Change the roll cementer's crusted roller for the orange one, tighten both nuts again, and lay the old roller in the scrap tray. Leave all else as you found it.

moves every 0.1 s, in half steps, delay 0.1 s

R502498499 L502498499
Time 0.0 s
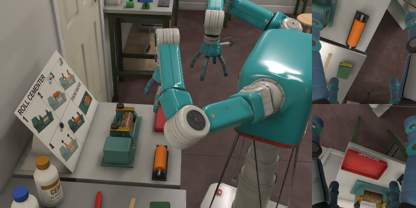C537 R555682553500600500455500411126t500427623i572500623m500572623r428500623e574634622 L509670487500600500545500589126t500573623i573500623m500427623r427500623e521647423

B501500503
B503500513
B506500527
B509501540
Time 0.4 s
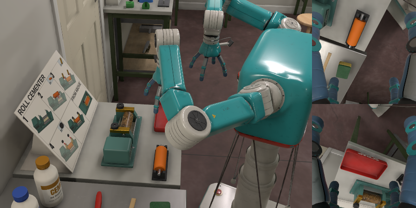C537 R553682552500600500457500410126t500427623i572500623m500572623r428500623e572634622 L510670485500600500543500590126t500573623i573500623m500427623r427500623e522647422

R501496497 L501496497 B512502550
B515504558
L501498497 B517505565
B519508565
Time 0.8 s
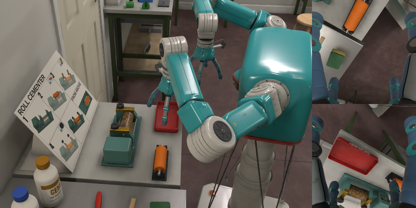C537 R546682543500600500473500404126t500427623i572500623m500572623r428500623e555634617 L515670470500600500527500596126t500573623i573500623m500427623r427500623e536647411

R499498498 B519510561
B519512557
B518514555
B517516550
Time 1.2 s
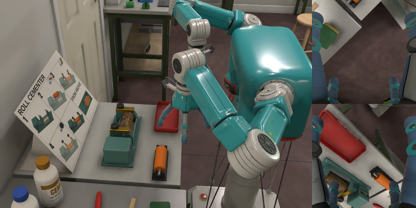C537 R537682530500600500497500400126t500427623i572500623m500572623r428500623e528634603 L524670451500600500503500600126t500573623i573500623m500427623r427500623e559647398

L500496500 B515518544
B513521536
B511522526
B509524514
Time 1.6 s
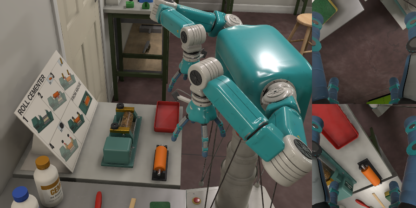C537 R532682518500600500515500401126t500427623i572500623m500572623r428500623e509634588 L534670438500600500485500599126t500573623i573500623m500427623r427500623e579647393

B507525505
L501496502 B505526500
hold
hold
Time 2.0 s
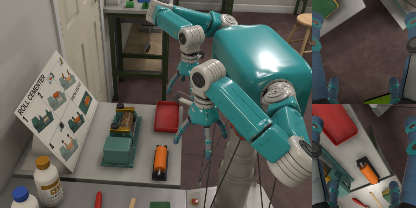C537 R531682517500600500517500401126t500427623i572500623m500572623r428500623e505634584 L534670437500600500483500599126t500573623i573500623m500427623r427500623e582647393

hold
hold
hold
R487500504500520500500t500503500i497500500m500497500r503500500 B500500500
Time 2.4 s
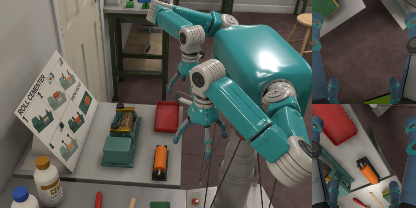C537 R531682517500600500517500401126t500427623i572500623m500572623r428500623e505634585 L534670437500600500483500599126t500573623i573500623m500427623r427500623e582647393

R472502507500542500500t500512500i489500500m500489500r511500500
R461506511500566500500i488500500m500488500r512500500
R438514515500586500500t500510499i489500499m500489499r511500499 L496498502
R428516516500598500500t500507499i490500499m500490499r510500499 L490500503
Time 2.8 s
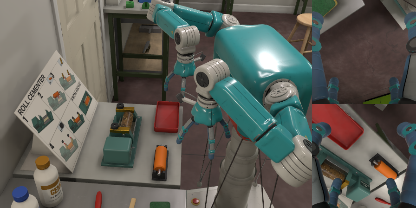C537 R525683519500600500481500402110t500438623i562500624m500562624r439500624e505634587 L535670437500600500483500598126t500573623i573500623m500427623r427500623e584647393

R435510517500600500500t500506500i489500500m500489500r511500500e497492530
R438508515501598502500t500505500i488500500m500488500r512500500 L509494500
R436512514501598502500t500505500i488500500m500488500r512500500
R431516514500598500500t500507500i488500500m500488500r512500500 L504500498
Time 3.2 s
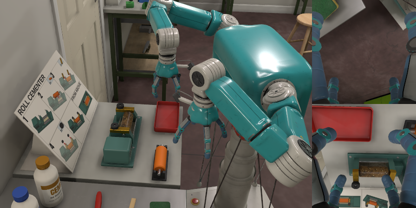C537 R509686523500600500420500441090t500446623i549500623m500549623r451500623e504633594 L534670438500600500483500599126t500573623i573500623m500427623r427500623e581647393

R432514516500598500500t500508500i488500500m500488500r511500500
R432510516499598503500t500509500i495500500m500495500r505500500e500496513
R433508514499600503500t500509500i495500500m500495500r505500500e502494508
R431510514500600500500t500511500e499502503 L500496500
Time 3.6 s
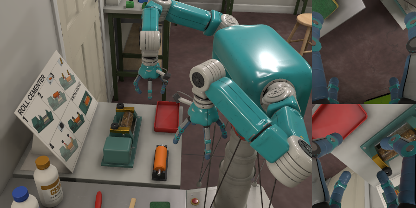C537 R494690526500600500400500510070t500455623i538500623m500538623r461500623e503633597 L534670438500600500484500599126t500573623i573500623m500427623r427500623e582647393

R432512516500598500500t500511499i482500496m500482496r518500496e498504501
R433512518500598500500t500502500i499500500m500499500r502500500e499502498
R435510517501600502500t500510497i487500496m500487496r514500496
R435514517501600502500t500499501i507500502m500507502r493500502
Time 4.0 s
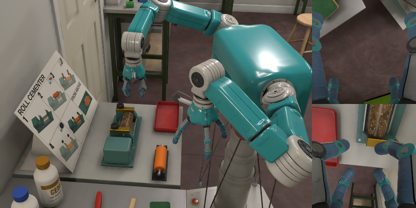C537 R479693529501600500433501574052t500464623i530500622m500530622r470500622e503634598 L533670438500600500484500599126t500573623i573500623m500427623r427500623e581647393

R437522516501596502500t500499501i506500501m500506501r494500501
R448540513498578501500r491500502
R464556509498558501500
R483562506501532502500
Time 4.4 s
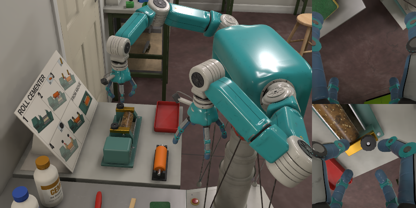C537 R467701532501600500490501600057t500465623i535500623m500535623r466500623e502638595 L533670437500600500484500599126t500573623i573500623m500427623r427500623e581647393

R496556502e495524494
R502540499e497514495
R503524501
hold
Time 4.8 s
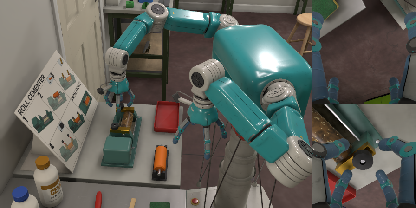C537 R465712533500600500500500600058t500464623i535500623m500535623r465500623e501643594 L533670437500600500484500599126t500573623i573500623m500427623r427500623e581647393

R500500500
R500498500
hold
Rt500505500i496500500m500496500r504500500
R502498499500500500500r505500500
Rt500506500i495500500m500495500
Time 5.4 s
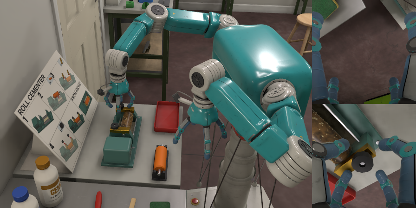C537 R465713533500600500499500600057t500465623i535500623m500535623r464500623e501644594 L533670437500600500484500599126t500573623i573500623m500427623r427500623e581647393

Rt500506500i495500500m500495500r505500500
R501498502t500506500i496500500m500496500r505500500
Rt500506500i496500500m500496500
Rt500506500i496500500m500496500r504500500
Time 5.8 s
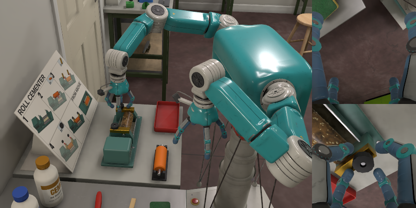C537 R465713533500600500499500600043t500473623i529500623m500529623r469500623e501644594 L533670437500600500484500599126t500573623i573500623m500427623r427500623e581647393

Rt500506499i496500500m500496500r504500500
Rt500506499i496500500m500496500r504500500
Rt500501500i496500500m500496500r504500500
Ri496500500m500496500r504500500
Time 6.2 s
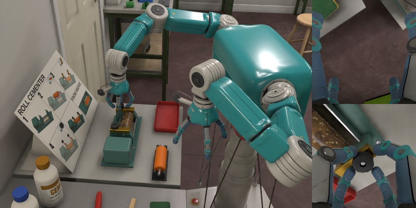C537 R465713533500600500499500600033t500479623i525500623m500525623r473500623e501644594 L533670437500600500484500599126t500573623i573500623m500427623r427500623e581647393

Ri496500500m500496500r504500500
Ri496500500m500496500r504500500
Ri495500500m500496500r504500500
Ri495500500m500495500
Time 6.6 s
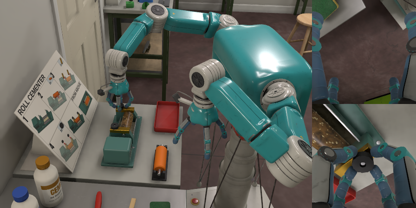C537 R465713533500600500499500600029t500478624i521500623m500521623r476500623e501644594 L533670437500600500484500599126t500573623i573500623m500427623r427500623e581647393

Ri498500500m500495500r504500501
R500496500500492500500i501500500m500500499
R502498499500454500500t500518491i476500486m500477486r522500488
R502498499500412500500t500532478i458500464m500460465r540500467
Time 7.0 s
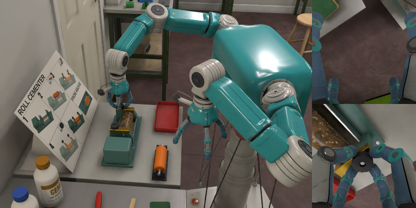C537 R465713533500600500497500600027t500478624i520500624m500519624r479500623e501644594 L534670437500600500484500599126t500573623i573500623m500427623r427500623e581647393

R501498502500390500500t500539465i453500443m500454444r546500447
R501496502498386501500t500535472i456500454m500456455r543500457e497506504
R501496502500386500500t500530478i460500464m500460464r539500466
R501494502500388500500t500533474i457500457m500457458r542500460
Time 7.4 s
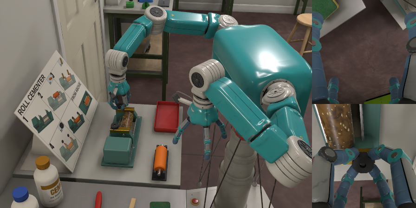C537 R465713532500600500432500573022t500482622i517500622m500517621r482500621e500647595 L533670437500600500484500599126t500573623i573500623m500427623r427500623e581648393

R499496503500388500500t500536470i455500450m500455451r544500454
R499494503500386500500t500537467i454500446m500455447r544500450e500506504
R500494504501386502500
R500494504501386502500
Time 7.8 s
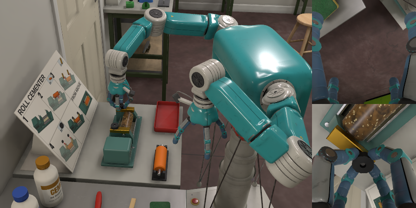C537 R465713532500600500400500498022t500482622i517500622m500516621r482500621e499649595 L533670437500600500484500599126t500573623i573500623m500427623r427500623e581648393

R500494504500386500500r544500451
R498494505500386500500e499506503
R498494505501388502500
R497494504501388502500
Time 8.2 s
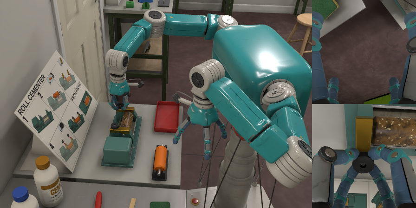C537 R465713532501600499434500424021t500482622i517500622m500517621r482500621e499651596 L533670437500600500484500599126t500573623i573500623m500427623r427500623e581648393

R497494504500386500500e498502501
R497496504500386500500
R497496504501386502500
R497496504501388502500
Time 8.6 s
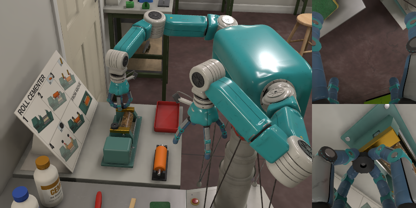C537 R466713532501600500512500401021t500482621i517500622m500517621r482500621e499653596 L534670437500600500483500599126t500573623i573500623m500427623r427500623e581648393

R496496502501388502500e501502502
R496496502498386501500
R496496502498386501500
R496496502500386500500e501504502
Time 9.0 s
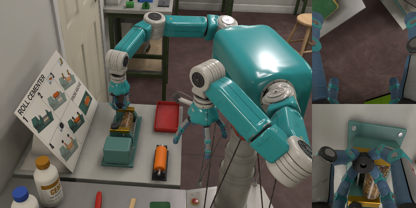C537 R466713532501600500582500442021t500482621i517500622m500517622r482500621e499654596 L534670437500600500483500599126t500573623i573500623m500427623r427500623e581648393

R496496502501386502500t500536469
R496496502499388503500
R498496501498388501500e500502504
R498496501500394500500
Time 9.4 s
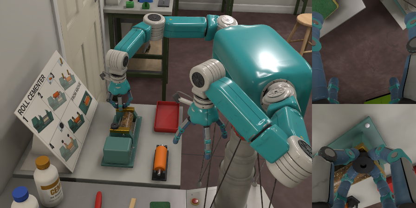C537 R465713533500600500598500522021t500482621i517500622m500517622r482500621e499655597 L534670437500600500484500599126t500573623i573500623m500427623r427500623e581647393

R498496501500432500500
hold
R498496501498496501500
hold
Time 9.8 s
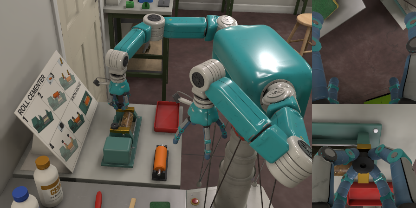C537 R465713533500600500575500567021t500482621i517500622m500517621r482500621e499656597 L534670437500600500483500599126t500573623i573500623m500427623r427500623e581648393

hold
R500496500500504500500t500529478i459501463m501459463r539501465
R500496500500506500500t500511494i482500491m500482491r517500491
R499496498500508500500t500499500i500500501m500500501r500500501
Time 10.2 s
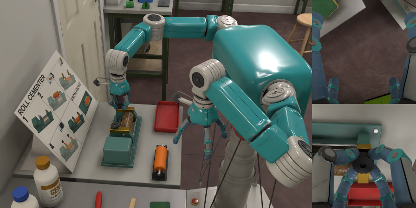C537 R465713533500600500575500567022t500482621i517500622m500517622r482500621e499656597 L534670437500600500483500599126t500573623i573500623m500427623r427500623e581648393

R499496498500516500500t500498500i502500500m500502500r499500500
R499498498498552501500t500497500i503500500m500502500r498500500
R500498500498590501500t500497500i503500499m500503499r497500499e499490498
R500498500500610500500t500494501i508500500m500507500r495500500
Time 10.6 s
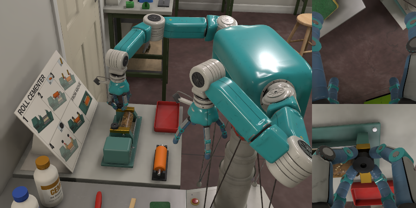C537 R465713533500600500585500552028t500479622i520500623m500520623r479500622e499656597 L534670437500600500483500599126t500573623i573500623m500427623r427500623e581648393

R501496497500614500500t500496501m500508500r494500500
R502498499500612500500t500497501r496500501
R501496502500612500500t500498501m500504501e499492498
R503494501500612500500m500501501
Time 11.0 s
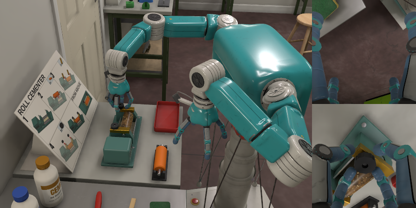C537 R465713532500600500597500474040t500474623i526500623m500527622r473500622e499655596 L533670437500600500484500599126t500573623i573500623m500427623r427500623e582647393

R502494499500612500500t500499500
R500496500500612500500
R501496502500612500500m500499500e500490500
R503496501500612500500
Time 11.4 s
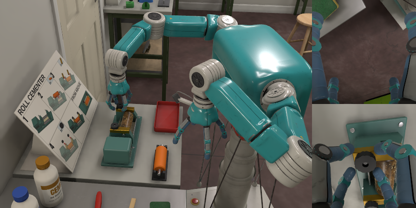C537 R465713532500600500546500411042t500473623i527500623m500528623r472500623e499654596 L533670437500600500483500599126t500573623i573500623m500427623r427500623e582647393

R504496500500612500500
R503496501500612500500
R502496499500612500500e503488496
R502496499500612500500
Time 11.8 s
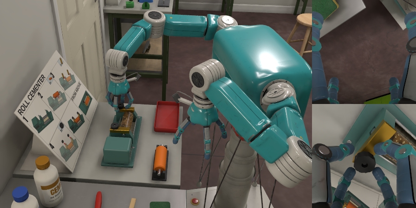C537 R465713533500600500466500406042t500473623i527500623m500528623r472500623e499652597 L533670437500600500483500599126t500573623i573500623m500427623r427500623e581648393

R502496499500612500500
R503496501500612500500
R502494499500612500500e502488495
R502496499500612500500
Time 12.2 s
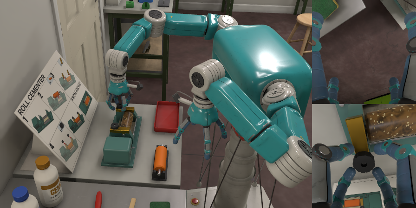C537 R465713532500600500408500461042t500473623i527500623m500528623r472500623e499650596 L533670437500600500483500599126t500573623i573500623m500427623r427500623e581648393

R501496502500612500500
R501496502500612500500e503490501
R501496502500612500500
R502496499500612500500e503488496
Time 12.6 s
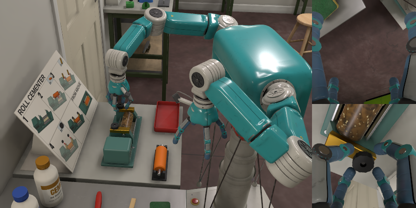C537 R465713533500600500409500541042t500473623i527500623m500528623r472500623e500648595 L533670437500600500483500599126t500573623i573500623m500427623r427500623e581647393

R503498501500604500500
R500496500501566502500
hold
R503496501500504500500
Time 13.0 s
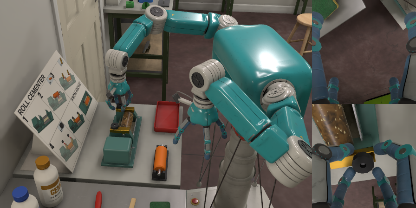C537 R465713533500600500456500590042t500473623i527500623m500528623r472500623e500646595 L533670437500600500483500599126t500573623i573500623m500427623r427500623e582647393

R503496501
hold
hold
hold
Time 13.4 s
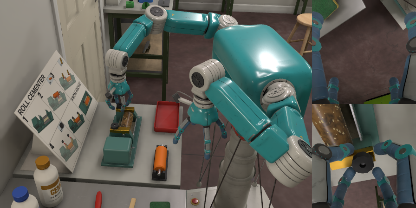C537 R465713533500600500457500590042t500473623i527500623m500528623r472500623e500646595 L533670437500600500483500599126t500573623i573500623m500427623r427500623e582647393

R503494501
hold
hold
R503494501
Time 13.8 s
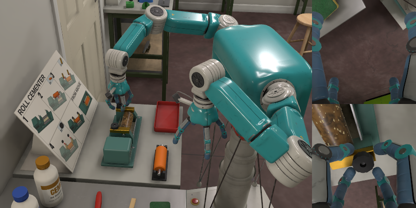C537 R465712533500600500457500590042t500473623i527500623m500528623r472500623e500646595 L533670437500600500483500599126t500573623i573500623m500427623r427500623e582647393

hold
hold
Rt500507500i494500500m500492500r507500500
Rt500512500i489500500m500488500r511500500
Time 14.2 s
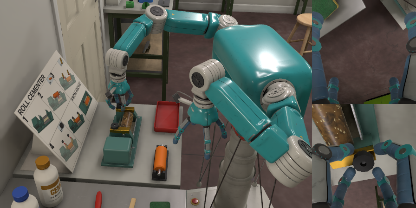C537 R465712533500600500457500590042t500473623i527500623m500528623r472500623e500646595 L534670437500600500483500599126t500573623i573500623m500427623r427500623e582647393

Rt500512500i489500500m500487499r511500500
Rt500503500i490500500m500494499
Rt500503498i498500499m500496498r503500499
Rt500509496i490500495m500488495r510500495
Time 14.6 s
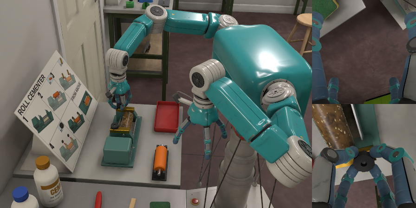C537 R465712532500600500457500590026t500480624i520500624m500520624r480500624e500646595 L534670437500600500483500599126t500573623i573500623m500427623r427500623e582647393

Rt500514493i484500491m500481491r517500491
Rt500516492i481500489m500479489r520500489
R500496500500478500500m500480489
R500496500500436500500i482500490e501502502
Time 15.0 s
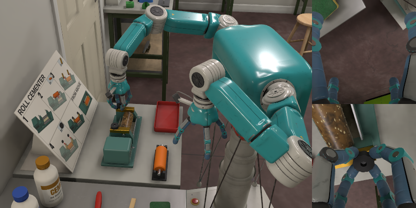C537 R465712532500600500457500590024t500481623i519500623m500518623r481500623e500646595 L534670437500600500483500599126t500573623i573500623m500427623r427500623e582647393

R501496502498402501500
R501494502498388501500
R501496502500386500500e499506503
R501496502500388500500
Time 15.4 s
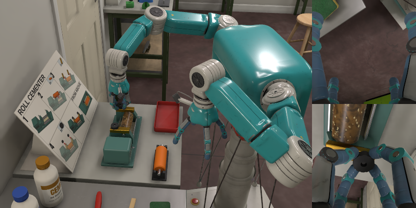C537 R465712532500600500413500549024t500481623i519500622m500518623r481500623e500648596 L534670437500600500483500599126t500573623i573500623m500427623r427500623e582647393

R501494502501388502500
R501496502500386500500
R503496501500386500500
R503496501500388500500e500502500
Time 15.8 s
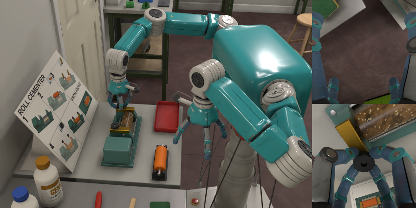C537 R465712532500600500405500468024t500481623i519500622m500518623r482500622e499650596 L533670437500600500483500599126t500573623i573500623m500427623r427500623e581648393

R503496501500386500500
R503494501500386500500
R501494502500386500500
R501494502500388500500e498504501
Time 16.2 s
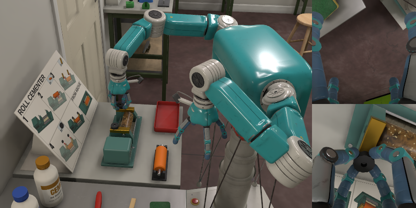C537 R465712532500600500460500408024t500481623i519500622m500518623r482500622e499651596 L533670437500600500483500599126t500573623i573500623m500427623r427500623e581648393

R501494502500388500500i482499491r518499491
R501494502501386502500
R501494502499386503500e498500501
R501494502500386500500
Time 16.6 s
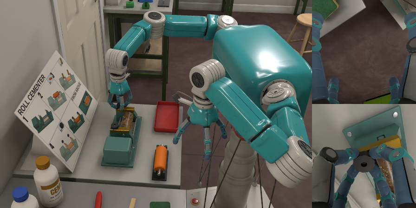C537 R465712532500600500541500409024t500481623i519500622m500518623r482500623e499653596 L534670437500600500483500599126t500573623i573500623m500427623r427500623e581648393

R501494502500388500500
R501494502500388500500
R501494502500386500500e499502498
R500494500500386500500
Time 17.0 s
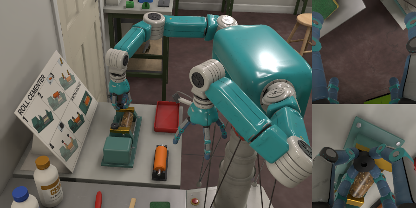C537 R465712532500600500595500468024t500481623i519500622m500518623r481500623e499654597 L533670437500600500483500599126t500573623i573500623m500427623r427500623e581648393

R500494500500386500500
R500494500498388501500e500502504
R500494500498408501500 Le502498499
R500494500500450500500
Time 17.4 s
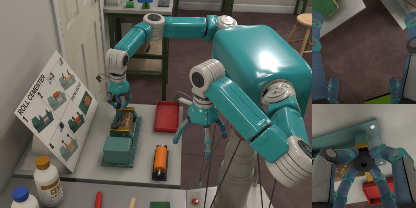C537 R465712532500600500587500549024t500481623i519500622m500518623r481500623e499655597 L534670437500600500483500599126t500573623i573500623m500427623r427500623e581648393

hold
hold
hold
R500494500499502503500t500508497i490500496m500488495r511500496
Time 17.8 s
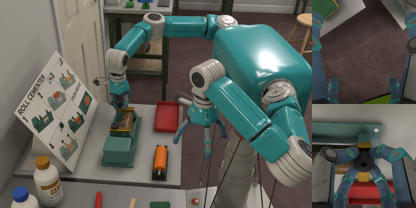C537 R465712532501600500574499567024t500481623i519500622m500518623r481500623e499654596 L534670437500600500483500599126t500573623i573500623m500427623r427500623e582647393

R501494502499506503500t500501500i499500500m500499500r501500500
R501494502500508500500t500499500i501500500m500501500r499500500
R500496500500516500500t500498500i503500500m500502500r498500500
R502496499500552500500t500497499i504500499m500503499r497500499
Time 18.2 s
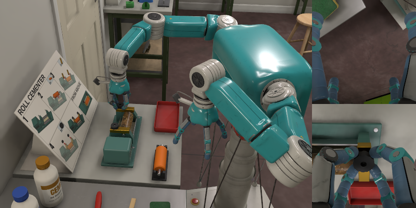C537 R465712533500600500576500565027t500480624i520500623m500520624r479500624e499654597 L534670437500600500483500599126t500573623i573500623m500427623r427500623e582647393

R503496501500590500500t500493499i507500499m500507499r494500499
R503496501500608500500i505500500m500507499r494500499
R502496499500610500500t500496500i504500501m500505500r496500500
R502496499500610500500e500492496
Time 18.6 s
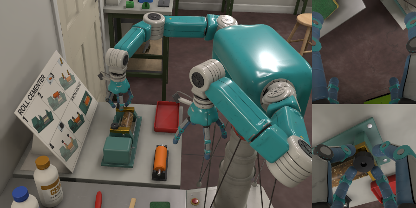C537 R465712533500600500599500514038t500474623i525500622m500525623r475500623e499654597 L533670437500600500483500599126t500573623i573500623m500427623r427500623e582647393

R502498499500612500500
R503496501500612500500i501500500
R503498501500612500500
R501496502500612500500e500490500
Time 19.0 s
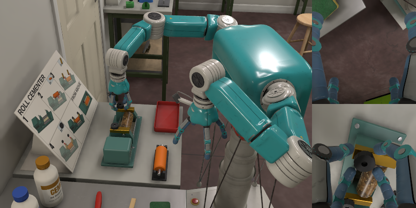C537 R465712532500600500578500438041t500473623i527500623m500527623r473500623e499654597 L534670437500600500483500599126t500573623i573500623m500427623r427500623e582647393

R500496500500612500500
R500496500500612500500
R502496499500612500500
R503496501500612500500e502492499
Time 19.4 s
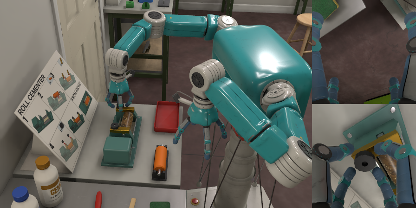C537 R465712532500600500507500400041t500473623i528500623m500527623r473500623e499652596 L533670437500600500483500599126t500573623i573500623m500427623r427500623e581648393

R503496501500612500500
R502496499500612500500e504486498
R502498499500612500500
R502496499500612500500
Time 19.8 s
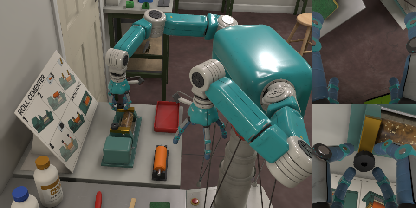C537 R465712532500600500432500427041t500473623i528500623m500527623r473500623e499651596 L534670437500600500483500599126t500573623i573500623m500427623r427500623e581648393

R503496501500612500500
R501496502500612500500e502490499
R501496502500612500500
R502496499500612500500
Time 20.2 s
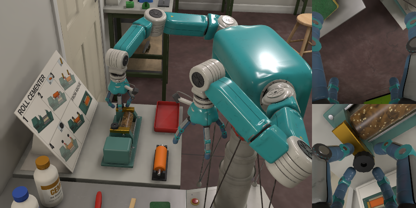C537 R465712532500600500400500501041t500473623i528500623m500527623r473500623e499649596 L533670437500600500483500599126t500573623i573500623m500427623r427500623e581648393

R503496501500612500500e502486495
R502494499501612502500
R503494501501604502500
R503496501498566501500
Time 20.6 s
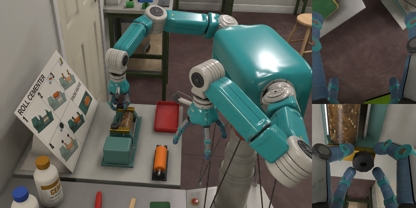C537 R465712532500600500433500574041t500473623i528500623m500527623r473500623e500646595 L533670437500600500483500599126t500573623i573500623m500427623r427500623e581648393

hold
R502496499500504500500
R502496499
hold
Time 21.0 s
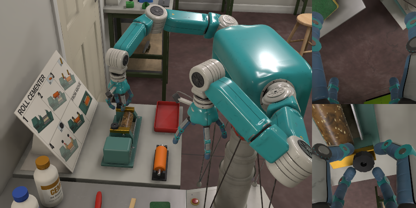C537 R465712532500600500457500590041t500473623i528500623m500527623r473500623e500646595 L533670437500600500483500599126t500573623i573500623m500427623r427500623e581648393

Rt500504500i496500500m500496500r503500500
Rt500512500i488500500m500488500r511500500
Rr511500500
Rt500510500i489500500m500489500r511500500
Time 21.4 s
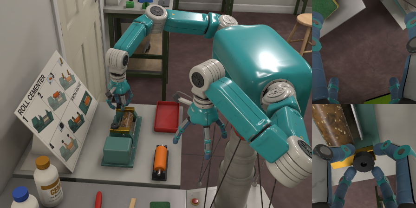C537 R465712532500600500457500590034t500477623i524500623m500524623r476500623e500646595 L533670437500600500483500599126t500573623i573500623m500427623r427500623e581648393

Rt500503498i496500497m500495497r504500497
Rt500507495i489500493m500487493r512500493
Rt500513492i482500489m500481488r518500489
Rt500513493i483500491m500482490
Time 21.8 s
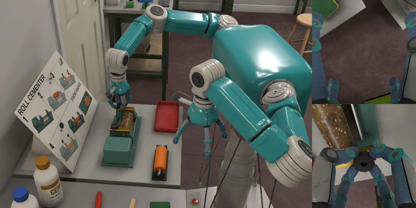C537 R465712532500600500457500590025t500481623i519500623m500519623r480500623e500646595 L533670437500600500483500599126t500573623i573500623m500427623r427500623e581648393

R503494501500492500500t500512494i484500492
R501494502500454500500m500483491r516500492
R500494500500412500500e501502502
R501494502500392500500
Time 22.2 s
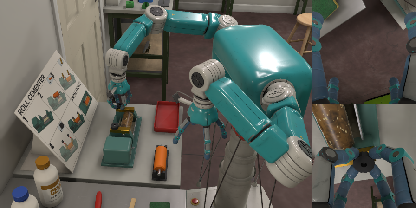C537 R465712532500600500445500584024t500481622i518500622m500519623r481500622e500647595 L533670437500600500483500599126t500573623i573500623m500427623r427500623e581648393

R501494502500388500500
R501494502500386500500
R501496502498386501500e497508504
R501496502500386500500
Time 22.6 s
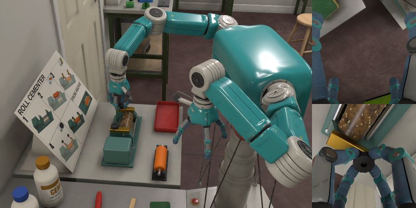C537 R465712532500600500402500518024t500481623i518500622m500518622r481500622e499649596 L533670437500600500483500599126t500573623i573500623m500427623r427500623e581648393

R500496500500386500500
R500496500500388500500
R501496502500388500500e500506504
R500496500500386500500
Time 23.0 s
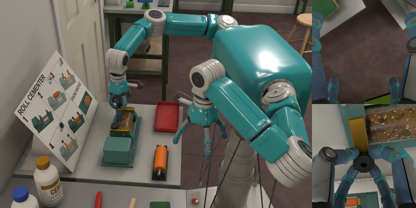C537 R465712532501600500421500439024t500481623i518500622m500518622r481500622e499651596 L534670437500600500483500599126t500573623i573500623m500427623r427500623e581648393

R500494500500386500500
R500494500498386501500e497502504
R500494500498386501500
R500494500500388500500
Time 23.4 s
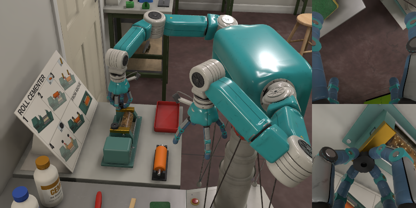C537 R465712532501600500492500400024t500481623i518500622m500519622r481500622e499652596 L534670437500600500483500599126t500573623i573500623m500427623r427500623e582647393

R500494500501388502500e500504500
R500494500498386501500
R500494500500386500500
R500494500500386500500e500502500
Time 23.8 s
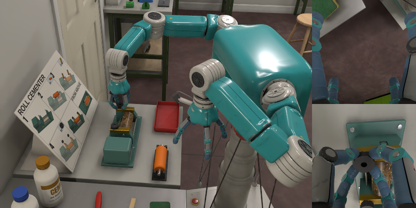C537 R465712532500600500568500427024t500482622i518500622m500519622r481500622e499654597 L534670437500600500483500599126t500573623i573500623m500427623r427500623e582647393

R502494499500388500500
R502494499498388501500i484499492r516499492
R502494499498386501500i484499492r516499492e500498500
R502494499500386500500i484499492r516499492 Le504496498
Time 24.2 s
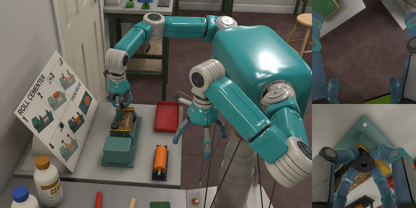C537 R465712532500600500600500501024t500482622i518500622m500519622r481500622e499655597 L533670437500600500483500599126t500573623i573500623m500427623r427500623e581648393

R502494499500394500500t500512494i484499492r516499492
R503494501500432500500i484499492r516499492
Ri484499492r516499492
Ri484499492r516499492
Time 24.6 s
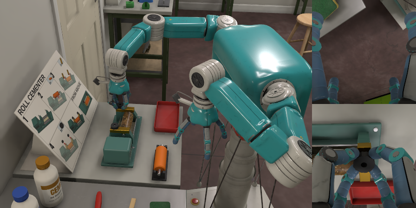C537 R465712532500600500576500565024t500482622i518500622m500519622r481500622e499656597 L533670437500600500483500599126t500573623i573500623m500427623r427500623e581648393

Ri484498492r516498492
Ri484498492r516498492
Ri484498492r516498492
Ri485498492r516498492
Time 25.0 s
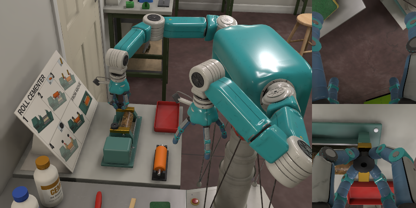C537 R465712532500600500575500566024t500482622i518500622m500519622r481500622e499656597 L533670437500600500483500599126t500573623i573500623m500427623r427500623e581648393

R503492501i485498492r516498492
Ri485498492r516498492
Ri485498492r516498492
Ri485498492r516498492
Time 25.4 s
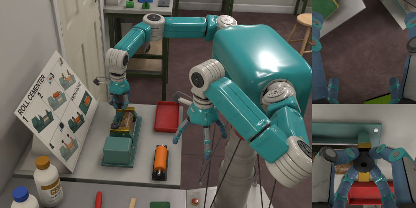C537 R465712532500600500575500566024t500482622i518500622m500519622r481500622e499656597 L533670437500600500483500599126t500573623i573500623m500427623r427500623e581648393

Ri485498492r516498492
Rt500506497i492499496m500491496r508499496
R503494501500502500500t500500499i499500500m500499500r501500500
R503494501500506500500t500499500i501500500m500501500r499500500
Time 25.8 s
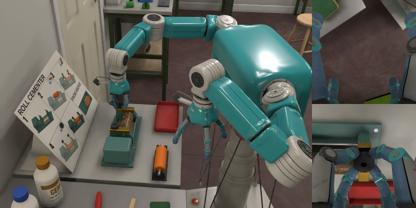C537 R465712532500600500575500566024t500481622i519500622m500519622r481500622e499656597 L533670437500600500483500599126t500573623i573500623m500427623r427500623e581648393

R503494501500508500500t500498500i503500500m500503500r498500500
R503496501500530500500t500497500i504500500m500504500r497500500
R501498502500572500500t500494500i506500500m500506500r494500500e501494502
R501498502500602500500
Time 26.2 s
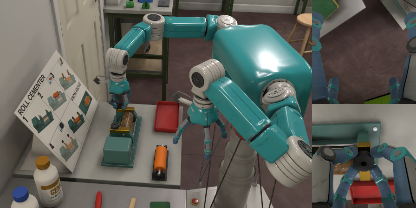C537 R465711533500600500582500558030t500478623i521500622m500522623r478500622e499655597 L533670437500600500483500599126t500573623i573500623m500427623r427500623e581648393

R501496502500610500500i504500500m500504500
R502496499500610500500t500498500e501492497
R502496499501612502500
R502496499501612502500
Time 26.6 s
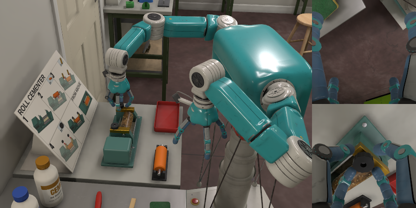C537 R465712533501600500599499484040t500473623i526500623m500527623r473500623e499654597 L533670437500600500483500599126t500573623i573500623m500427623r427500623e582647393

R503500501500612500500
R500496500500612500500e500490500
R500496500500612500500
R502494499500612500500
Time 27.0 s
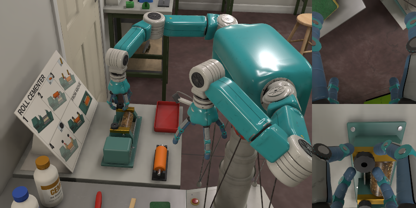C537 R465712533500600500555500417041t500473623i527500623m500527623r473500623e499653597 L533670437500600500483500599126t500573623i573500623m500427623r427500623e582647393

R502492499500612500500
R503496501500612500500e502492499
R503498501500612500500
R503496501500612500500e503486501
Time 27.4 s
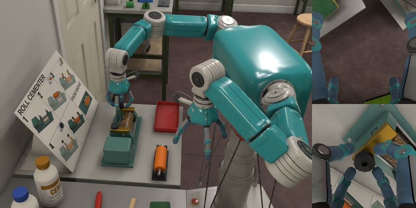C537 R465712533500600500476500403041t500473623i527500623m500527623r473500623e499652596 L533670438500600500483500599126t500573623i573500623m500427623r427500623e581648393

R503498501500612500500
R502494499500612500500
R502494499500612500500
R503496501500612500500e501490497
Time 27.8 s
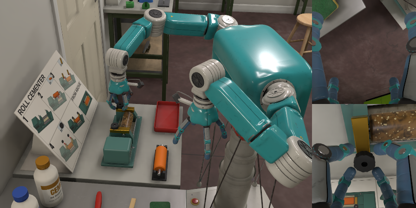C537 R466712532500600500413500451041t500473623i527500623m500527623r473500623e499650596 L534670437500600500483500599126t500573623i573500623m500427623r427500623e581648393

R503496501500612500500
R501496502501612502500
R500496500501612502500e503488496
R500496500500612500500
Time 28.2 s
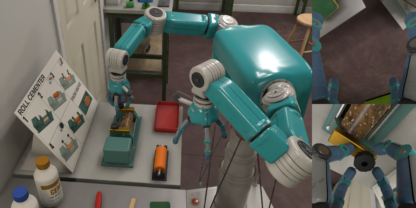C537 R466712533500600500405500531041t500473623i527500623m500527623r473500623e500648596 L534670437500600500483500599126t500573623i573500623m500427623r427500623e581648393

R503496501498610501500
R503498501500586500500e503488496
R501496502500544500500
hold
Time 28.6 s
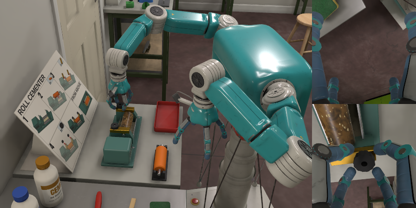C537 R465712533500600500452500588041t500473623i527500623m500527623r473500623e500646595 L533670438500600500483500599126t500573623i573500623m500427623r427500623e581648393

R503496501
hold
hold
hold
R500498500
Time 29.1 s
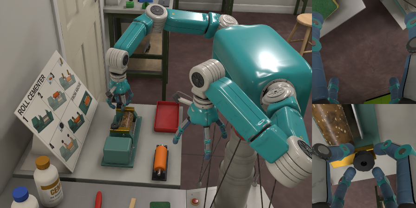C537 R465712533500600500457500590041t500473623i527500623m500527623r473500623e500645595 L533670437500600500483500599126t500573623i573500623m500427623r427500623e581648393

hold
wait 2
Rt500504500i496500500m500495500r504500500
hold
hold
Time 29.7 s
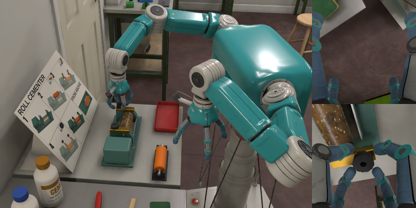C537 R465712533500600500457500590040t500473623i526500623m500526623r474500623e500645595 L534670437500600500483500599126t500573623i573500623m500427623r427500623e581648393

Rt500504500i496500500m500495500r504500500
Rt500504500i496500500m500495500r504500500
Rm500495500r504500500
Rt500500501i496500500m500495500r504500500
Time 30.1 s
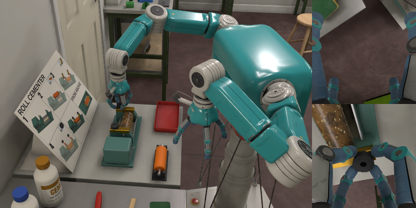C537 R465712533500600500457500590029t500478623i522500623m500521623r478500623e500645595 L533670437500600500483500599126t500573623i573500623m500427623r427500623e581648393

Rt500499500i496500500m500500499r499500500
R502496499500476500500t500504498i495500498m500494497r505500498
R502496499500432500500t500511495i486500493m500485492r514500493
R503496501500400500500t500513494i484500491m500482491r518500491
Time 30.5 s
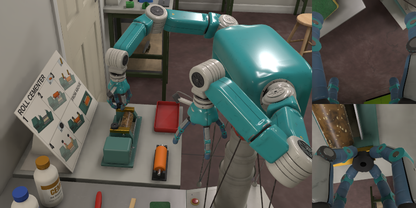C537 R465712532500600500445500584026t500479623i519500623m500519623r480500623e500646595 L533670437500600500483500599126t500573623i573500623m500427623r427500623e581648393

R503494501500388500500t500511495r516500492
R503494501500386500500e499506503
R503492501500386500500i484500492m500483491
R503492501500388500500t500512494i482500491m500480490r518500491
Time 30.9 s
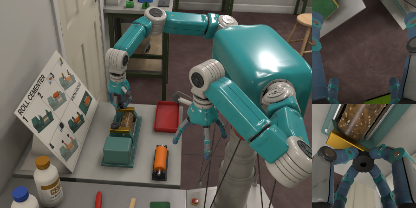C537 R465712532500600500402500517024t500480622i518500622m500518622r481500622e500648596 L533670437500600500483500599126t500573623i573500623m500427623r427500623e581648393

R503492501500388500500t500513494i481500490m500479489r519500490e500506504
R503492501500386500500t500515492i479500488m500477487r522500488e500502500
R501492502500386500500i478500488e500506504
R501490502500386500500e499508503
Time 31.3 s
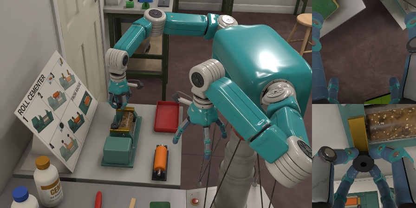C537 R465712532500600500421500439023t500481622i518500622m500518622r482500622e499650596 L533670437500600500483500599126t500573623i573500623m500427623r427500623e581648393

R501490502498386501500t500515493e499502503
R502490504498388501500
R501490502500388500500
R501490502501388502500
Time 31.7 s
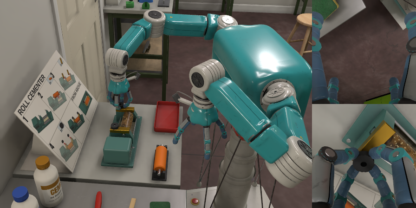C537 R465712532501600500492500400023t500481622i518500622m500518622r482500622e499651597 L533670437500600500483500599126t500573623i573500623m500427623r427500623e581648393

R501490502501386502500e500500500
R501490502500386500500e501496502
R501490502500388500500
R501490502498388501500
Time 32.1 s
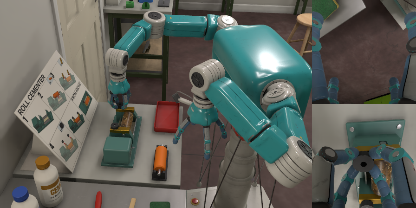C537 R466712532501600500568500427023t500481622i518500622m500518622r481500622e499653596 L533670437500600500483500599126t500573623i573500623m500427623r427500623e581648393

R500490500498386501500i478501488m501476486r521501488
R500490500500386500500e501500497
R502494499501386502500e500496496
R502500499500386500500
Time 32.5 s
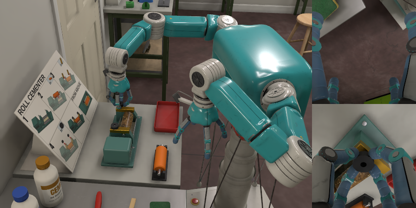C537 R465710532500600500600500501023t500481622i518500622m500518622r481500622e499654597 L534670437500600500483500599126t500573623i573500623m500427623r427500623e581648393

R501500502500388500500
R500496500500412500500
R500492500500456500500t500515492i479501488m501476486r521501488
R502490499i479501488m501476486r521501488
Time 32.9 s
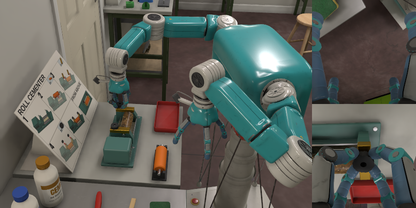C537 R465711532500600500576500565023t500481622i518500622m500518622r481500622e499655597 L534670437500600500483500599126t500573623i573500623m500427623r427500623e581647393

R502490499i479501488m501476486r521501488
R502490499i479501488m501476486r521501488
Ri479501488m501476486r521501488
Ri479501488m501476486r521501488
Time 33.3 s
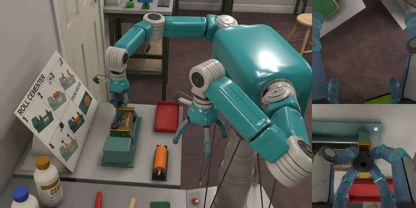C537 R465709532500600500575500567023t500481622i518500622m500518622r481500622e499655596 L533670437500600500483500599126t500573623i573500623m500427623r427500623e581647393

Ri479501488m501476486r521501488
Ri479501488m501476486r521501488
R501488502500504500500i479502488m501476486r521502488 L496500506500506500500t500492500i491500500m500509500r509500500
R502472504500510500500i479502488m501476486r521502488 L484504517500516500500t500488500i488500500m500512500r512500500e477498507
R498466510500534500500i479502488m501476486r521502488e501478511 L465510533500530500500t500489500i489500500m500511500r511500500e456492515
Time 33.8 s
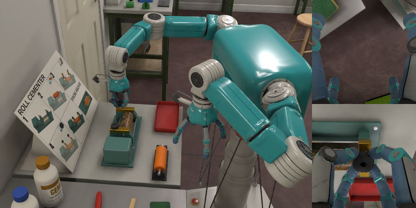C537 R465708532500600500576500565023t500481622i518500622m500518622r481500622e499654596 L533671438500600500487500599123t500569624i568500624m500432624r432500624e581648393

R495478521500568500500i479502488m502476486r521502488e502480517 L448518548500544500500t500491499i490500499m500510499r510500499e437492522
R489490528500592500500i479502488m502476486r521502488 L436524559500556500500t500494500i489500500m500511500r511500500e426490531
R488498530500602500500i479502488m502476486r521502488 L426528566501562502500t500495500i489500500m500511500r511500500e424488536
R491498531500606500500i479502488m502476486r521502488 L425528569501562502500t500495500i488500500m500512500r512500500e425484542
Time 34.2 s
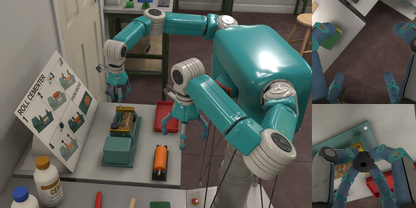C537 R463705537500600500598500518023t500481622i518500622m500518622r481500622e499651599 L521676449501600500521500598098t500557623i554500623m500446623r446500623e568646397

R492498533500608500500i479502488m502476486r521502488 L427526568501562502500t500494500i488500500m500512500r512500500e420492551
R491498531500606500500i479502488m502476486r521502488 L427526568501564502500t500492500i488500500m500512500r512500500e421508553
R490500530502606499500i479502489m502476486r521502489 L427528568501564502500t500491500i488500500m500512500r512500500
R490500530502606499500i479502489m502476486r521502489 L426530566500564500500t500491500i495500500m500505500r505500500
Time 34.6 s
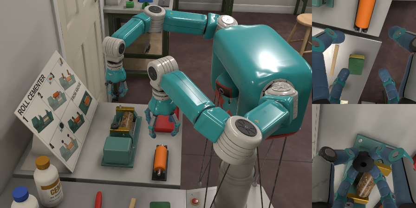C537 R461705543500600500582500443023t500481622i518500622m500518622r481500622e499650605 L504682464501600500563499577077t500549623i541500623m500459623r459500623e551645408

R489504532500606500500i479502489m502476486r521502489 L425530565500564500500t500492500i495500500m500505500r505500500
R489514532501604502500i479502488m502476486r521502488e502498521 L426532566501564502500t500488500i496500500m500504500r504500500
R490530530500602500500i479502488m502476486r521502488 L425532569501564502500t500495499i490500498m500510498r510500498
R494552519500578500500i479502489m502476486r521502489 L425530569501564502500t500480494i469500487m500531487r531500487
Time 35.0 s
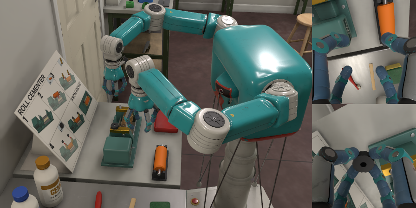C537 R459708550500600500519500402023t500481622i518500622m500518622r481500622e499649610 L488689478501600500592499540059t500537623i535500623m500465623r465500623e536651423

R496580511500540500500i479502489m502476486r521502489 L423528570501564502500t500498500i497500500m500503500r503500500
R502590504500512500500i479502489m502476486r521502489 L426530566499562503500t500483495i482500493m500518493r518500493
R501578502i479502489m502476486r521502489 L429530563499562503500t500506503i516500506m500484506r484500506
R503554501i479502489m502476486r521502489 L440534555501554502500
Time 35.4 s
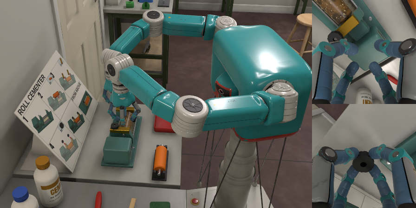C537 R458725552500600500492500400023t500481622i518500622m500518622r481500622e498657611 L471697492501600500600499495029t500525620i518500619m500482619r482500619e525654442

R503534501i479502489m502476486r521502489 L457542544501542502500
R503518501i479502489m502476486r521502489 L474548529501526502500i508500501m500492501r492500501
Ri479502489m502476486r521502489 L490550512501512502500
Ri479503489m502476486r521503489 L499542503
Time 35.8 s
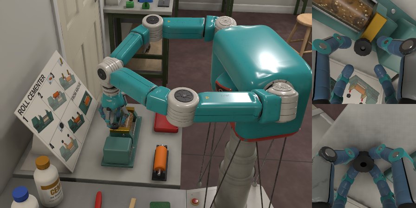C537 R458732552500600500492500400023t500481622i518500622m500518622r481500622e498663610 L463706501501600500595499469052t500533623i532500623m500468623r468500623e521658458

Ri479503489m502476486r521503489 L502530499
Ri479503489m502476486r521503489 L501516502
Ri479503489m502476486r521503489
Ri479503489m502476486r521503489
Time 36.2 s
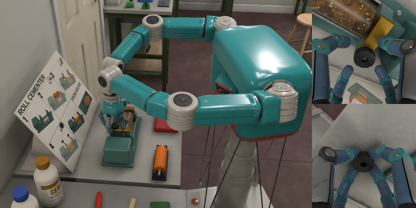C537 R458732552500600500492500400023t500481622i518500622m500518622r481500622e498663610 L463713501500600500595500468053t500533623i533500623m500467623r467500623e521662458

Ri479503489m502476486r521503489
Ri479503489m502476486r521503489
Ri479503489m502476486r521503489
Ri479503489m502476486r521503489
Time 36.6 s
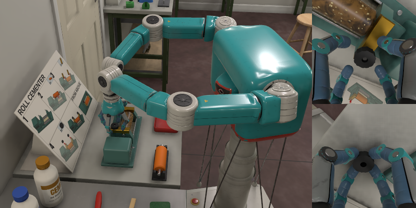C537 R458732552500600500492500400023t500481622i518500622m500518622r481500622e498663610 L463712501500600500595500468053t500533623i533500623m500467623r467500623e521662458

Ri479503489m502476486r521503489 L503494501
R500498500500502500500i479503489m503476486r521503489
Ri479503489m503476486r521503489 L502494499
Ri479503488m503476485r521503489 L502496499
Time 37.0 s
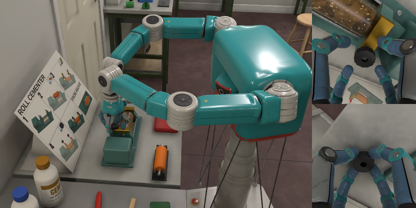C537 R458732552500600500492500400023t500481622i518500622m500518622r481500622e498663610 L463712501500600500595500468053t500533623i533500623m500467623r467500623e521662458

Ri479503488m503476485r521503489
Rt500500498i496501497m501493496r504501497
Rt500494498i505500500m500504499r496500499
Ri510500503
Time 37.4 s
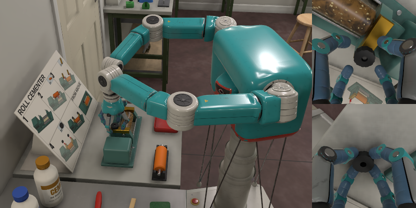C537 R458732552500600500491500400025t500479622i519500622m500518622r481500622e498663610 L463712501500600500595500468053t500533623i533500623m500467623r467500623e521662458

R503496501t500494498i510500503m500504499r496500499
Rt500493501i510500503m500505500r494500501
Rt500495502i510500502m500507501r492500501
Rt500498502i510500502m500507502r492500502
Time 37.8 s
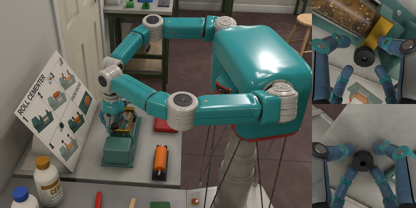C537 R458732552500600500491500400037t500472621i526500624m500523621r475500621e498663610 L463712501500600500595500468053t500533623i533500623m500467623r467500623e521662458

Ri510500502r492500501
Ri510500502r492500501
Ri510500501r493500500
Ri510500501m500501500r493500500
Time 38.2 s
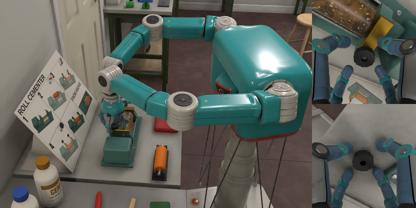C537 R458732552500600500491500400044t500471622i532500625m500528623r466500623e498663610 L463712501500600500595500468053t500533623i533500623m500467623r467500623e521662458

Ri510500501r493500500
Ri510500501r493500500
Ri523500498r492500499 Lt500495500i496500500m500504500r504500500
Ri524500498 Lt500494500i495500500m500505500r505500500
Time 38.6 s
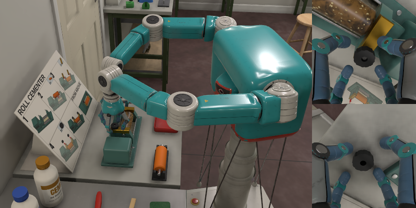C537 R458732552501600500491500400045t500471622i539500625m500529623r459500623e498663610 L463712501500600500595500468053t500533623i533500623m500467623r467500623e521662458

Ri523500497
Ri520500494 Lt500494500i495500500m500505500r505500500
Ri509500496 Lt500494500i495500500m500505500r505500500
Ri498500499 Lt500494500i495500500m500505500r505500500
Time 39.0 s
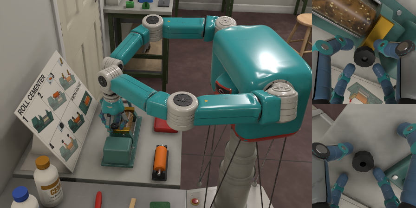C537 R458732552500600500491500400044t500471622i565500622m500529623r454500622e498663610 L463712501500600500595500468040t500526623i528500623m500472623r472500623e521662458

Ri492500501 Lt500494500i495500500m500505500r505500500
Ri491500502m500501499 Lt500494500i495500500m500505500r505500500
Lt500499500i495500500m500505500r505500500
Rm500502500 Lt500500499i495500500m500505500r505500500
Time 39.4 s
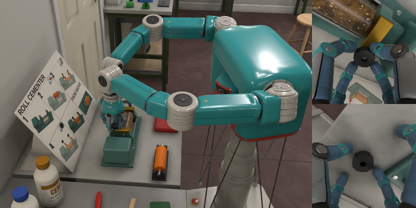C537 R458732552500600500491500400044t500471622i560500622m500528622r454500622e498663610 L463712501500600500595500468029t500520624i522500623m500478623r478500623e521662458

Li495500500m500505500r505500500
Rm500503501 Li499500500m500505500r501500500
R502494499m500503502 L503498501500492500500t500491496i488500495m500511495r512500495
R502480499e499486498 L502498499500454500500t500474485i466500476m500533476r534500476
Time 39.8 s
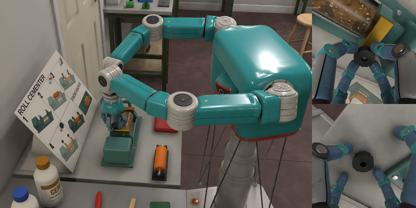C537 R458732552500600500491500400045t500471622i558500623m500529622r454500622e498663610 L463712501500600500595500469026t500521623i520500624m500481624r480500624e521661458

R503460501m500502502e501470502 L502498499500412500500t500463471i454500453m500544453r546500453
R505436506m500499501r500500501e504460512 L503496501500392500500t500461465i454500444m500545445r547500444
R512420514t500500501m500498500 L503494501498388501500t500462466i454500446r546500446
R523418529m500498499 L501494502500386500500m500545447
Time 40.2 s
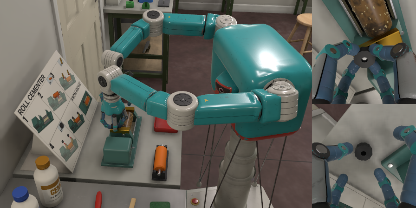C537 R458722553500600500491500400047t500471622i558500623m500531624r454500622e499657612 L463712501500600500595500531021t500518622i517500622m500483622r482500622e522661458

R532424542t500499501 L501494502500386500500t500463467
R532436542 L501494502500386500500
R528450538i500500501 L501494502501386502500
R520464526 L501494502501386502500
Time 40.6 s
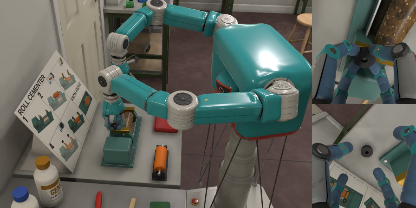C537 R464708561500600500491500400046t500470623i558500623m500529623r454500623e501649622 L463712500501600500541500591021t500518622i517500622m500483622r482500622e522661459

R514476515 L501494502500386500500e500510500
R508488507e504494507 L501494502500386500500
Re503492501 L501494502500386500500
R501496502 L501494502498386501500
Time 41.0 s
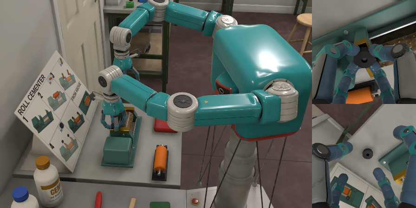C537 R467704564500600500491500400046t500470623i558500623m500529623r454500623e503646627 L463712500501600500459500591021t500518622i517500622m500483622r482500622e522662458

L501494502498386501500
L501496502501388502500
L501496502501388502500
L501494502500386500500
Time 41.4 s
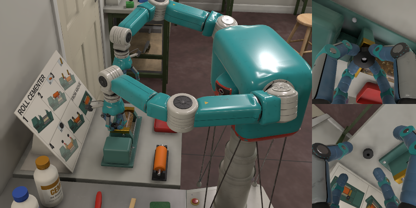C537 R467704564500600500491500400046t500470623i558500623m500529623r454500623e503645627 L463712500500600500405500532021t500518622i517500622m500483622r482500622e522663458

L500494500500386500500
L500494500500386500500
L500494500500386500500
L500494500498386501500
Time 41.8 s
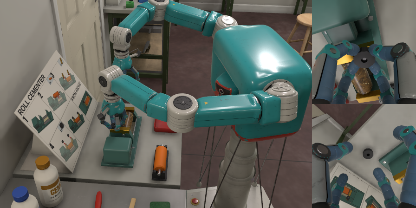C537 R467704564500600500491500400046t500470623i558500623m500529623r454500623e503645626 L463712500500600500413500451021t500518622i517500622m500483622r482500622e522663458

L500494500498386501500
L500494500500386500500
L500494500500386500500
L500494500500386500500
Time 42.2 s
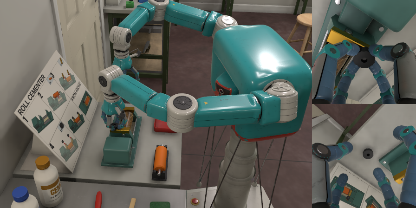C537 R467704564500600500491500400046t500470623i558500623m500529623r454500623e503645626 L463712501500600500478500402021t500518622i517500622m500483622r483500622e522663458

L500494500500394500500
L500494500500432500500
hold
hold
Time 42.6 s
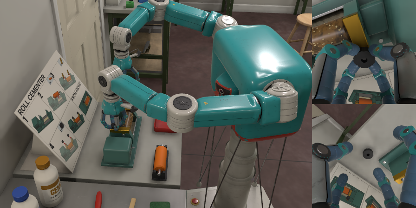C537 R467704564500600500491500400046t500470623i558500623m500529623r454500623e503645626 L463712501501600500538500408021t500518622i517500622m500483622r483500622e521664458

hold
Lt500478487i469500479m500531478r532500478
L500494500498504501500t500501500i499500500m500501500r501500500
L500494500498508501500t500502500i501500500m500499500r499500500
L502496499500516500500t500502500i502500500m500498500r498500500
L502496499500552500500t500502499i502500499m500497499r497500499
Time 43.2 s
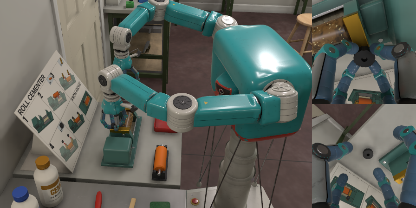C537 R467704564500600500491500400046t500470623i558500623m500529623r454500623e503645626 L463712501500600500536500407026t500521622i520500623m500482623r481500623e521663459

L502496499500590500500t500505500i506500500m500493500r493500500
L503496501500608500500t500507501i507500500m500492500r493500500
L503498501500612500500t500504501
L503498501500612500500i503500500
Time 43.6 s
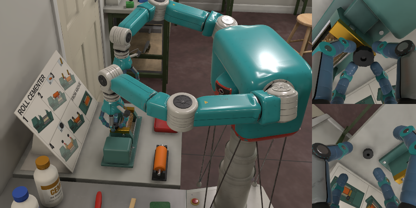C537 R467704564500600500491500400046t500470623i558500623m500529623r454500623e503645626 L463712501500600500482500402036t500525622i525500623m500476623r476500623e521663459

L502498499500612500500
L502498499500612500500
L502498499500612500500
L503496501500612500500
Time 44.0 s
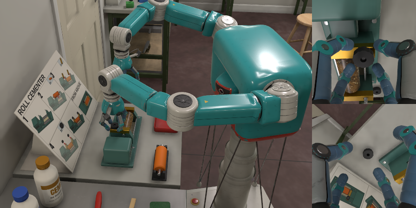C537 R467704564500600500491500400046t500470623i558500623m500529623r454500623e503645626 L463712500500600500415500447041t500527623i528500623m500472623r473500623e521662458

L503496501500612500500
L502496499500612500500
L502496499500612500500
L500496500500612500500
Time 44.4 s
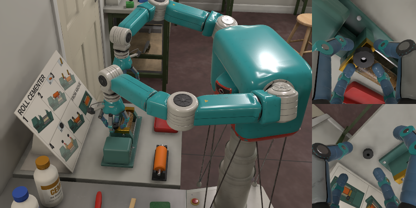C537 R467704564500600500491500400046t500470623i558500623m500529623r454500623e503645626 L463712500500600500403500526041t500527623i528500623m500472623r473500623e521662458

L501498502500612500500
L503498501500612500500
L502496499500612500500
L502496499502612499500
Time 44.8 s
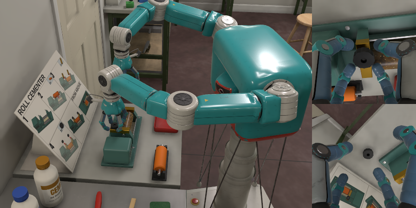C537 R467704564500600500491500400046t500470623i558500623m500529623r454500623e503645626 L463712501500600500453500588041t500527623i528500623m500472623r473500623e521661458

L503496501502612499500
L503498501500612500500
L500498500501612502500
L500498500500612500500
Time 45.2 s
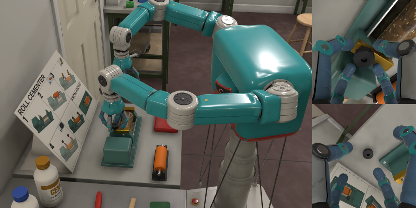C537 R467704564500600500491500400046t500470623i558500623m500529623r454500623e503645626 L463712501500600500533500594041t500527623i528500623m500472623r473500623e521661458

L502496499500612500500
L503496501500612500500
L503496501500604500500
L503496501500566500500
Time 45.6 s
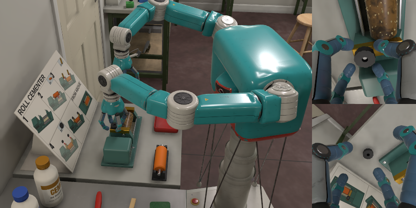C537 R467704564500600500491500400046t500470623i558500623m500529623r454500623e503645626 L463712501500600500592500540041t500527623i528500623m500472623r473500623e521660458

hold
L502498499500504500500
hold
hold
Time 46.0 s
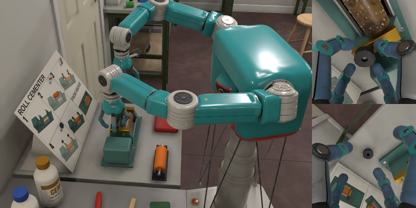C537 R467704564500600500491500400046t500470623i558500623m500529623r454500623e503645626 L463712501500600500599500511041t500527623i528500623m500472623r473500623e521660458

Lt500497500i496500500m500503500r503500500
Lt500489500i489500500m500511500r511500500
Lt500489500i489500500
Lt500490500i489500500m500511500r511500500
L500496500t500498499i498500499m500502499r502500499
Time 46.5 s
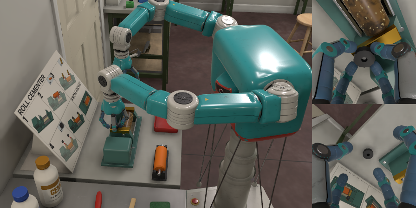C537 R467704564500600500491500400046t500470623i558500623m500529623r454500623e503645626 L463712501500600500599500511028t500520624i521500623m500479623r479500623e521660458

Lt500493495i491500494m500509495r510500494
Lt500488493i483500490m500515491r517500490
Lt500486492i482500490m500516491r518500490
L501494502500492500500t500487493i484500491
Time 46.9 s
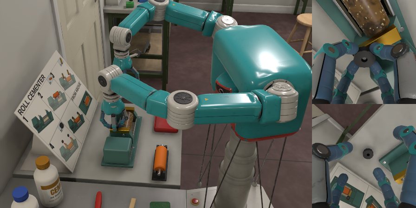C537 R467704564500600500491500400046t500470623i558500623m500529623r454500623e503645626 L463712501501600500599499511025t500520623i519500622m500481622r481500622e521660458

L503494501500454500500i484500492m500514493e502510499
L503494501501412502500
L501494502501392502500
L500494500500388500500
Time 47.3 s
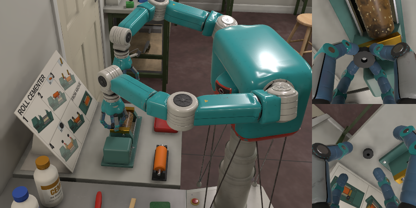C537 R467704564500600500491500400046t500470623i558500623m500529623r454500623e503645626 L463712501500600500590500543024t500519622i519500622m500481622r481500622e522662458

L500494500500386500500
L500494500500386500500
L501494502500386500500
L501494502500386500500
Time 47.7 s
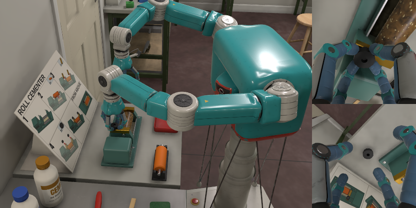C537 R467704564500600500491500400046t500470623i558500623m500529623r454500623e503645626 L463712500500600500530500596024t500519622i519500622m500481622r481500622e522662458

L501494502498388501500
L501494502498388501500
L501494502500386500500
L501494502501386502500
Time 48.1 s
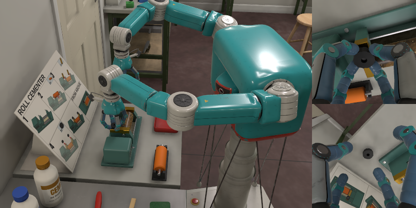C537 R467704564500600500491500400046t500470623i558500623m500529623r454500623e503645626 L463712501500600500450500586024t500519622i519500622m500481622r481500622e521662458

L500494500501386502500
L500494500500386500500
L502494499500388500500
L502494499500388500500
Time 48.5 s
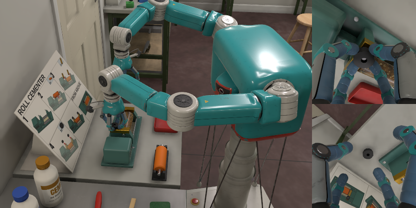C537 R467704564500600500491500400046t500470623i558500623m500529623r454500623e503645626 L463712500500600500402500520024t500519622i519500622m500481622r481500622e522662458

L502494499500386500500
L502494499500386500500t500489495i484501492m499515492r517501491e497508504
L500494500498386501500i484501492m499515492r517501491
L500496500498386501500i484501492m499515492r517501491
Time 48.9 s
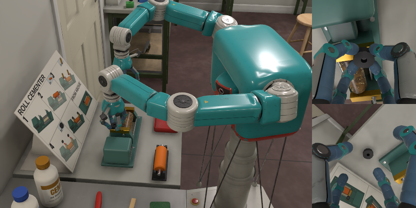C537 R467704564500600500491500400046t500470623i558500623m500529623r454500623e503645626 L463712500500600500419500442024t500519622i519500622m500481622r481500622e522663458

L502496499500386500500i484501492m499515492r517501491
L502496499500386500500i484501492r516501491
L502496499500388500500i484501492r517501491
L502494499500396500500i484502492m499515493r516502492
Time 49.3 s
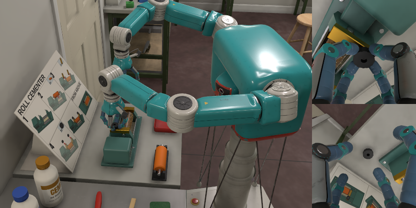C537 R467704564500600500491500400046t500470623i558500623m500529623r454500623e503645626 L463712500500600500489500401024t500519622i519500622m500481622r481500622e522663458

L502496499500432500500i484502492m499515493r516502492
Li484502492m499515493r516502492
Li484502492m499515493r516502492
Li484502492m499515493r516502492
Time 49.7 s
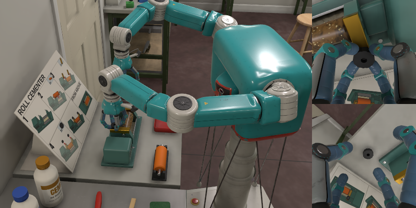C537 R467704564500600500491500400046t500470623i558500623m500529623r454500623e503645626 L463712500500600500539500408024t500519622i519500622m500481622r481500622e522664458

Lt500491496i488501494m499511495r513501494
L500494500500502500500t500497499i496500499m500504499r504500499
L500494500500504500500t500501500i501500500m500499500r499500500
L500496500500506500500t500502500i502500500m500498500r498500500
L502496499500516500500t500503500i502500500m500497500r497500500
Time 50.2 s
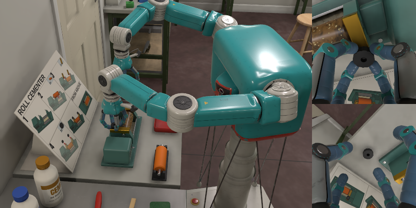C537 R467704564500600500491500400046t500470623i558500623m500529623r454500623e503645626 L463712500500600500537500407027t500521623i521500623m500480622r480500622e522663459

L503496501500552500500t500504500i503500500m500496500r496500500
L503496501500588500500t500505500i505500500m500495500r495500500
L501498502500606500500r495500500
L501498502501612502500m500497501r496500501
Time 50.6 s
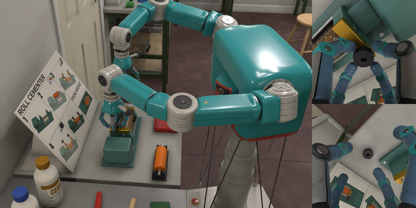C537 R467704564500600500491500400046t500470623i558500623m500529623r454500623e503645626 L463711500501600500492500400036t500525623i525500623m500476622r476500622e521663459

L503498501501612502500m500498501
L502498499500612500500t500501501
L503498501500612500500
L503498501500612500500
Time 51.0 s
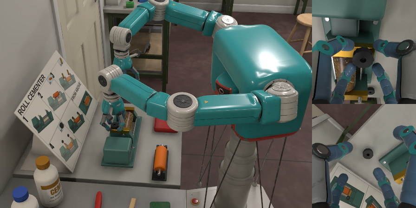C537 R467704564500600500491500400046t500470623i558500623m500529623r454500623e503645626 L463712500500600500421500438040t500527623i527500623m500473623r473500623e521662458

L502496499500612500500
L502496499500612500500
L503496501500612500500
L503496501501612502500
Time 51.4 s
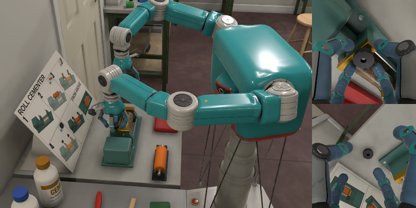C537 R467704564500600500491500400046t500470623i558500623m500529623r454500623e503645626 L463712501500600500401500516041t500527624i527500623m500473623r473500623e521662458

L502496499501612502500
L502496499500612500500
L500496500500612500500
L501496502500612500500
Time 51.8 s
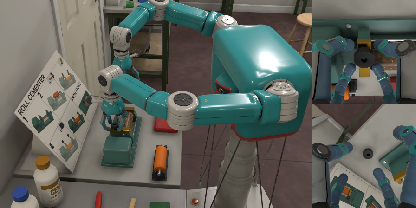C537 R467704564500600500491500400046t500470623i558500623m500529623r454500623e503645626 L463712500500600500445500583041t500527624i527500623m500473623r473500623e522661458

L503496501500612500500
L503496501500612500500
L502498499500612500500
L502498499500612500500
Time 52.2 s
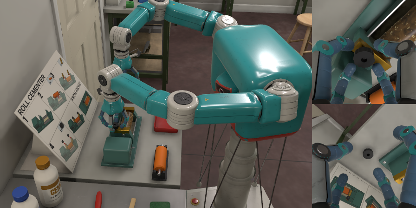C537 R467704564500600500491500400046t500470623i558500623m500529623r454500623e503645626 L463711501500600500523500597041t500527624i527500623m500473623r473500623e521660458

L500498500500612500500e501510502
L500496500500612500500
L502498499500612500500
L503496501500604500500
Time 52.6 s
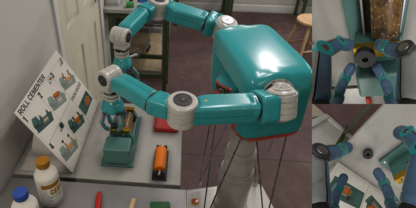C537 R467704564500600500491500400046t500470623i558500623m500529623r454500623e503645626 L462712500500600500587500549041t500527624i527500623m500473623r473500623e521661459

L503496501500566500500
hold
L502496499500504500500
hold
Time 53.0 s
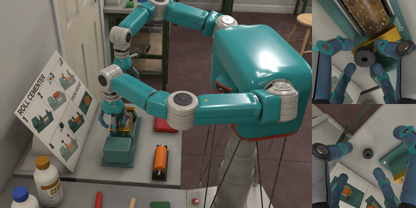C537 R467704564500600500491500400046t500470623i558500623m500529623r454500623e503645626 L463711500500600500599500511041t500527624i527500623m500473623r473500623e521661458

hold
Lt500495500i497500501m500504500r504500500
Lt500487499i489500500m500512500r512500500
Lt500487499i489500500m500512500r512500500
Lt500494500i489500500m500508500r508500500
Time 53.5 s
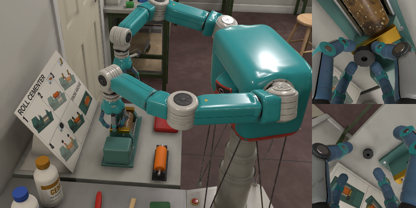C537 R467704564500600500491500400046t500470623i558500623m500529623r454500623e503645626 L463711500500600500599500511028t500521624i522500623m500479624r478500624e521661458

Lt500498499i498500499m500502499r502500499
Lt500492496i491500495m500510495r509500495
Lt500487493i484500491m500517491r517500491
Lt500483492i480500489m500520489r521500489
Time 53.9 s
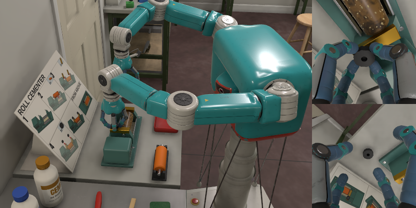C537 R467704564500600500491500400046t500470623i558500623m500529623r454500623e503645626 L463711500500600500599500511024t500520624i520500623m500481623r481500623e521661458

L501498502500492500500t500484492
L501496502500454500500
L501496502500412500500
L501496502501392502500
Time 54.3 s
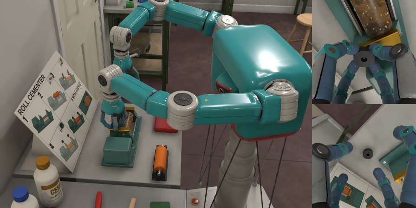C537 R467704564500600500491500400046t500470623i558500623m500529623r454500623e503645626 L463712500501600500594499533023t500519623i519500623m500482623r482500623e521661459

L500496500501388502500
L500496500500386500500
L500496500500386500500
L500496500500386500500
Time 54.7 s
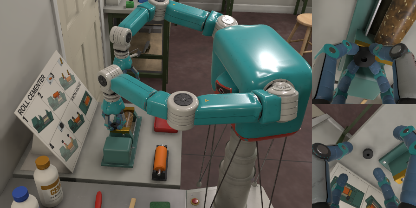C537 R467704564500600500491500400046t500470623i558500623m500529623r454500623e503645626 L463712500501600500539500592023t500519623i519500623m500482623r482500623e521661458

L500496500498386501500
L500496500498386501500
L500496500499386503500
L499496498501386502500
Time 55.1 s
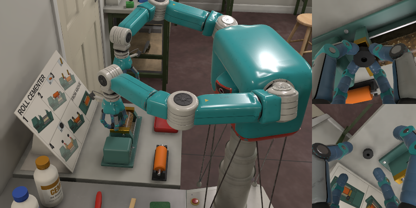C537 R467704564500600500491500400046t500470623i558500623m500529623r454500623e503645626 L463711500500600500458500591023t500519623i519500623m500482623r482500623e521661458

L499496498500388500500
L499496498500386500500
L499496498498386501500e499508503
L500496500498386501500
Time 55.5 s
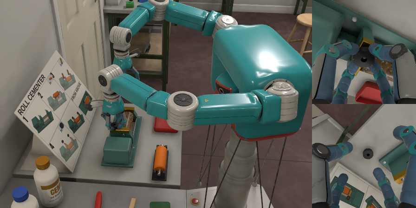C537 R467704564500600500491500400046t500470623i558500623m500529623r454500623e503645626 L463711500500600500405500530023t500518623i519500623m500482623r482500623e522661458

L500496500500386500500
L500496500500386500500
L500496500500386500500
L500496500500388500500
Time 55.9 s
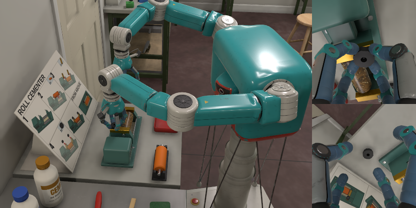C537 R467704564500600500491500400046t500470623i558500623m500529623r454500623e503645626 L463711501500600500413500450023t500518623i519500623m500482623r482500623e521662458

L502496499500388500500
L501496497500386500500
L501496497498386501500
L502496499498386501500
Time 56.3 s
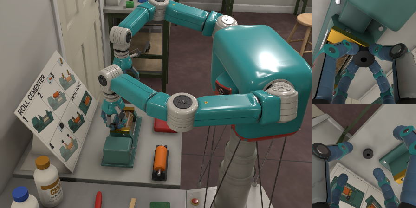C537 R467704564500600500491500400046t500470623i558500623m500529623r454500623e503645626 L463711500500600500479500402023t500518623i519500623m500482623r482500623e521663458

L500496500500394500500
L499498498500432500500
hold
L502496499500496500500
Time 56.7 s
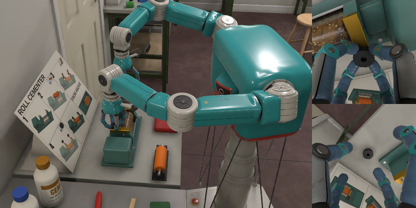C537 R467704564500600500491500400046t500470623i558500623m500529623r454500623e503645626 L463711500500600500538500408023t500518623i519500623m500482623r482500623e521663458

hold
hold
L500496500500502500500t500489495i486501494m500515493r515501493
L500498500500504500500t500496498i495500498m500505498r505500498
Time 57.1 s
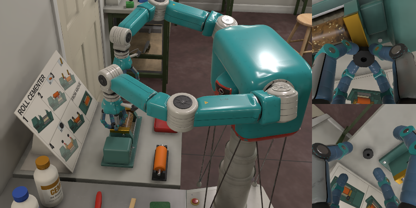C537 R467704564500600500491500400046t500470623i558500623m500529623r454500623e503645626 L463711500500600500539500408023t500518623i519500623m500482623r482500623e521663458

L500498500500508500500t500501500i501500500m500499500r499500500
L500498500500516500500t500502500i502500500m500498500r498500500
L502498499500552500500t500503500i503500500m500497500r497500500
L502498499500590500500t500504500i503500500m500496500r496500500
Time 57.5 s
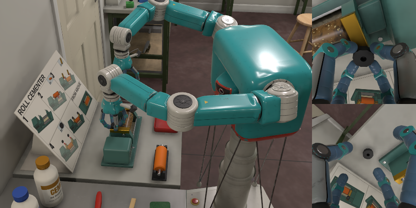C537 R467704564500600500491500400046t500470623i558500623m500529623r454500623e503645626 L463711500501600500529500404027t500521624i522500623m500480623r481500623e521663459

L503496501500608500500t500507500i507500500m500492500r492500500
L503496501501610502500t500505500m500492500
L503496501501612502500i503500500m500496500
L503498501500612500500r498500500
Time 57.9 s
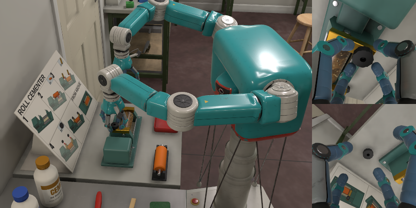C537 R467704564500600500491500400046t500470623i558500623m500529623r454500623e503645626 L463711500500600500453500412041t500527624i528500623m500472623r474500623e521662458

L503498501500612500500
L503496501500612500500
L502496499500612500500
L502496499500612500500
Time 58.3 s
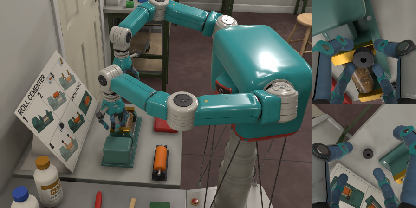C537 R467704564500600500491500400046t500470623i558500623m500529623r454500623e503645626 L463711500500600500403500475042t500527624i528500623m500472623r473500623e521662458

L503498501500612500500
L503496501500612500500
L502496499501612502500
L502496499501612502500e499508498
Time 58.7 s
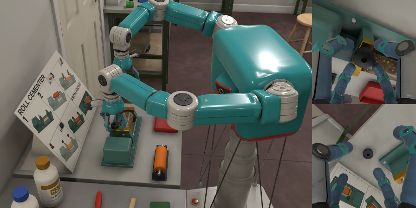C537 R467704564500600500491500400046t500470623i558500623m500529623r454500623e503645626 L463711500500600500416500554042t500527624i528500623m500472623r473500623e521661458

L502498499500612500500
L501498502500612500500
L500498500500612500500
L501496502500612500500
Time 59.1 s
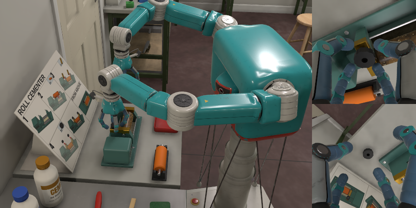C537 R467704564500600500491500400046t500470623i558500623m500529623r454500623e503645626 L463711500500600500482500598042t500527624i528500623m500472623r473500623e522662458

L503496501500612500500
L503496501500612500500
L502496499500612500500
L500496500500612500500
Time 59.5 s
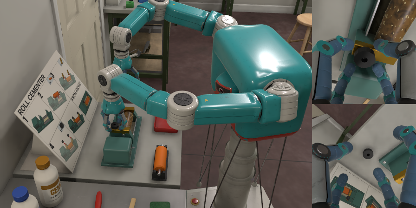C537 R467704564500600500491500400046t500470623i558500623m500529623r454500623e503645626 L463711501500600500560500580042t500527624i528500623m500472623r473500623e521661458

L500496500500612500500
L503498501500604500500
L503498501500566500500
hold
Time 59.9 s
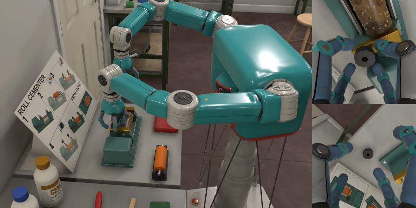C537 R467704564500600500491500400046t500470623i558500623m500529623r454500623e503645626 L463711501500600500599500516042t500527624i528500623m500472623r473500623e521660459

hold
hold
Lt500494500i495500500m500506500r505500500
hold
Lt500494500i494500500r505500500
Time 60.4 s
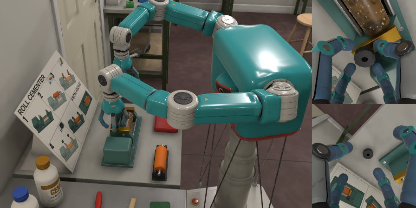C537 R467704564500600500491500400046t500470623i558500623m500529623r454500623e503645626 L463711501500600500599500512037t500525624i526500623m500474623r474500623e521660459

Lt500494500i494500500m500506500r505500500
Lt500499500i494500500m500506500r505500500
Lt500499499i494500500m500506500r505500500
Lt500497498i498500499m500502499r501500499
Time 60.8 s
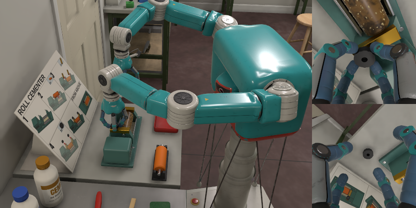C537 R467704564500600500491500400046t500470623i558500623m500529623r454500623e503645626 L463711501500600500599500512027t500522624i520500624m500480624r479500624e521660459

Lt500490496i490500495m500510495r510500495
Lt500483493i481500490m500518490r519500490
L502496499t500480490i475500486m500524486r525500486
L502496499500476500500
L500494500501432502500
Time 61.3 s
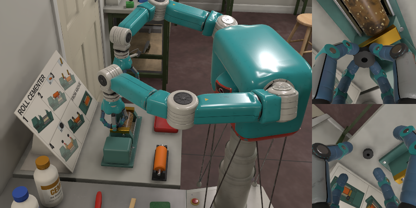C537 R467704564500600500491500400046t500470623i558500623m500529623r454500623e503645626 L463711501500600500599500514023t500519623i518500623m500482623r481500623e521660459

L500494500501400502500
L502494499500388500500
L500494500500386500500
L500494500500386500500
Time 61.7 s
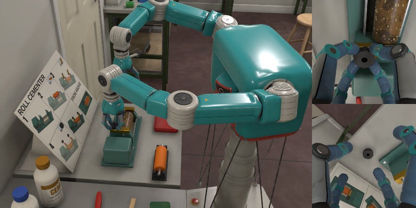C537 R467704564500600500491500400046t500470623i558500623m500529623r454500623e503645626 L463711501501600500566499575023t500519623i518500623m500482623r481500623e522660458

L500492500501388502500
L500492500498388501500e501508502
L501492502498386501500e501506502
L501492502500386500500
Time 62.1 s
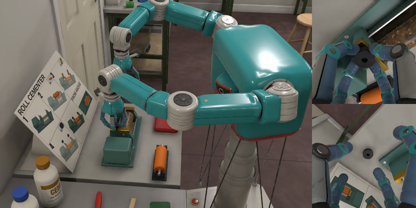C537 R467704564500600500491500400046t500470623i558500623m500529623r454500623e503645626 L463711500500600500489500599023t500519623i518500623m500482623r481500623e521661458

L501490502501386502500
L500490500501386502500
L500490500500388500500
L500490500500388500500
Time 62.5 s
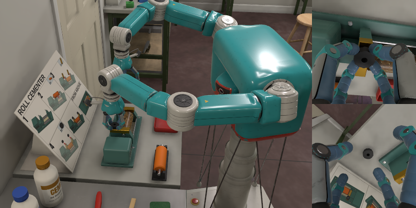C537 R467704564500600500491500400046t500470623i558500623m500529623r454500623e503645626 L463711500500600500419500558023t500519623i518500623m500482623r481500623e522662458

L501490502498386501500
L500490500498386501500
L500490500500386500500
L500490500501386502500
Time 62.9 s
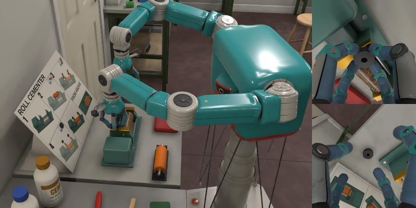C537 R467704564500600500491500400046t500470623i558500623m500529623r454500623e503645626 L463711500500600500402500479023t500518623i518500623m500482623r481500623e521662458

L500490500498386501500
L500490500498388501500
L500494500500388500500e501508502
L500498500500388500500
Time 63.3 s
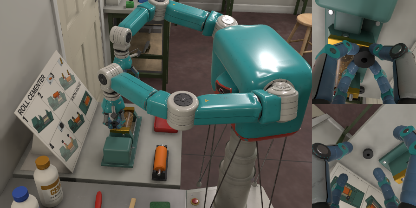C537 R467704564500600500491500400046t500470623i558500623m500529623r454500623e503645626 L463710500500600500450500414023t500519623i518500623m500482623r481500623e521661458

L500498500500386500500
L500498500500386500500
L500498500500412500500
L500496500500456500500
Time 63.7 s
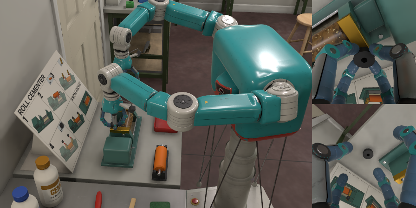C537 R467704564500600500491500400046t500470623i558500623m500529623r454500623e503645626 L463710500500600500528500404023t500519623i518500623m500482623r481500622e521662458

L500492500
L500490500
L500490500
hold
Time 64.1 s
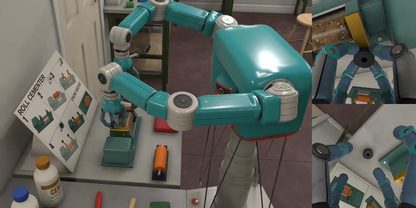C537 R467704564500600500491500400046t500470623i558500623m500529623r454500623e503645626 L463709500500600500539500408023t500519623i518500623m500482623r481500622e521662459

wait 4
L503498501
hold
L503498501
hold
Lt500483491i476500485r523500487
R501496497 L502494499
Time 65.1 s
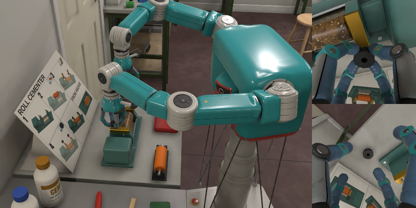C537 R467704564500600500491500400046t500470623i558500623m500529623r454500623e503645626 L463709501500600500538500408023t500519623i518500623m500482623r481500622e521662459

R503498483 L504478498
R504498462 L504464491500502500500
R506500436 L515470468500510500500
R507502416 L530484440500520500500
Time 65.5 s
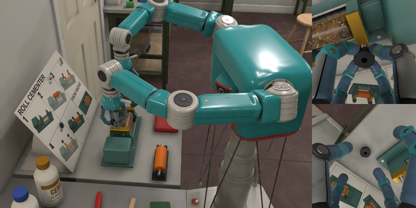C537 R467704560500600500492500400046t500470623i558500623m500529623r454500623e502645623 L463706500500600500538500407023t500519623i518500623m500482623r481500623e522660458

R508504404 L540494415500526500500
R509504406 L543496402500530500500
R509512419 L548498400500534500500
R507522438e499514440 L551498401500534500500
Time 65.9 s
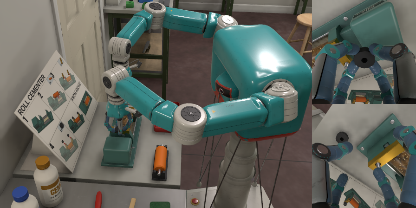C537 R468706541501600500492500400046t500470623i558500623m500529623r454500623e499648606 L470704483500600500521500402023t500519623i518500623m500482623r481500623e526661439

R503534465e499516462 L549500406500532500500
R500540487 L545504415499528498500
R502534499 L532526439499520498500
R503520501 L517552462500512500500
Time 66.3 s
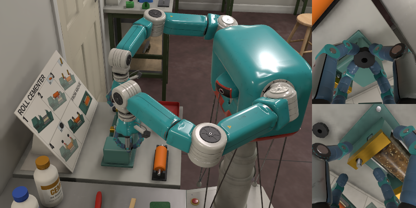C537 R468713532500600500491500400046t500470623i558500623m500529623r454500623e499651597 L480705463500600500497500400023t500519623i518500623m500482623r481500623e537662420

L509578482500506500500
R500500500 L504590491
L504584498
L503564501
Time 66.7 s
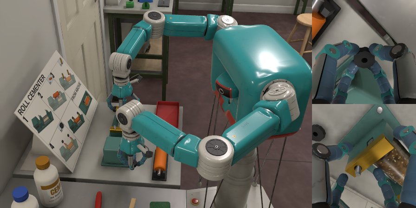C537 R468716532500600500491500400046t500470623i558500623m500529623r454500623e499653597 L482720458500600500491500400023t500519623i518500623m500482623r481500623e541669416

L503542501
L503524501
L500510500
R503498501 L500500500
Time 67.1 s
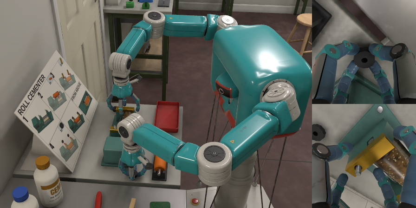C537 R468716532500600500491500400046t500470623i558500623m500529623r454500623e499653597 L482731458500600500491500400023t500519623i518500623m500482623r481500623e542675416

hold
hold
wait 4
L500496500
hold
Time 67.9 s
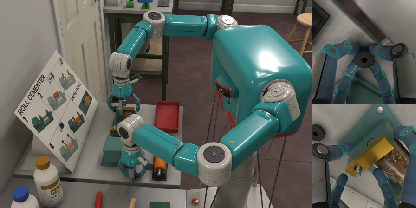C537 R468716532500600500491500400046t500470623i558500623m500529623r454500623e499653598 L482732458500600500492500400023t500519623i518500623m500482623r481500623e542675416

hold
L503496501
Lt500507499i504500499m500496499r496500499
Lt500505498i510500503r495500500
Lt500506498r496500499
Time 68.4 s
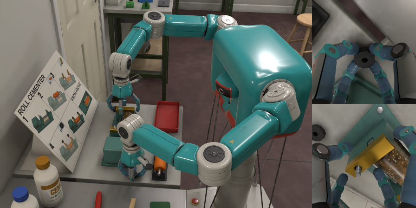C537 R468716532500600500491500400046t500470623i558500623m500529623r454500623e499653598 L482731458500600500492500400027t500521622i519500622m500481622r480500622e542675416

Lt500508499i510500502m500495499r494500500
Lt500505501i510500502m500493501r493500501
Lt500503502i509500501r491500502
Lt500500502i510500501r491500502
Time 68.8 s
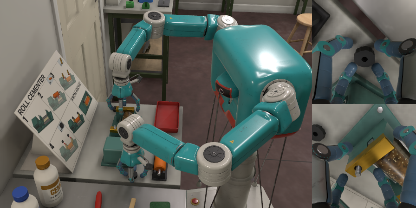C537 R468716532500600500491500400046t500470623i558500623m500529623r454500623e499653598 L482731458500600500492500400040t500529622i531500626m500475622r473500622e542675416

Li509500501m500498501r492500501
Li510500500r493500500
Li510500500r493500500
Li509500500r493500500
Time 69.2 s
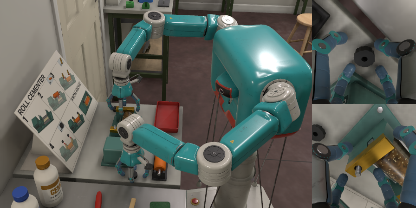C537 R468716532500600500491500400046t500470623i558500623m500529623r454500623e499653598 L482731458500600500492500400043t500528623i541500626m500472623r464500624e542675416

Li508500499r493500500
Li507500499r493500499
Rt500509500i493500500m500492500r509500501 Li508500498
Rt500513500i489500500m500488500r512500501 Li508500498
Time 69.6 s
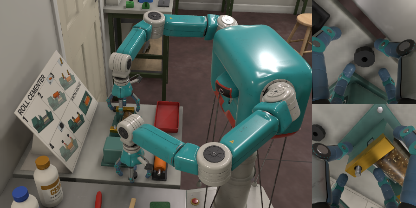C537 R468716532500600500491500400046t500470623i558500623m500529623r454500623e499653598 L482731458500600500492500400043t500528623i550500625m500472623r456500623e542675416

Rt500513500i489500500m500488500r512500500 Li508500498r498500500
Rt500511500i489500500m500488500r512500500 Li505500498
Rt500506500i501500500m500494500r513500500
Rt500501500m500494500r500500499 Li501500500
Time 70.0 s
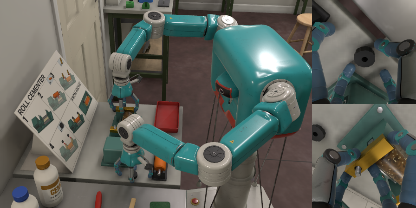C537 R468716532500600500491500400018t500485624i549500624m500516624r465500624e499653598 L482731458500600500492500400043t500528623i557500623m500472623r454500623e542675416

Rt500509495i486500499m500489494r514500496 L502486499
R503496501t500515491i471500495m500480487r522500491 L500470500
R502494499t500516490i470500494m500479486r524500491 L501448502
R502492499r524500491 L504430500
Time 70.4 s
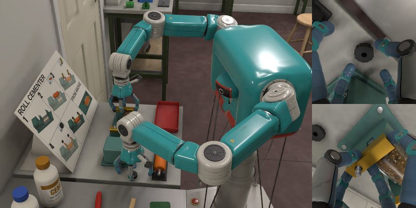C537 R468716532500600500491500400015t500486623i549500623m500514623r467500623e499653598 L482728458500600500492500400043t500528623i558500623m500472623r454500623e542674416

R502490499t500515491i471500494r524500491 L504416500
R502488499t500516491i470500494m501479486r525500490 L501412502
R500478500m501478486 L496422513
R502464499i469500494m501478486r526500490 L488438530
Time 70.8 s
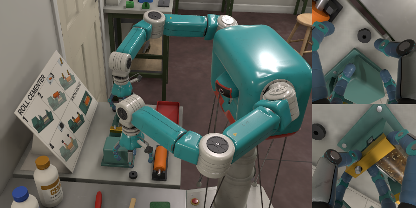C537 R468715532500600500491500400014t500486623i549500623m500514623r467500623e499653597 L482711458500600500492500400043t500528623i558500623m500472623r454500623e541666416

R504448503t500517490i468500493m501478485 L480460555
R506442513t500519488i465500491m501475482r529500487 L472482579
R510454533499500498500t500520487i462500489m501473480r532500485 L468498592
R517476561500500496500m501473481e502482562 L464500598
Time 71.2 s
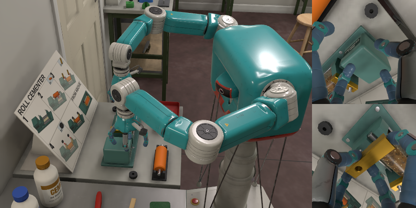C537 R469705534500600500492500400014t500486622i548500623m500514622r467500623e499648599 L477704471500600500492500400043t500528623i558500623m500472623r454500623e534662424

R523496585500500496500i462500490m501473481e504488583 L464500598
R524504593499500494500i463500490m502473481e509496594 L467496599
R522518583499498494500m502473481 L471504589
R516542559m502473481 L474518573
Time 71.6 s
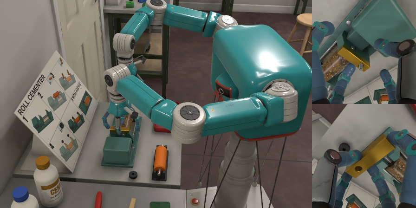C537 R473705551504600499492500400014t500487622i548500623m500514622r467500623e500646615 L469705492500600500492500400043t500528623i558500623m500472623r454500623e525661443

R510566533501500497500m502473481 L481532547
R505584515m502473481 L490540521
R502582504m502473481 L499540503
R501570502m502473481e496536496 L501530497
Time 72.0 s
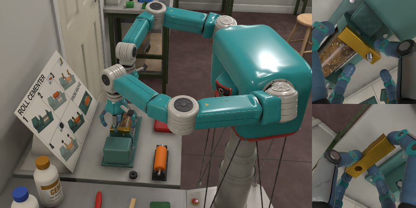C537 R475720558506600500492500400014t500487622i548500623m500514622r467500623e501653623 L466712500500600500492500400043t500528623i558500623m500472623r454500623e522663455

R501548502t501520487m502473481e497522495 L502516499
R503530501t501520487m502473481
R502512499t501520487i462499489m502473481
Rt501520487m503473481
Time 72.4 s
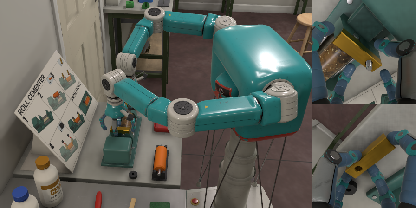C537 R475730558506600500492500400014t500487622i548500623m500514622r467500623e500658622 L466716500500600500492500400043t500528623i558500623m500472623r454500623e522666455

Ri462499490m503473482
Rt501520487i463499490m503474481
Rt501520487i463499490m503474481
R502496499t500511494i480500497m502485492r517500494 Lt500491500i493500500m500508500r508500500
Rt500499500i499500500m500499500r501500500 Lt500488500i489500500m500512500r512500500
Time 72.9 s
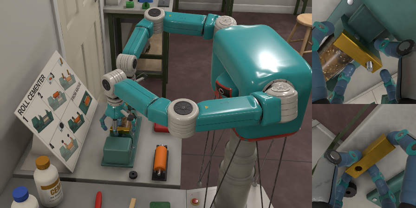C537 R475731558506600500492500400014t500487622i548500623m500514622r467500623e500659622 L466716500500600500492500400042t500528623i558500623m500472623r454500623e522666455

Rt500498500i501500500m500501500r499500500 Lt500488500i489500500m500512500r512500500
Rt500497500i502500500m500502500r498500500 Lt500494500i489500500m500511500r512500500
Rt500497500i503500500m500503499r497500500 Lt500494500i501500500m500506500r512500500
Rt500488500i507500500m500512500r493500500 Lt500498499i499500500m500502499r502500499
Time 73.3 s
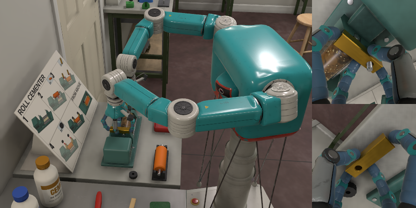C537 R475731558506600500492500400019t500483623i551500623m500516623r464500623e500659622 L466716500500600500492500400018t500516624i549500624m500484624r465500624e522666455

R501498502t500476500i515500500m500525500r483500499 Lt500491495i485500498m500512492r514500495
Rt500470500i520500500m500531501r477500500 Lt500485491i471500495m500522486r523500491
Rt500475500m500528500r480500500 Lt500485491i471500495r524500491
Rt500485500r490500500
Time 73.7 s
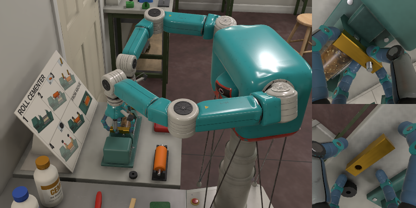C537 R475731558506600500492500400069t500458623i568500623m500540624r447500623e500659622 L466716500500600500492500400014t500514622i549500623m500486622r467500623e522666455

Ri501500500r500500499
Ri497500500r505500500
Ri495500500r506500500
Ri494500500
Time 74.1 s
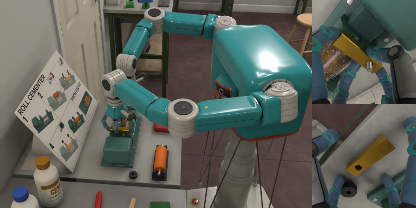C537 R475731558506600500492500400092t500448623i570500623m500553623r444500623e500659622 L466716500500600500492500400014t500514622i549500623m500486622r467500623e522666455

Ri494500500
Ri494500500
Ri493500500
Ri493500500
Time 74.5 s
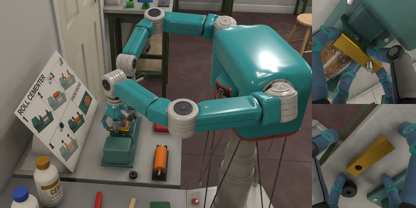C537 R475731558506600500492500400092t500447623i563500623m500553623r447500623e500659622 L466716500500600500492500400014t500514622i549500623m500486622r467500623e522666455

Ri493500500
Ri493500500 Lm501520488
hold
hold
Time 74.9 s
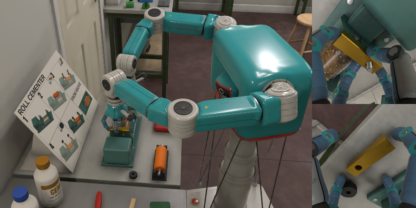C537 R475731558506600500492500400092t500447623i555500623m500553623r447500623e500659622 L466716500500600500492500400014t500514622i549500623m500486622r467500623e522666455

R502484499 Lm501520488
R502464499 Lm501520488
R502440499501494502500 L502494499i473499495m501520488
R503420496499484503500 L502492499i473499495m502520488
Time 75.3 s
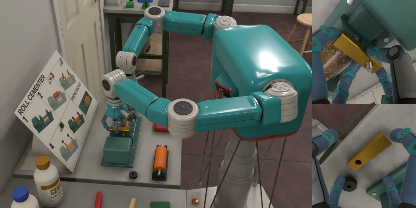C537 R474726558505600500492500400092t500447623i553500623m500553623r447500623e500658623 L466716500500600500492500400014t500514622i549500623m500486622r467500623e522666455

R504414485499462503500 L503490501t500487493m502520489
R505418470497432504500e499460476 L503488501m502520489
R506430463498420505500 L503480501m502520489r523499492
R505444466498424505500 L502464499i473499495m502520488r523499491
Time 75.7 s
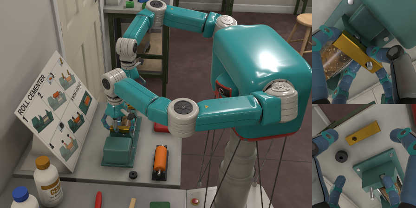C537 R475709554503600500528499404092t500447623i553500623m500553623r447500623e501650621 L466714500500600500492500400014t500514622i549500623m500486622r467500623e522665455

R504460476500440504500 L503452496i473499495m502520488r523499491
R503472483499458503500 L503446487499500498500t500485491i469499494m502522486r526499490
R502484490501476502500 L504456469t500483489i466499492m502525483r529499487
R502492495 L507478443500500496500t500481488i463499490m502527481r532499485
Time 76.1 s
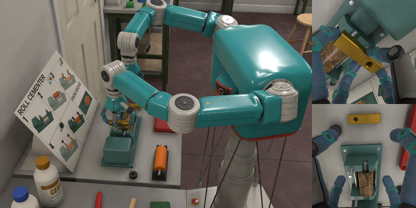C537 R475702549500600500563500422092t500447623i553500623m500553623r447500623e500646617 L466705498501600500491500400014t500513622i549500623m500486622r467500623e522661454

L509494424499500494500i463499490m502527481r532499485
L510498421499500494500i463499490m502527481r531499485
L507506438500500496500i463499490m502527481r531499485
L504520460i463499490m502527481r531499485
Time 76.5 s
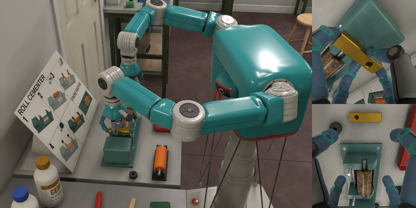C537 R475702548500600501564500424092t500447623i553500623m500553623r447500623e500646616 L467704483504600499492500400013t500513622i549500623m500486622r467500622e524660445

L503526479499500498500i463499490m502527481r531499486
L502522495i463499490m502527481r531499486
L503512501i463499490m502527481r531499486
Li463499491m502527482r531499486
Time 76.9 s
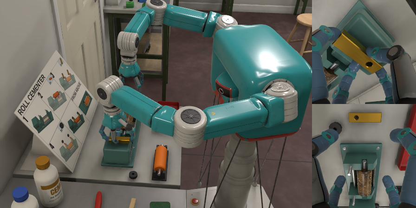C537 R475702548500600500564500423092t500447623i553500623m500553623r447500623e500646616 L467710479506600499492500400013t500513622i549500623m500486622r467500622e526662441

Li463499491m503527482r531499486
L501496502i463499491m503527482r531499486
Lt501482488i463499490m503527481r531499486
R502496495 L503498501t500490495i480499498m502515492r517499495
R502496481 Lt500499500i500500501m500501500r501500500
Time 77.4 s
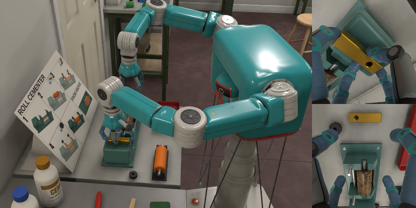C537 R475702548500600500564500423092t500447623i553500623m500553623r447500623e500646616 L467710479506600499492500400013t500513622i549500623m500486622r467500622e526663441

R501496470 L502496499t500501500i501500500m500499500r499500500
R498496465 Lt500503500i502500500m500497500r498500500
R500496464 Lt500503500i503500500m500497500r497500500
R500496464 Lt500513500i507500500m500488500r492500500
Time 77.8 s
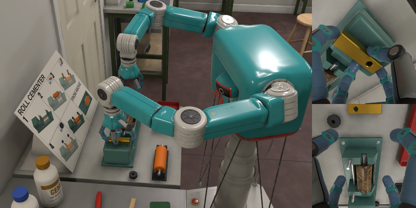C537 R475702543500600501564500423092t500447623i553500623m500553623r447500623e500646611 L467710479506600499492500400018t500516623i551500623m500484623r465500623e526663441

R500496464 L503486501t500525500i515500500m500475500r482500500
R498496465e501498466 L501466502t500531500i520500500m500469500r477500500
R498498465e502496463 L511454499501506502500t500525500m500473500r481500500
R499498467 L529456495501516502500t500515500r491500500
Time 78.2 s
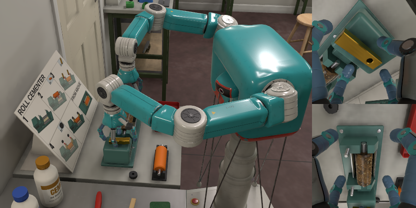C537 R474702535500600501564500423092t500447623i553500623m500553623r447500623e499647603 L467707479505600499492500400060t500538623i565500624m500464624r450500624e526661441

R501498466 L554470486501530502500i500500499r500500499
R498496465 L580486482502546504500i496500500r504500500e535494427
R498496465 L599498479504556503500i495500500r505500500e550498412
R500498464 L611500480503560501500i494500500
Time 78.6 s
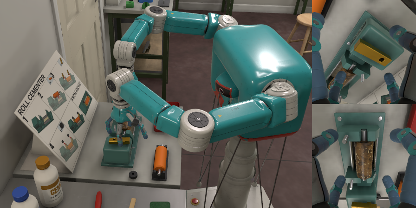C537 R473702528500600501564500423092t500447623i553500623m500553623r447500623e500647595 L478701477503600499470500404091t500553623i571500623m500448623r443500623e530659431

R499506462 L608504484501560502500i494500500
R497516459 L597508485502556504500i493500500
R499534462 L574522487501544502500i494500500r501500500
R500556473 L546540493500528500500i494500500
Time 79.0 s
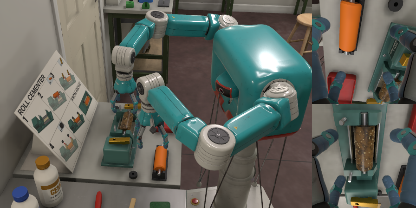C537 R473703519500600501564500423092t500447623i553500623m500553623r447500623e501649586 L500703473500600500433500426092t500553623i563500624m500448623r446500623e541659415

R498566487 L521546498500514500500i493500500
R497562495 L508534498i493500500
R501544497 L504518498
R503530501e500512500
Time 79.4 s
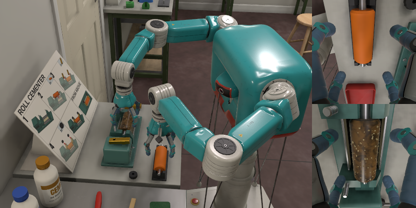C537 R472717515500600501564500424092t500447623i553500623m500553623r447500623e502657581 L506711472499600500424499435092t500553623i556500623m500448623r447500623e545664411

R504516503
R503504501
hold
hold
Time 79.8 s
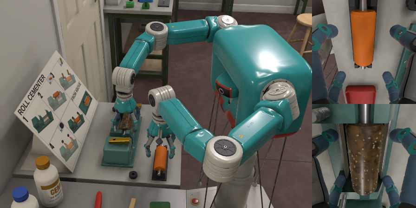C537 R472721516500600500564500423092t500447623i553500623m500553623r447500623e502658581 L506713472500600500424500435092t500553623i553500623m500448623r447500623e545664411

Rt500507500i492500500m500491500r508500500 Lt500497500i496500500m500504500r505500500
Rt500510500i489500500m500488500r512500500
Ri489500500m500488500r512500500 Lt500497500i496500500
Rt500507500i488500500m500488500r512500500 Lt500501500i499500500r501500500
Ri488500500m500488500r512500500 Lt500494500i490500500m500511500r510500500
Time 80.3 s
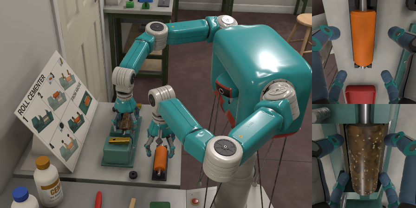C537 R472721516500600500564500423072t500457623i543500623m500542623r458500623e502658581 L506713472500600500424500435085t500550623i550500623m500451623r451500623e545664411

Rt500510500i488500500m500488500r512500500 Lt500499500i499500500m500501500r501500500
Rt500512500i491500500m500501500 Lt500493500i490500499m500510499r511500499
Rt500512500i501500500r499500500 Lt500501500i503500500m500496500r496500500
Rt500504498i490500497m500490497r510500497 Lm500496500
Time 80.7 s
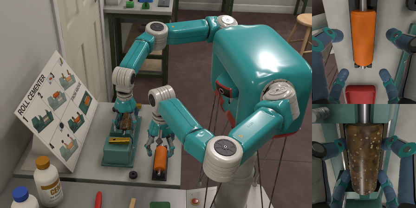C537 R472721516500600500564500423060t500464624i536500624m500538624r464500624e502658581 L506713472500600500424499435075t500546623i543500623m500458623r457500623e545664411

Rt500512495i476500491m500474492r523500492
Rt500520491i465501484m500463485r533501485
Rt500523491i465501483m500464484r534501484
Ri466501485m500466485r534501485
Ri466501485r533501485
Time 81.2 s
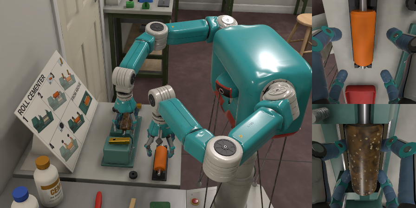C537 R472721516500600500564500423056t500466623i534500623m500535623r466500623e502658581 L506713472500600500424500435082t500548623i548500624m500452623r452500623e545664411

R502486499t500521492i467501485r533501485
R503468501i467501485r533501485
R504446504i467501485r533501485
R508428507i467501485r533501485
R523434515i467501485r533501485 L503508501
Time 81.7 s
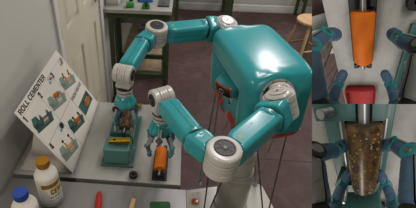C537 R473716516500600500564500423056t500466623i534500623m500535623r466500623e502656582 L506713472500600500424500435082t500548623i548500624m500452623r452500623e545664411

R547456526i467502485r533502485 L503528501500498500500
R569482539i467502485r533502485e490476561 L503544501
R584500547i467502485r533502485e492480569 L503554501
R593508552i467502485r533502485 L504550503
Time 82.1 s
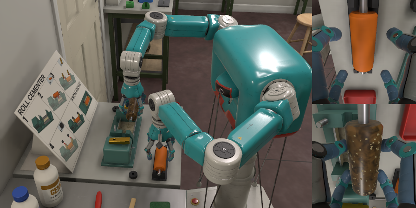C537 R481707521500600500564500423056t500466623i534500623m500535623r466500623e500649591 L506718472500600500424500434082t500548623i548500624m500452623r452500623e545667411

R598510552i467502485r533502485 L503536501
R596512553i467502485r533502485 L500518500
R590514551i467502485r533502485
R577520542i467502485r533502485
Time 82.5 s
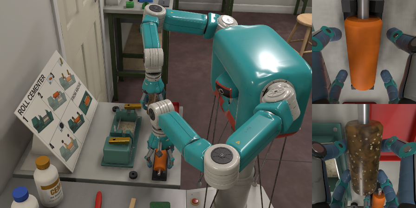C537 R501710532499600500564501423056t500466623i534500623m500535623r466500623e499647604 L506727472500600500424500434082t500548623i548500624m500452623r452500623e546672411

R559530529i467502485r533502485e498510519 L503496501
R537534515i467503485r533503485e497514508
R516526505i467503485r533503485e497516499
R504514500i467503485r533503485e498512496
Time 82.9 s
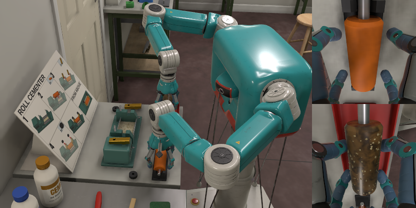C537 R514717539500600500564500423056t500466623i534500623m500535623r466500623e499650608 L506727472500600500424500435082t500548623i548500624m500452623r452500623e546672411

R502504499i467503485r533503485e499504498
Ri467503485r533503485e500500500
Ri467503485r533503485
Ri467503485r533503485
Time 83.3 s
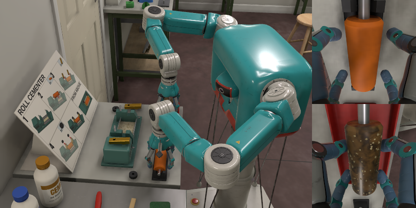C537 R514719539500600500564500423056t500466623i534500623m500535623r466500623e499651608 L506727472500600500424500435082t500548623i548500624m500452623r452500623e546672411

R501500502i467503485r533503485 Lt500492500i492500500m500508500r508500500
R501516502i467504485r533504485 Lt500488500i488500500m500512500r512500500
R503530501i467504485r533504485 Lt500488500m500512500r512500500
R502532499i467504485r533504485 Lt500488500i488500500m500512500r512500500
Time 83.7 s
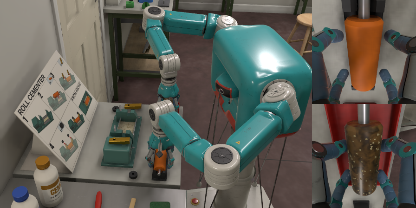C537 R514721539500600501564500423056t500466623i534500623m500535623r466500623e499652608 L506727472500600500424500435071t500542623i542500624m500458623r457500623e546672411

R501526497498502501500i467504485r533504485 Lt500488500i487500500m500505500r513500500
R502518499i467504485r533504485 Lt500498499i498500499m500502499r504500499
R502508499i467504485r533504485 Lt500490497i486500496m500515496r513500496
Ri467504485m501466485r533504485 Lt500482493i473500489m500528490r525500490
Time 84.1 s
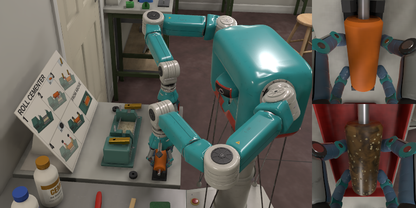C537 R514728539500600500564500423056t500466623i534500623m500535623r466500623e498657607 L506727472500600500424500435060t500535624i537500625m500462624r465500624e546672411

Ri467504485m501467485r533504485 Lt500475490i465500484m500535485r533500485
Ri467504485m501467485r533504485
Ri467504485m501467485r533504485 Li467500486m500533486r531500486
Ri467504485m501467485r533504485
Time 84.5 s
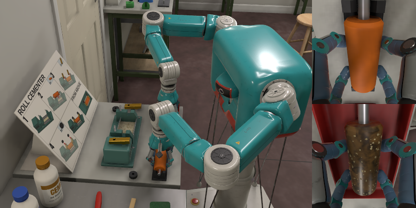C537 R514728539500600500564500423056t500466623i534500623m500535623r466500623e498657607 L506727472500600500424500434055t500533623i535500623m500465623r467500623e546672411

Ri467504485m501467485r533504485
Ri467504485m501467485r533504485
Ri467504485m501467485r533504485
Ri467504486m501467486r533504486
Ri467505486m501467486r533504486
Ri467505485m501467485r533505485
R501498502t500516495i474502491m501474491r526502491 L502490499
Rt500505499i491501498m500491498r509501498 L502476499
Rt500499500i501500500m500501500r499500500 L502460499
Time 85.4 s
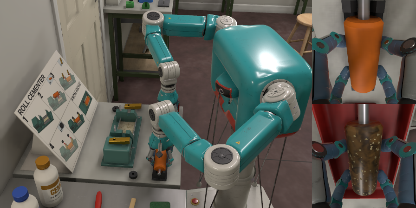C537 R514728539500600500564500423056t500465623i534500623m500535623r466500623e498657607 L506726472500600500424500434055t500533623i535500623m500465623r467500623e546672411

Rt500498500i502500500m500502500r498500500 L500438500
R502496499t500497500i503500500m500503500r497500500 L498418501
R501476502t500496500i503500500m500503500r496500500 L495410507
R499454503t500488500i512500500m500512500r487500500 L488418520
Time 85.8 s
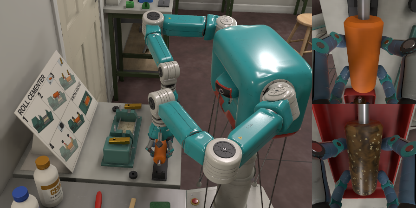C537 R514728539500600500564500423063t500462623i537500623m500538623r463500623e498657607 L505713472500600500424499435055t500533623i535500623m500465623r467500623e545666411

R490436507500504500500t500488500i513500500m500512500r487500500 L472440543
R478434513499512498500t500492500i509500500m500508500r491500500 L455464565
R450454525500528496500t500498500i503500500r497500500e507470537 L444482580
R425478538500542496500 L439490584
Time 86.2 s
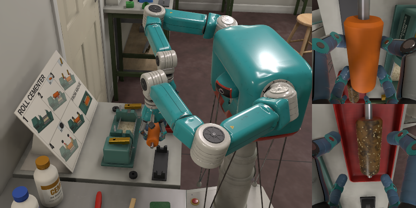C537 R510716541501600499558499419084t500451623i549500623m500548623r451500623e499651611 L498703482500600500424500434055t500533623i535500623m500465623r467500623e538661419

R407494547501552497500 L438496585
R401500552503556496500 L438498585500498500500
R402498549502556495500 L438498585
R409498546503552496500 L440500582i468499486m501532486
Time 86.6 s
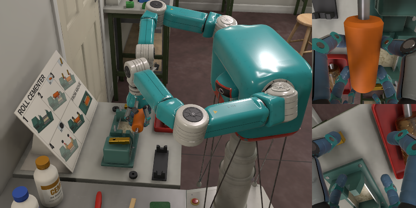C537 R490715551504600500524499403084t500451623i548500623m500548623r451500623e501650620 L484703500501600500425500434055t500533623i535500623m500465623r467500623e526660439

R427504537503542496500 L447502573t500478491i468499486m501532486r530499487
R444514526502532499500 L456506560i468499486m501532486r530499487
R469520513502518499500 L471520537m501532486r530499486
R491520504500508500500 L488532517i468499486m501532487r530499487
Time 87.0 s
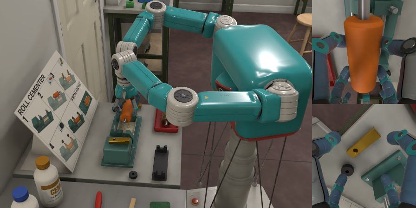C537 R475717558506600500495500400084t500451623i548500623m500548623r451500623e501652623 L473705515501600500425500434055t500533623i535500623m500465623r467500623e521658460

R502510499 L499532503i468499486m501532487r530499487
R504502498501500502500 L502520499i468499486m502532487r530499487
L502508499i468499486m502532487r530499487
Li468499486m502532487r530499487
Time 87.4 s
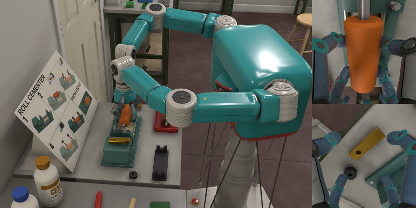C537 R475720558506600500493500400084t500451623i548500623m500548623r451500623e501654623 L472711516500600500425500434055t500533623i535500623m500465623r467500622e521662463

R503496501 L503496501i468499486m502532487r530499487
Li468499486m502532487r530499487
Li468499486m502532487r530499487
Li468499486m502532487r530499487
Li468499486m502532487r530499487
L503496501i468499486m502532487r530499487
Li468499486m502532487r530499487
Li468499486m502532487r530499487
L502496499i468499486m502532487r530499487
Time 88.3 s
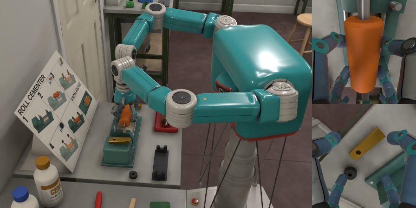C537 R475720558506600500493500400084t500451623i548500623m500548623r451500623e501654623 L472712516500600500425500434055t500533623i535500623m500465623r467500622e521662462

Li468499486m502532487r530499487
R502506499t500493500i507500500m500507500r493500500 L503500501i468499486m502532487r530499487
R500520500e499508498 L501504502501502502500i468499486m502532487r530499487
R501536502e498514496 L501510502i468499486m502532487r530499487
R500542500500502500500t500498500e498520496 L502512499500502500500i468499486m502532487r530499487
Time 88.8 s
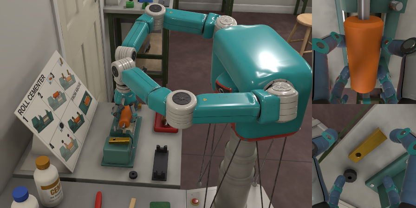C537 R474723558506600500493500400095t500446623i554500623m500554623r446500623e501655623 L472713516500600500424500434055t500533623i535500623m500465623r467500622e521663462

R502538499r499500500 L502516499i468499486m502532487r530499487
R503526501 L502520499i468499486m503532487r530499487
R503514501 L503518501i468499486m503532487r530499487
L503516501i468498486m503532487r530498487
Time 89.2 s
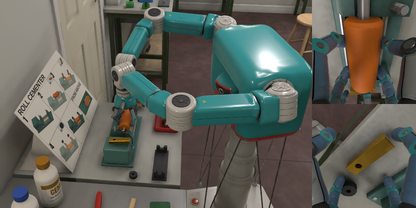C537 R474731558507600500492500400097t500445623i555500623m500555623r445500623e500659622 L472718516500600500424500435055t500533623i535500623m500465623r467500622e521665462

L503516501i468498486m503532487r530498487
L503514501i468498486m503532487r530498487
L503508501i468498486m503532487r530498487
L503502501i468498486m503532487r530498487
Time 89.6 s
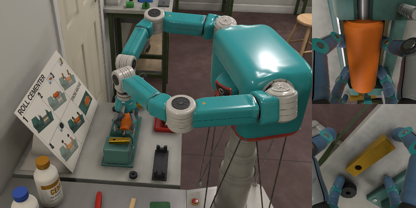C537 R474731558506600500492500400097t500445623i555500623m500555623r445500623e500659622 L472722516500600500424500435055t500533623i535500623m500465623r467500622e521667462

Li468498486m503532487r530498487
Li468498486m503532487r530498487
Li468498486m503532486r530498487
Rt500509500i492500500m500491500r508500500 Lt500488497i482499495m502518495r516499495
Rt500513500i488500500m500488500r511500500 Lt500500501i499500500m500501500r501500500
Ri488500500m500488500r511500500 Lt500501500i501500500m500499500r499500500
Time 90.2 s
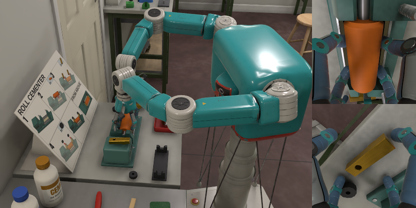C537 R474731558506600500492500400089t500449623i552500623m500552623r448500623e500659622 L472722516500600500424500435055t500534623i535500623m500465623r467500623e521668462

Ri501500500m500488500r512500500 Lt500502500i502500500m500498500r498500500
Rt500503500i504500500m500488500r512500500 Lt500503499i503500500m500497500r497500500
Rt500503500m500488500r512500500 Lt500508500i508500500m500492500r491500500
Rt500510500m500488500r501500500 L502498499t500514500i513500500m500486500r485500500
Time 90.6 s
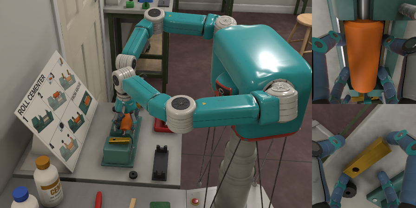C537 R474731558506600500492500400066t500458623i549500623m500537623r461500624e500659622 L472722516500600500424500435062t500537623i538500623m500461623r463500623e521668462

Rt500512500m500488500r497500500 Lt500511500i511500500m500489500r487500500
Rt500512500m500488500 Lt500506500i506500500m500495500r493500500
Rt500512500m500488500 Lt500501500i501500500r499500500
Rt500512500m500488500 Lm500501500
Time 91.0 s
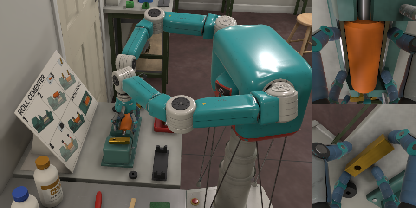C537 R475731558506600500492500400040t500471623i550500623m500524623r460500624e500659622 L473722516500600500424500435085t500549623i549500623m500451623r451500623e521668462

Rt500512500 Lt500499500
Rt500512500
Rt500502499i495500500m500495498r505500499
Rt500506496i483500499m500486493r517500497
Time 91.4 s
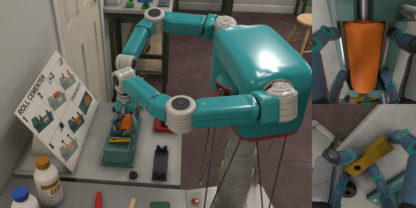C537 R475731558506600500492500400018t500484624i550500623m500515624r460500624e500659622 L472722516500600500424500435083t500548623i549500623m500451623r451500623e521668462

Rt500513491i470500495m500475484r529500491
Ri474500495m500478486r524500492
Rt500512493m500480488r522500493
Rt500512493m500480487r523500492 L503486501
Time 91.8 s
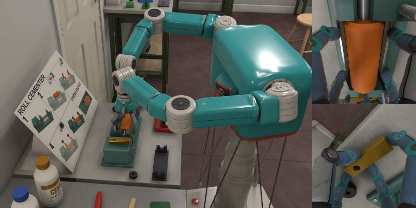C537 R474731558506600500492500400014t500485622i547500623m500512622r465500623e500659622 L472722516500600500424500435083t500548623i549500623m500451623r451500623e521668462

Ri474500495 L503466501
R501488502t500513493i473500495m500479487r524500492 L503440501
R501472502i473499494m500478486r525499491 L503420501
R502448499t500513492i472499494r525499491 L502416490500492500500
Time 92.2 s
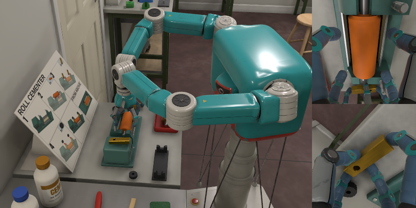C537 R474730558506600500492500400014t500485622i547500623m500512622r465500623e500659622 L473714516500600500424500435083t500548623i548500623m500451623r451500623e521664462

R504426498t500514492i471499493m500478485r526499490 L498428470501480497500
R501414497t500516491i468499492m500475483r529499489 L492450439500466496500
R501412497t500517490i466499491m500473481r531499487e506456504 L485476411498450496500
R499418489i466499491r531499487e504456491 L484492396497440495500
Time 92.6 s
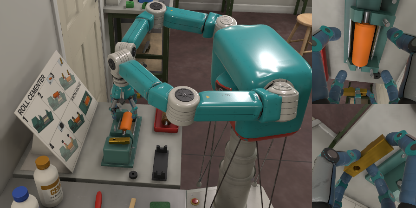C537 R474715558506600500492500400014t500485621i546500623m500512622r465500623e501652623 L471701507502600500437501422083t500548623i548500623m500451623r451500623e522657458

R495428473500500504500i466499491r531499487e501462475 L487496394497438495500
R494448447501500506500i466499490r531499487e495474451 L491496406497444495500
R489470420500500509500i466499490m500474481r531499487 L494494420496454497500
R486490411501500511500i466499490r531499487 L495498442497466499500
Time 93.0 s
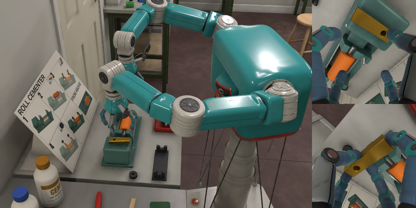C537 R473702549503600500492500400014t500485621i546500623m500512622r465500623e501644618 L468700486505600500476501403083t500548623i548500623m500451623r451500623e524657446

R483498417501502511500i466498490r531499487 L496498462497478499500
R486506436500502509500t500516490i466498490r531498487 L497498481499488498500
R491516460499500507500i466498491r531498487 L501496493
R496522479i466498491m500474482r531498487
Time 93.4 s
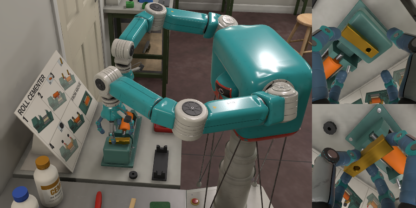C537 R469703533496600501492500400014t500485621i546500623m500512622r465500623e500645601 L467701479506600500490500400083t500548623i548500623m500451623r451500623e526656442

R501522493i466498491r531498487
R503514501t500516491i466498491r531498487
Ri466498491r531498487
R501498502i466498491r531498487
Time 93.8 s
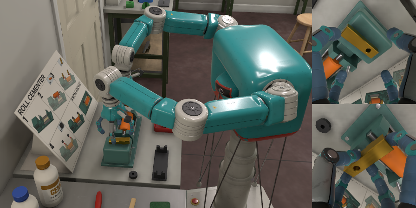C537 R469708532495600500492500400014t500485621i546500623m500512622r465500623e499648598 L467700478506600500490500400083t500548623i548500623m500451623r451500623e526656442

Ri466498491r531498487
Ri466498491r531498487
Ri466497491r531498487
Ri466497490r531498487 L502500499t500505500i505500500m500496500r496500500
R504496498i466497490r531497486 L502512499498498501500t500507500i507500500m500494500r493500500
R504498498i466497490r531497486 L503526501m500494500r494500500
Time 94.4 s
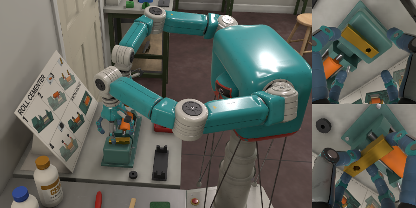C537 R469708532495600500492500400014t500485621i546500623m500512622r465500623e499648599 L467701479506600500490500400084t500549623i549500623m500451623r451500623e526656442

R504500498498500501500i466497490r531497486 L501534502500498500500
R503502501t500515491i466497490r531497487 L501534502
R501502502i466497490r531497486 L503526501
R501502502i466497490r531497486 L504516500
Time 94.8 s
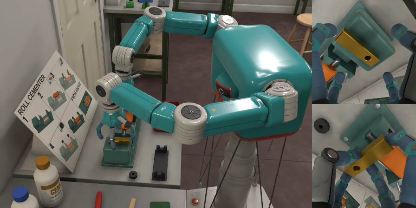C537 R469709532495600499492499400014t500485621i546500623m500512622r465500622e499649599 L467708479506600499492500400096t500555623i555500623m500445623r445500623e526660441

R502504499i466497490r531497486
R502504499i466497490r531497486
Ri466496491m499475483r531497487
Ri466496490m499475483r531497487 L503498501
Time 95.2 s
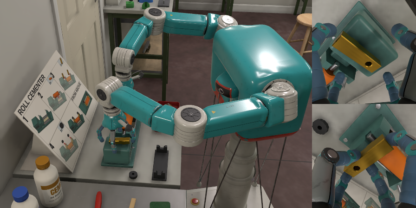C537 R469711532495600499492499400014t500485621i546500623m500512622r465500622e499650599 L467710479506600499492500400096t500555623i555500623m500445623r445500623e526661441

Rt500515492i466496490m499475483r531496487
Ri466496490m499475483r531496487
Ri466496490m499475483r531496487 L502496499
R503504501i466496490m499475483r531496486
R503512501498500501500i466496490m499475483r531496486
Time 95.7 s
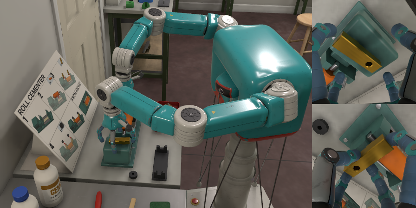C537 R469711532495600499492499400014t500485622i546500623m500512622r465500622e499650599 L467710479506600499492500400096t500555623i555500623m500445623r445500623e526661441

R503518501i466496490m499475483r531496486
R503516501i466496490m499475483r531496486e499506498
R503512501i466496490m499475483r531496486e499504498
R503508501i466496490r531496486e499504498
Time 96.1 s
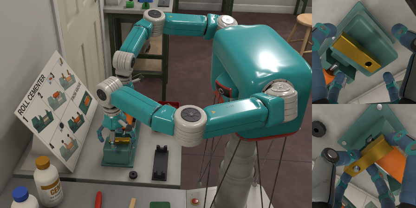C537 R469715532495600499492498400014t500485622i546500623m500512622r465500622e499652599 L467710479506600499492500400096t500555623i555500623m500445623r445500623e526661441

R501504502i466496490m499475484r531496486e498502501
Ri466496490m499476484r531496486
R500498500500500500500i466496490m499476484r531496486
Ri466496490m499476484r531496486
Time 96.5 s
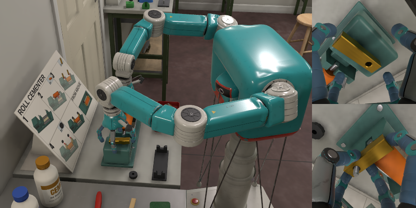C537 R469716532495600499492498400014t500485622i546500623m500512622r465500622e499652599 L468710478506600499492500400096t500555623i555500623m500445623r445500623e526661441

Ri466495490m499476484r531496486
Rt500511494i474497494m499481489r524498491 Lt500493500i497500500m500504500r504500500
Rt500504498i491499499m500493497r509499498 Lt500485500i489500500m500512500r512500500
Rt500499500i501500500m500501500r499500500 Lt500487500i489500500m500512500
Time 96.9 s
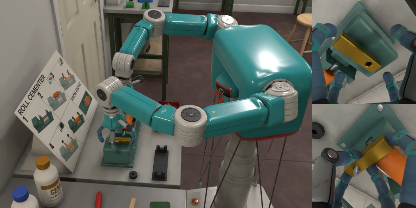C537 R469716532495600499492498400014t500485622i547500623m500512622r465500622e499652599 L467710478506600499492500400091t500552623i554500623m500447623r447500623e526661441

Rt500498500i502500500m500502500r498500500 Li489500500m500512500r512500500
Rt500497500i503500500m500503500r497500500 Li502500500m500512500r512500500
Rt500496500i504500500m500504500r497500500 Lt500499500m500512500r512500500
R503498501t500480501i511500500m500521500r488500500 Lt500490500m500512500r501500500
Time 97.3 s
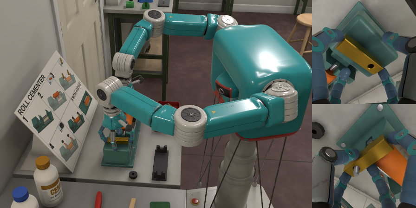C537 R469716532495600499492498400020t500482622i550500623m500515623r462500623e499652599 L467710479506600499492500400066t500541623i546500624m500461623r460500623e526661441

Rt500472501i518500500m500531500r481500500 Lt500488500m500512500r497500500
Rt500471501i520500500m500534500r478500500 Lt500488500m500512500
Ri512500500m500530499r487500500 Lt500488500m500512500
Rt500491500i503500500m500524498r496500500 Lt500488500m500513500
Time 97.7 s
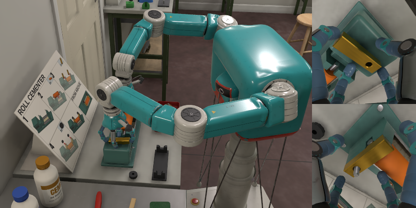C537 R469716532495600499492498400078t500453623i569500623m500544623r443500623e499652599 L467710479506600499492500400041t500529623i550500623m500475623r460500624e526661441

Ri496500500m500512498r503500500 Lt500488500m500512500
Ri494500500m500499500r505500500 Lt500489500m500506500
Ri493500500m500494501r505500500 Lt500495500m500500499
Ri494500500 Li499500500m500503499r502500500
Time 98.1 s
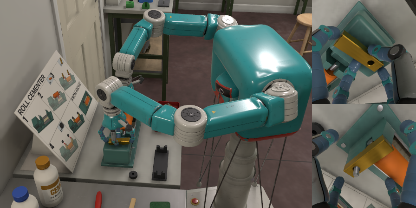C537 R469716532495600499492498400097t500448623i566500623m500558622r444500623e499652599 L467710479506600499492500400017t500516624i550500623m500485624r459500623e526661441

Ri493500500 Lt500492495i485500499m500516492r515500497
Ri493500500 Lt500484490i472500495m500527484r527500492
Ri493500500m500499500r501500500 Lt500482489i469500494m500529481r528500490
Ri494500500 Lt500486492i476500496m500524486r520500494
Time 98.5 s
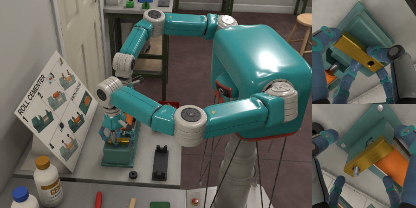C537 R469716532495600499492498400093t500448623i558500623m500554623r446500623e499652599 L467710478506600499492500400014t500514622i547500623m500486623r465500622e526661441

Lt500486492i475500496m500524485r520500494
R502494499 Li475500495r521500493
R502478499 Lt500485491i474500495m500525484
R501460502500498500500 L503494501i473500495r522500493
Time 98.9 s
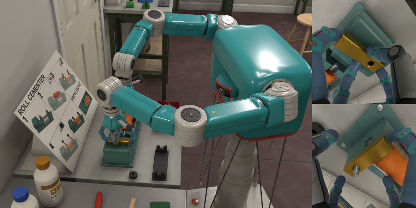C537 R469716532495600499492498400093t500448623i553500623m500553623r447500623e499652599 L467710478506600499492500400014t500514622i547500623m500487623r465500622e526661441

R498446510500492500500 L503480501t500484491m500526483
R492446520502482499500 L501464502t500484490i472500494r523500492
R481462538504460498500 L500458513501500502500i471500494m500527482r524500492
R473482558503438496500 L500462531500500504500t500483489i469500492m500529480r526500490
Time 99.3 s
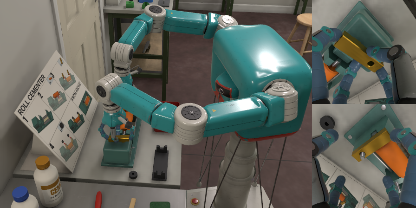C537 R467706534496600499502499400093t500448623i553500623m500553623r447500623e499648601 L467706479506600499492500400014t500514622i547500623m500487623r465500622e526660441

R466498571503424496500e498508546 L499478556500500509500t500481488i466500491m500531478r529500489
R464506572503422496500e501508542 L497490575501500511500
R473528558503436496500 L497498575501500511500
R481550538503456496500 L495500565501500511500
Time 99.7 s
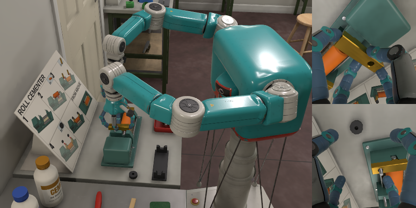C537 R460706549499600499552500415093t500448623i553500623m500553623r447500623e499648609 L467703491500600500492500400013t500514622i547500623m500487623r465500622e524657446

R491556518502476499500 L497506547502500508500
R500554504 L500520527
R503540501 L501522511501500502500
R502526499 L502516504
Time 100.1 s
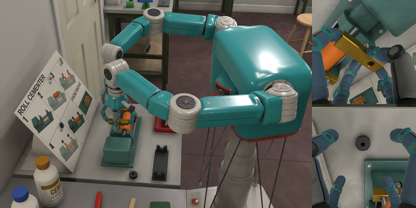C537 R458718552500600500565500424093t500448623i553500623m500553623r447500623e499655612 L466706500496600500492500400013t500514622i547500623m500487623r465500622e522659452

R503510501 L504506503
hold
hold
hold
R500512500t500502500i496500500m500495500r504500500 L504498500501502502500
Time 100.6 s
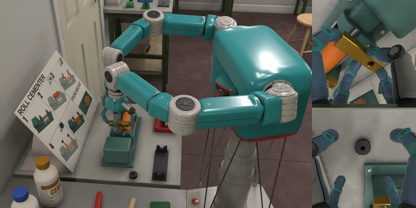C537 R458721552500600500565500424093t500448623i553500623m500553623r447500623e499657612 L466708500495600501492500400013t500514622i547500623m500487623r465500622e522660452

R498528501t500510500i488500500m500488500r512500500 L506498499501504502500
R498538501i488500500m500488500r512500500 L506500499
R498538501t500509500i488500500m500488500r512500500 L504500500
R502530499t500505500i488500500m500488500r512500500e501510493 L502502499
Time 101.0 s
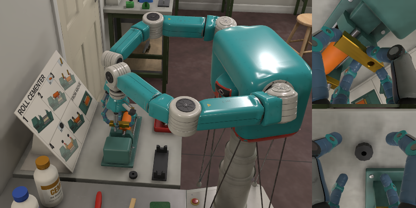C537 R458726553500600500565500424077t500455623i545500623m500545623r455500623e498661611 L466708500494600501490501401013t500514622i547500623m500487623r465500622e523661451

R502518499t500507500i493500500m500490500r510500500e500508496 L502502499
Rt500510500i495500500m500495500r505500500e499506498 L503502501
Rt500505500i496500500m500496500r504500500 L503504501
R500494500t500503500i499500500m500499500r501500500
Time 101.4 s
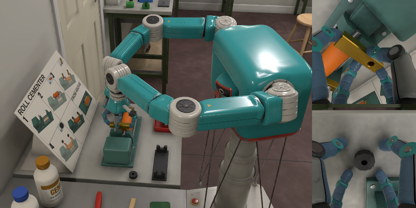C537 R458732552500600500565500424057t500463623i535500623m500534623r466500623e498663610 L466710500494600501490501401013t500514622i547500623m500487623r465500622e523662451

Rt500506498i489500497m500489497r511500497
Rt500502500i498500500m500499500r501500500 Lt500482489i466499491m501530478r529499489
Rt500509498i488500497m500488497r512500497 Li466499491m501530478r529499489
Rt500499500i503500501m500504501r496500501 Li466499491m501530478r529499489
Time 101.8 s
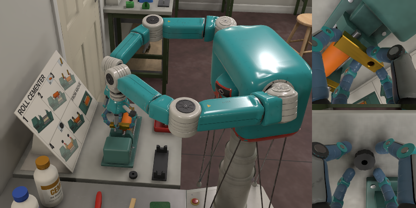C537 R458731552500600500565500424045t500469623i528500622m500528622r472500622e498663611 L466710500494600501490501401013t500514622i547500623m500487623r465500622e523662451

Rt500498500m500504501 Li466499491m501530478r529499489
Rt500496501 L502500499i466499491m501530478r529499489
L502508499502502499500i466499491m501530478r529499489
L502514499i466499491m501530478r529499489
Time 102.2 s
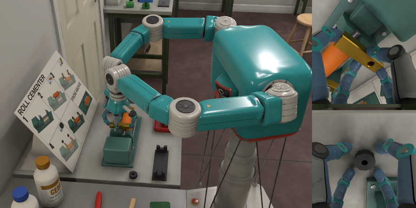C537 R458731552500600500565500424048t500469623i530500623m500530623r470500623e498663611 L466710500494600501490501401013t500514622i547500623m500487623r465500622e523662451

L502516499i466498491m501530478r529499489
Ri501500500 L503514501i466498491m501530478r529499489
L503512501i466498491m501530478r529499489
L503506501i466498490m501530478r529499488
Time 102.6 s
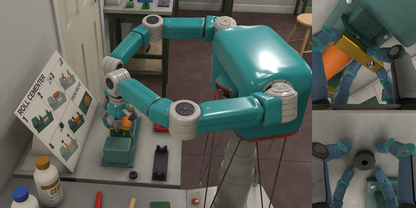C537 R458731552500600500565500424050t500468623i531500623m500531623r468500623e498663611 L466714500495600502489501401013t500514622i547500623m500487623r465500622e523664450

Li466498490m501530478r529498488
Li466498490m501530478r529498488
Li467498491m502530478r529498488
Li467498491m502530478r529498488
Lt500508499i513500500m500498499r489500501
Lt500507498i513500499m500495500r488500501
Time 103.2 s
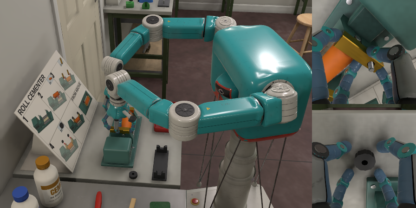C537 R458731552500600500565500424050t500468623i532500623m500532623r468500623e498663611 L466716500495600502489501401013t500514622i546500623m500487623r465500622e523665450

Lt500507498i513500499r487500501
Lt500510499i512500499m500494500r489500500
L502498499t500508502i504500500m500494499r496500499
Li499500501m500494500r500500499
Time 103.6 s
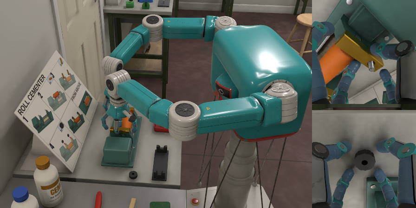C537 R458731552500600500565500424050t500468623i532500623m500532623r468500623e498663611 L466715500495600502489501401026t500522620i559500623m500482623r453500623e523665450

Lt500502503m500492501r502500500
Lm500493501
Li498500500
Lm500495500
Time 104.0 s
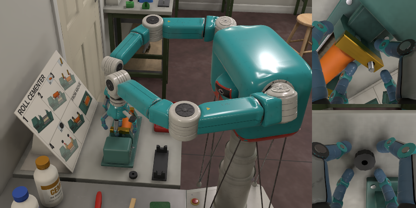C537 R458731552500600500565500424050t500468623i532500623m500532623r468500623e498663611 L466716500495600502489501401039t500528623i559500623m500475623r453500623e523665450

Lm500494501
Lm500493501
Lm500494501
Rt500508500i492500500m500492500r508500500 Lm500496501
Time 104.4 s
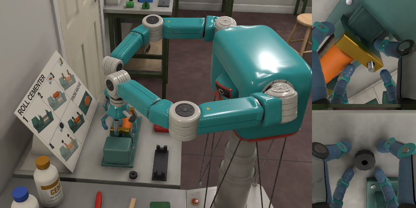C537 R458731552500600500565500424050t500468623i532500623m500532623r468500623e498663611 L466716500495600502489501401044t500528623i558500623m500470623r453500623e523665450

Rt500512500i488500500m500488500r511500500 Lm500500501
Rt500512500i488500500m500488500r512500500 Lm500504500
Rt500512500i488500500m500488500r512500500 Lm500507500
Rt500502499i497500499m500497499r503500499 Lm500508499
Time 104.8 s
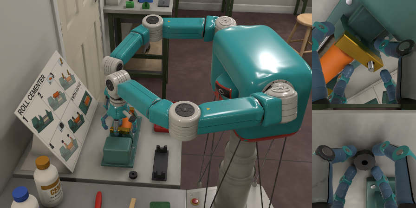C537 R458731552500600500565500424031t500478623i523500623m500523623r477500623e498663611 L466715500495600502489501401046t500528623i558500623m500469624r453500623e523665450

Rt500507496i489500495m500488494r510500495 Lm500509498
Rt500513492i480500489m500480488r518500489 Lm500506498
Rt500514493m500480489r519500490 Lm500500499
R503486501t500510495i485500492m500485492r514500493 L500486500m500496500
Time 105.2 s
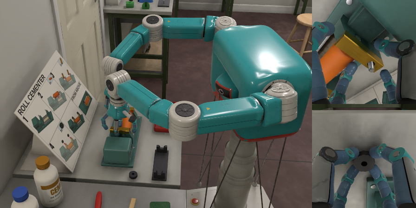C537 R458731552500600500565500424024t500481622i519500623m500519622r481500622e498663611 L466716500495600502489501401037t500528623i558500623m500477622r453500623e523665450

R504464500t500510495m500485493r513500494 L500468500m500494501
R504440500 L503450496500502500500
R502424499i485500493 L506442486500504500500
R503416496500494500500 L513450464499510498500
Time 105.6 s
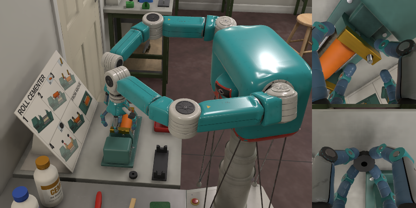C537 R458725553500600500565500424024t500482622i519500622m500519622r481500622e498660612 L466710500495600502488501401041t500528623i558500623m500473623r453500623e523662450

R506414495500486500500 L521474440499520498500
R511426486500462500500 L530492418497528499500
R513446473500432500500e501472479 L537498405496532497500
R515466463500410500500e501480470 L537498401498532496500e541506417
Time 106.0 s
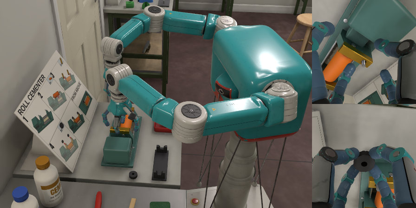C537 R459708551500600500574500433024t500482622i519500622m500519622r481500622e499652611 L470704488496600501475500403042t500528623i558500623m500472623r453500623e526659439

R514480462500402500500t500511495i484500492m500484492r515500493e500490469 L537500401498532496500
R516494461502402499500t500513494i482500491m500481491r517500492 L538504407497532495500
R515492459500402500500t500514493i480500489m500479489r519500490 L533498419498528496500
R518494460500402500500t500515492i479500488m500478488r520500489 L527514437499522498500
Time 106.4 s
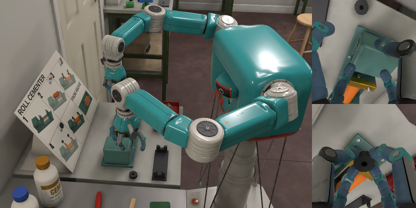C537 R461704543500600500600500496024t500482622i519500622m500519622r481500622e499650605 L478705467499600500453500412042t500528623i558500623m500472623r453500623e535659422

R519494462500402500500 L516538461499514498500
R514498466498414501500e501502475 L508554480
R510506475498432501500e500504482 L504560494
R508512485500454500500e500508487 L502550499
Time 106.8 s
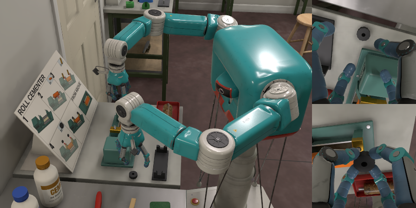C537 R465704535500600500580500561023t500482622i519500622m500519622r482500622e499651598 L482712457500600500443500418042t500528623i558500623m500472623r453500623e541663416

R505518493t500510495i486500493m500485493r513500494e499508494 L503534501
R504514498e501506497 L501518502
Re498504501
hold
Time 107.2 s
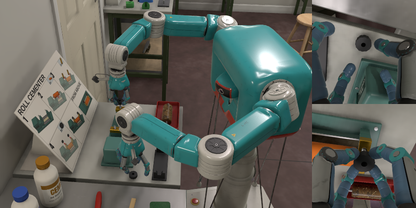C537 R465707532500600500566500575024t500482622i519500622m500519622r481500622e499652597 L482721457500600500443500418042t500528623i558500623m500472623r453500623e541667416

R503500501500500500500
hold
hold
L503498501
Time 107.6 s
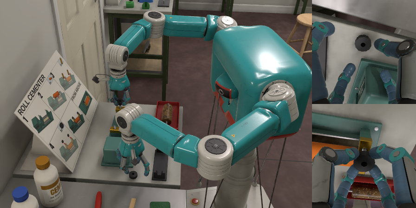C537 R466707532500600500566500575024t500482622i519500622m500519622r481500622e499653597 L482721457500600500443500418042t500528623i558500623m500472623r453500623e541667416

hold
R501498502
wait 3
R500500500 L502512499t500504500i492500500m500496500r508500500
R500502500 L502530499i488500500r512500500
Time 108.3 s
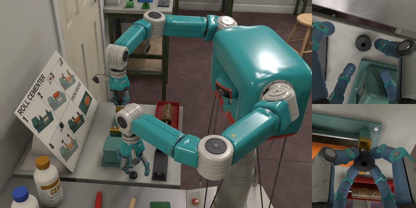C537 R466708533500600500566500575024t500482622i519500622m500519622r481500622e499653597 L482721457500600500443500418042t500528623i558500623m500472623r453500623e541668416

R502504499 L502540499i488500500r512500500
R502504499 L500538500i488500500r505500500
R502504499 L502530499i488500500r505500500
R502502499 L503518501i488500500r504500500
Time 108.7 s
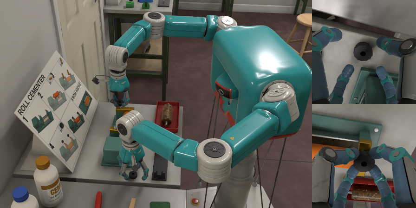C537 R465709532500600500566500575024t500482622i519500622m500519622r481500622e499653597 L482729457500600500443500418050t500532623i545500623m500469623r464500623e541671416

R502502499 L503508501t500498500i499500500m500502500r503500500
R503504501 Lt500492497i493500498m500510497r510500497
Lt500499500i497500500m500501500r501500500
Lt500502500i495500500m500498500
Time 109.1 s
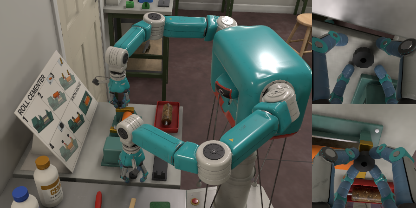C537 R465710532500600500566500575024t500482622i519500622m500519622r481500622e499654596 L482732457500600500443500418045t500530623i537500623m500471623r469500623e541673416

hold
hold
R501500502 Lt500496500i497500500m500503500r504500500
R501504502 Lt500489500i489500500m500511500r512500500
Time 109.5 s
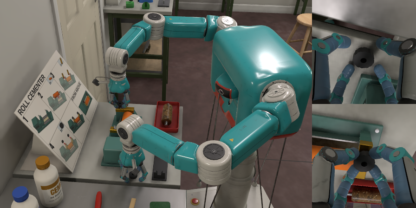C537 R465710532500600500566500575024t500482622i519500622m500519622r481500622e499654597 L482732457500600500443500418048t500531623i533500623m500469623r469500623e541673416

R503504501 Lt500489500i488500500r512500500
R502502499 Lt500488500i488500500m500511500r512500500
R500500500500506500500 Li488500500m500510500r506500500
R500500500500518500500 Lt500498500i495500500m500502500r506500500
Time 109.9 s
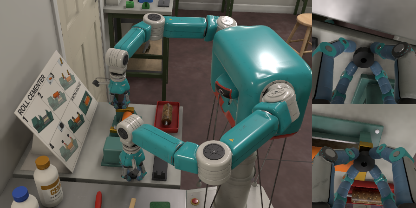C537 R465711532500600500566500575024t500482622i519500622m500519622r481500622e499655597 L482732457500600500443500418027t500520623i522500623m500479623r479500623e541673416

R500500500500554500500t500512494i484499492m500482490r516499492 Lt500496498i496500498m500505498r506500497
R501500502500590500500t500514493i481499491m500480489r518499491 Lt500490495i487500493m500514493r516500492
R503500501500608500500t500515492i479499489m500477487r520499489e501492502 Lt500483491i478500487m500523487r523500486
R501498502500614500500i479499489r520499489 Lt500482491i476500486m500525486r525500486
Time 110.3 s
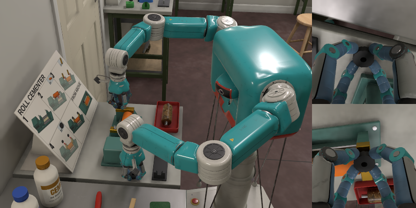C537 R465711532500600500589500547024t500482622i519500622m500519622r481500622e499655597 L482731457500600500443500418025t500518623i520500623m500480623r482500623e541673416

R500498500500614500500i480499489m500478488r520499489 Lt500483491r524500486
R500500500500614500500t500510495i486499494m500485493r513499494 L503498501500502500500m500524487
R500500500500612500500t500511495i485499493m500483492r514499494e500492496
R500498500500612500500t500512494i483499491m500481490r516499492 L500492500
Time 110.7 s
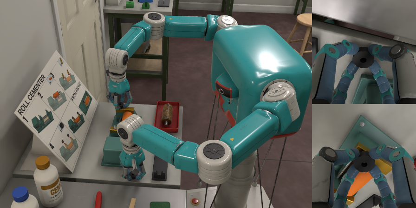C537 R465712532500600500594500466024t500482622i519500622m500519622r482500622e499654597 L482732457500600500443500418023t500518623i519500623m500481623r482500623e541673416

R500498500501612502500t500514493i480499490m500479489r519499491 L500474500
R500498500500614500500t500515492i479499488m500478487r520499489 L501452502
R500498500500614500500i479499489r519499490e500494500 L500426500
R500498500500612500500i479499489r519499490 L501414497
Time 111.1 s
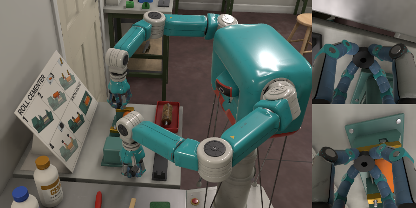C537 R465712532500600500539500408023t500482622i519500622m500519622r482500622e499653596 L482727457500600500443500418023t500518623i519500623m500481623r482500623e541670416

R502498499500612500500 L501410497500498500500
R502498499500612500500e502492499 L497412504500494500500e499476503
R502498499500612500500 L488432515500470500500e483468520
R500498500500614500500t500513493i482499491m500482490r516499492 L475456526500442500500
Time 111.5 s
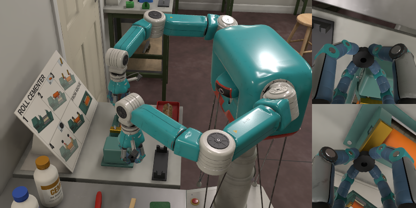C537 R465712532500600500458500409023t500482622i519500622m500519622r482500622e499651596 L481709457500600500444500417023t500518623i519500623m500481623r482500623e541663416

R500498500500614500500t500510495i486499493m500485493r513499494 L463476534500420500500
R500498500500612500500t500512494i484499492m500483492r515499493e502494499 L461490538500410500500
R500498500501612502500t500514493i481499490m500480490r517499491 L462498535500414500500
R500498500501612502500t500516492i479499489m500479489r520499490e503488496 L467498532500426500500
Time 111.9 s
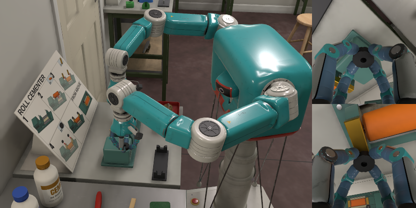C537 R465712532501600500405501469024t500481622i519500622m500519622r481500622e499650596 L474703464500600500494500400023t500518623i519500623m500481623r482500623e534659424

R500498500500612500500i479499489m500478488r520499490 L476498523500446500500
R500498500498614501500i480499489m500479488r520499490 L485498514500468500500
R500498500498614501500i480499489r520499489e502488499 L495496507501484502500
R500498500500612500500
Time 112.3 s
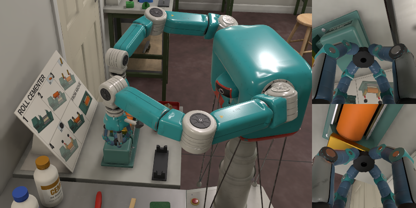C537 R465712532500600500413500549023t500482622i518500622m500518622r481500622e500648595 L469703469501600500535500406023t500518623i519500623m500481623r482500623e530659431

R500498500500612500500 L502498499
R500498500500606500500
R500498500500566500500
R500498500501524502500i480499489r520499489
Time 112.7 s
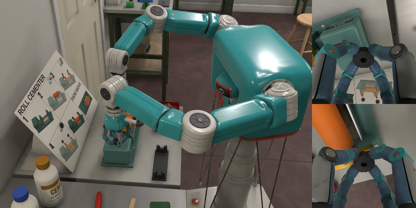C537 R465712532500600500476501597023t500482622i518500622m500519622r481500622e500646595 L469703469500600500537500407023t500518623i519500623m500481623r482500623e530659431

R500498500501504502500i480499489r520499489
Ri480499489m500478488r520499489
Rt500512495i485499493m500483492r515499493
R500498500500498500500t500504498i495500498m500494498r506500498
R500498500500496500500t500499500i501500500m500501500r499500500
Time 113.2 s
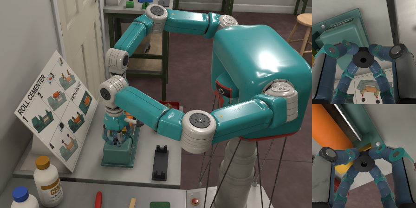C537 R465712532500600500487500599023t500482622i518500622m500519622r481500622e500645595 L469703469500600500537501407023t500518623i519500623m500481623r482500623e530659431

R502498499500492500500t500498500i502500500m500502500r498500500e501496497
R502498499500482500500t500497500i503500500m500503500r497500500e501496497
R503498501500448500500t500496500i504500500m500504500r496500500
R503498501500410500500t500494500i506500500m500506500r494500500
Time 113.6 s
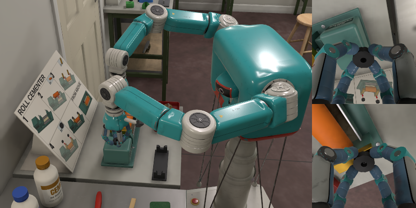C537 R465712532500600500480500598029t500479623i521500622m500522623r479500622e500645594 L469703469500600500537501407023t500518623i519500623m500481623r482500623e530658431

R501496502500392500500
R501496502500388500500i504500501r497500501e499506503
R503498501500388500500t500498501
R502496499500386500500
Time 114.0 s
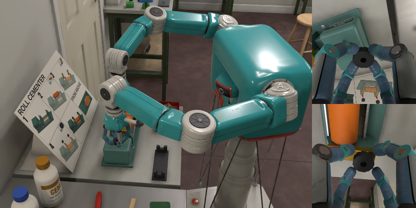C537 R465712532500600500420500560040t500474623i526500622m500527623r473500623e500647595 L469703469500600500537500407023t500518623i519500623m500481623r482500623e530659431

R503498501500388500500
R503498501500388500500e498508501
R503496501500388500500
R500496500500388500500
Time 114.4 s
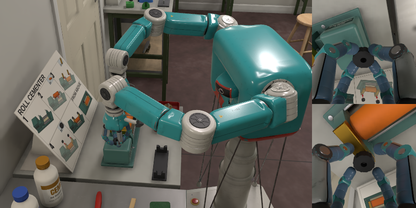C537 R465712532500600500402500482042t500473623i527500623m500528623r473500623e499649596 L469703469500600500537501407023t500518623i519500623m500481623r482500623e530659431

R502498499500388500500e500506500
R502498499500386500500
R503496501500386500500
R503496501500388500500
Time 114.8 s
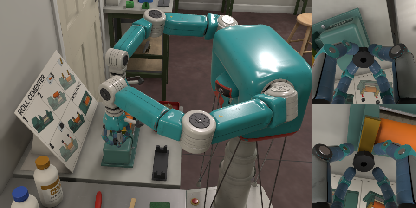C537 R465712532500600500447500415042t500472624i527500623m500528623r473500623e499651596 L469703469500600500537500407023t500518623i519500623m500481623r482500623e530659431

R503496501500388500500e498502501
R502498499500388500500
R502496499500388500500
R502496499500388500500
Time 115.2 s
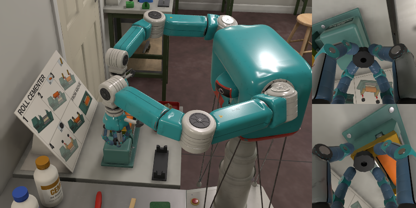C537 R465712532500600500526500404042t500472624i527500623m500528623r473500623e499652596 L469703469500600500537501407023t500518623i519500623m500481623r482500623e530659431

R501496502498388501500e498502501
R503498501498388501500
R503496501500388500500
R502498499500388500500
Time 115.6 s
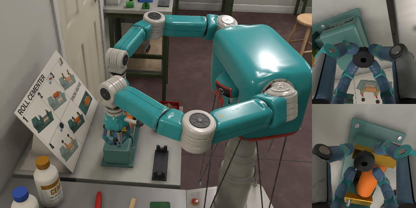C537 R465711532500600500589500454042t500472624i527500623m500528623r473500623e499653597 L469703469500600500537501407023t500518623i519500623m500481623r482500623e530658431

R502498499500388500500e501504502
R503498501501388502500
R503496501501386502500
R503496501500394500500e500500500
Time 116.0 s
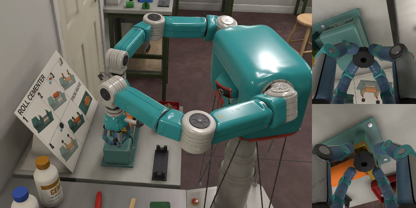C537 R465712532500600500594500534042t500472624i527500623m500528623r473500623e499655596 L469703469500600500537500407023t500518623i519500623m500481623r482500623e530659431

R503498501500434500500 Lm499524486r523500487
R500498500498476501500
hold
R501496502500500500500
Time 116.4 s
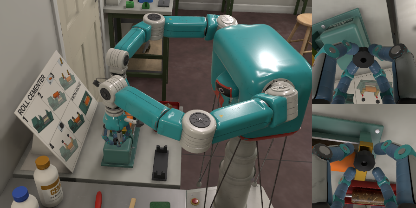C537 R466712532500600500566500576042t500473624i527500623m500528623r473500623e499655597 L469703469500600500537501407023t500518623i519500623m500481623r482500623e530658431

Rt500505500i496500500m500497501r505500500
Rt500513500i488500500m500489501r513500500
Rt500513500i488500500m500489500
Rt500506500i489500500m500488500r506500500
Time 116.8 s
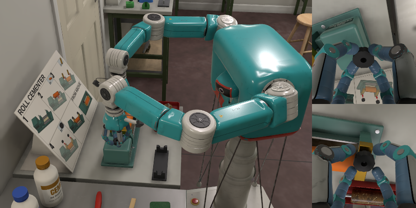C537 R465712532500600500565500576035t500477624i524500623m500525624r477500624e499655597 L469703469500600500537500407023t500518623i519500623m500481623r482500623e530658431

Rt500502499i497500499m500498499r503500499
Rt500509496i490500495m500490496r511500495
Rt500514493i483500491m500484491r519500491
Rr518500491
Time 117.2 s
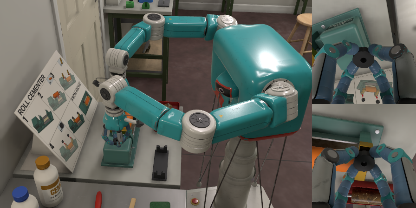C537 R465712532500600500565500576026t500481624i520500624m500520624r481500624e499655597 L469703469500600500537501407023t500518623i519500623m500481623r482500623e530658431

R503498501500508500500i484500492
R503496501500546500500
R503496501500588500500
R503496501500610500500e501498502
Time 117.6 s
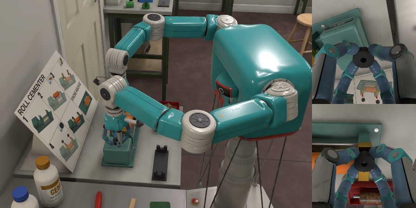C537 R465712532500600500581500559024t500482624i519500624m500520623r481500624e499655597 L469703469500600500537501407023t500518623i519500623m500481623r482500623e530658431

R503496501500614500500t500513494i483500491m500484492r518500491
R503496501500614500500t500514493i482500490m500483491r519500490e501494502
R503496501500614500500t500515492i480500489m500481490r521500489
R503496501500612500500t500516492i479500489m500480490r522500488
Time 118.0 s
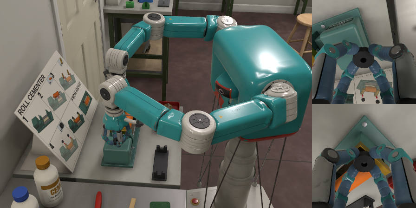C537 R465712532500600500598500480024t500482624i519500623m500519623r481500624e499654597 L469703469500600500537500407023t500518623i519500623m500481623r482500623e530659431

R503496501500614500500e501488497
R503496501500614500500
R503496501500614500500
R503496501500614500500 L503500501499500498500
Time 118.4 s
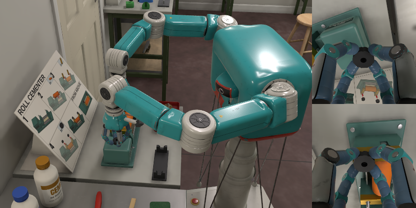C537 R465712533500600500551500414024t500482624i519500623m500519623r481500624e499653597 L469703469500600500537501407023t500518623i519500623m500481623r482500623e530658431

R503496501500614500500e499492498
R502496499500614500500
R502494499500614500500 L502496499
R503494501500614500500e502492499 Lt500483490m499524486
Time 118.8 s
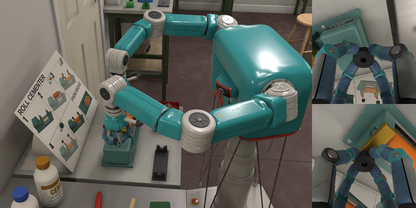C537 R465712533500600500470500405024t500482624i519500623m500519623r481500624e499652596 L469703469501600500537500407023t500518623i519500623m500481623r482500623e530658432

R502496499500612500500 Lm499524486
R502496499500612500500 Lm499524486
R502496499498614501500e501488497 Lt500483491i478500488m499524486
R502496499498614501500 Lm499524486
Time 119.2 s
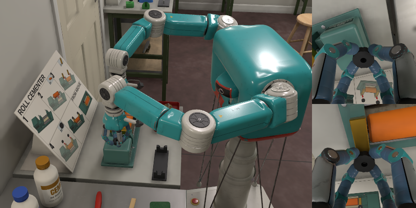C537 R466712532501600500409501458024t500482624i519500623m500519623r481500624e499651596 L469703469501600500537500407023t500517623i519500623m500481623r482500623e530659432

R502494499500614500500 Lm499524486
R502496499500614500500 Lm499524486
R503496501500614500500e503484496 Lm499524486
R503494501500614500500 Lm499524486
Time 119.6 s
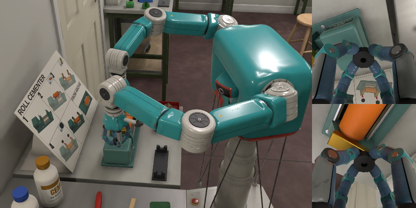C537 R466712532500600500408500539024t500482624i519500623m500519623r481500624e499649596 L468703469501600500537500407023t500517623i519500623m500481623r482500623e530658432

R501494502501614502500 Lm499524486
R501494502501614502500 Lm499524486
R503494501500606500500 Lm499524486
R503496501500568500500 Lm498524486
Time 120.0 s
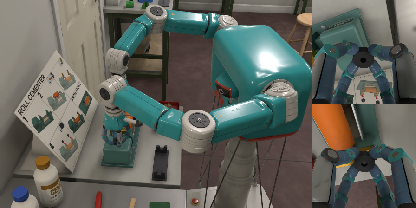C537 R466712532500600500467500594024t500482624i519500623m500519623r482500624e500646595 L469703469501600500537500407023t500517623i519500623m500481623r482500623e530659432

Lm498524486
R503494501500504500500 Lm498524486
Lm498524486
Rt500512495i484499493m500485493r517499492 Lm498524486
R501496502501498502500t500504498i494500498m500495498r506500498 Lm498524486
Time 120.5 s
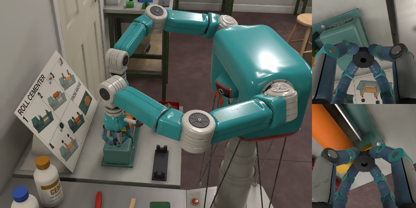C537 R465712532500600500487500599024t500482624i519500623m500519623r482500624e500646595 L468703469501600500537500407023t500517623i519500623m500481623r482500623e530659432

R501496502501496502500t500499500i501500500m500501500r499500500 Lm498524486
R501496502500494500500t500498500i502500500m500502500r498500500 Lm498524486
R502496499500484500500t500497500i503500500m500503500r497500500 Lm498524486
R502496499500448500500t500496499i504500499m500504499r496500499e500502500 Lm498524486
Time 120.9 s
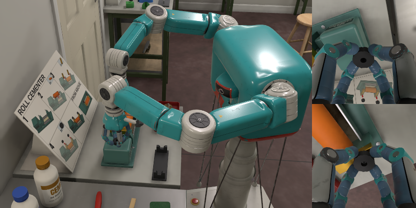C537 R465712532500600500484500599028t500480624i521500624m500521624r479500624e500646595 L469703469500600500537500407023t500517623i519500623m500481623r482500623e530659432

R503498501500410500500t500492499i507500500m500507500r492500499 Lm498524486
R503498501500392500500t500494499m500505500r494500499e498510505 Lm498524486
R501498502500388500500i504500500 Lm498524486
R503496501500388500500r499500500e498506501 Lm498524486
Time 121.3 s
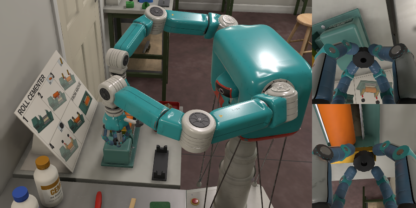C537 R465712532500600500434500575040t500473623i526500623m500526623r473500623e500647595 L469703469501600500537500407023t500517623i519500623m500481623r482500623e530658432

R503498501500388500500 Lm498524486
R502496499500388500500 Lm498524486
R500496500500388500500t500501500 Lm498524486
R502498499500388500500e499506498 Lm498524486
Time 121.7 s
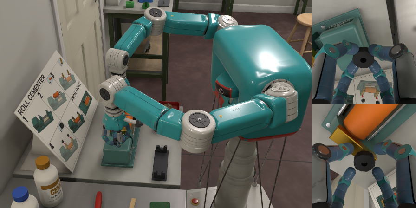C537 R466712532500600500400500503042t500472623i528500623m500527623r472500623e499649596 L469703469501600500537500407023t500517623i519500623m500481623r482500623e530659432

R503498501500388500500 Lm498524486
R502496499500386500500 Lm498524486
R503498501500386500500 Lm498524486
R503498501500388500500e498508501 Lm498524486
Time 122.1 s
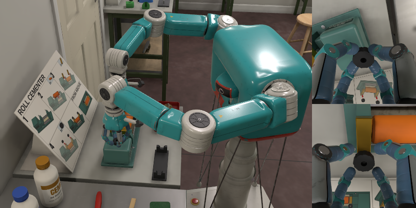C537 R465712532500600500431500428041t500473623i528500623m500527623r472500623e499651596 L469703469500600500537500407023t500517623i519500623m500481623r482500623e530659432

R503498501500388500500 Lm498524486
R503496501500388500500e499500498 Lm498524486
R502498499500388500500 Lm498524486
R502496499500388500500 Lm498524486
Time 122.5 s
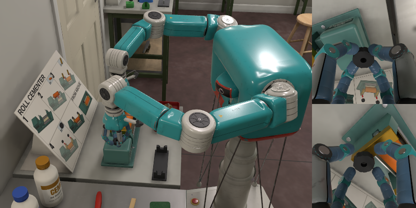C537 R466712533501600500506500400041t500473623i528500623m500527623r472500623e499652597 L469703469500600500537500407023t500517623i519500623m500481623r482500623e530658432

R502498499500388500500 Lm498524486
R501498502500388500500e499502498 Lm498524486
R501498502500386500500 Lm498524486
R500496500498388501500 Lm498524486
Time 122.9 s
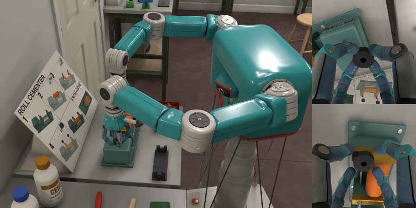C537 R466712532501600500577500437041t500473623i528500623m500527623r472500623e499654596 L469703469501600500537500407023t500517623i519500623m500481623r482500623e530659432

R502498499498388501500 Lm498524486
R503496501500388500500e499504498 Lm498524486
R503496501500386500500 Lm498524486
R503496501500388500500 Lm498524486
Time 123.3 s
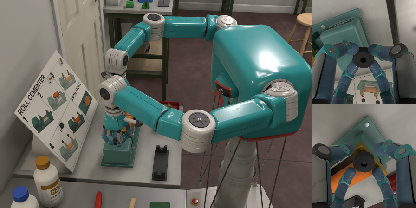C537 R465712532500600500599500514041t500473623i528500623m500527623r472500623e499655597 L468703469500600500537500407023t500517623i519500623m500481623r482500623e530658432

R501498502500396500500e500502500 Lm498524486
R500498500500434500500 Lm498524486
R502496499498474501500 Lm498524486
Lm498524486
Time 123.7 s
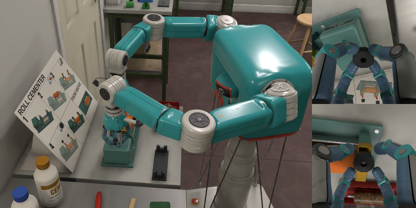C537 R465712532500600500567499574041t500473623i528500623m500527623r472500623e499655596 L469703469501600500537500407023t500517623i519500623m500481623r482500623e530659432

Lm498524486
Rt500504500i496500500m500495500r504500500 Lm498524486
Rt500511500i488500500m500488500r512500500 Lm498524486
Rt500512500i488500500m500487500r512500500 Lm498524486
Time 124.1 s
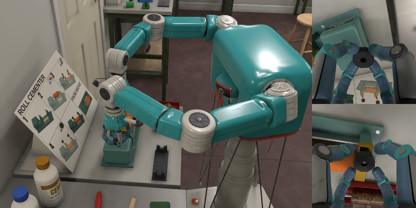C537 R465712532500600500565500576040t500474623i527500623m500527623r473500623e499655597 L469703469500600500537500407023t500517623i519500623m500481623r482500623e530658432

Rt500507500i493500499m500493499r507500499 Lm498524486
Rt500504498i494500497m500492496r506500497 Lm498524486
Rt500509494i486500492m500485491r513500492 Lm498524486
R501498502500508500500t500513492i481500489m500479488r519500489 Lm498524486
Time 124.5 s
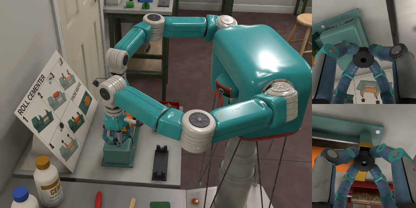C537 R465712532500600500565500576025t500481624i520500624m500520624r480500624e499655597 L469703469500600500537500407023t500517623i519500623m500481623r482500623e530658432

R501496502501546502500i482500490m500480489r518500490 Lm498524486
R500494500501588502500t500512494i483500491m500481490r517500491 Lm498524486
R501494502500610500500e500490496 Lm498524486
R501494502500614500500 Lm498524486
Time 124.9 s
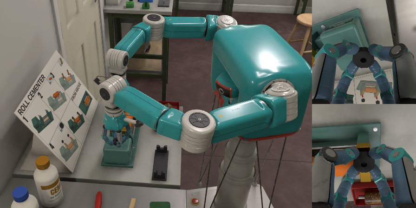C537 R465712532500600500586500551024t500482622i518500622m500519623r481500622e499656597 L469703469501600500537500407023t500517623i519500623m500481623r482500623e530659432

R502494499500614500500 Lm498524486
R502494499500614500500 Lm498524486
R502494499500614500500e500492500 Lm498525486
R502494499500614500500 Lm498525486
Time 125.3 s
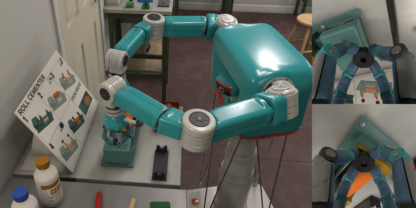C537 R465712532500600500595500470024t500482622i519500622m500519623r482500622e499655597 L468703469501600500537500407023t500517623i519500623m500481623r482500623e530658432

R502494499500614500500 Lm498525486
R502494499500614500500 Lm498524486
R503494501501614502500e501488497 Lm498524486
R502494499500614500500 Lm498525486
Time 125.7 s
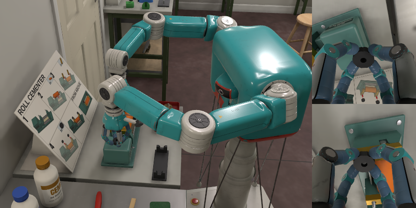C537 R465712532500600500541500409024t500482622i519500622m500519623r482500622e499654597 L469703469500600500537500407023t500517623i519500623m500481623r482500623e530659432

R502494499500612500500 Lm498525486
R503494501500614500500e500492500 Lm498525486r523500488
R502494499500614500500 Lm498525486
R502494499500614500500 Lm498525486
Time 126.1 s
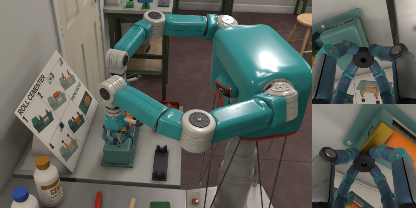C537 R465712532501600500460500408024t500482622i519500622m500519623r482500622e499652596 L468703469501600500537500407023t500517623i519500623m500481623r482500623e530658432

R502494499500614500500e504490498 Lm498525485
R502494499500614500500 Lm498525485r523500487
R502494499501614502500 Lm498525485
R502494499501614502500e503488496 Lm498525485
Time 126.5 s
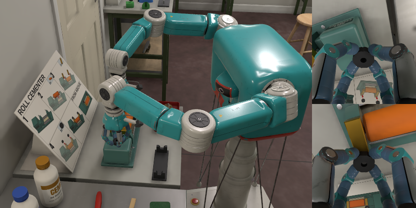C537 R465712532501600500405501468024t500482622i519500622m500518623r482500622e499650596 L469703469501600500537500407023t500517623i519500623m500481623r482500623e530658432

R502494499500612500500 Lm497524485
R500494500498612501500 Lm497524485
R500494500498614501500e502488499 Lm497524486
R502494499500614500500 Lm497524486
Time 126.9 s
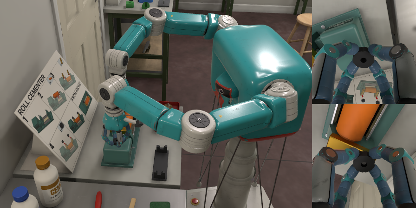C537 R465712532500600500412500548024t500482622i519500622m500519623r481500622e500648596 L469703469501600500537500407023t500518623i519500623m500481622r482500623e530659432

R502494499500614500500 Lm497524486
R500494500500606500500 Lm497524486
R500494500501568502500e503490496 Lm497524486
R502494499501526502500 Lm497524486
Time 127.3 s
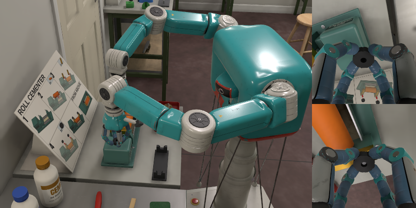C537 R465712532500600500475500597024t500482622i519500622m500519623r481500622e500647595 L468703469500600500537500407023t500518623i519500623m500481622r482500623e530659432

Lm497524486
Lm497524486
Rt500510495i487500494m500485493r513500494 Lm497524486
R500494500500498500500t500503498i496500498m500495498r504500498 Lm497524486
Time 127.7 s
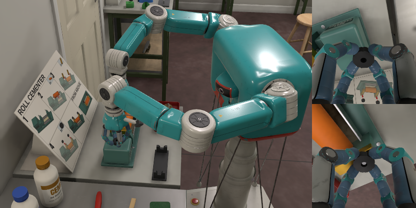C537 R465712532500600500487500599024t500482622i519500622m500519623r481500622e500646595 L468703469501600500537500407023t500518623i519500623m500481622r482500623e530658432

R500494500500496500500t500499500i501500500m500501500r499500500 Lm497524486
R503494501500492500500t500498500i502500500m500502500r498500500 Lm497524486
R503496501500484500500t500497500i503500500m500503500r497500500 Lm497524486
R503498501500450500500t500496500i504500500m500504500r497500500 Lm497524486
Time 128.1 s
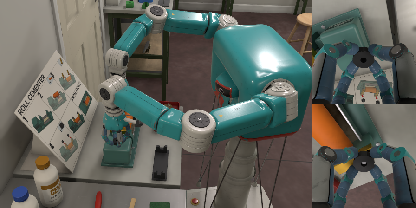C537 R465712532500600500483500598028t500480623i520500623m500521623r479500623e500646595 L469703469501600500537500407023t500518623i519500623m500481622r482500623e530658432

R503498501500412500500t500494500i506500500m500506500r495500500 Lm497524486
R503498501500394500500r495500500e499506503 Lm497524486
R501498502500392500500 Lm497524486
R501498502500392500500i502500501 Lm497524486
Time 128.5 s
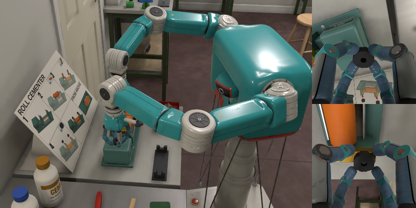C537 R465712532500600500428500569039t500474623i526500623m500526623r474500623e500647595 L469703469501600500537500407023t500518623i519500623m500481622r482500623e530659432

R501500502500392500500t500499501 Lm497524486
R500498500500392500500e500506500 Lm497524486
R502496499500392500500 Lm497524486
R502496499500392500500 Lm497524486
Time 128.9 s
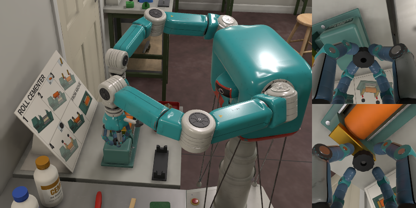C537 R465712532500600500400500497041t500473623i527500623m500527623r473500623e499649596 L469703469501600500537500407023t500518623i519500623m500481622r482500623e530659432

R503496501500392500500 Lm497524486
R503496501500392500500e499508503 Lm497524486
R502496499500390500500 Lm497524486
R502496499500390500500 Lt499483491m497524486
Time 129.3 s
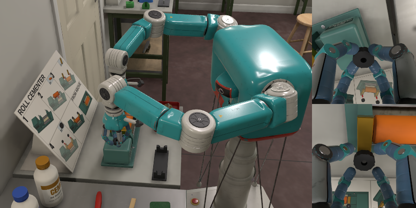C537 R465712532500600500432500426041t500473624i527500623m500527623r473500623e499651596 L468703469500600500537500407023t500518623i519500623m500481622r482500623e530659432

R503500501500392500500e499502503 Lt499483491m497524486
R503496501498392501500 Lt499483491m497524486
R503494501501392502500 Lt499483491m497524486
R503496501501392502500 Lt499483491m497524486
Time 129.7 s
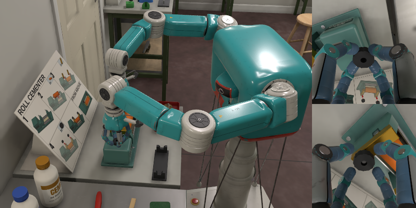C537 R465712532500600500506500400041t500473624i527500623m500527623r473500623e499652596 L469703469501600500537500407023t500518623i519500623m500481622r482500623e530659432

R502498499500392500500 Lt499483491m497524486
R503498501500390500500e499500498 Lt499483491m497524486
R503496501500398500500 Lt499483491m497524486
R503496501500436500500 Lt499483491m497524486
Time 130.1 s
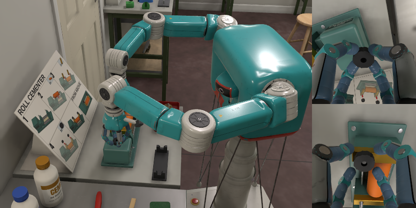C537 R465712532500600500575500434041t500473624i527500623m500527623r473500623e499654597 L468703469500600500537500407023t500518623i519500623m500481622r482500623e530658432

R503500501500476500500 Lt499483491m497524486
Lt499483491m497524486
Lt499483491m497524486
Rt500505500i495500500m500495500r503500501 Lt499483491m497524486
Rt500506500i494500500r504500501 Lt499483491m497524487
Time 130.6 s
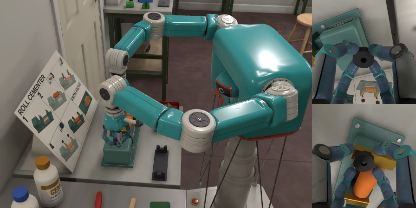C537 R466712532500600500587500450041t500473624i527500623m500527623r473500623e499654597 L469703469501600500537500407023t500518623i519500623m500481622r482500623e530658432

Rt500506500i494500500m500495500r504500500 Lt499483491m497524487
Rt500506500i494500500m500494500r506500500 Lt499483491m497524487
Rt500506500i494500500m500494500r506500500 Lt499483491m497524486
Rt500504500i494500500m500494500r506500500 Lt499483491m497524486
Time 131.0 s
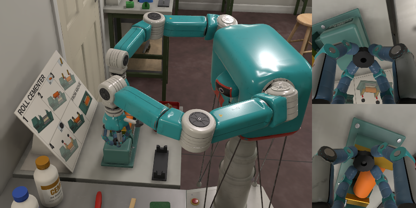C537 R465712532500600500586500450030t500479624i521500624m500522623r477500623e499654597 L469703469500600500537500407023t500518623i519500623m500481623r482500623e530658432

R502496499500508500500t500500499i499500499m500499499r506500499 Lt499483491m497524486
R502496499500544500500t500511495i485500493m500485493r514500494 Lt499483491m497524486
R502498499500584500500t500528482i464500473m500464474r535500475 Lt499483491m497524486
R503498501500604500500t500539467i453500449m500453451r546500451e500494500 Lt499483491m497524486
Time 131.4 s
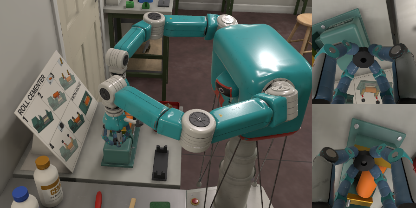C537 R465712532500600500579500439026t500480624i519500624m500520623r480500624e499654597 L469703469500600500537500407023t500518623i519500623m500481623r482500623e530658432

R504496500500610500500t500539462i453500442m500453443r546500444 Lt499483491m497524486
R504494498500610500500t500539464i453500444m500453445r546500446 Lt499483491m497524486
R504494498500608500500i454500445 Lt499483491m497524486
R502494499500608500500t500538465r546500447e501490497 Lt499483491m497524486
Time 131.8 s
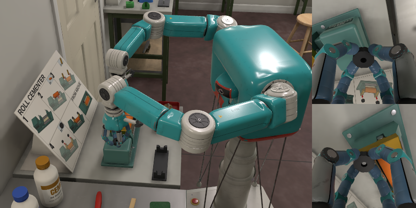C537 R466712533500600500513500401022t500483622i517500622m500518622r482500622e499653597 L468703469501600500537500407023t500518623i519500623m500481623r482500623e530659432

R502494499500610500500 Lm497524486
R502494499501610502500 Lm497524486
R502494499500610500500e502490499 Lt499483491m497524486e500502500
R502494499500610500500 Lt499483491m497524486r524500486
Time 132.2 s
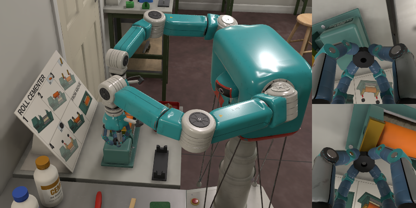C537 R466712532500600500437500422022t500483622i517500622m500518622r482500622e499652596 L469703469500600500537500407023t500518623i519500623m500481623r482500623e530658432

R502494499500608500500 Lt499483491m497524486
R502494499501608502500 Lt499483491m497524486
R500494500501610502500e504486498 Lm497524486
R500494500500610500500 Lm497524486
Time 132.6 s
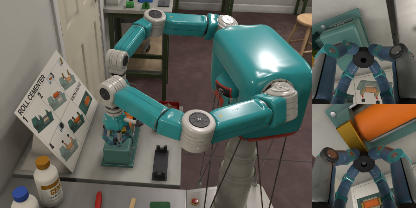C537 R466712532500600500400500491022t500483622i517500622m500518622r482500622e499650596 L469703469501600500537500407023t500518623i519500623m500481623r482500623e530658432

R500494500498610501500 Lm497524486
R501494502500610500500 Lm497524486
R501494502500606500500e502486495 Lt499483491m497524486
R500494500500596500500 Lt499483491m496524486
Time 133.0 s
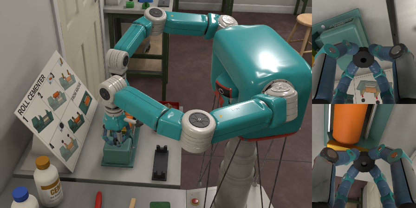C537 R465712532500600500424500565022t500483622i517500622m500518622r482500622e500648596 L469703469501600500537500407023t500518623i519500623m500481623r482500623e530659432

R500494500501582502500 Lt499483491m496524486
R500494500500566500500 Lt499483491m496524486
R502494499500548500500 Lt499483491m496524486
R503494501500528500500 Lt499483491m496524486
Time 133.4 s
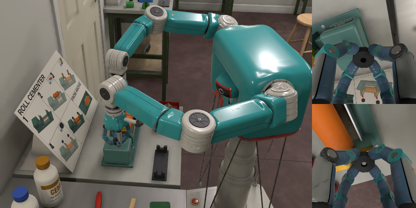C537 R465712532500600500474500597022t500483622i517500622m500518622r482500622e500646595 L469703469500600500537500407023t500518623i519500623m500481623r482500623e530659432

Lt499483491m496524486
Lt499483491m496524486
Lt499483491m496524486
Lt499483491m496524486
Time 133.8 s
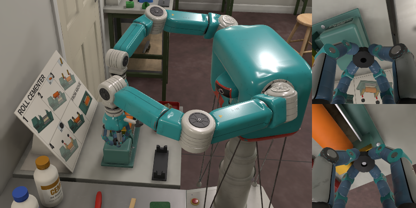C537 R465712532500600500485500599022t500483622i517500622m500518622r482500622e500646595 L468703469501600500537500407023t500518623i519500623m500481623r482500623e530659432

Lt499483491m496524486
R503492501 Lt499483491m496524486
R503490501 Lm496524486
Lm496524486
Lm496524486
Lm496524486
Lm496524486
Rt500523486i468500478m501468478r531500479 Lm496524486
R502490499500502500500t500499500i499500500m500499500r501500500 Lm496524486
R502492499500500500500t500498500i501500500m500501500r499500500 Lm496524486
R502492499498496501500t500498500i502500500m500502500r498500500 Lm496524486
R503484501t500498499i502500499m500502499r498500499 Lm496524486
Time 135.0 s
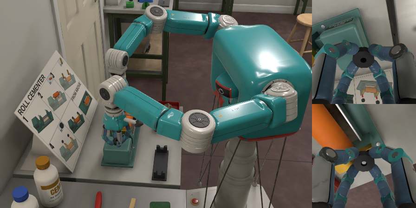C537 R465712532500600500484500599026t500480623i519500623m500520623r480500623e500646595 L469703469500600500537500407023t500518623i519500623m500481623r482500623e530659432

R503466501500498500500t500493499i508500499m500507499r494500499 Lm496524486
R507444505t500484500i516500500m500517499r484500499e506466504 L502496513m496524486
R513426513500494500500t500477501i524500500m500523500r477500500 L498496532500496500500t499483491m496524486
R527428531500486500500t500481501i520500501m500520501r480500501 L492494560498494501500t499483491m496524486
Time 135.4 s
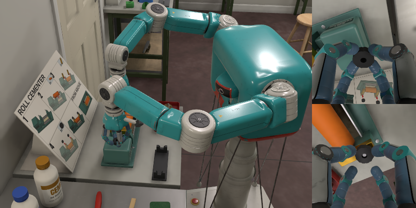C537 R466705532500600500482500598040t500473622i526500623m500527623r474500623e501642596 L468703470501600500537500407023t500518623i519500623m500481623r482500623e530659432

R546444551500478500500t500488500 L483496587498492501500t499483491m496524486
R561460568500472500500i506500500r494500500 L481496599501490502500t499483491m496524486
R569466575500466500500 L482498598501490502500t499483491m496524486
R572470576502466499500 L488502582500492500500t499483491m496524486
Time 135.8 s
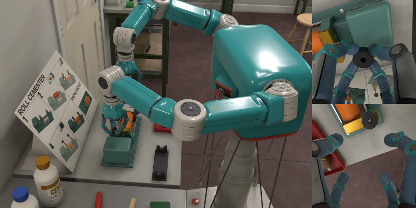C537 R474693542500600499468501595078t500454623i545500624m500546624r455500623e503634609 L465703486500600500543500410023t500518623i519500623m500481623r482500623e524658445

R570470572502466499500e528474582 L490510561500494500500t499483491m496524486
R564474564502470499500 L496516536t499483491m496524486
R554478554502476499500 L498518514t499483491m496524486
R542482539499482498500 L501516502t499483491m496524486
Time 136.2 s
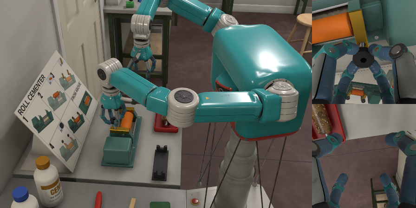C537 R489688557499600500446500584079t500454623i546500623m500546624r454500623e508629627 L463705500501600500547500412023t500518623i519500623m500481623r482500623e522658458

R528488529499488498500 Lt499483491i479500489m496524486
R517494516502494499500 Lt499483491m496524486
Lt499483491m496524486
Lt499483491m496524486
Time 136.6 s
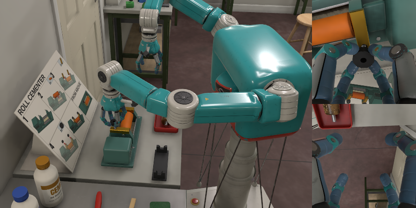C537 R495685564500600500438500578079t500454623i546500623m500546624r454500623e512628634 L463708500500600500547500412023t500518623i519500623m500481623r482500623e521660458

Lt499483491m496524486
Lt499483491m496524487
Lt499483491m496524487
Lt499483491m496524486
R502498499 Lt499483491m496524486
Lt499483491m496524486
Lt499483491m496524487
Lt499483491m496524487
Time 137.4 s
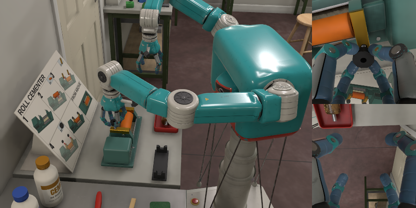C537 R495685564500600500438500578079t500454623i546500623m500546624r454500623e512628634 L463708500500600500547500412023t500517623i519500623m500481623r482500623e521660458

Lt499483491m496524486
Lt499483491m496524486
L503498501t499483491m496524486
L503500501t499483491m496524486
L502502499t499483491m496524486
L502502499t499483491m496524487
L502502499t499483491m496524487
L503504501t499483491m496524486
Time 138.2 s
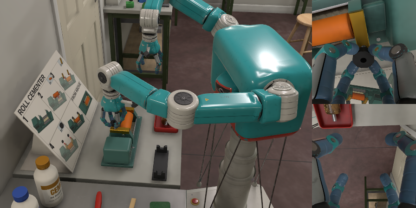C537 R495685564500600500438500578079t500454623i546500623m500546624r454500623e512628634 L463709500500600500547500412023t500517623i519500623m500481623r482500623e521660458

L503504501t499483491m496524486
L502502499t499483491m496524486
L500500500t499483491m496524487
Lt499483491m496524487
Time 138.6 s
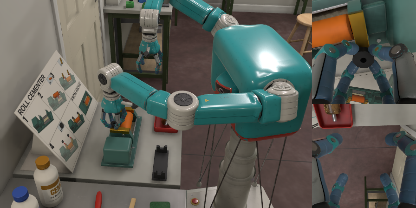C537 R495685564500600500438500578079t500454623i546500623m500546624r454500623e512628634 L463710500500600500547500412023t500517623i519500623m500481623r482500623e522661458

Lt499483491m496524486
R500498500 Lt499483491m496524486
Lt499483491m496524487
L502500499t499483491m496524487
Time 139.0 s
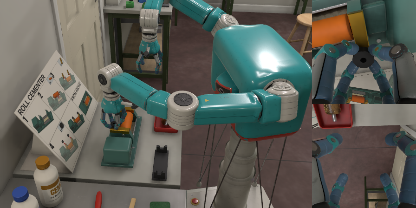C537 R495685564500600500438500578079t500454623i546500623m500546624r454500623e512628634 L463710500500600500547500412023t500518623i519500623m500481623r482500623e522661458

R503498501 L502502499t499483491m496524487
L502504499t499483491m496524486
Lt499483491m496524486
L500502500500504500500t499483491m496524486
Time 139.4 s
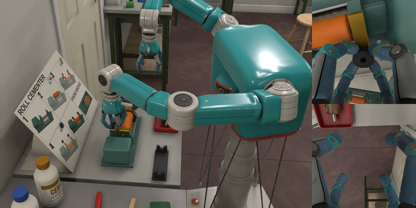C537 R495686564500600500438500578079t500454623i546500623m500546624r454500623e512628634 L463711500500600500547500412023t500517623i519500623m500481623r482500623e522661458

L500498500500518500500m496524486
L500498500500554500500t499483491m496524486
L500498500500590500500t499483491m496524486
L500498500500608500500t499483491m496524486
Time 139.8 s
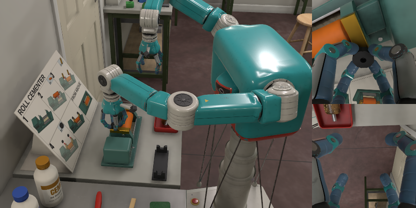C537 R495686564500600500438500578079t500454623i546500623m500546624r454500623e512628634 L463711500501600500521500402023t500518623i519500623m500481623r483500623e522661458

L500498500500612500500t499483491m496524486
L501498502501612502500t499483491m496524486
L503498501501614502500t499483491m496524486
L503498501500614500500t499483491m496524486
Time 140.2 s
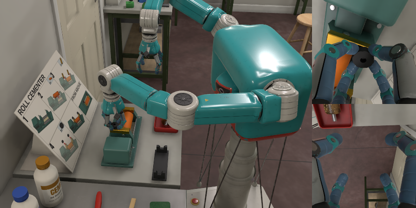C537 R495686564500600500438500578079t500454623i546500623m500546624r454500623e512628634 L463711500500600500443500418023t500517623i519500623m500481623r482500623e522661458

L503498501500612500500m496524486
L503498501500612500500t499483491m496524486
L503498501500614500500t499483491m496524486
L503498501500614500500t499483491m496524486
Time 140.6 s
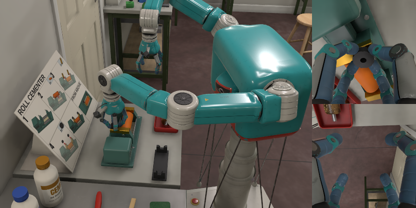C537 R495686564500600500438500578079t500454623i546500623m500546624r454500623e512628634 L463711501500600500401500487023t500518623i519500623m500481623r482500623e521660458

L504498498500612500500t499483491m496524486
L504498498500612500500t499483491m496524486
L504498498500612500500m496524486
L504498498500612500500t499483491m496524486
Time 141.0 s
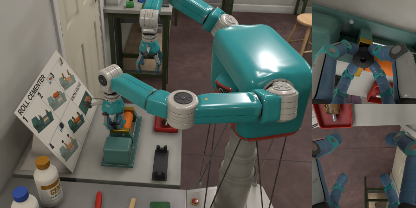C537 R495686564500600500438500578079t500454623i546500623m500546624r454500623e512628634 L463711501500600500423500564023t500518623i519500623m500481622r482500623e521660458

L504498498500614500500t499483491m496524486
L503498496500614500500t499483491m496524486
L503496496500612500500t499483491i478500488m496524486
L503496496500612500500m496524486
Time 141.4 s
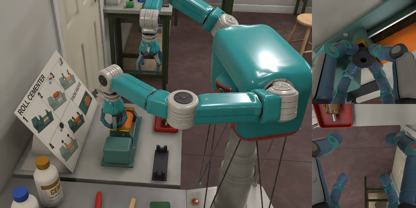C537 R495686564500600500438500578079t500454623i546500623m500546624r454500623e512628634 L463711501500600500495500600023t500518623i519500623m500481622r482500623e522660458

L502496495500612500500m496523486
L502496495500612500500m496523486
L500498496500612500500m496523486
L500498496500612500500t499483491m496523487
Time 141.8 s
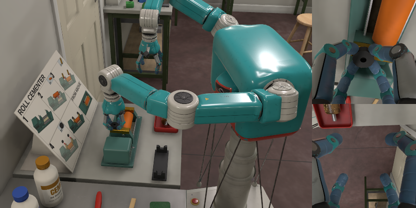C537 R495686564500600500438500578079t500454623i546500623m500546624r454500623e512628634 L463712501500600500570499571023t500518623i519500623m500481622r483500623e522660458

L500498496500612500500m496523487
L500498496498612501500t499483491m496523487
L500496496498606501500m496523487
L499496498500568500500m496523487
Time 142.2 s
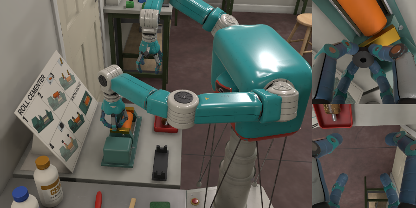C537 R495686564500600500438500578079t500454623i546500623m500546624r454500623e512628634 L463712500500600500600500497023t500518623i519500623m500481622r483500623e522659458

Lt499483491i478501488m496523487
L501496497i478501488m496523487
Li478501488m496523487
Lt499483490i478501488m496523487r523501486
Lt499487494i483501492m498518491r518501491
Lt500495498i494500498m499507498r507500498
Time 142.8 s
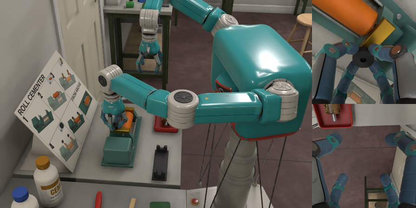C537 R495686564500600500438500578079t500454623i546500623m500546624r454500623e512628634 L463712500501600500597499477023t500518623i519500623m500481622r483500623e522659458

L499496498501496502500t500501500i501500500m500499500r499500500
L499498498500492500500t500502500i502500500m500498500r498500500
L501498497498482501500t500503499i503500499m500497499r497500499
L502498499498446501500t500504500i503500500m500496500r496500500
L502496499500410500500t500507500i507500500m500493500r492500500
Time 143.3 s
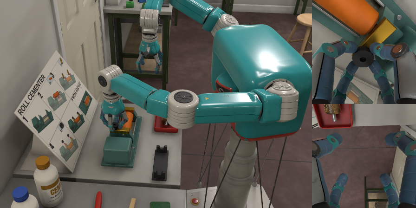C537 R495686564500600500438500578079t500454623i546500623m500546624r454500623e512628634 L463712500500600500598500483028t500521623i522500623m500479623r481500623e522659458

L501496502500392500500m500495500e501508502
L501496502500388500500i504500500m500497500
L501498502500388500500i501500500
L500496500501388502500i499500500
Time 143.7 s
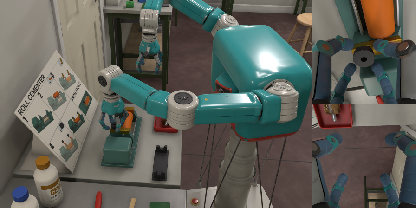C537 R495686564500600500438500578079t500454623i546500623m500546624r454500623e512628634 L463712500501600500585499553040t500527623i528500623m500473623r474500623e521660458

L503496501501388502500
L503496501500386500500
L503496501500388500500m500499501
L503498501500388500500
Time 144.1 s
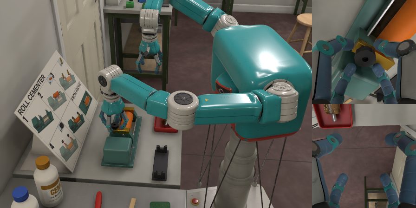C537 R495686564500600500438500578079t500454623i546500623m500546624r454500623e512628634 L463711500500600501518499598040t500527623i528500623m500473623r473500623e522660458

L503498501500388500500
L503496501500386500500
L501496502500386500500
L502496499500388500500
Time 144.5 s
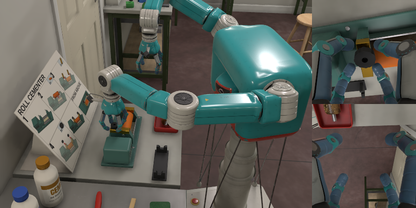C537 R495686564500600500438500578079t500454623i546500623m500546624r454500623e512628634 L463711500500600500440500580041t500527623i527500623m500472624r473500623e522660458

L503496501500388500500
L503496501500388500500
L501496502500388500500
L500498500500388500500e501508502
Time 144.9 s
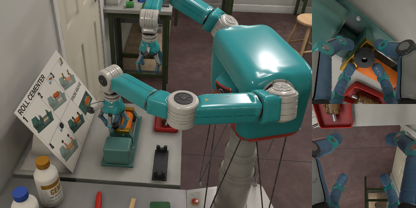C537 R495686564500600500438500578079t500454623i546500623m500546624r454500623e512628634 L463711500500600500401500510041t500527623i527500623m500472624r473500623e522660457

L502498499500388500500
L503498501499388498500
L503496501500388500500
L501496502500386500500
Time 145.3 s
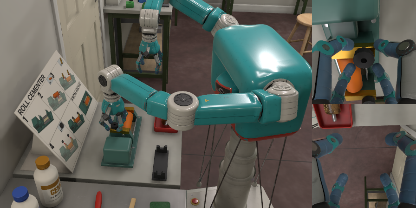C537 R495686564500600500438500578079t500454623i546500623m500546624r454500623e512628634 L463711500500600500425500434041t500527623i527500623m500472624r473500623e522661458

L500496500500386500500
L500496500500388500500
L502496499500388500500
L502498499500396500500
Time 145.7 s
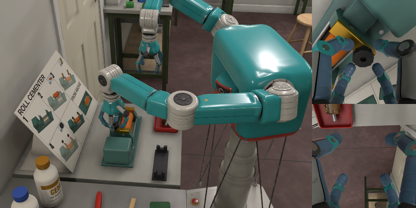C537 R495686564500600500438500578079t500454623i546500623m500546624r454500623e512628634 L463711500500600500498500400041t500527623i527500623m500472624r473500623e522661458

L503498501500434500500
L503498501500474500500
hold
hold
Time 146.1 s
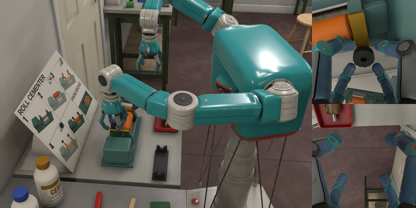C537 R495686564500600500438500578079t500454623i546500623m500546624r454500623e512628634 L463711500500600500547500412041t500527623i527500623m500472624r473500623e522661458

Lt500496500i496500500m500505500r504500500
Lt500488500i488500500m500513500r512500500
Lt500488500i488500500m500513500r512500500
Lt500495500i495500500m500505499r505500500
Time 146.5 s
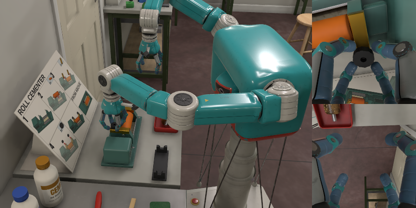C537 R495686564500600500438500578079t500454623i546500623m500546624r454500623e512628634 L463711500500600500547500412029t500521623i522500624m500478624r478500624e522661458

Lt500496497i492500496m500508495r506500496
Lt500492495i486500492m500515492r512500493
L502496499500508500500t500491495i485500492m500515492
L502494499500546500500i486500494m500514494
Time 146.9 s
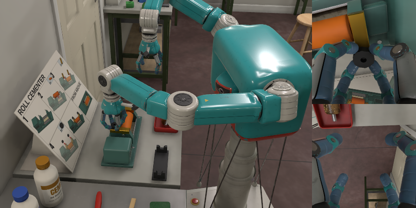C537 R495686564500600500438500578079t500454623i546500623m500546624r454500623e512628634 L463712500500600500546500411024t500519623i520500623m500481623r482500622e522661458

L502494499500588500500i487500494
L502494499501610502500i486500493m500515493r512500494
L502494499501614502500i487500494m500514494r511500495
L502494499498614501500
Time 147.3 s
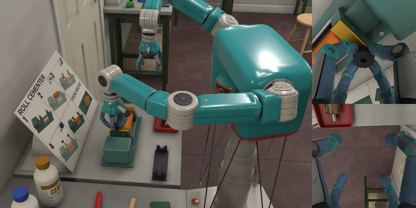C537 R495686564500600500438500578079t500454623i546500623m500546624r454500623e512628634 L463712500500600500485501401024t500519622i519500623m500481623r482500622e522661458

L502494499498612501500t500491496i485500493m500516493r513500494
L502494499500614500500t500489495i483500492m500518491r515500493
L502494499500614500500t500488494i481500490m500520490r517500492
L502494499500614500500
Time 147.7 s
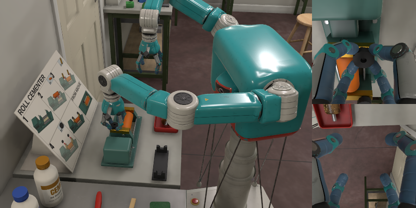C537 R495686564500600500438500578079t500454623i546500623m500546624r454500623e512628634 L463712500500600500416500445024t500518622i519500623m500481623r481500622e522660458

L502494499500614500500
L502494499501614502500m500519490
L501494497501614502500
L501496497500614500500
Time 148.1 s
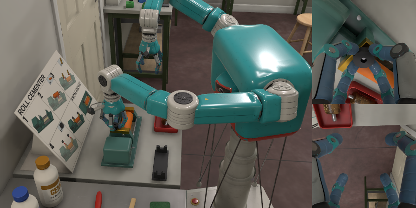C537 R495686564500600500438500578079t500454623i546500623m500546624r454500623e512628634 L463712501500600500403500525024t500518622i519500623m500481623r481500622e522660458

L501494497500612500500
L501494497500612500500
L501494497500614500500
L502494499499614503500
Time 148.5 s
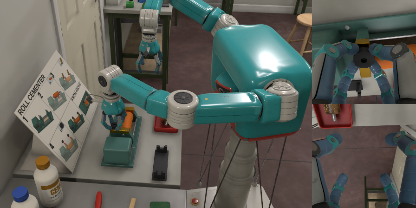C537 R495686564500600500438500578079t500454623i546500623m500546624r454500623e512628634 L463712501501600500453500588023t500518622i519500623m500481623r481500623e522660458

L502494499501614502500
L501494497500614500500
L500494500500614500500
L500494500500614500500
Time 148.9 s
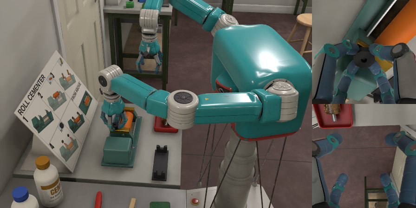C537 R495686564500600500438500578079t500454623i546500623m500546624r454500623e512628634 L463712501500600500535500594023t500519623i519500623m500481623r481500623e522660458

L500494500500614500500
L500494500500612500500
L500494500501612502500
L500494500501614502500
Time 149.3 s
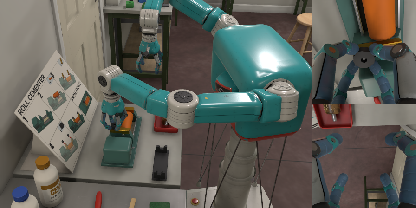C537 R495686564500600500438500578079t500454623i546500623m500546624r454500623e512628634 L463712500501600500593499538023t500519623i519500623m500481623r482500623e522659458

L500494500500608500500
L500494500500568500500
hold
hold
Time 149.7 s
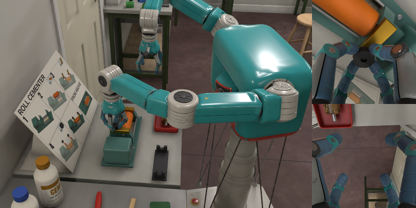C537 R495686564500600500438500578079t500454623i546500623m500546624r454500623e512628634 L463712500501600500597500477023t500519623i519500623m500481623r482500622e522659458

hold
Lt500494497i491500496m500510496r509500496
L500494500500496500500t500499500i499500500m500501500r501500500
L500494500500492500500t500501500i501500500m500499500r498500500
L500494500500482500500t500502500i502500500m500497500r497500500
L502496499500448500500t500503499i503500499m500496499r496500499e498508501
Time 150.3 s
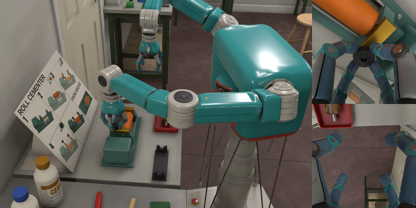C537 R495686564500600500438500578079t500454623i546500623m500546624r454500623e512628634 L463712500501600500598499479026t500520623i521500623m500480623r481500623e522659458

L502496499500410500500t500506500i505500500m500493500r494500500
L503498501500392500500t500506500i506500500r494500501
L503498501498388501500t500504500i504500500r495500501
L503498501498388501500
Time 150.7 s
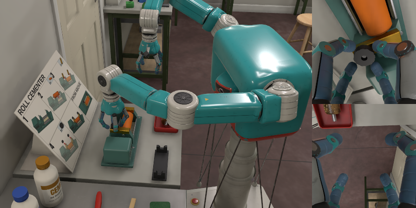C537 R495686564500600500438500578079t500454623i546500623m500546624r454500623e512628634 L463711500501600500594499534038t500526623i525500623m500475623r476500623e521660458

L501498502500388500500
L501498502500388500500
L503498501500388500500
L503496501500386500500
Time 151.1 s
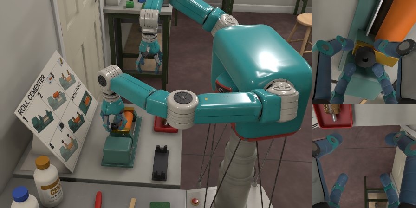C537 R495686564500600500438500578079t500454623i546500623m500546624r454500623e512628634 L462712500501600500539500592041t500527623i527500623m500473623r473500623e521660459

L502496499501386502500
L502496499498388501500
L502496499500388500500
L503496501500388500500
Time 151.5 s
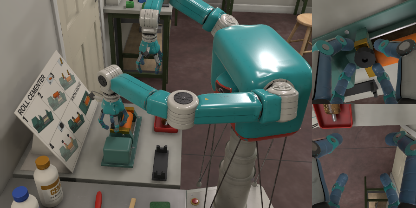C537 R495686564500600500438500578079t500454623i546500623m500546624r454500623e512628634 L462712500500600500458500591041t500527623i527500623m500473623r473500623e522660458

L502498499500388500500
L503498501500388500500
L503496501500388500500e498506501
L502496499500388500500
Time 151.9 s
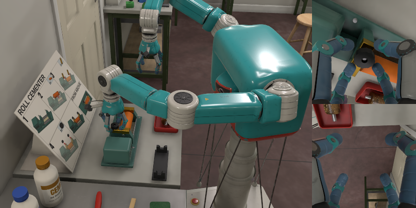C537 R495686564500600500438500578079t500454623i546500623m500546624r454500623e512628634 L462712500500600500405500530041t500527623i527500623m500473623r473500623e522660458

L503498501500386500500
L501496502500386500500
L501496502500388500500
L503498501500388500500
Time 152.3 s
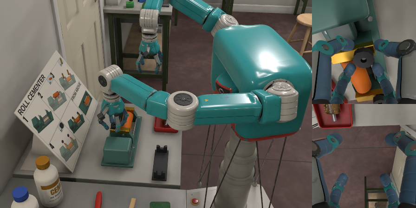C537 R495686564500600500438500578079t500454623i546500623m500546624r454500623e512628634 L463712500500600500413500450041t500527623i527500623m500473623r473500623e522661458

L502498499500388500500
L502496499500388500500
L502496499500388500500
L503496501500388500500
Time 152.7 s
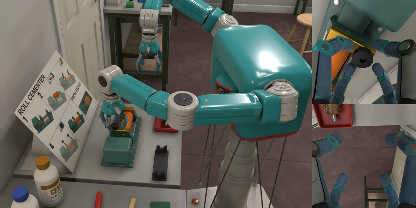C537 R495686564500600500438500578079t500454623i546500623m500546624r454500623e512628634 L463712500500600500478500402041t500527623i527500623m500473623r473500623e522661458

L503496501500396500500
L503496501500434500500
L502496499500474500500
hold
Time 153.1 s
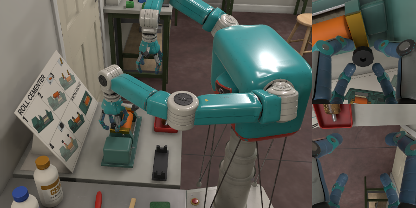C537 R495686564500600500438500578079t500454623i546500623m500546624r454500623e512628634 L463711500500600500545500411041t500527623i527500623m500473623r473500623e522661458

hold
L503498501t500497500i496500500m500505500r505500500
Lt500489500i489500500m500512500r512500500
Li489500500m500512500r512500500
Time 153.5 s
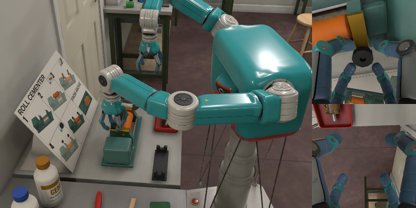C537 R495686564500600500438500578079t500454623i546500623m500546624r454500623e512628634 L463711500500600500547500412038t500526623i526500623m500475623r475500623e522661457

Lt500489500i489500500m500506499r506500499
Lt500500499i498500499
Lt500495497i491500495m500512494r510500495
Lt500491494i484500491m500520490r517500491
Lt500487493i479500489m500523488r521500489
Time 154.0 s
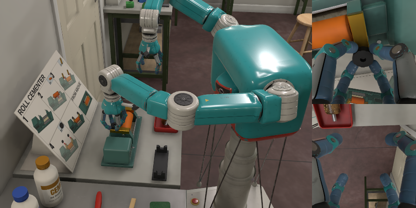C537 R495686564500600500438500578079t500454623i546500623m500546624r454500623e512628634 L463711500500600500547500412026t500519623i521500624m500479624r481500623e522661457

L502496499500508500500
L503496501500546500500
L503496501500588500500t500489495r518500491
L503496501500610500500m500522489
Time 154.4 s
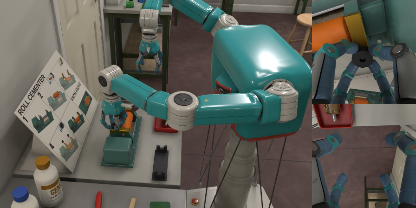C537 R495686564500600500438500578079t500454623i546500623m500546624r454500623e512628634 L463712500500600500535500406024t500518622i520500623m500480623r483500623e522661458

L503496501498614501500
L503496501498614501500
L503496501500614500500
L502496499500614500500
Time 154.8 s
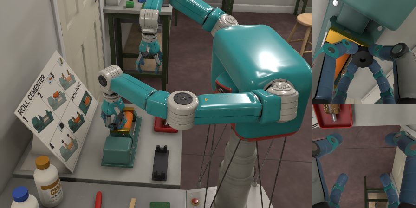C537 R495686564500600500438500578079t500454623i546500623m500546624r454500623e512628634 L463712500500600500455500411024t500518622i520500623m500480623r482500623e522660458

L502496499500614500500
L504496498500614500500
L504496498500614500500
L503496496498614501500
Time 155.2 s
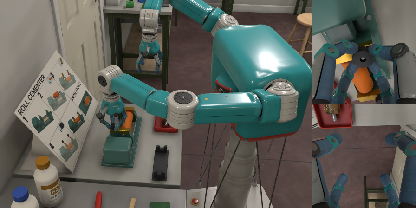C537 R495686564500600500438500578079t500454623i546500623m500546624r454500623e512628634 L463712501500600500404500474024t500518622i520500623m500480623r482500623e521660458

L501496497499612503500
L501496497501612502500
L501496497500614500500
L501496497500614500500
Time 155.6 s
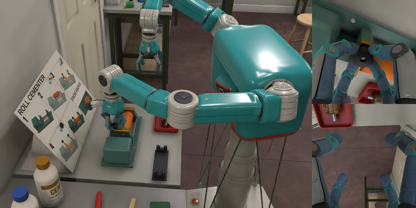C537 R495686564500600500438500578079t500454623i546500623m500546624r454500623e512628634 L463712501500600500415500553024t500518622i520500623m500481623r482500623e522660458

L500496496500614500500
L500496496500614500500
L499496498500614500500
L499496498501612502500
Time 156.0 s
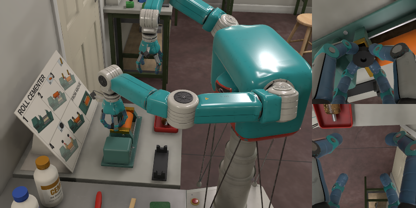C537 R495686564500600500438500578079t500454623i546500623m500546624r454500623e512628634 L463712501501600500484500599024t500519623i519500623m500481623r482500623e521660458

L499496498501612502500
L499496498501614502500
L499496498500614500500
L499496498500614500500
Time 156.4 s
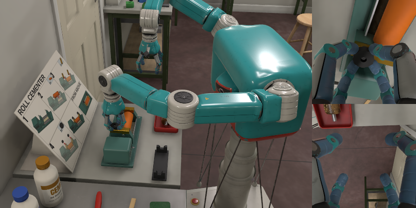C537 R495686564500600500438500578079t500454623i546500623m500546624r454500623e512628634 L463712501500600500562500579024t500519623i519500623m500481623r482500623e522660458

L500496500500614500500
L500496500501614502500
L500496500501606502500
L500496500500568500500
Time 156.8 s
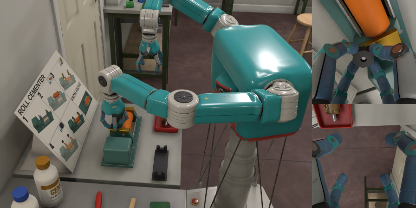C537 R495686564500600500438500578079t500454623i546500623m500546624r454500623e512628634 L463712500501600500600499507024t500519623i519500623m500481623r482500623e522659458

hold
Lt500487494m501520490
hold
Lt500490495i485500493m501515493r515500493
Lt500497499i495500498m500506498r505500498
L500496500501496502500t500501500i501500500m500499500r499500500
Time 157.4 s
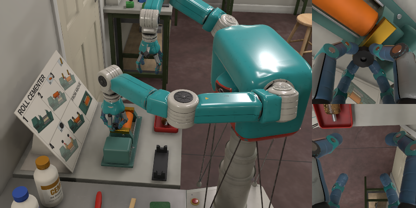C537 R495686564500600500438500578079t500454623i546500623m500546624r454500623e512628634 L463712500501600500597499477024t500519623i520500623m500481623r482500623e521659458

L501496502501492502500t500502500i502500500m500498500r498500500
L501496502500484500500t500503500i503500500m500497500r497500500
L501496502500450500500t500504500i504500500m500496500r496500500e499508503
L503496501500414500500t500507500i505500500m500493500r493500500
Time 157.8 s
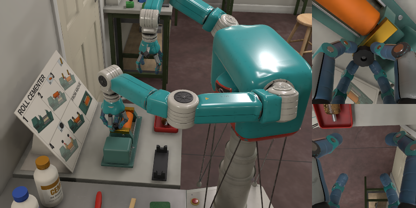C537 R495686564500600500438500578079t500454623i546500623m500546624r454500623e512628634 L463712500500600500599500483029t500522623i522500623m500479624r480500623e522659458

L504498498500396500500t500505500
L502498499500392500500
L503498501500392500500
L503498501500392500500i501500500
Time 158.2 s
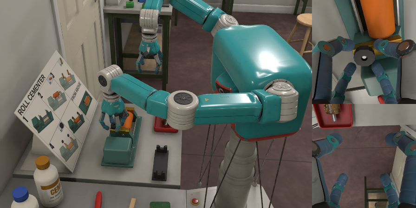C537 R495686564500600500438500578079t500454623i546500623m500546624r454500623e512628634 L463712500500600500586500551041t500528623i527500623m500473624r474500623e521660458

L502496499500392500500
L502496499500392500500
L502496499500390500500
L502498499500390500500
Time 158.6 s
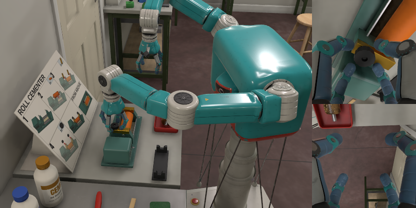C537 R495686564500600500438500578079t500454623i546500623m500546624r454500623e512628634 L463712500500600500524500597042t500528623i527500623m500472624r473500623e522660458

L501498502500392500500
L501498502500392500500
L503496501500392500500
L502496499500392500500
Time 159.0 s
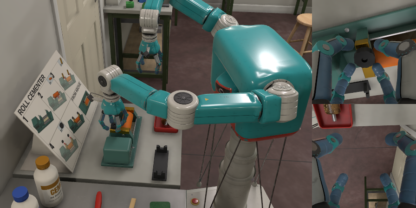C537 R495686564500600500438500578079t500454623i546500623m500546624r454500623e512628634 L463712500500600500447500585042t500528623i527500623m500472624r473500623e521660458

L502496499500392500500
L501496502500392500500
L503496501500390500500e500510500
L503496501500390500500
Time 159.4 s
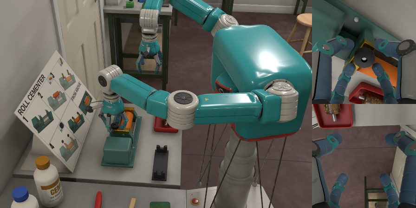C537 R495686564500600500438500578079t500454623i546500623m500546624r454500623e512628634 L462712500500600500402500521042t500528623i527500623m500472624r473500623e522660458

L502498499500392500500
L502498499500400500500
L502498499500436500500
L502496499500476500500
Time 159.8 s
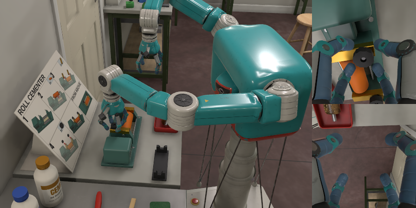C537 R495686564500600500438500578079t500454623i546500623m500546624r454500623e512628634 L463712500500600500416500446042t500528623i527500623m500472624r473500623e522661458

hold
hold
Lt500496500i495500500m500505500r505500500
Lt500495500m500506500r506500500
Lt500495500i494500500m500506500
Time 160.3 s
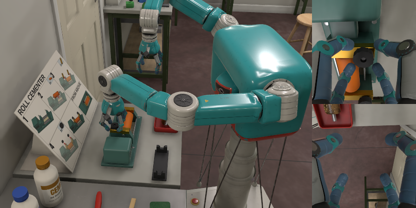C537 R495686564500600500438500578079t500454623i546500623m500546624r454500623e512628634 L463712500500600500422500438041t500527623i527500623m500473624r473500623e522661458

Lt500495500i494500500m500506500r506500500
Lt500495500i494500500m500506500r506500500
Lt500495500i494500500m500501500r506500500
Lt500495500i496500500m500501499r501500499
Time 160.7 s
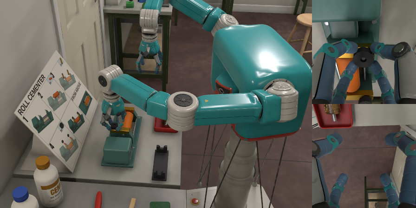C537 R495686564500600500438500578079t500454623i546500623m500546624r454500623e512628634 L463711500500600500422500438028t500521623i520500624m500478624r479500624e522661458

Lt500492496i487500494m500515493r514500493
Lt500477485i465500475m500538474r536500474
Lt500465470i454500451m500549451r548500451
L503496501500506500500t500463465i454500443m500549442r548500442
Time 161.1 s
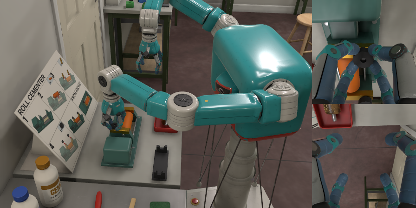C537 R495686564500600500438500578079t500454623i546500623m500546624r454500623e512628634 L463712500500600500422500438023t500516622i517500623m500480623r481500623e522661458

L504496503500544500500t500466470i455500449m500549446r547500447
L504496503498584501500t500471477i458500459m500547455r545500457
L503494505498606501500t500470476i458500458m500548453r546500454
L504494504500610500500t500467471i456500451m500549445r548500446
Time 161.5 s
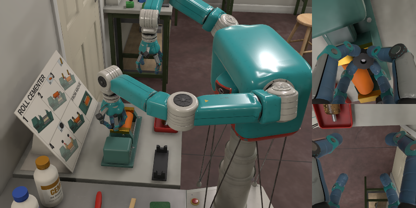C537 R495686564500600500438500578079t500454623i546500623m500546624r454500623e512628634 L462712500500600500404500473022t500515621i516500622m500480623r481500623e522661458

L504494504500610500500t500466469i455500447m500549442r548500443
L505494502500612500500
L507494501500612500500
L507494501500610500500i456499448
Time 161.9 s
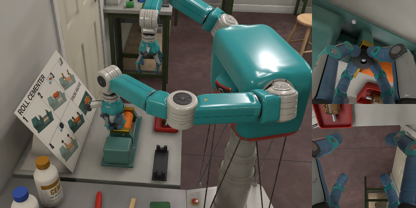C537 R495686564500600500438500578079t500454623i546500623m500546624r454500623e512628634 L462712500500600500414500551021t500515621i515500622m500480623r481500623e521661458

L506494499499610503500
L508494498499610503500
L507494496500610500500
L506494495500610500500
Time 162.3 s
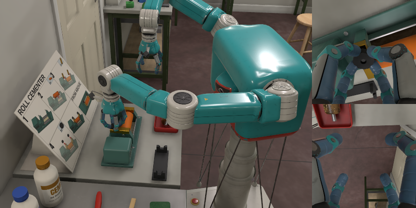C537 R495686564500600500438500578079t500454623i546500623m500546624r454500623e512628634 L462712501500600500477500597021t500515621i515500622m500480623r481500623e521660458

L505494493500612500500
L504496494500610500500
L503494492498610501500
L503494492501610502500i456499448m499549442r548499442
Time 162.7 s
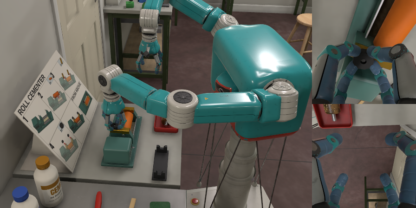C537 R495686564500600500438500578079t500454623i546500623m500546624r454500623e512628634 L463712501501600500554500584021t500515621i515500622m500480623r481500623e521660459

L501496493500610500500i456499448m499549442r548499442
L498496492500608500500i456499448m499549442r548499442
L498494492500596500500i456499448m499549442r548499443
L496496493501582502500t499467470i456499448m499549442r548499443
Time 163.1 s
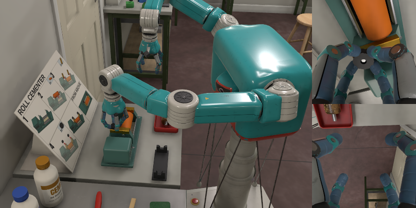C537 R495686564500600500438500578079t500454623i546500623m500546624r454500623e512628634 L463712501501600500598499521021t500515621i515500622m500480623r481500623e521660458

L497496495501564502500i456499448m499549442r548499442
L496496497500550500500i455499448m499549442r548499443
L497496499500530500500i455499448m499548443r548499443
Li455499448m499548443r548499443
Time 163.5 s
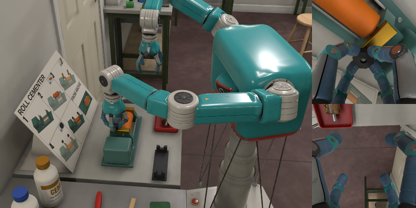C537 R495686564500600500438500578079t500454623i546500623m500546624r454500623e512628634 L463712501500600500598500480021t500516621i516500622m500481622r481500622e522660458

Li455499447m499548443r548499442
Li455499448m499548443r548499443
Lt500472479i460499464m499544461r543499460
L497496499500500500500t500489495i483499492m499519491r519499491
Lt500501500i500500501m500499500r500500501
L499496498500498500500t500502500i501500500m500498500r498500500
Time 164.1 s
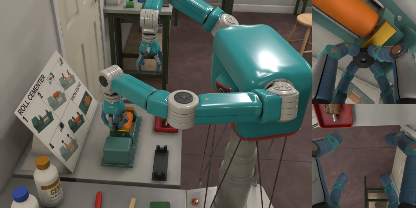C537 R495686564500600500438500578079t500454623i546500623m500546624r454500623e512628634 L463712501500600500598500479022t500517621i517500623m500481622r482500623e522660458

L499494498500496500500t500502499i502500499m500497499r497500499
L499478498t500502499i502500499m500496500r497500499
L501456497t500513500i514500499m500488500r488500500
L507432492t500525501i525500499m500480501r480500501
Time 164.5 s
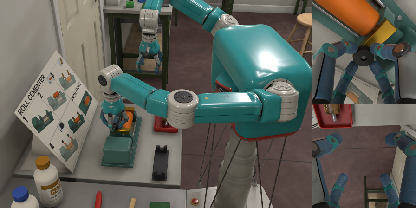C537 R495686564500600500438500578079t500454623i546500623m500546624r454500623e512628634 L463711500501600500598499481029t500521622i521500623m500478622r479500622e522659458

L517422480501498502500t500524501i525500500m500479500r478500500
L531432455i516500500m500484500
L545448430500498500500
L555460418499496498500t500501500r496500500e530494404
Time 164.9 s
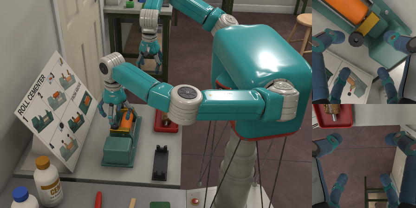C537 R495686564500600500438500578079t500454623i546500623m500546624r454500623e512628634 L466696496500600500598501482073t500545623i544500623m500458623r458500623e523652451

L559466417e539496404
L558470419500498500500
L556470420500496500500r499500500
L550476430
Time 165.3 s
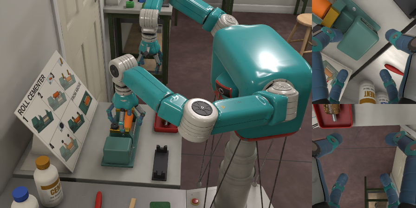C537 R495685564500600500438500578079t500454623i546500623m500546624r454500623e512628634 L478689478499600500599501484078t500546623i546500623m500454623r454500623e531649431

L538478443
L526484462
L518490478499498498500
L511494490
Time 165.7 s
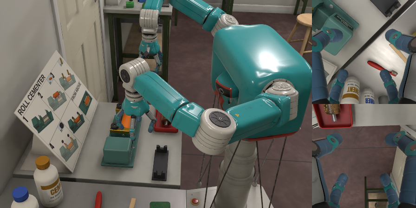C537 R495686564500600500438500578079t500454623i546500623m500546624r454500623e512628634 L486685465500600500599500485078t500546623i546500623m500454623r454500623e539648419

hold
hold
hold
hold
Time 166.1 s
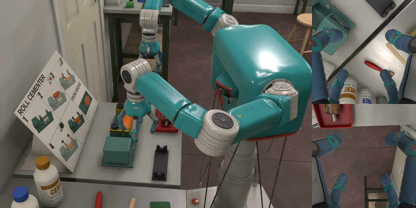C537 R495686564500600500438500578079t500454623i546500623m500546624r454500623e512628634 L487685464500600500599500486078t500546623i546500623m500454623r454500623e540648418

hold
hold
hold
hold
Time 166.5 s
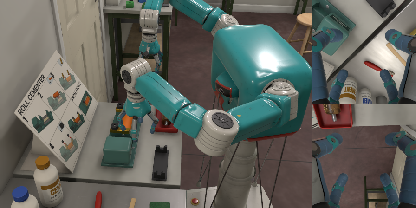C537 R495686564500600500438500578079t500454623i546500623m500546624r454500623e512628634 L487685464500600499599500486078t500546623i546500623m500454623r454500623e540648418

hold
hold
hold
hold
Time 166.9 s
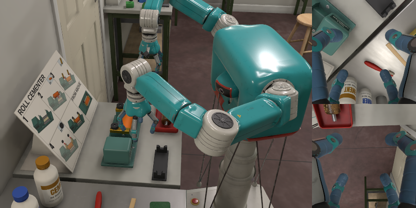C537 R495686564500600500438500578079t500454623i546500623m500546624r454500623e512628634 L487685464500600499599500486078t500546623i546500623m500454623r454500623e540648418

done
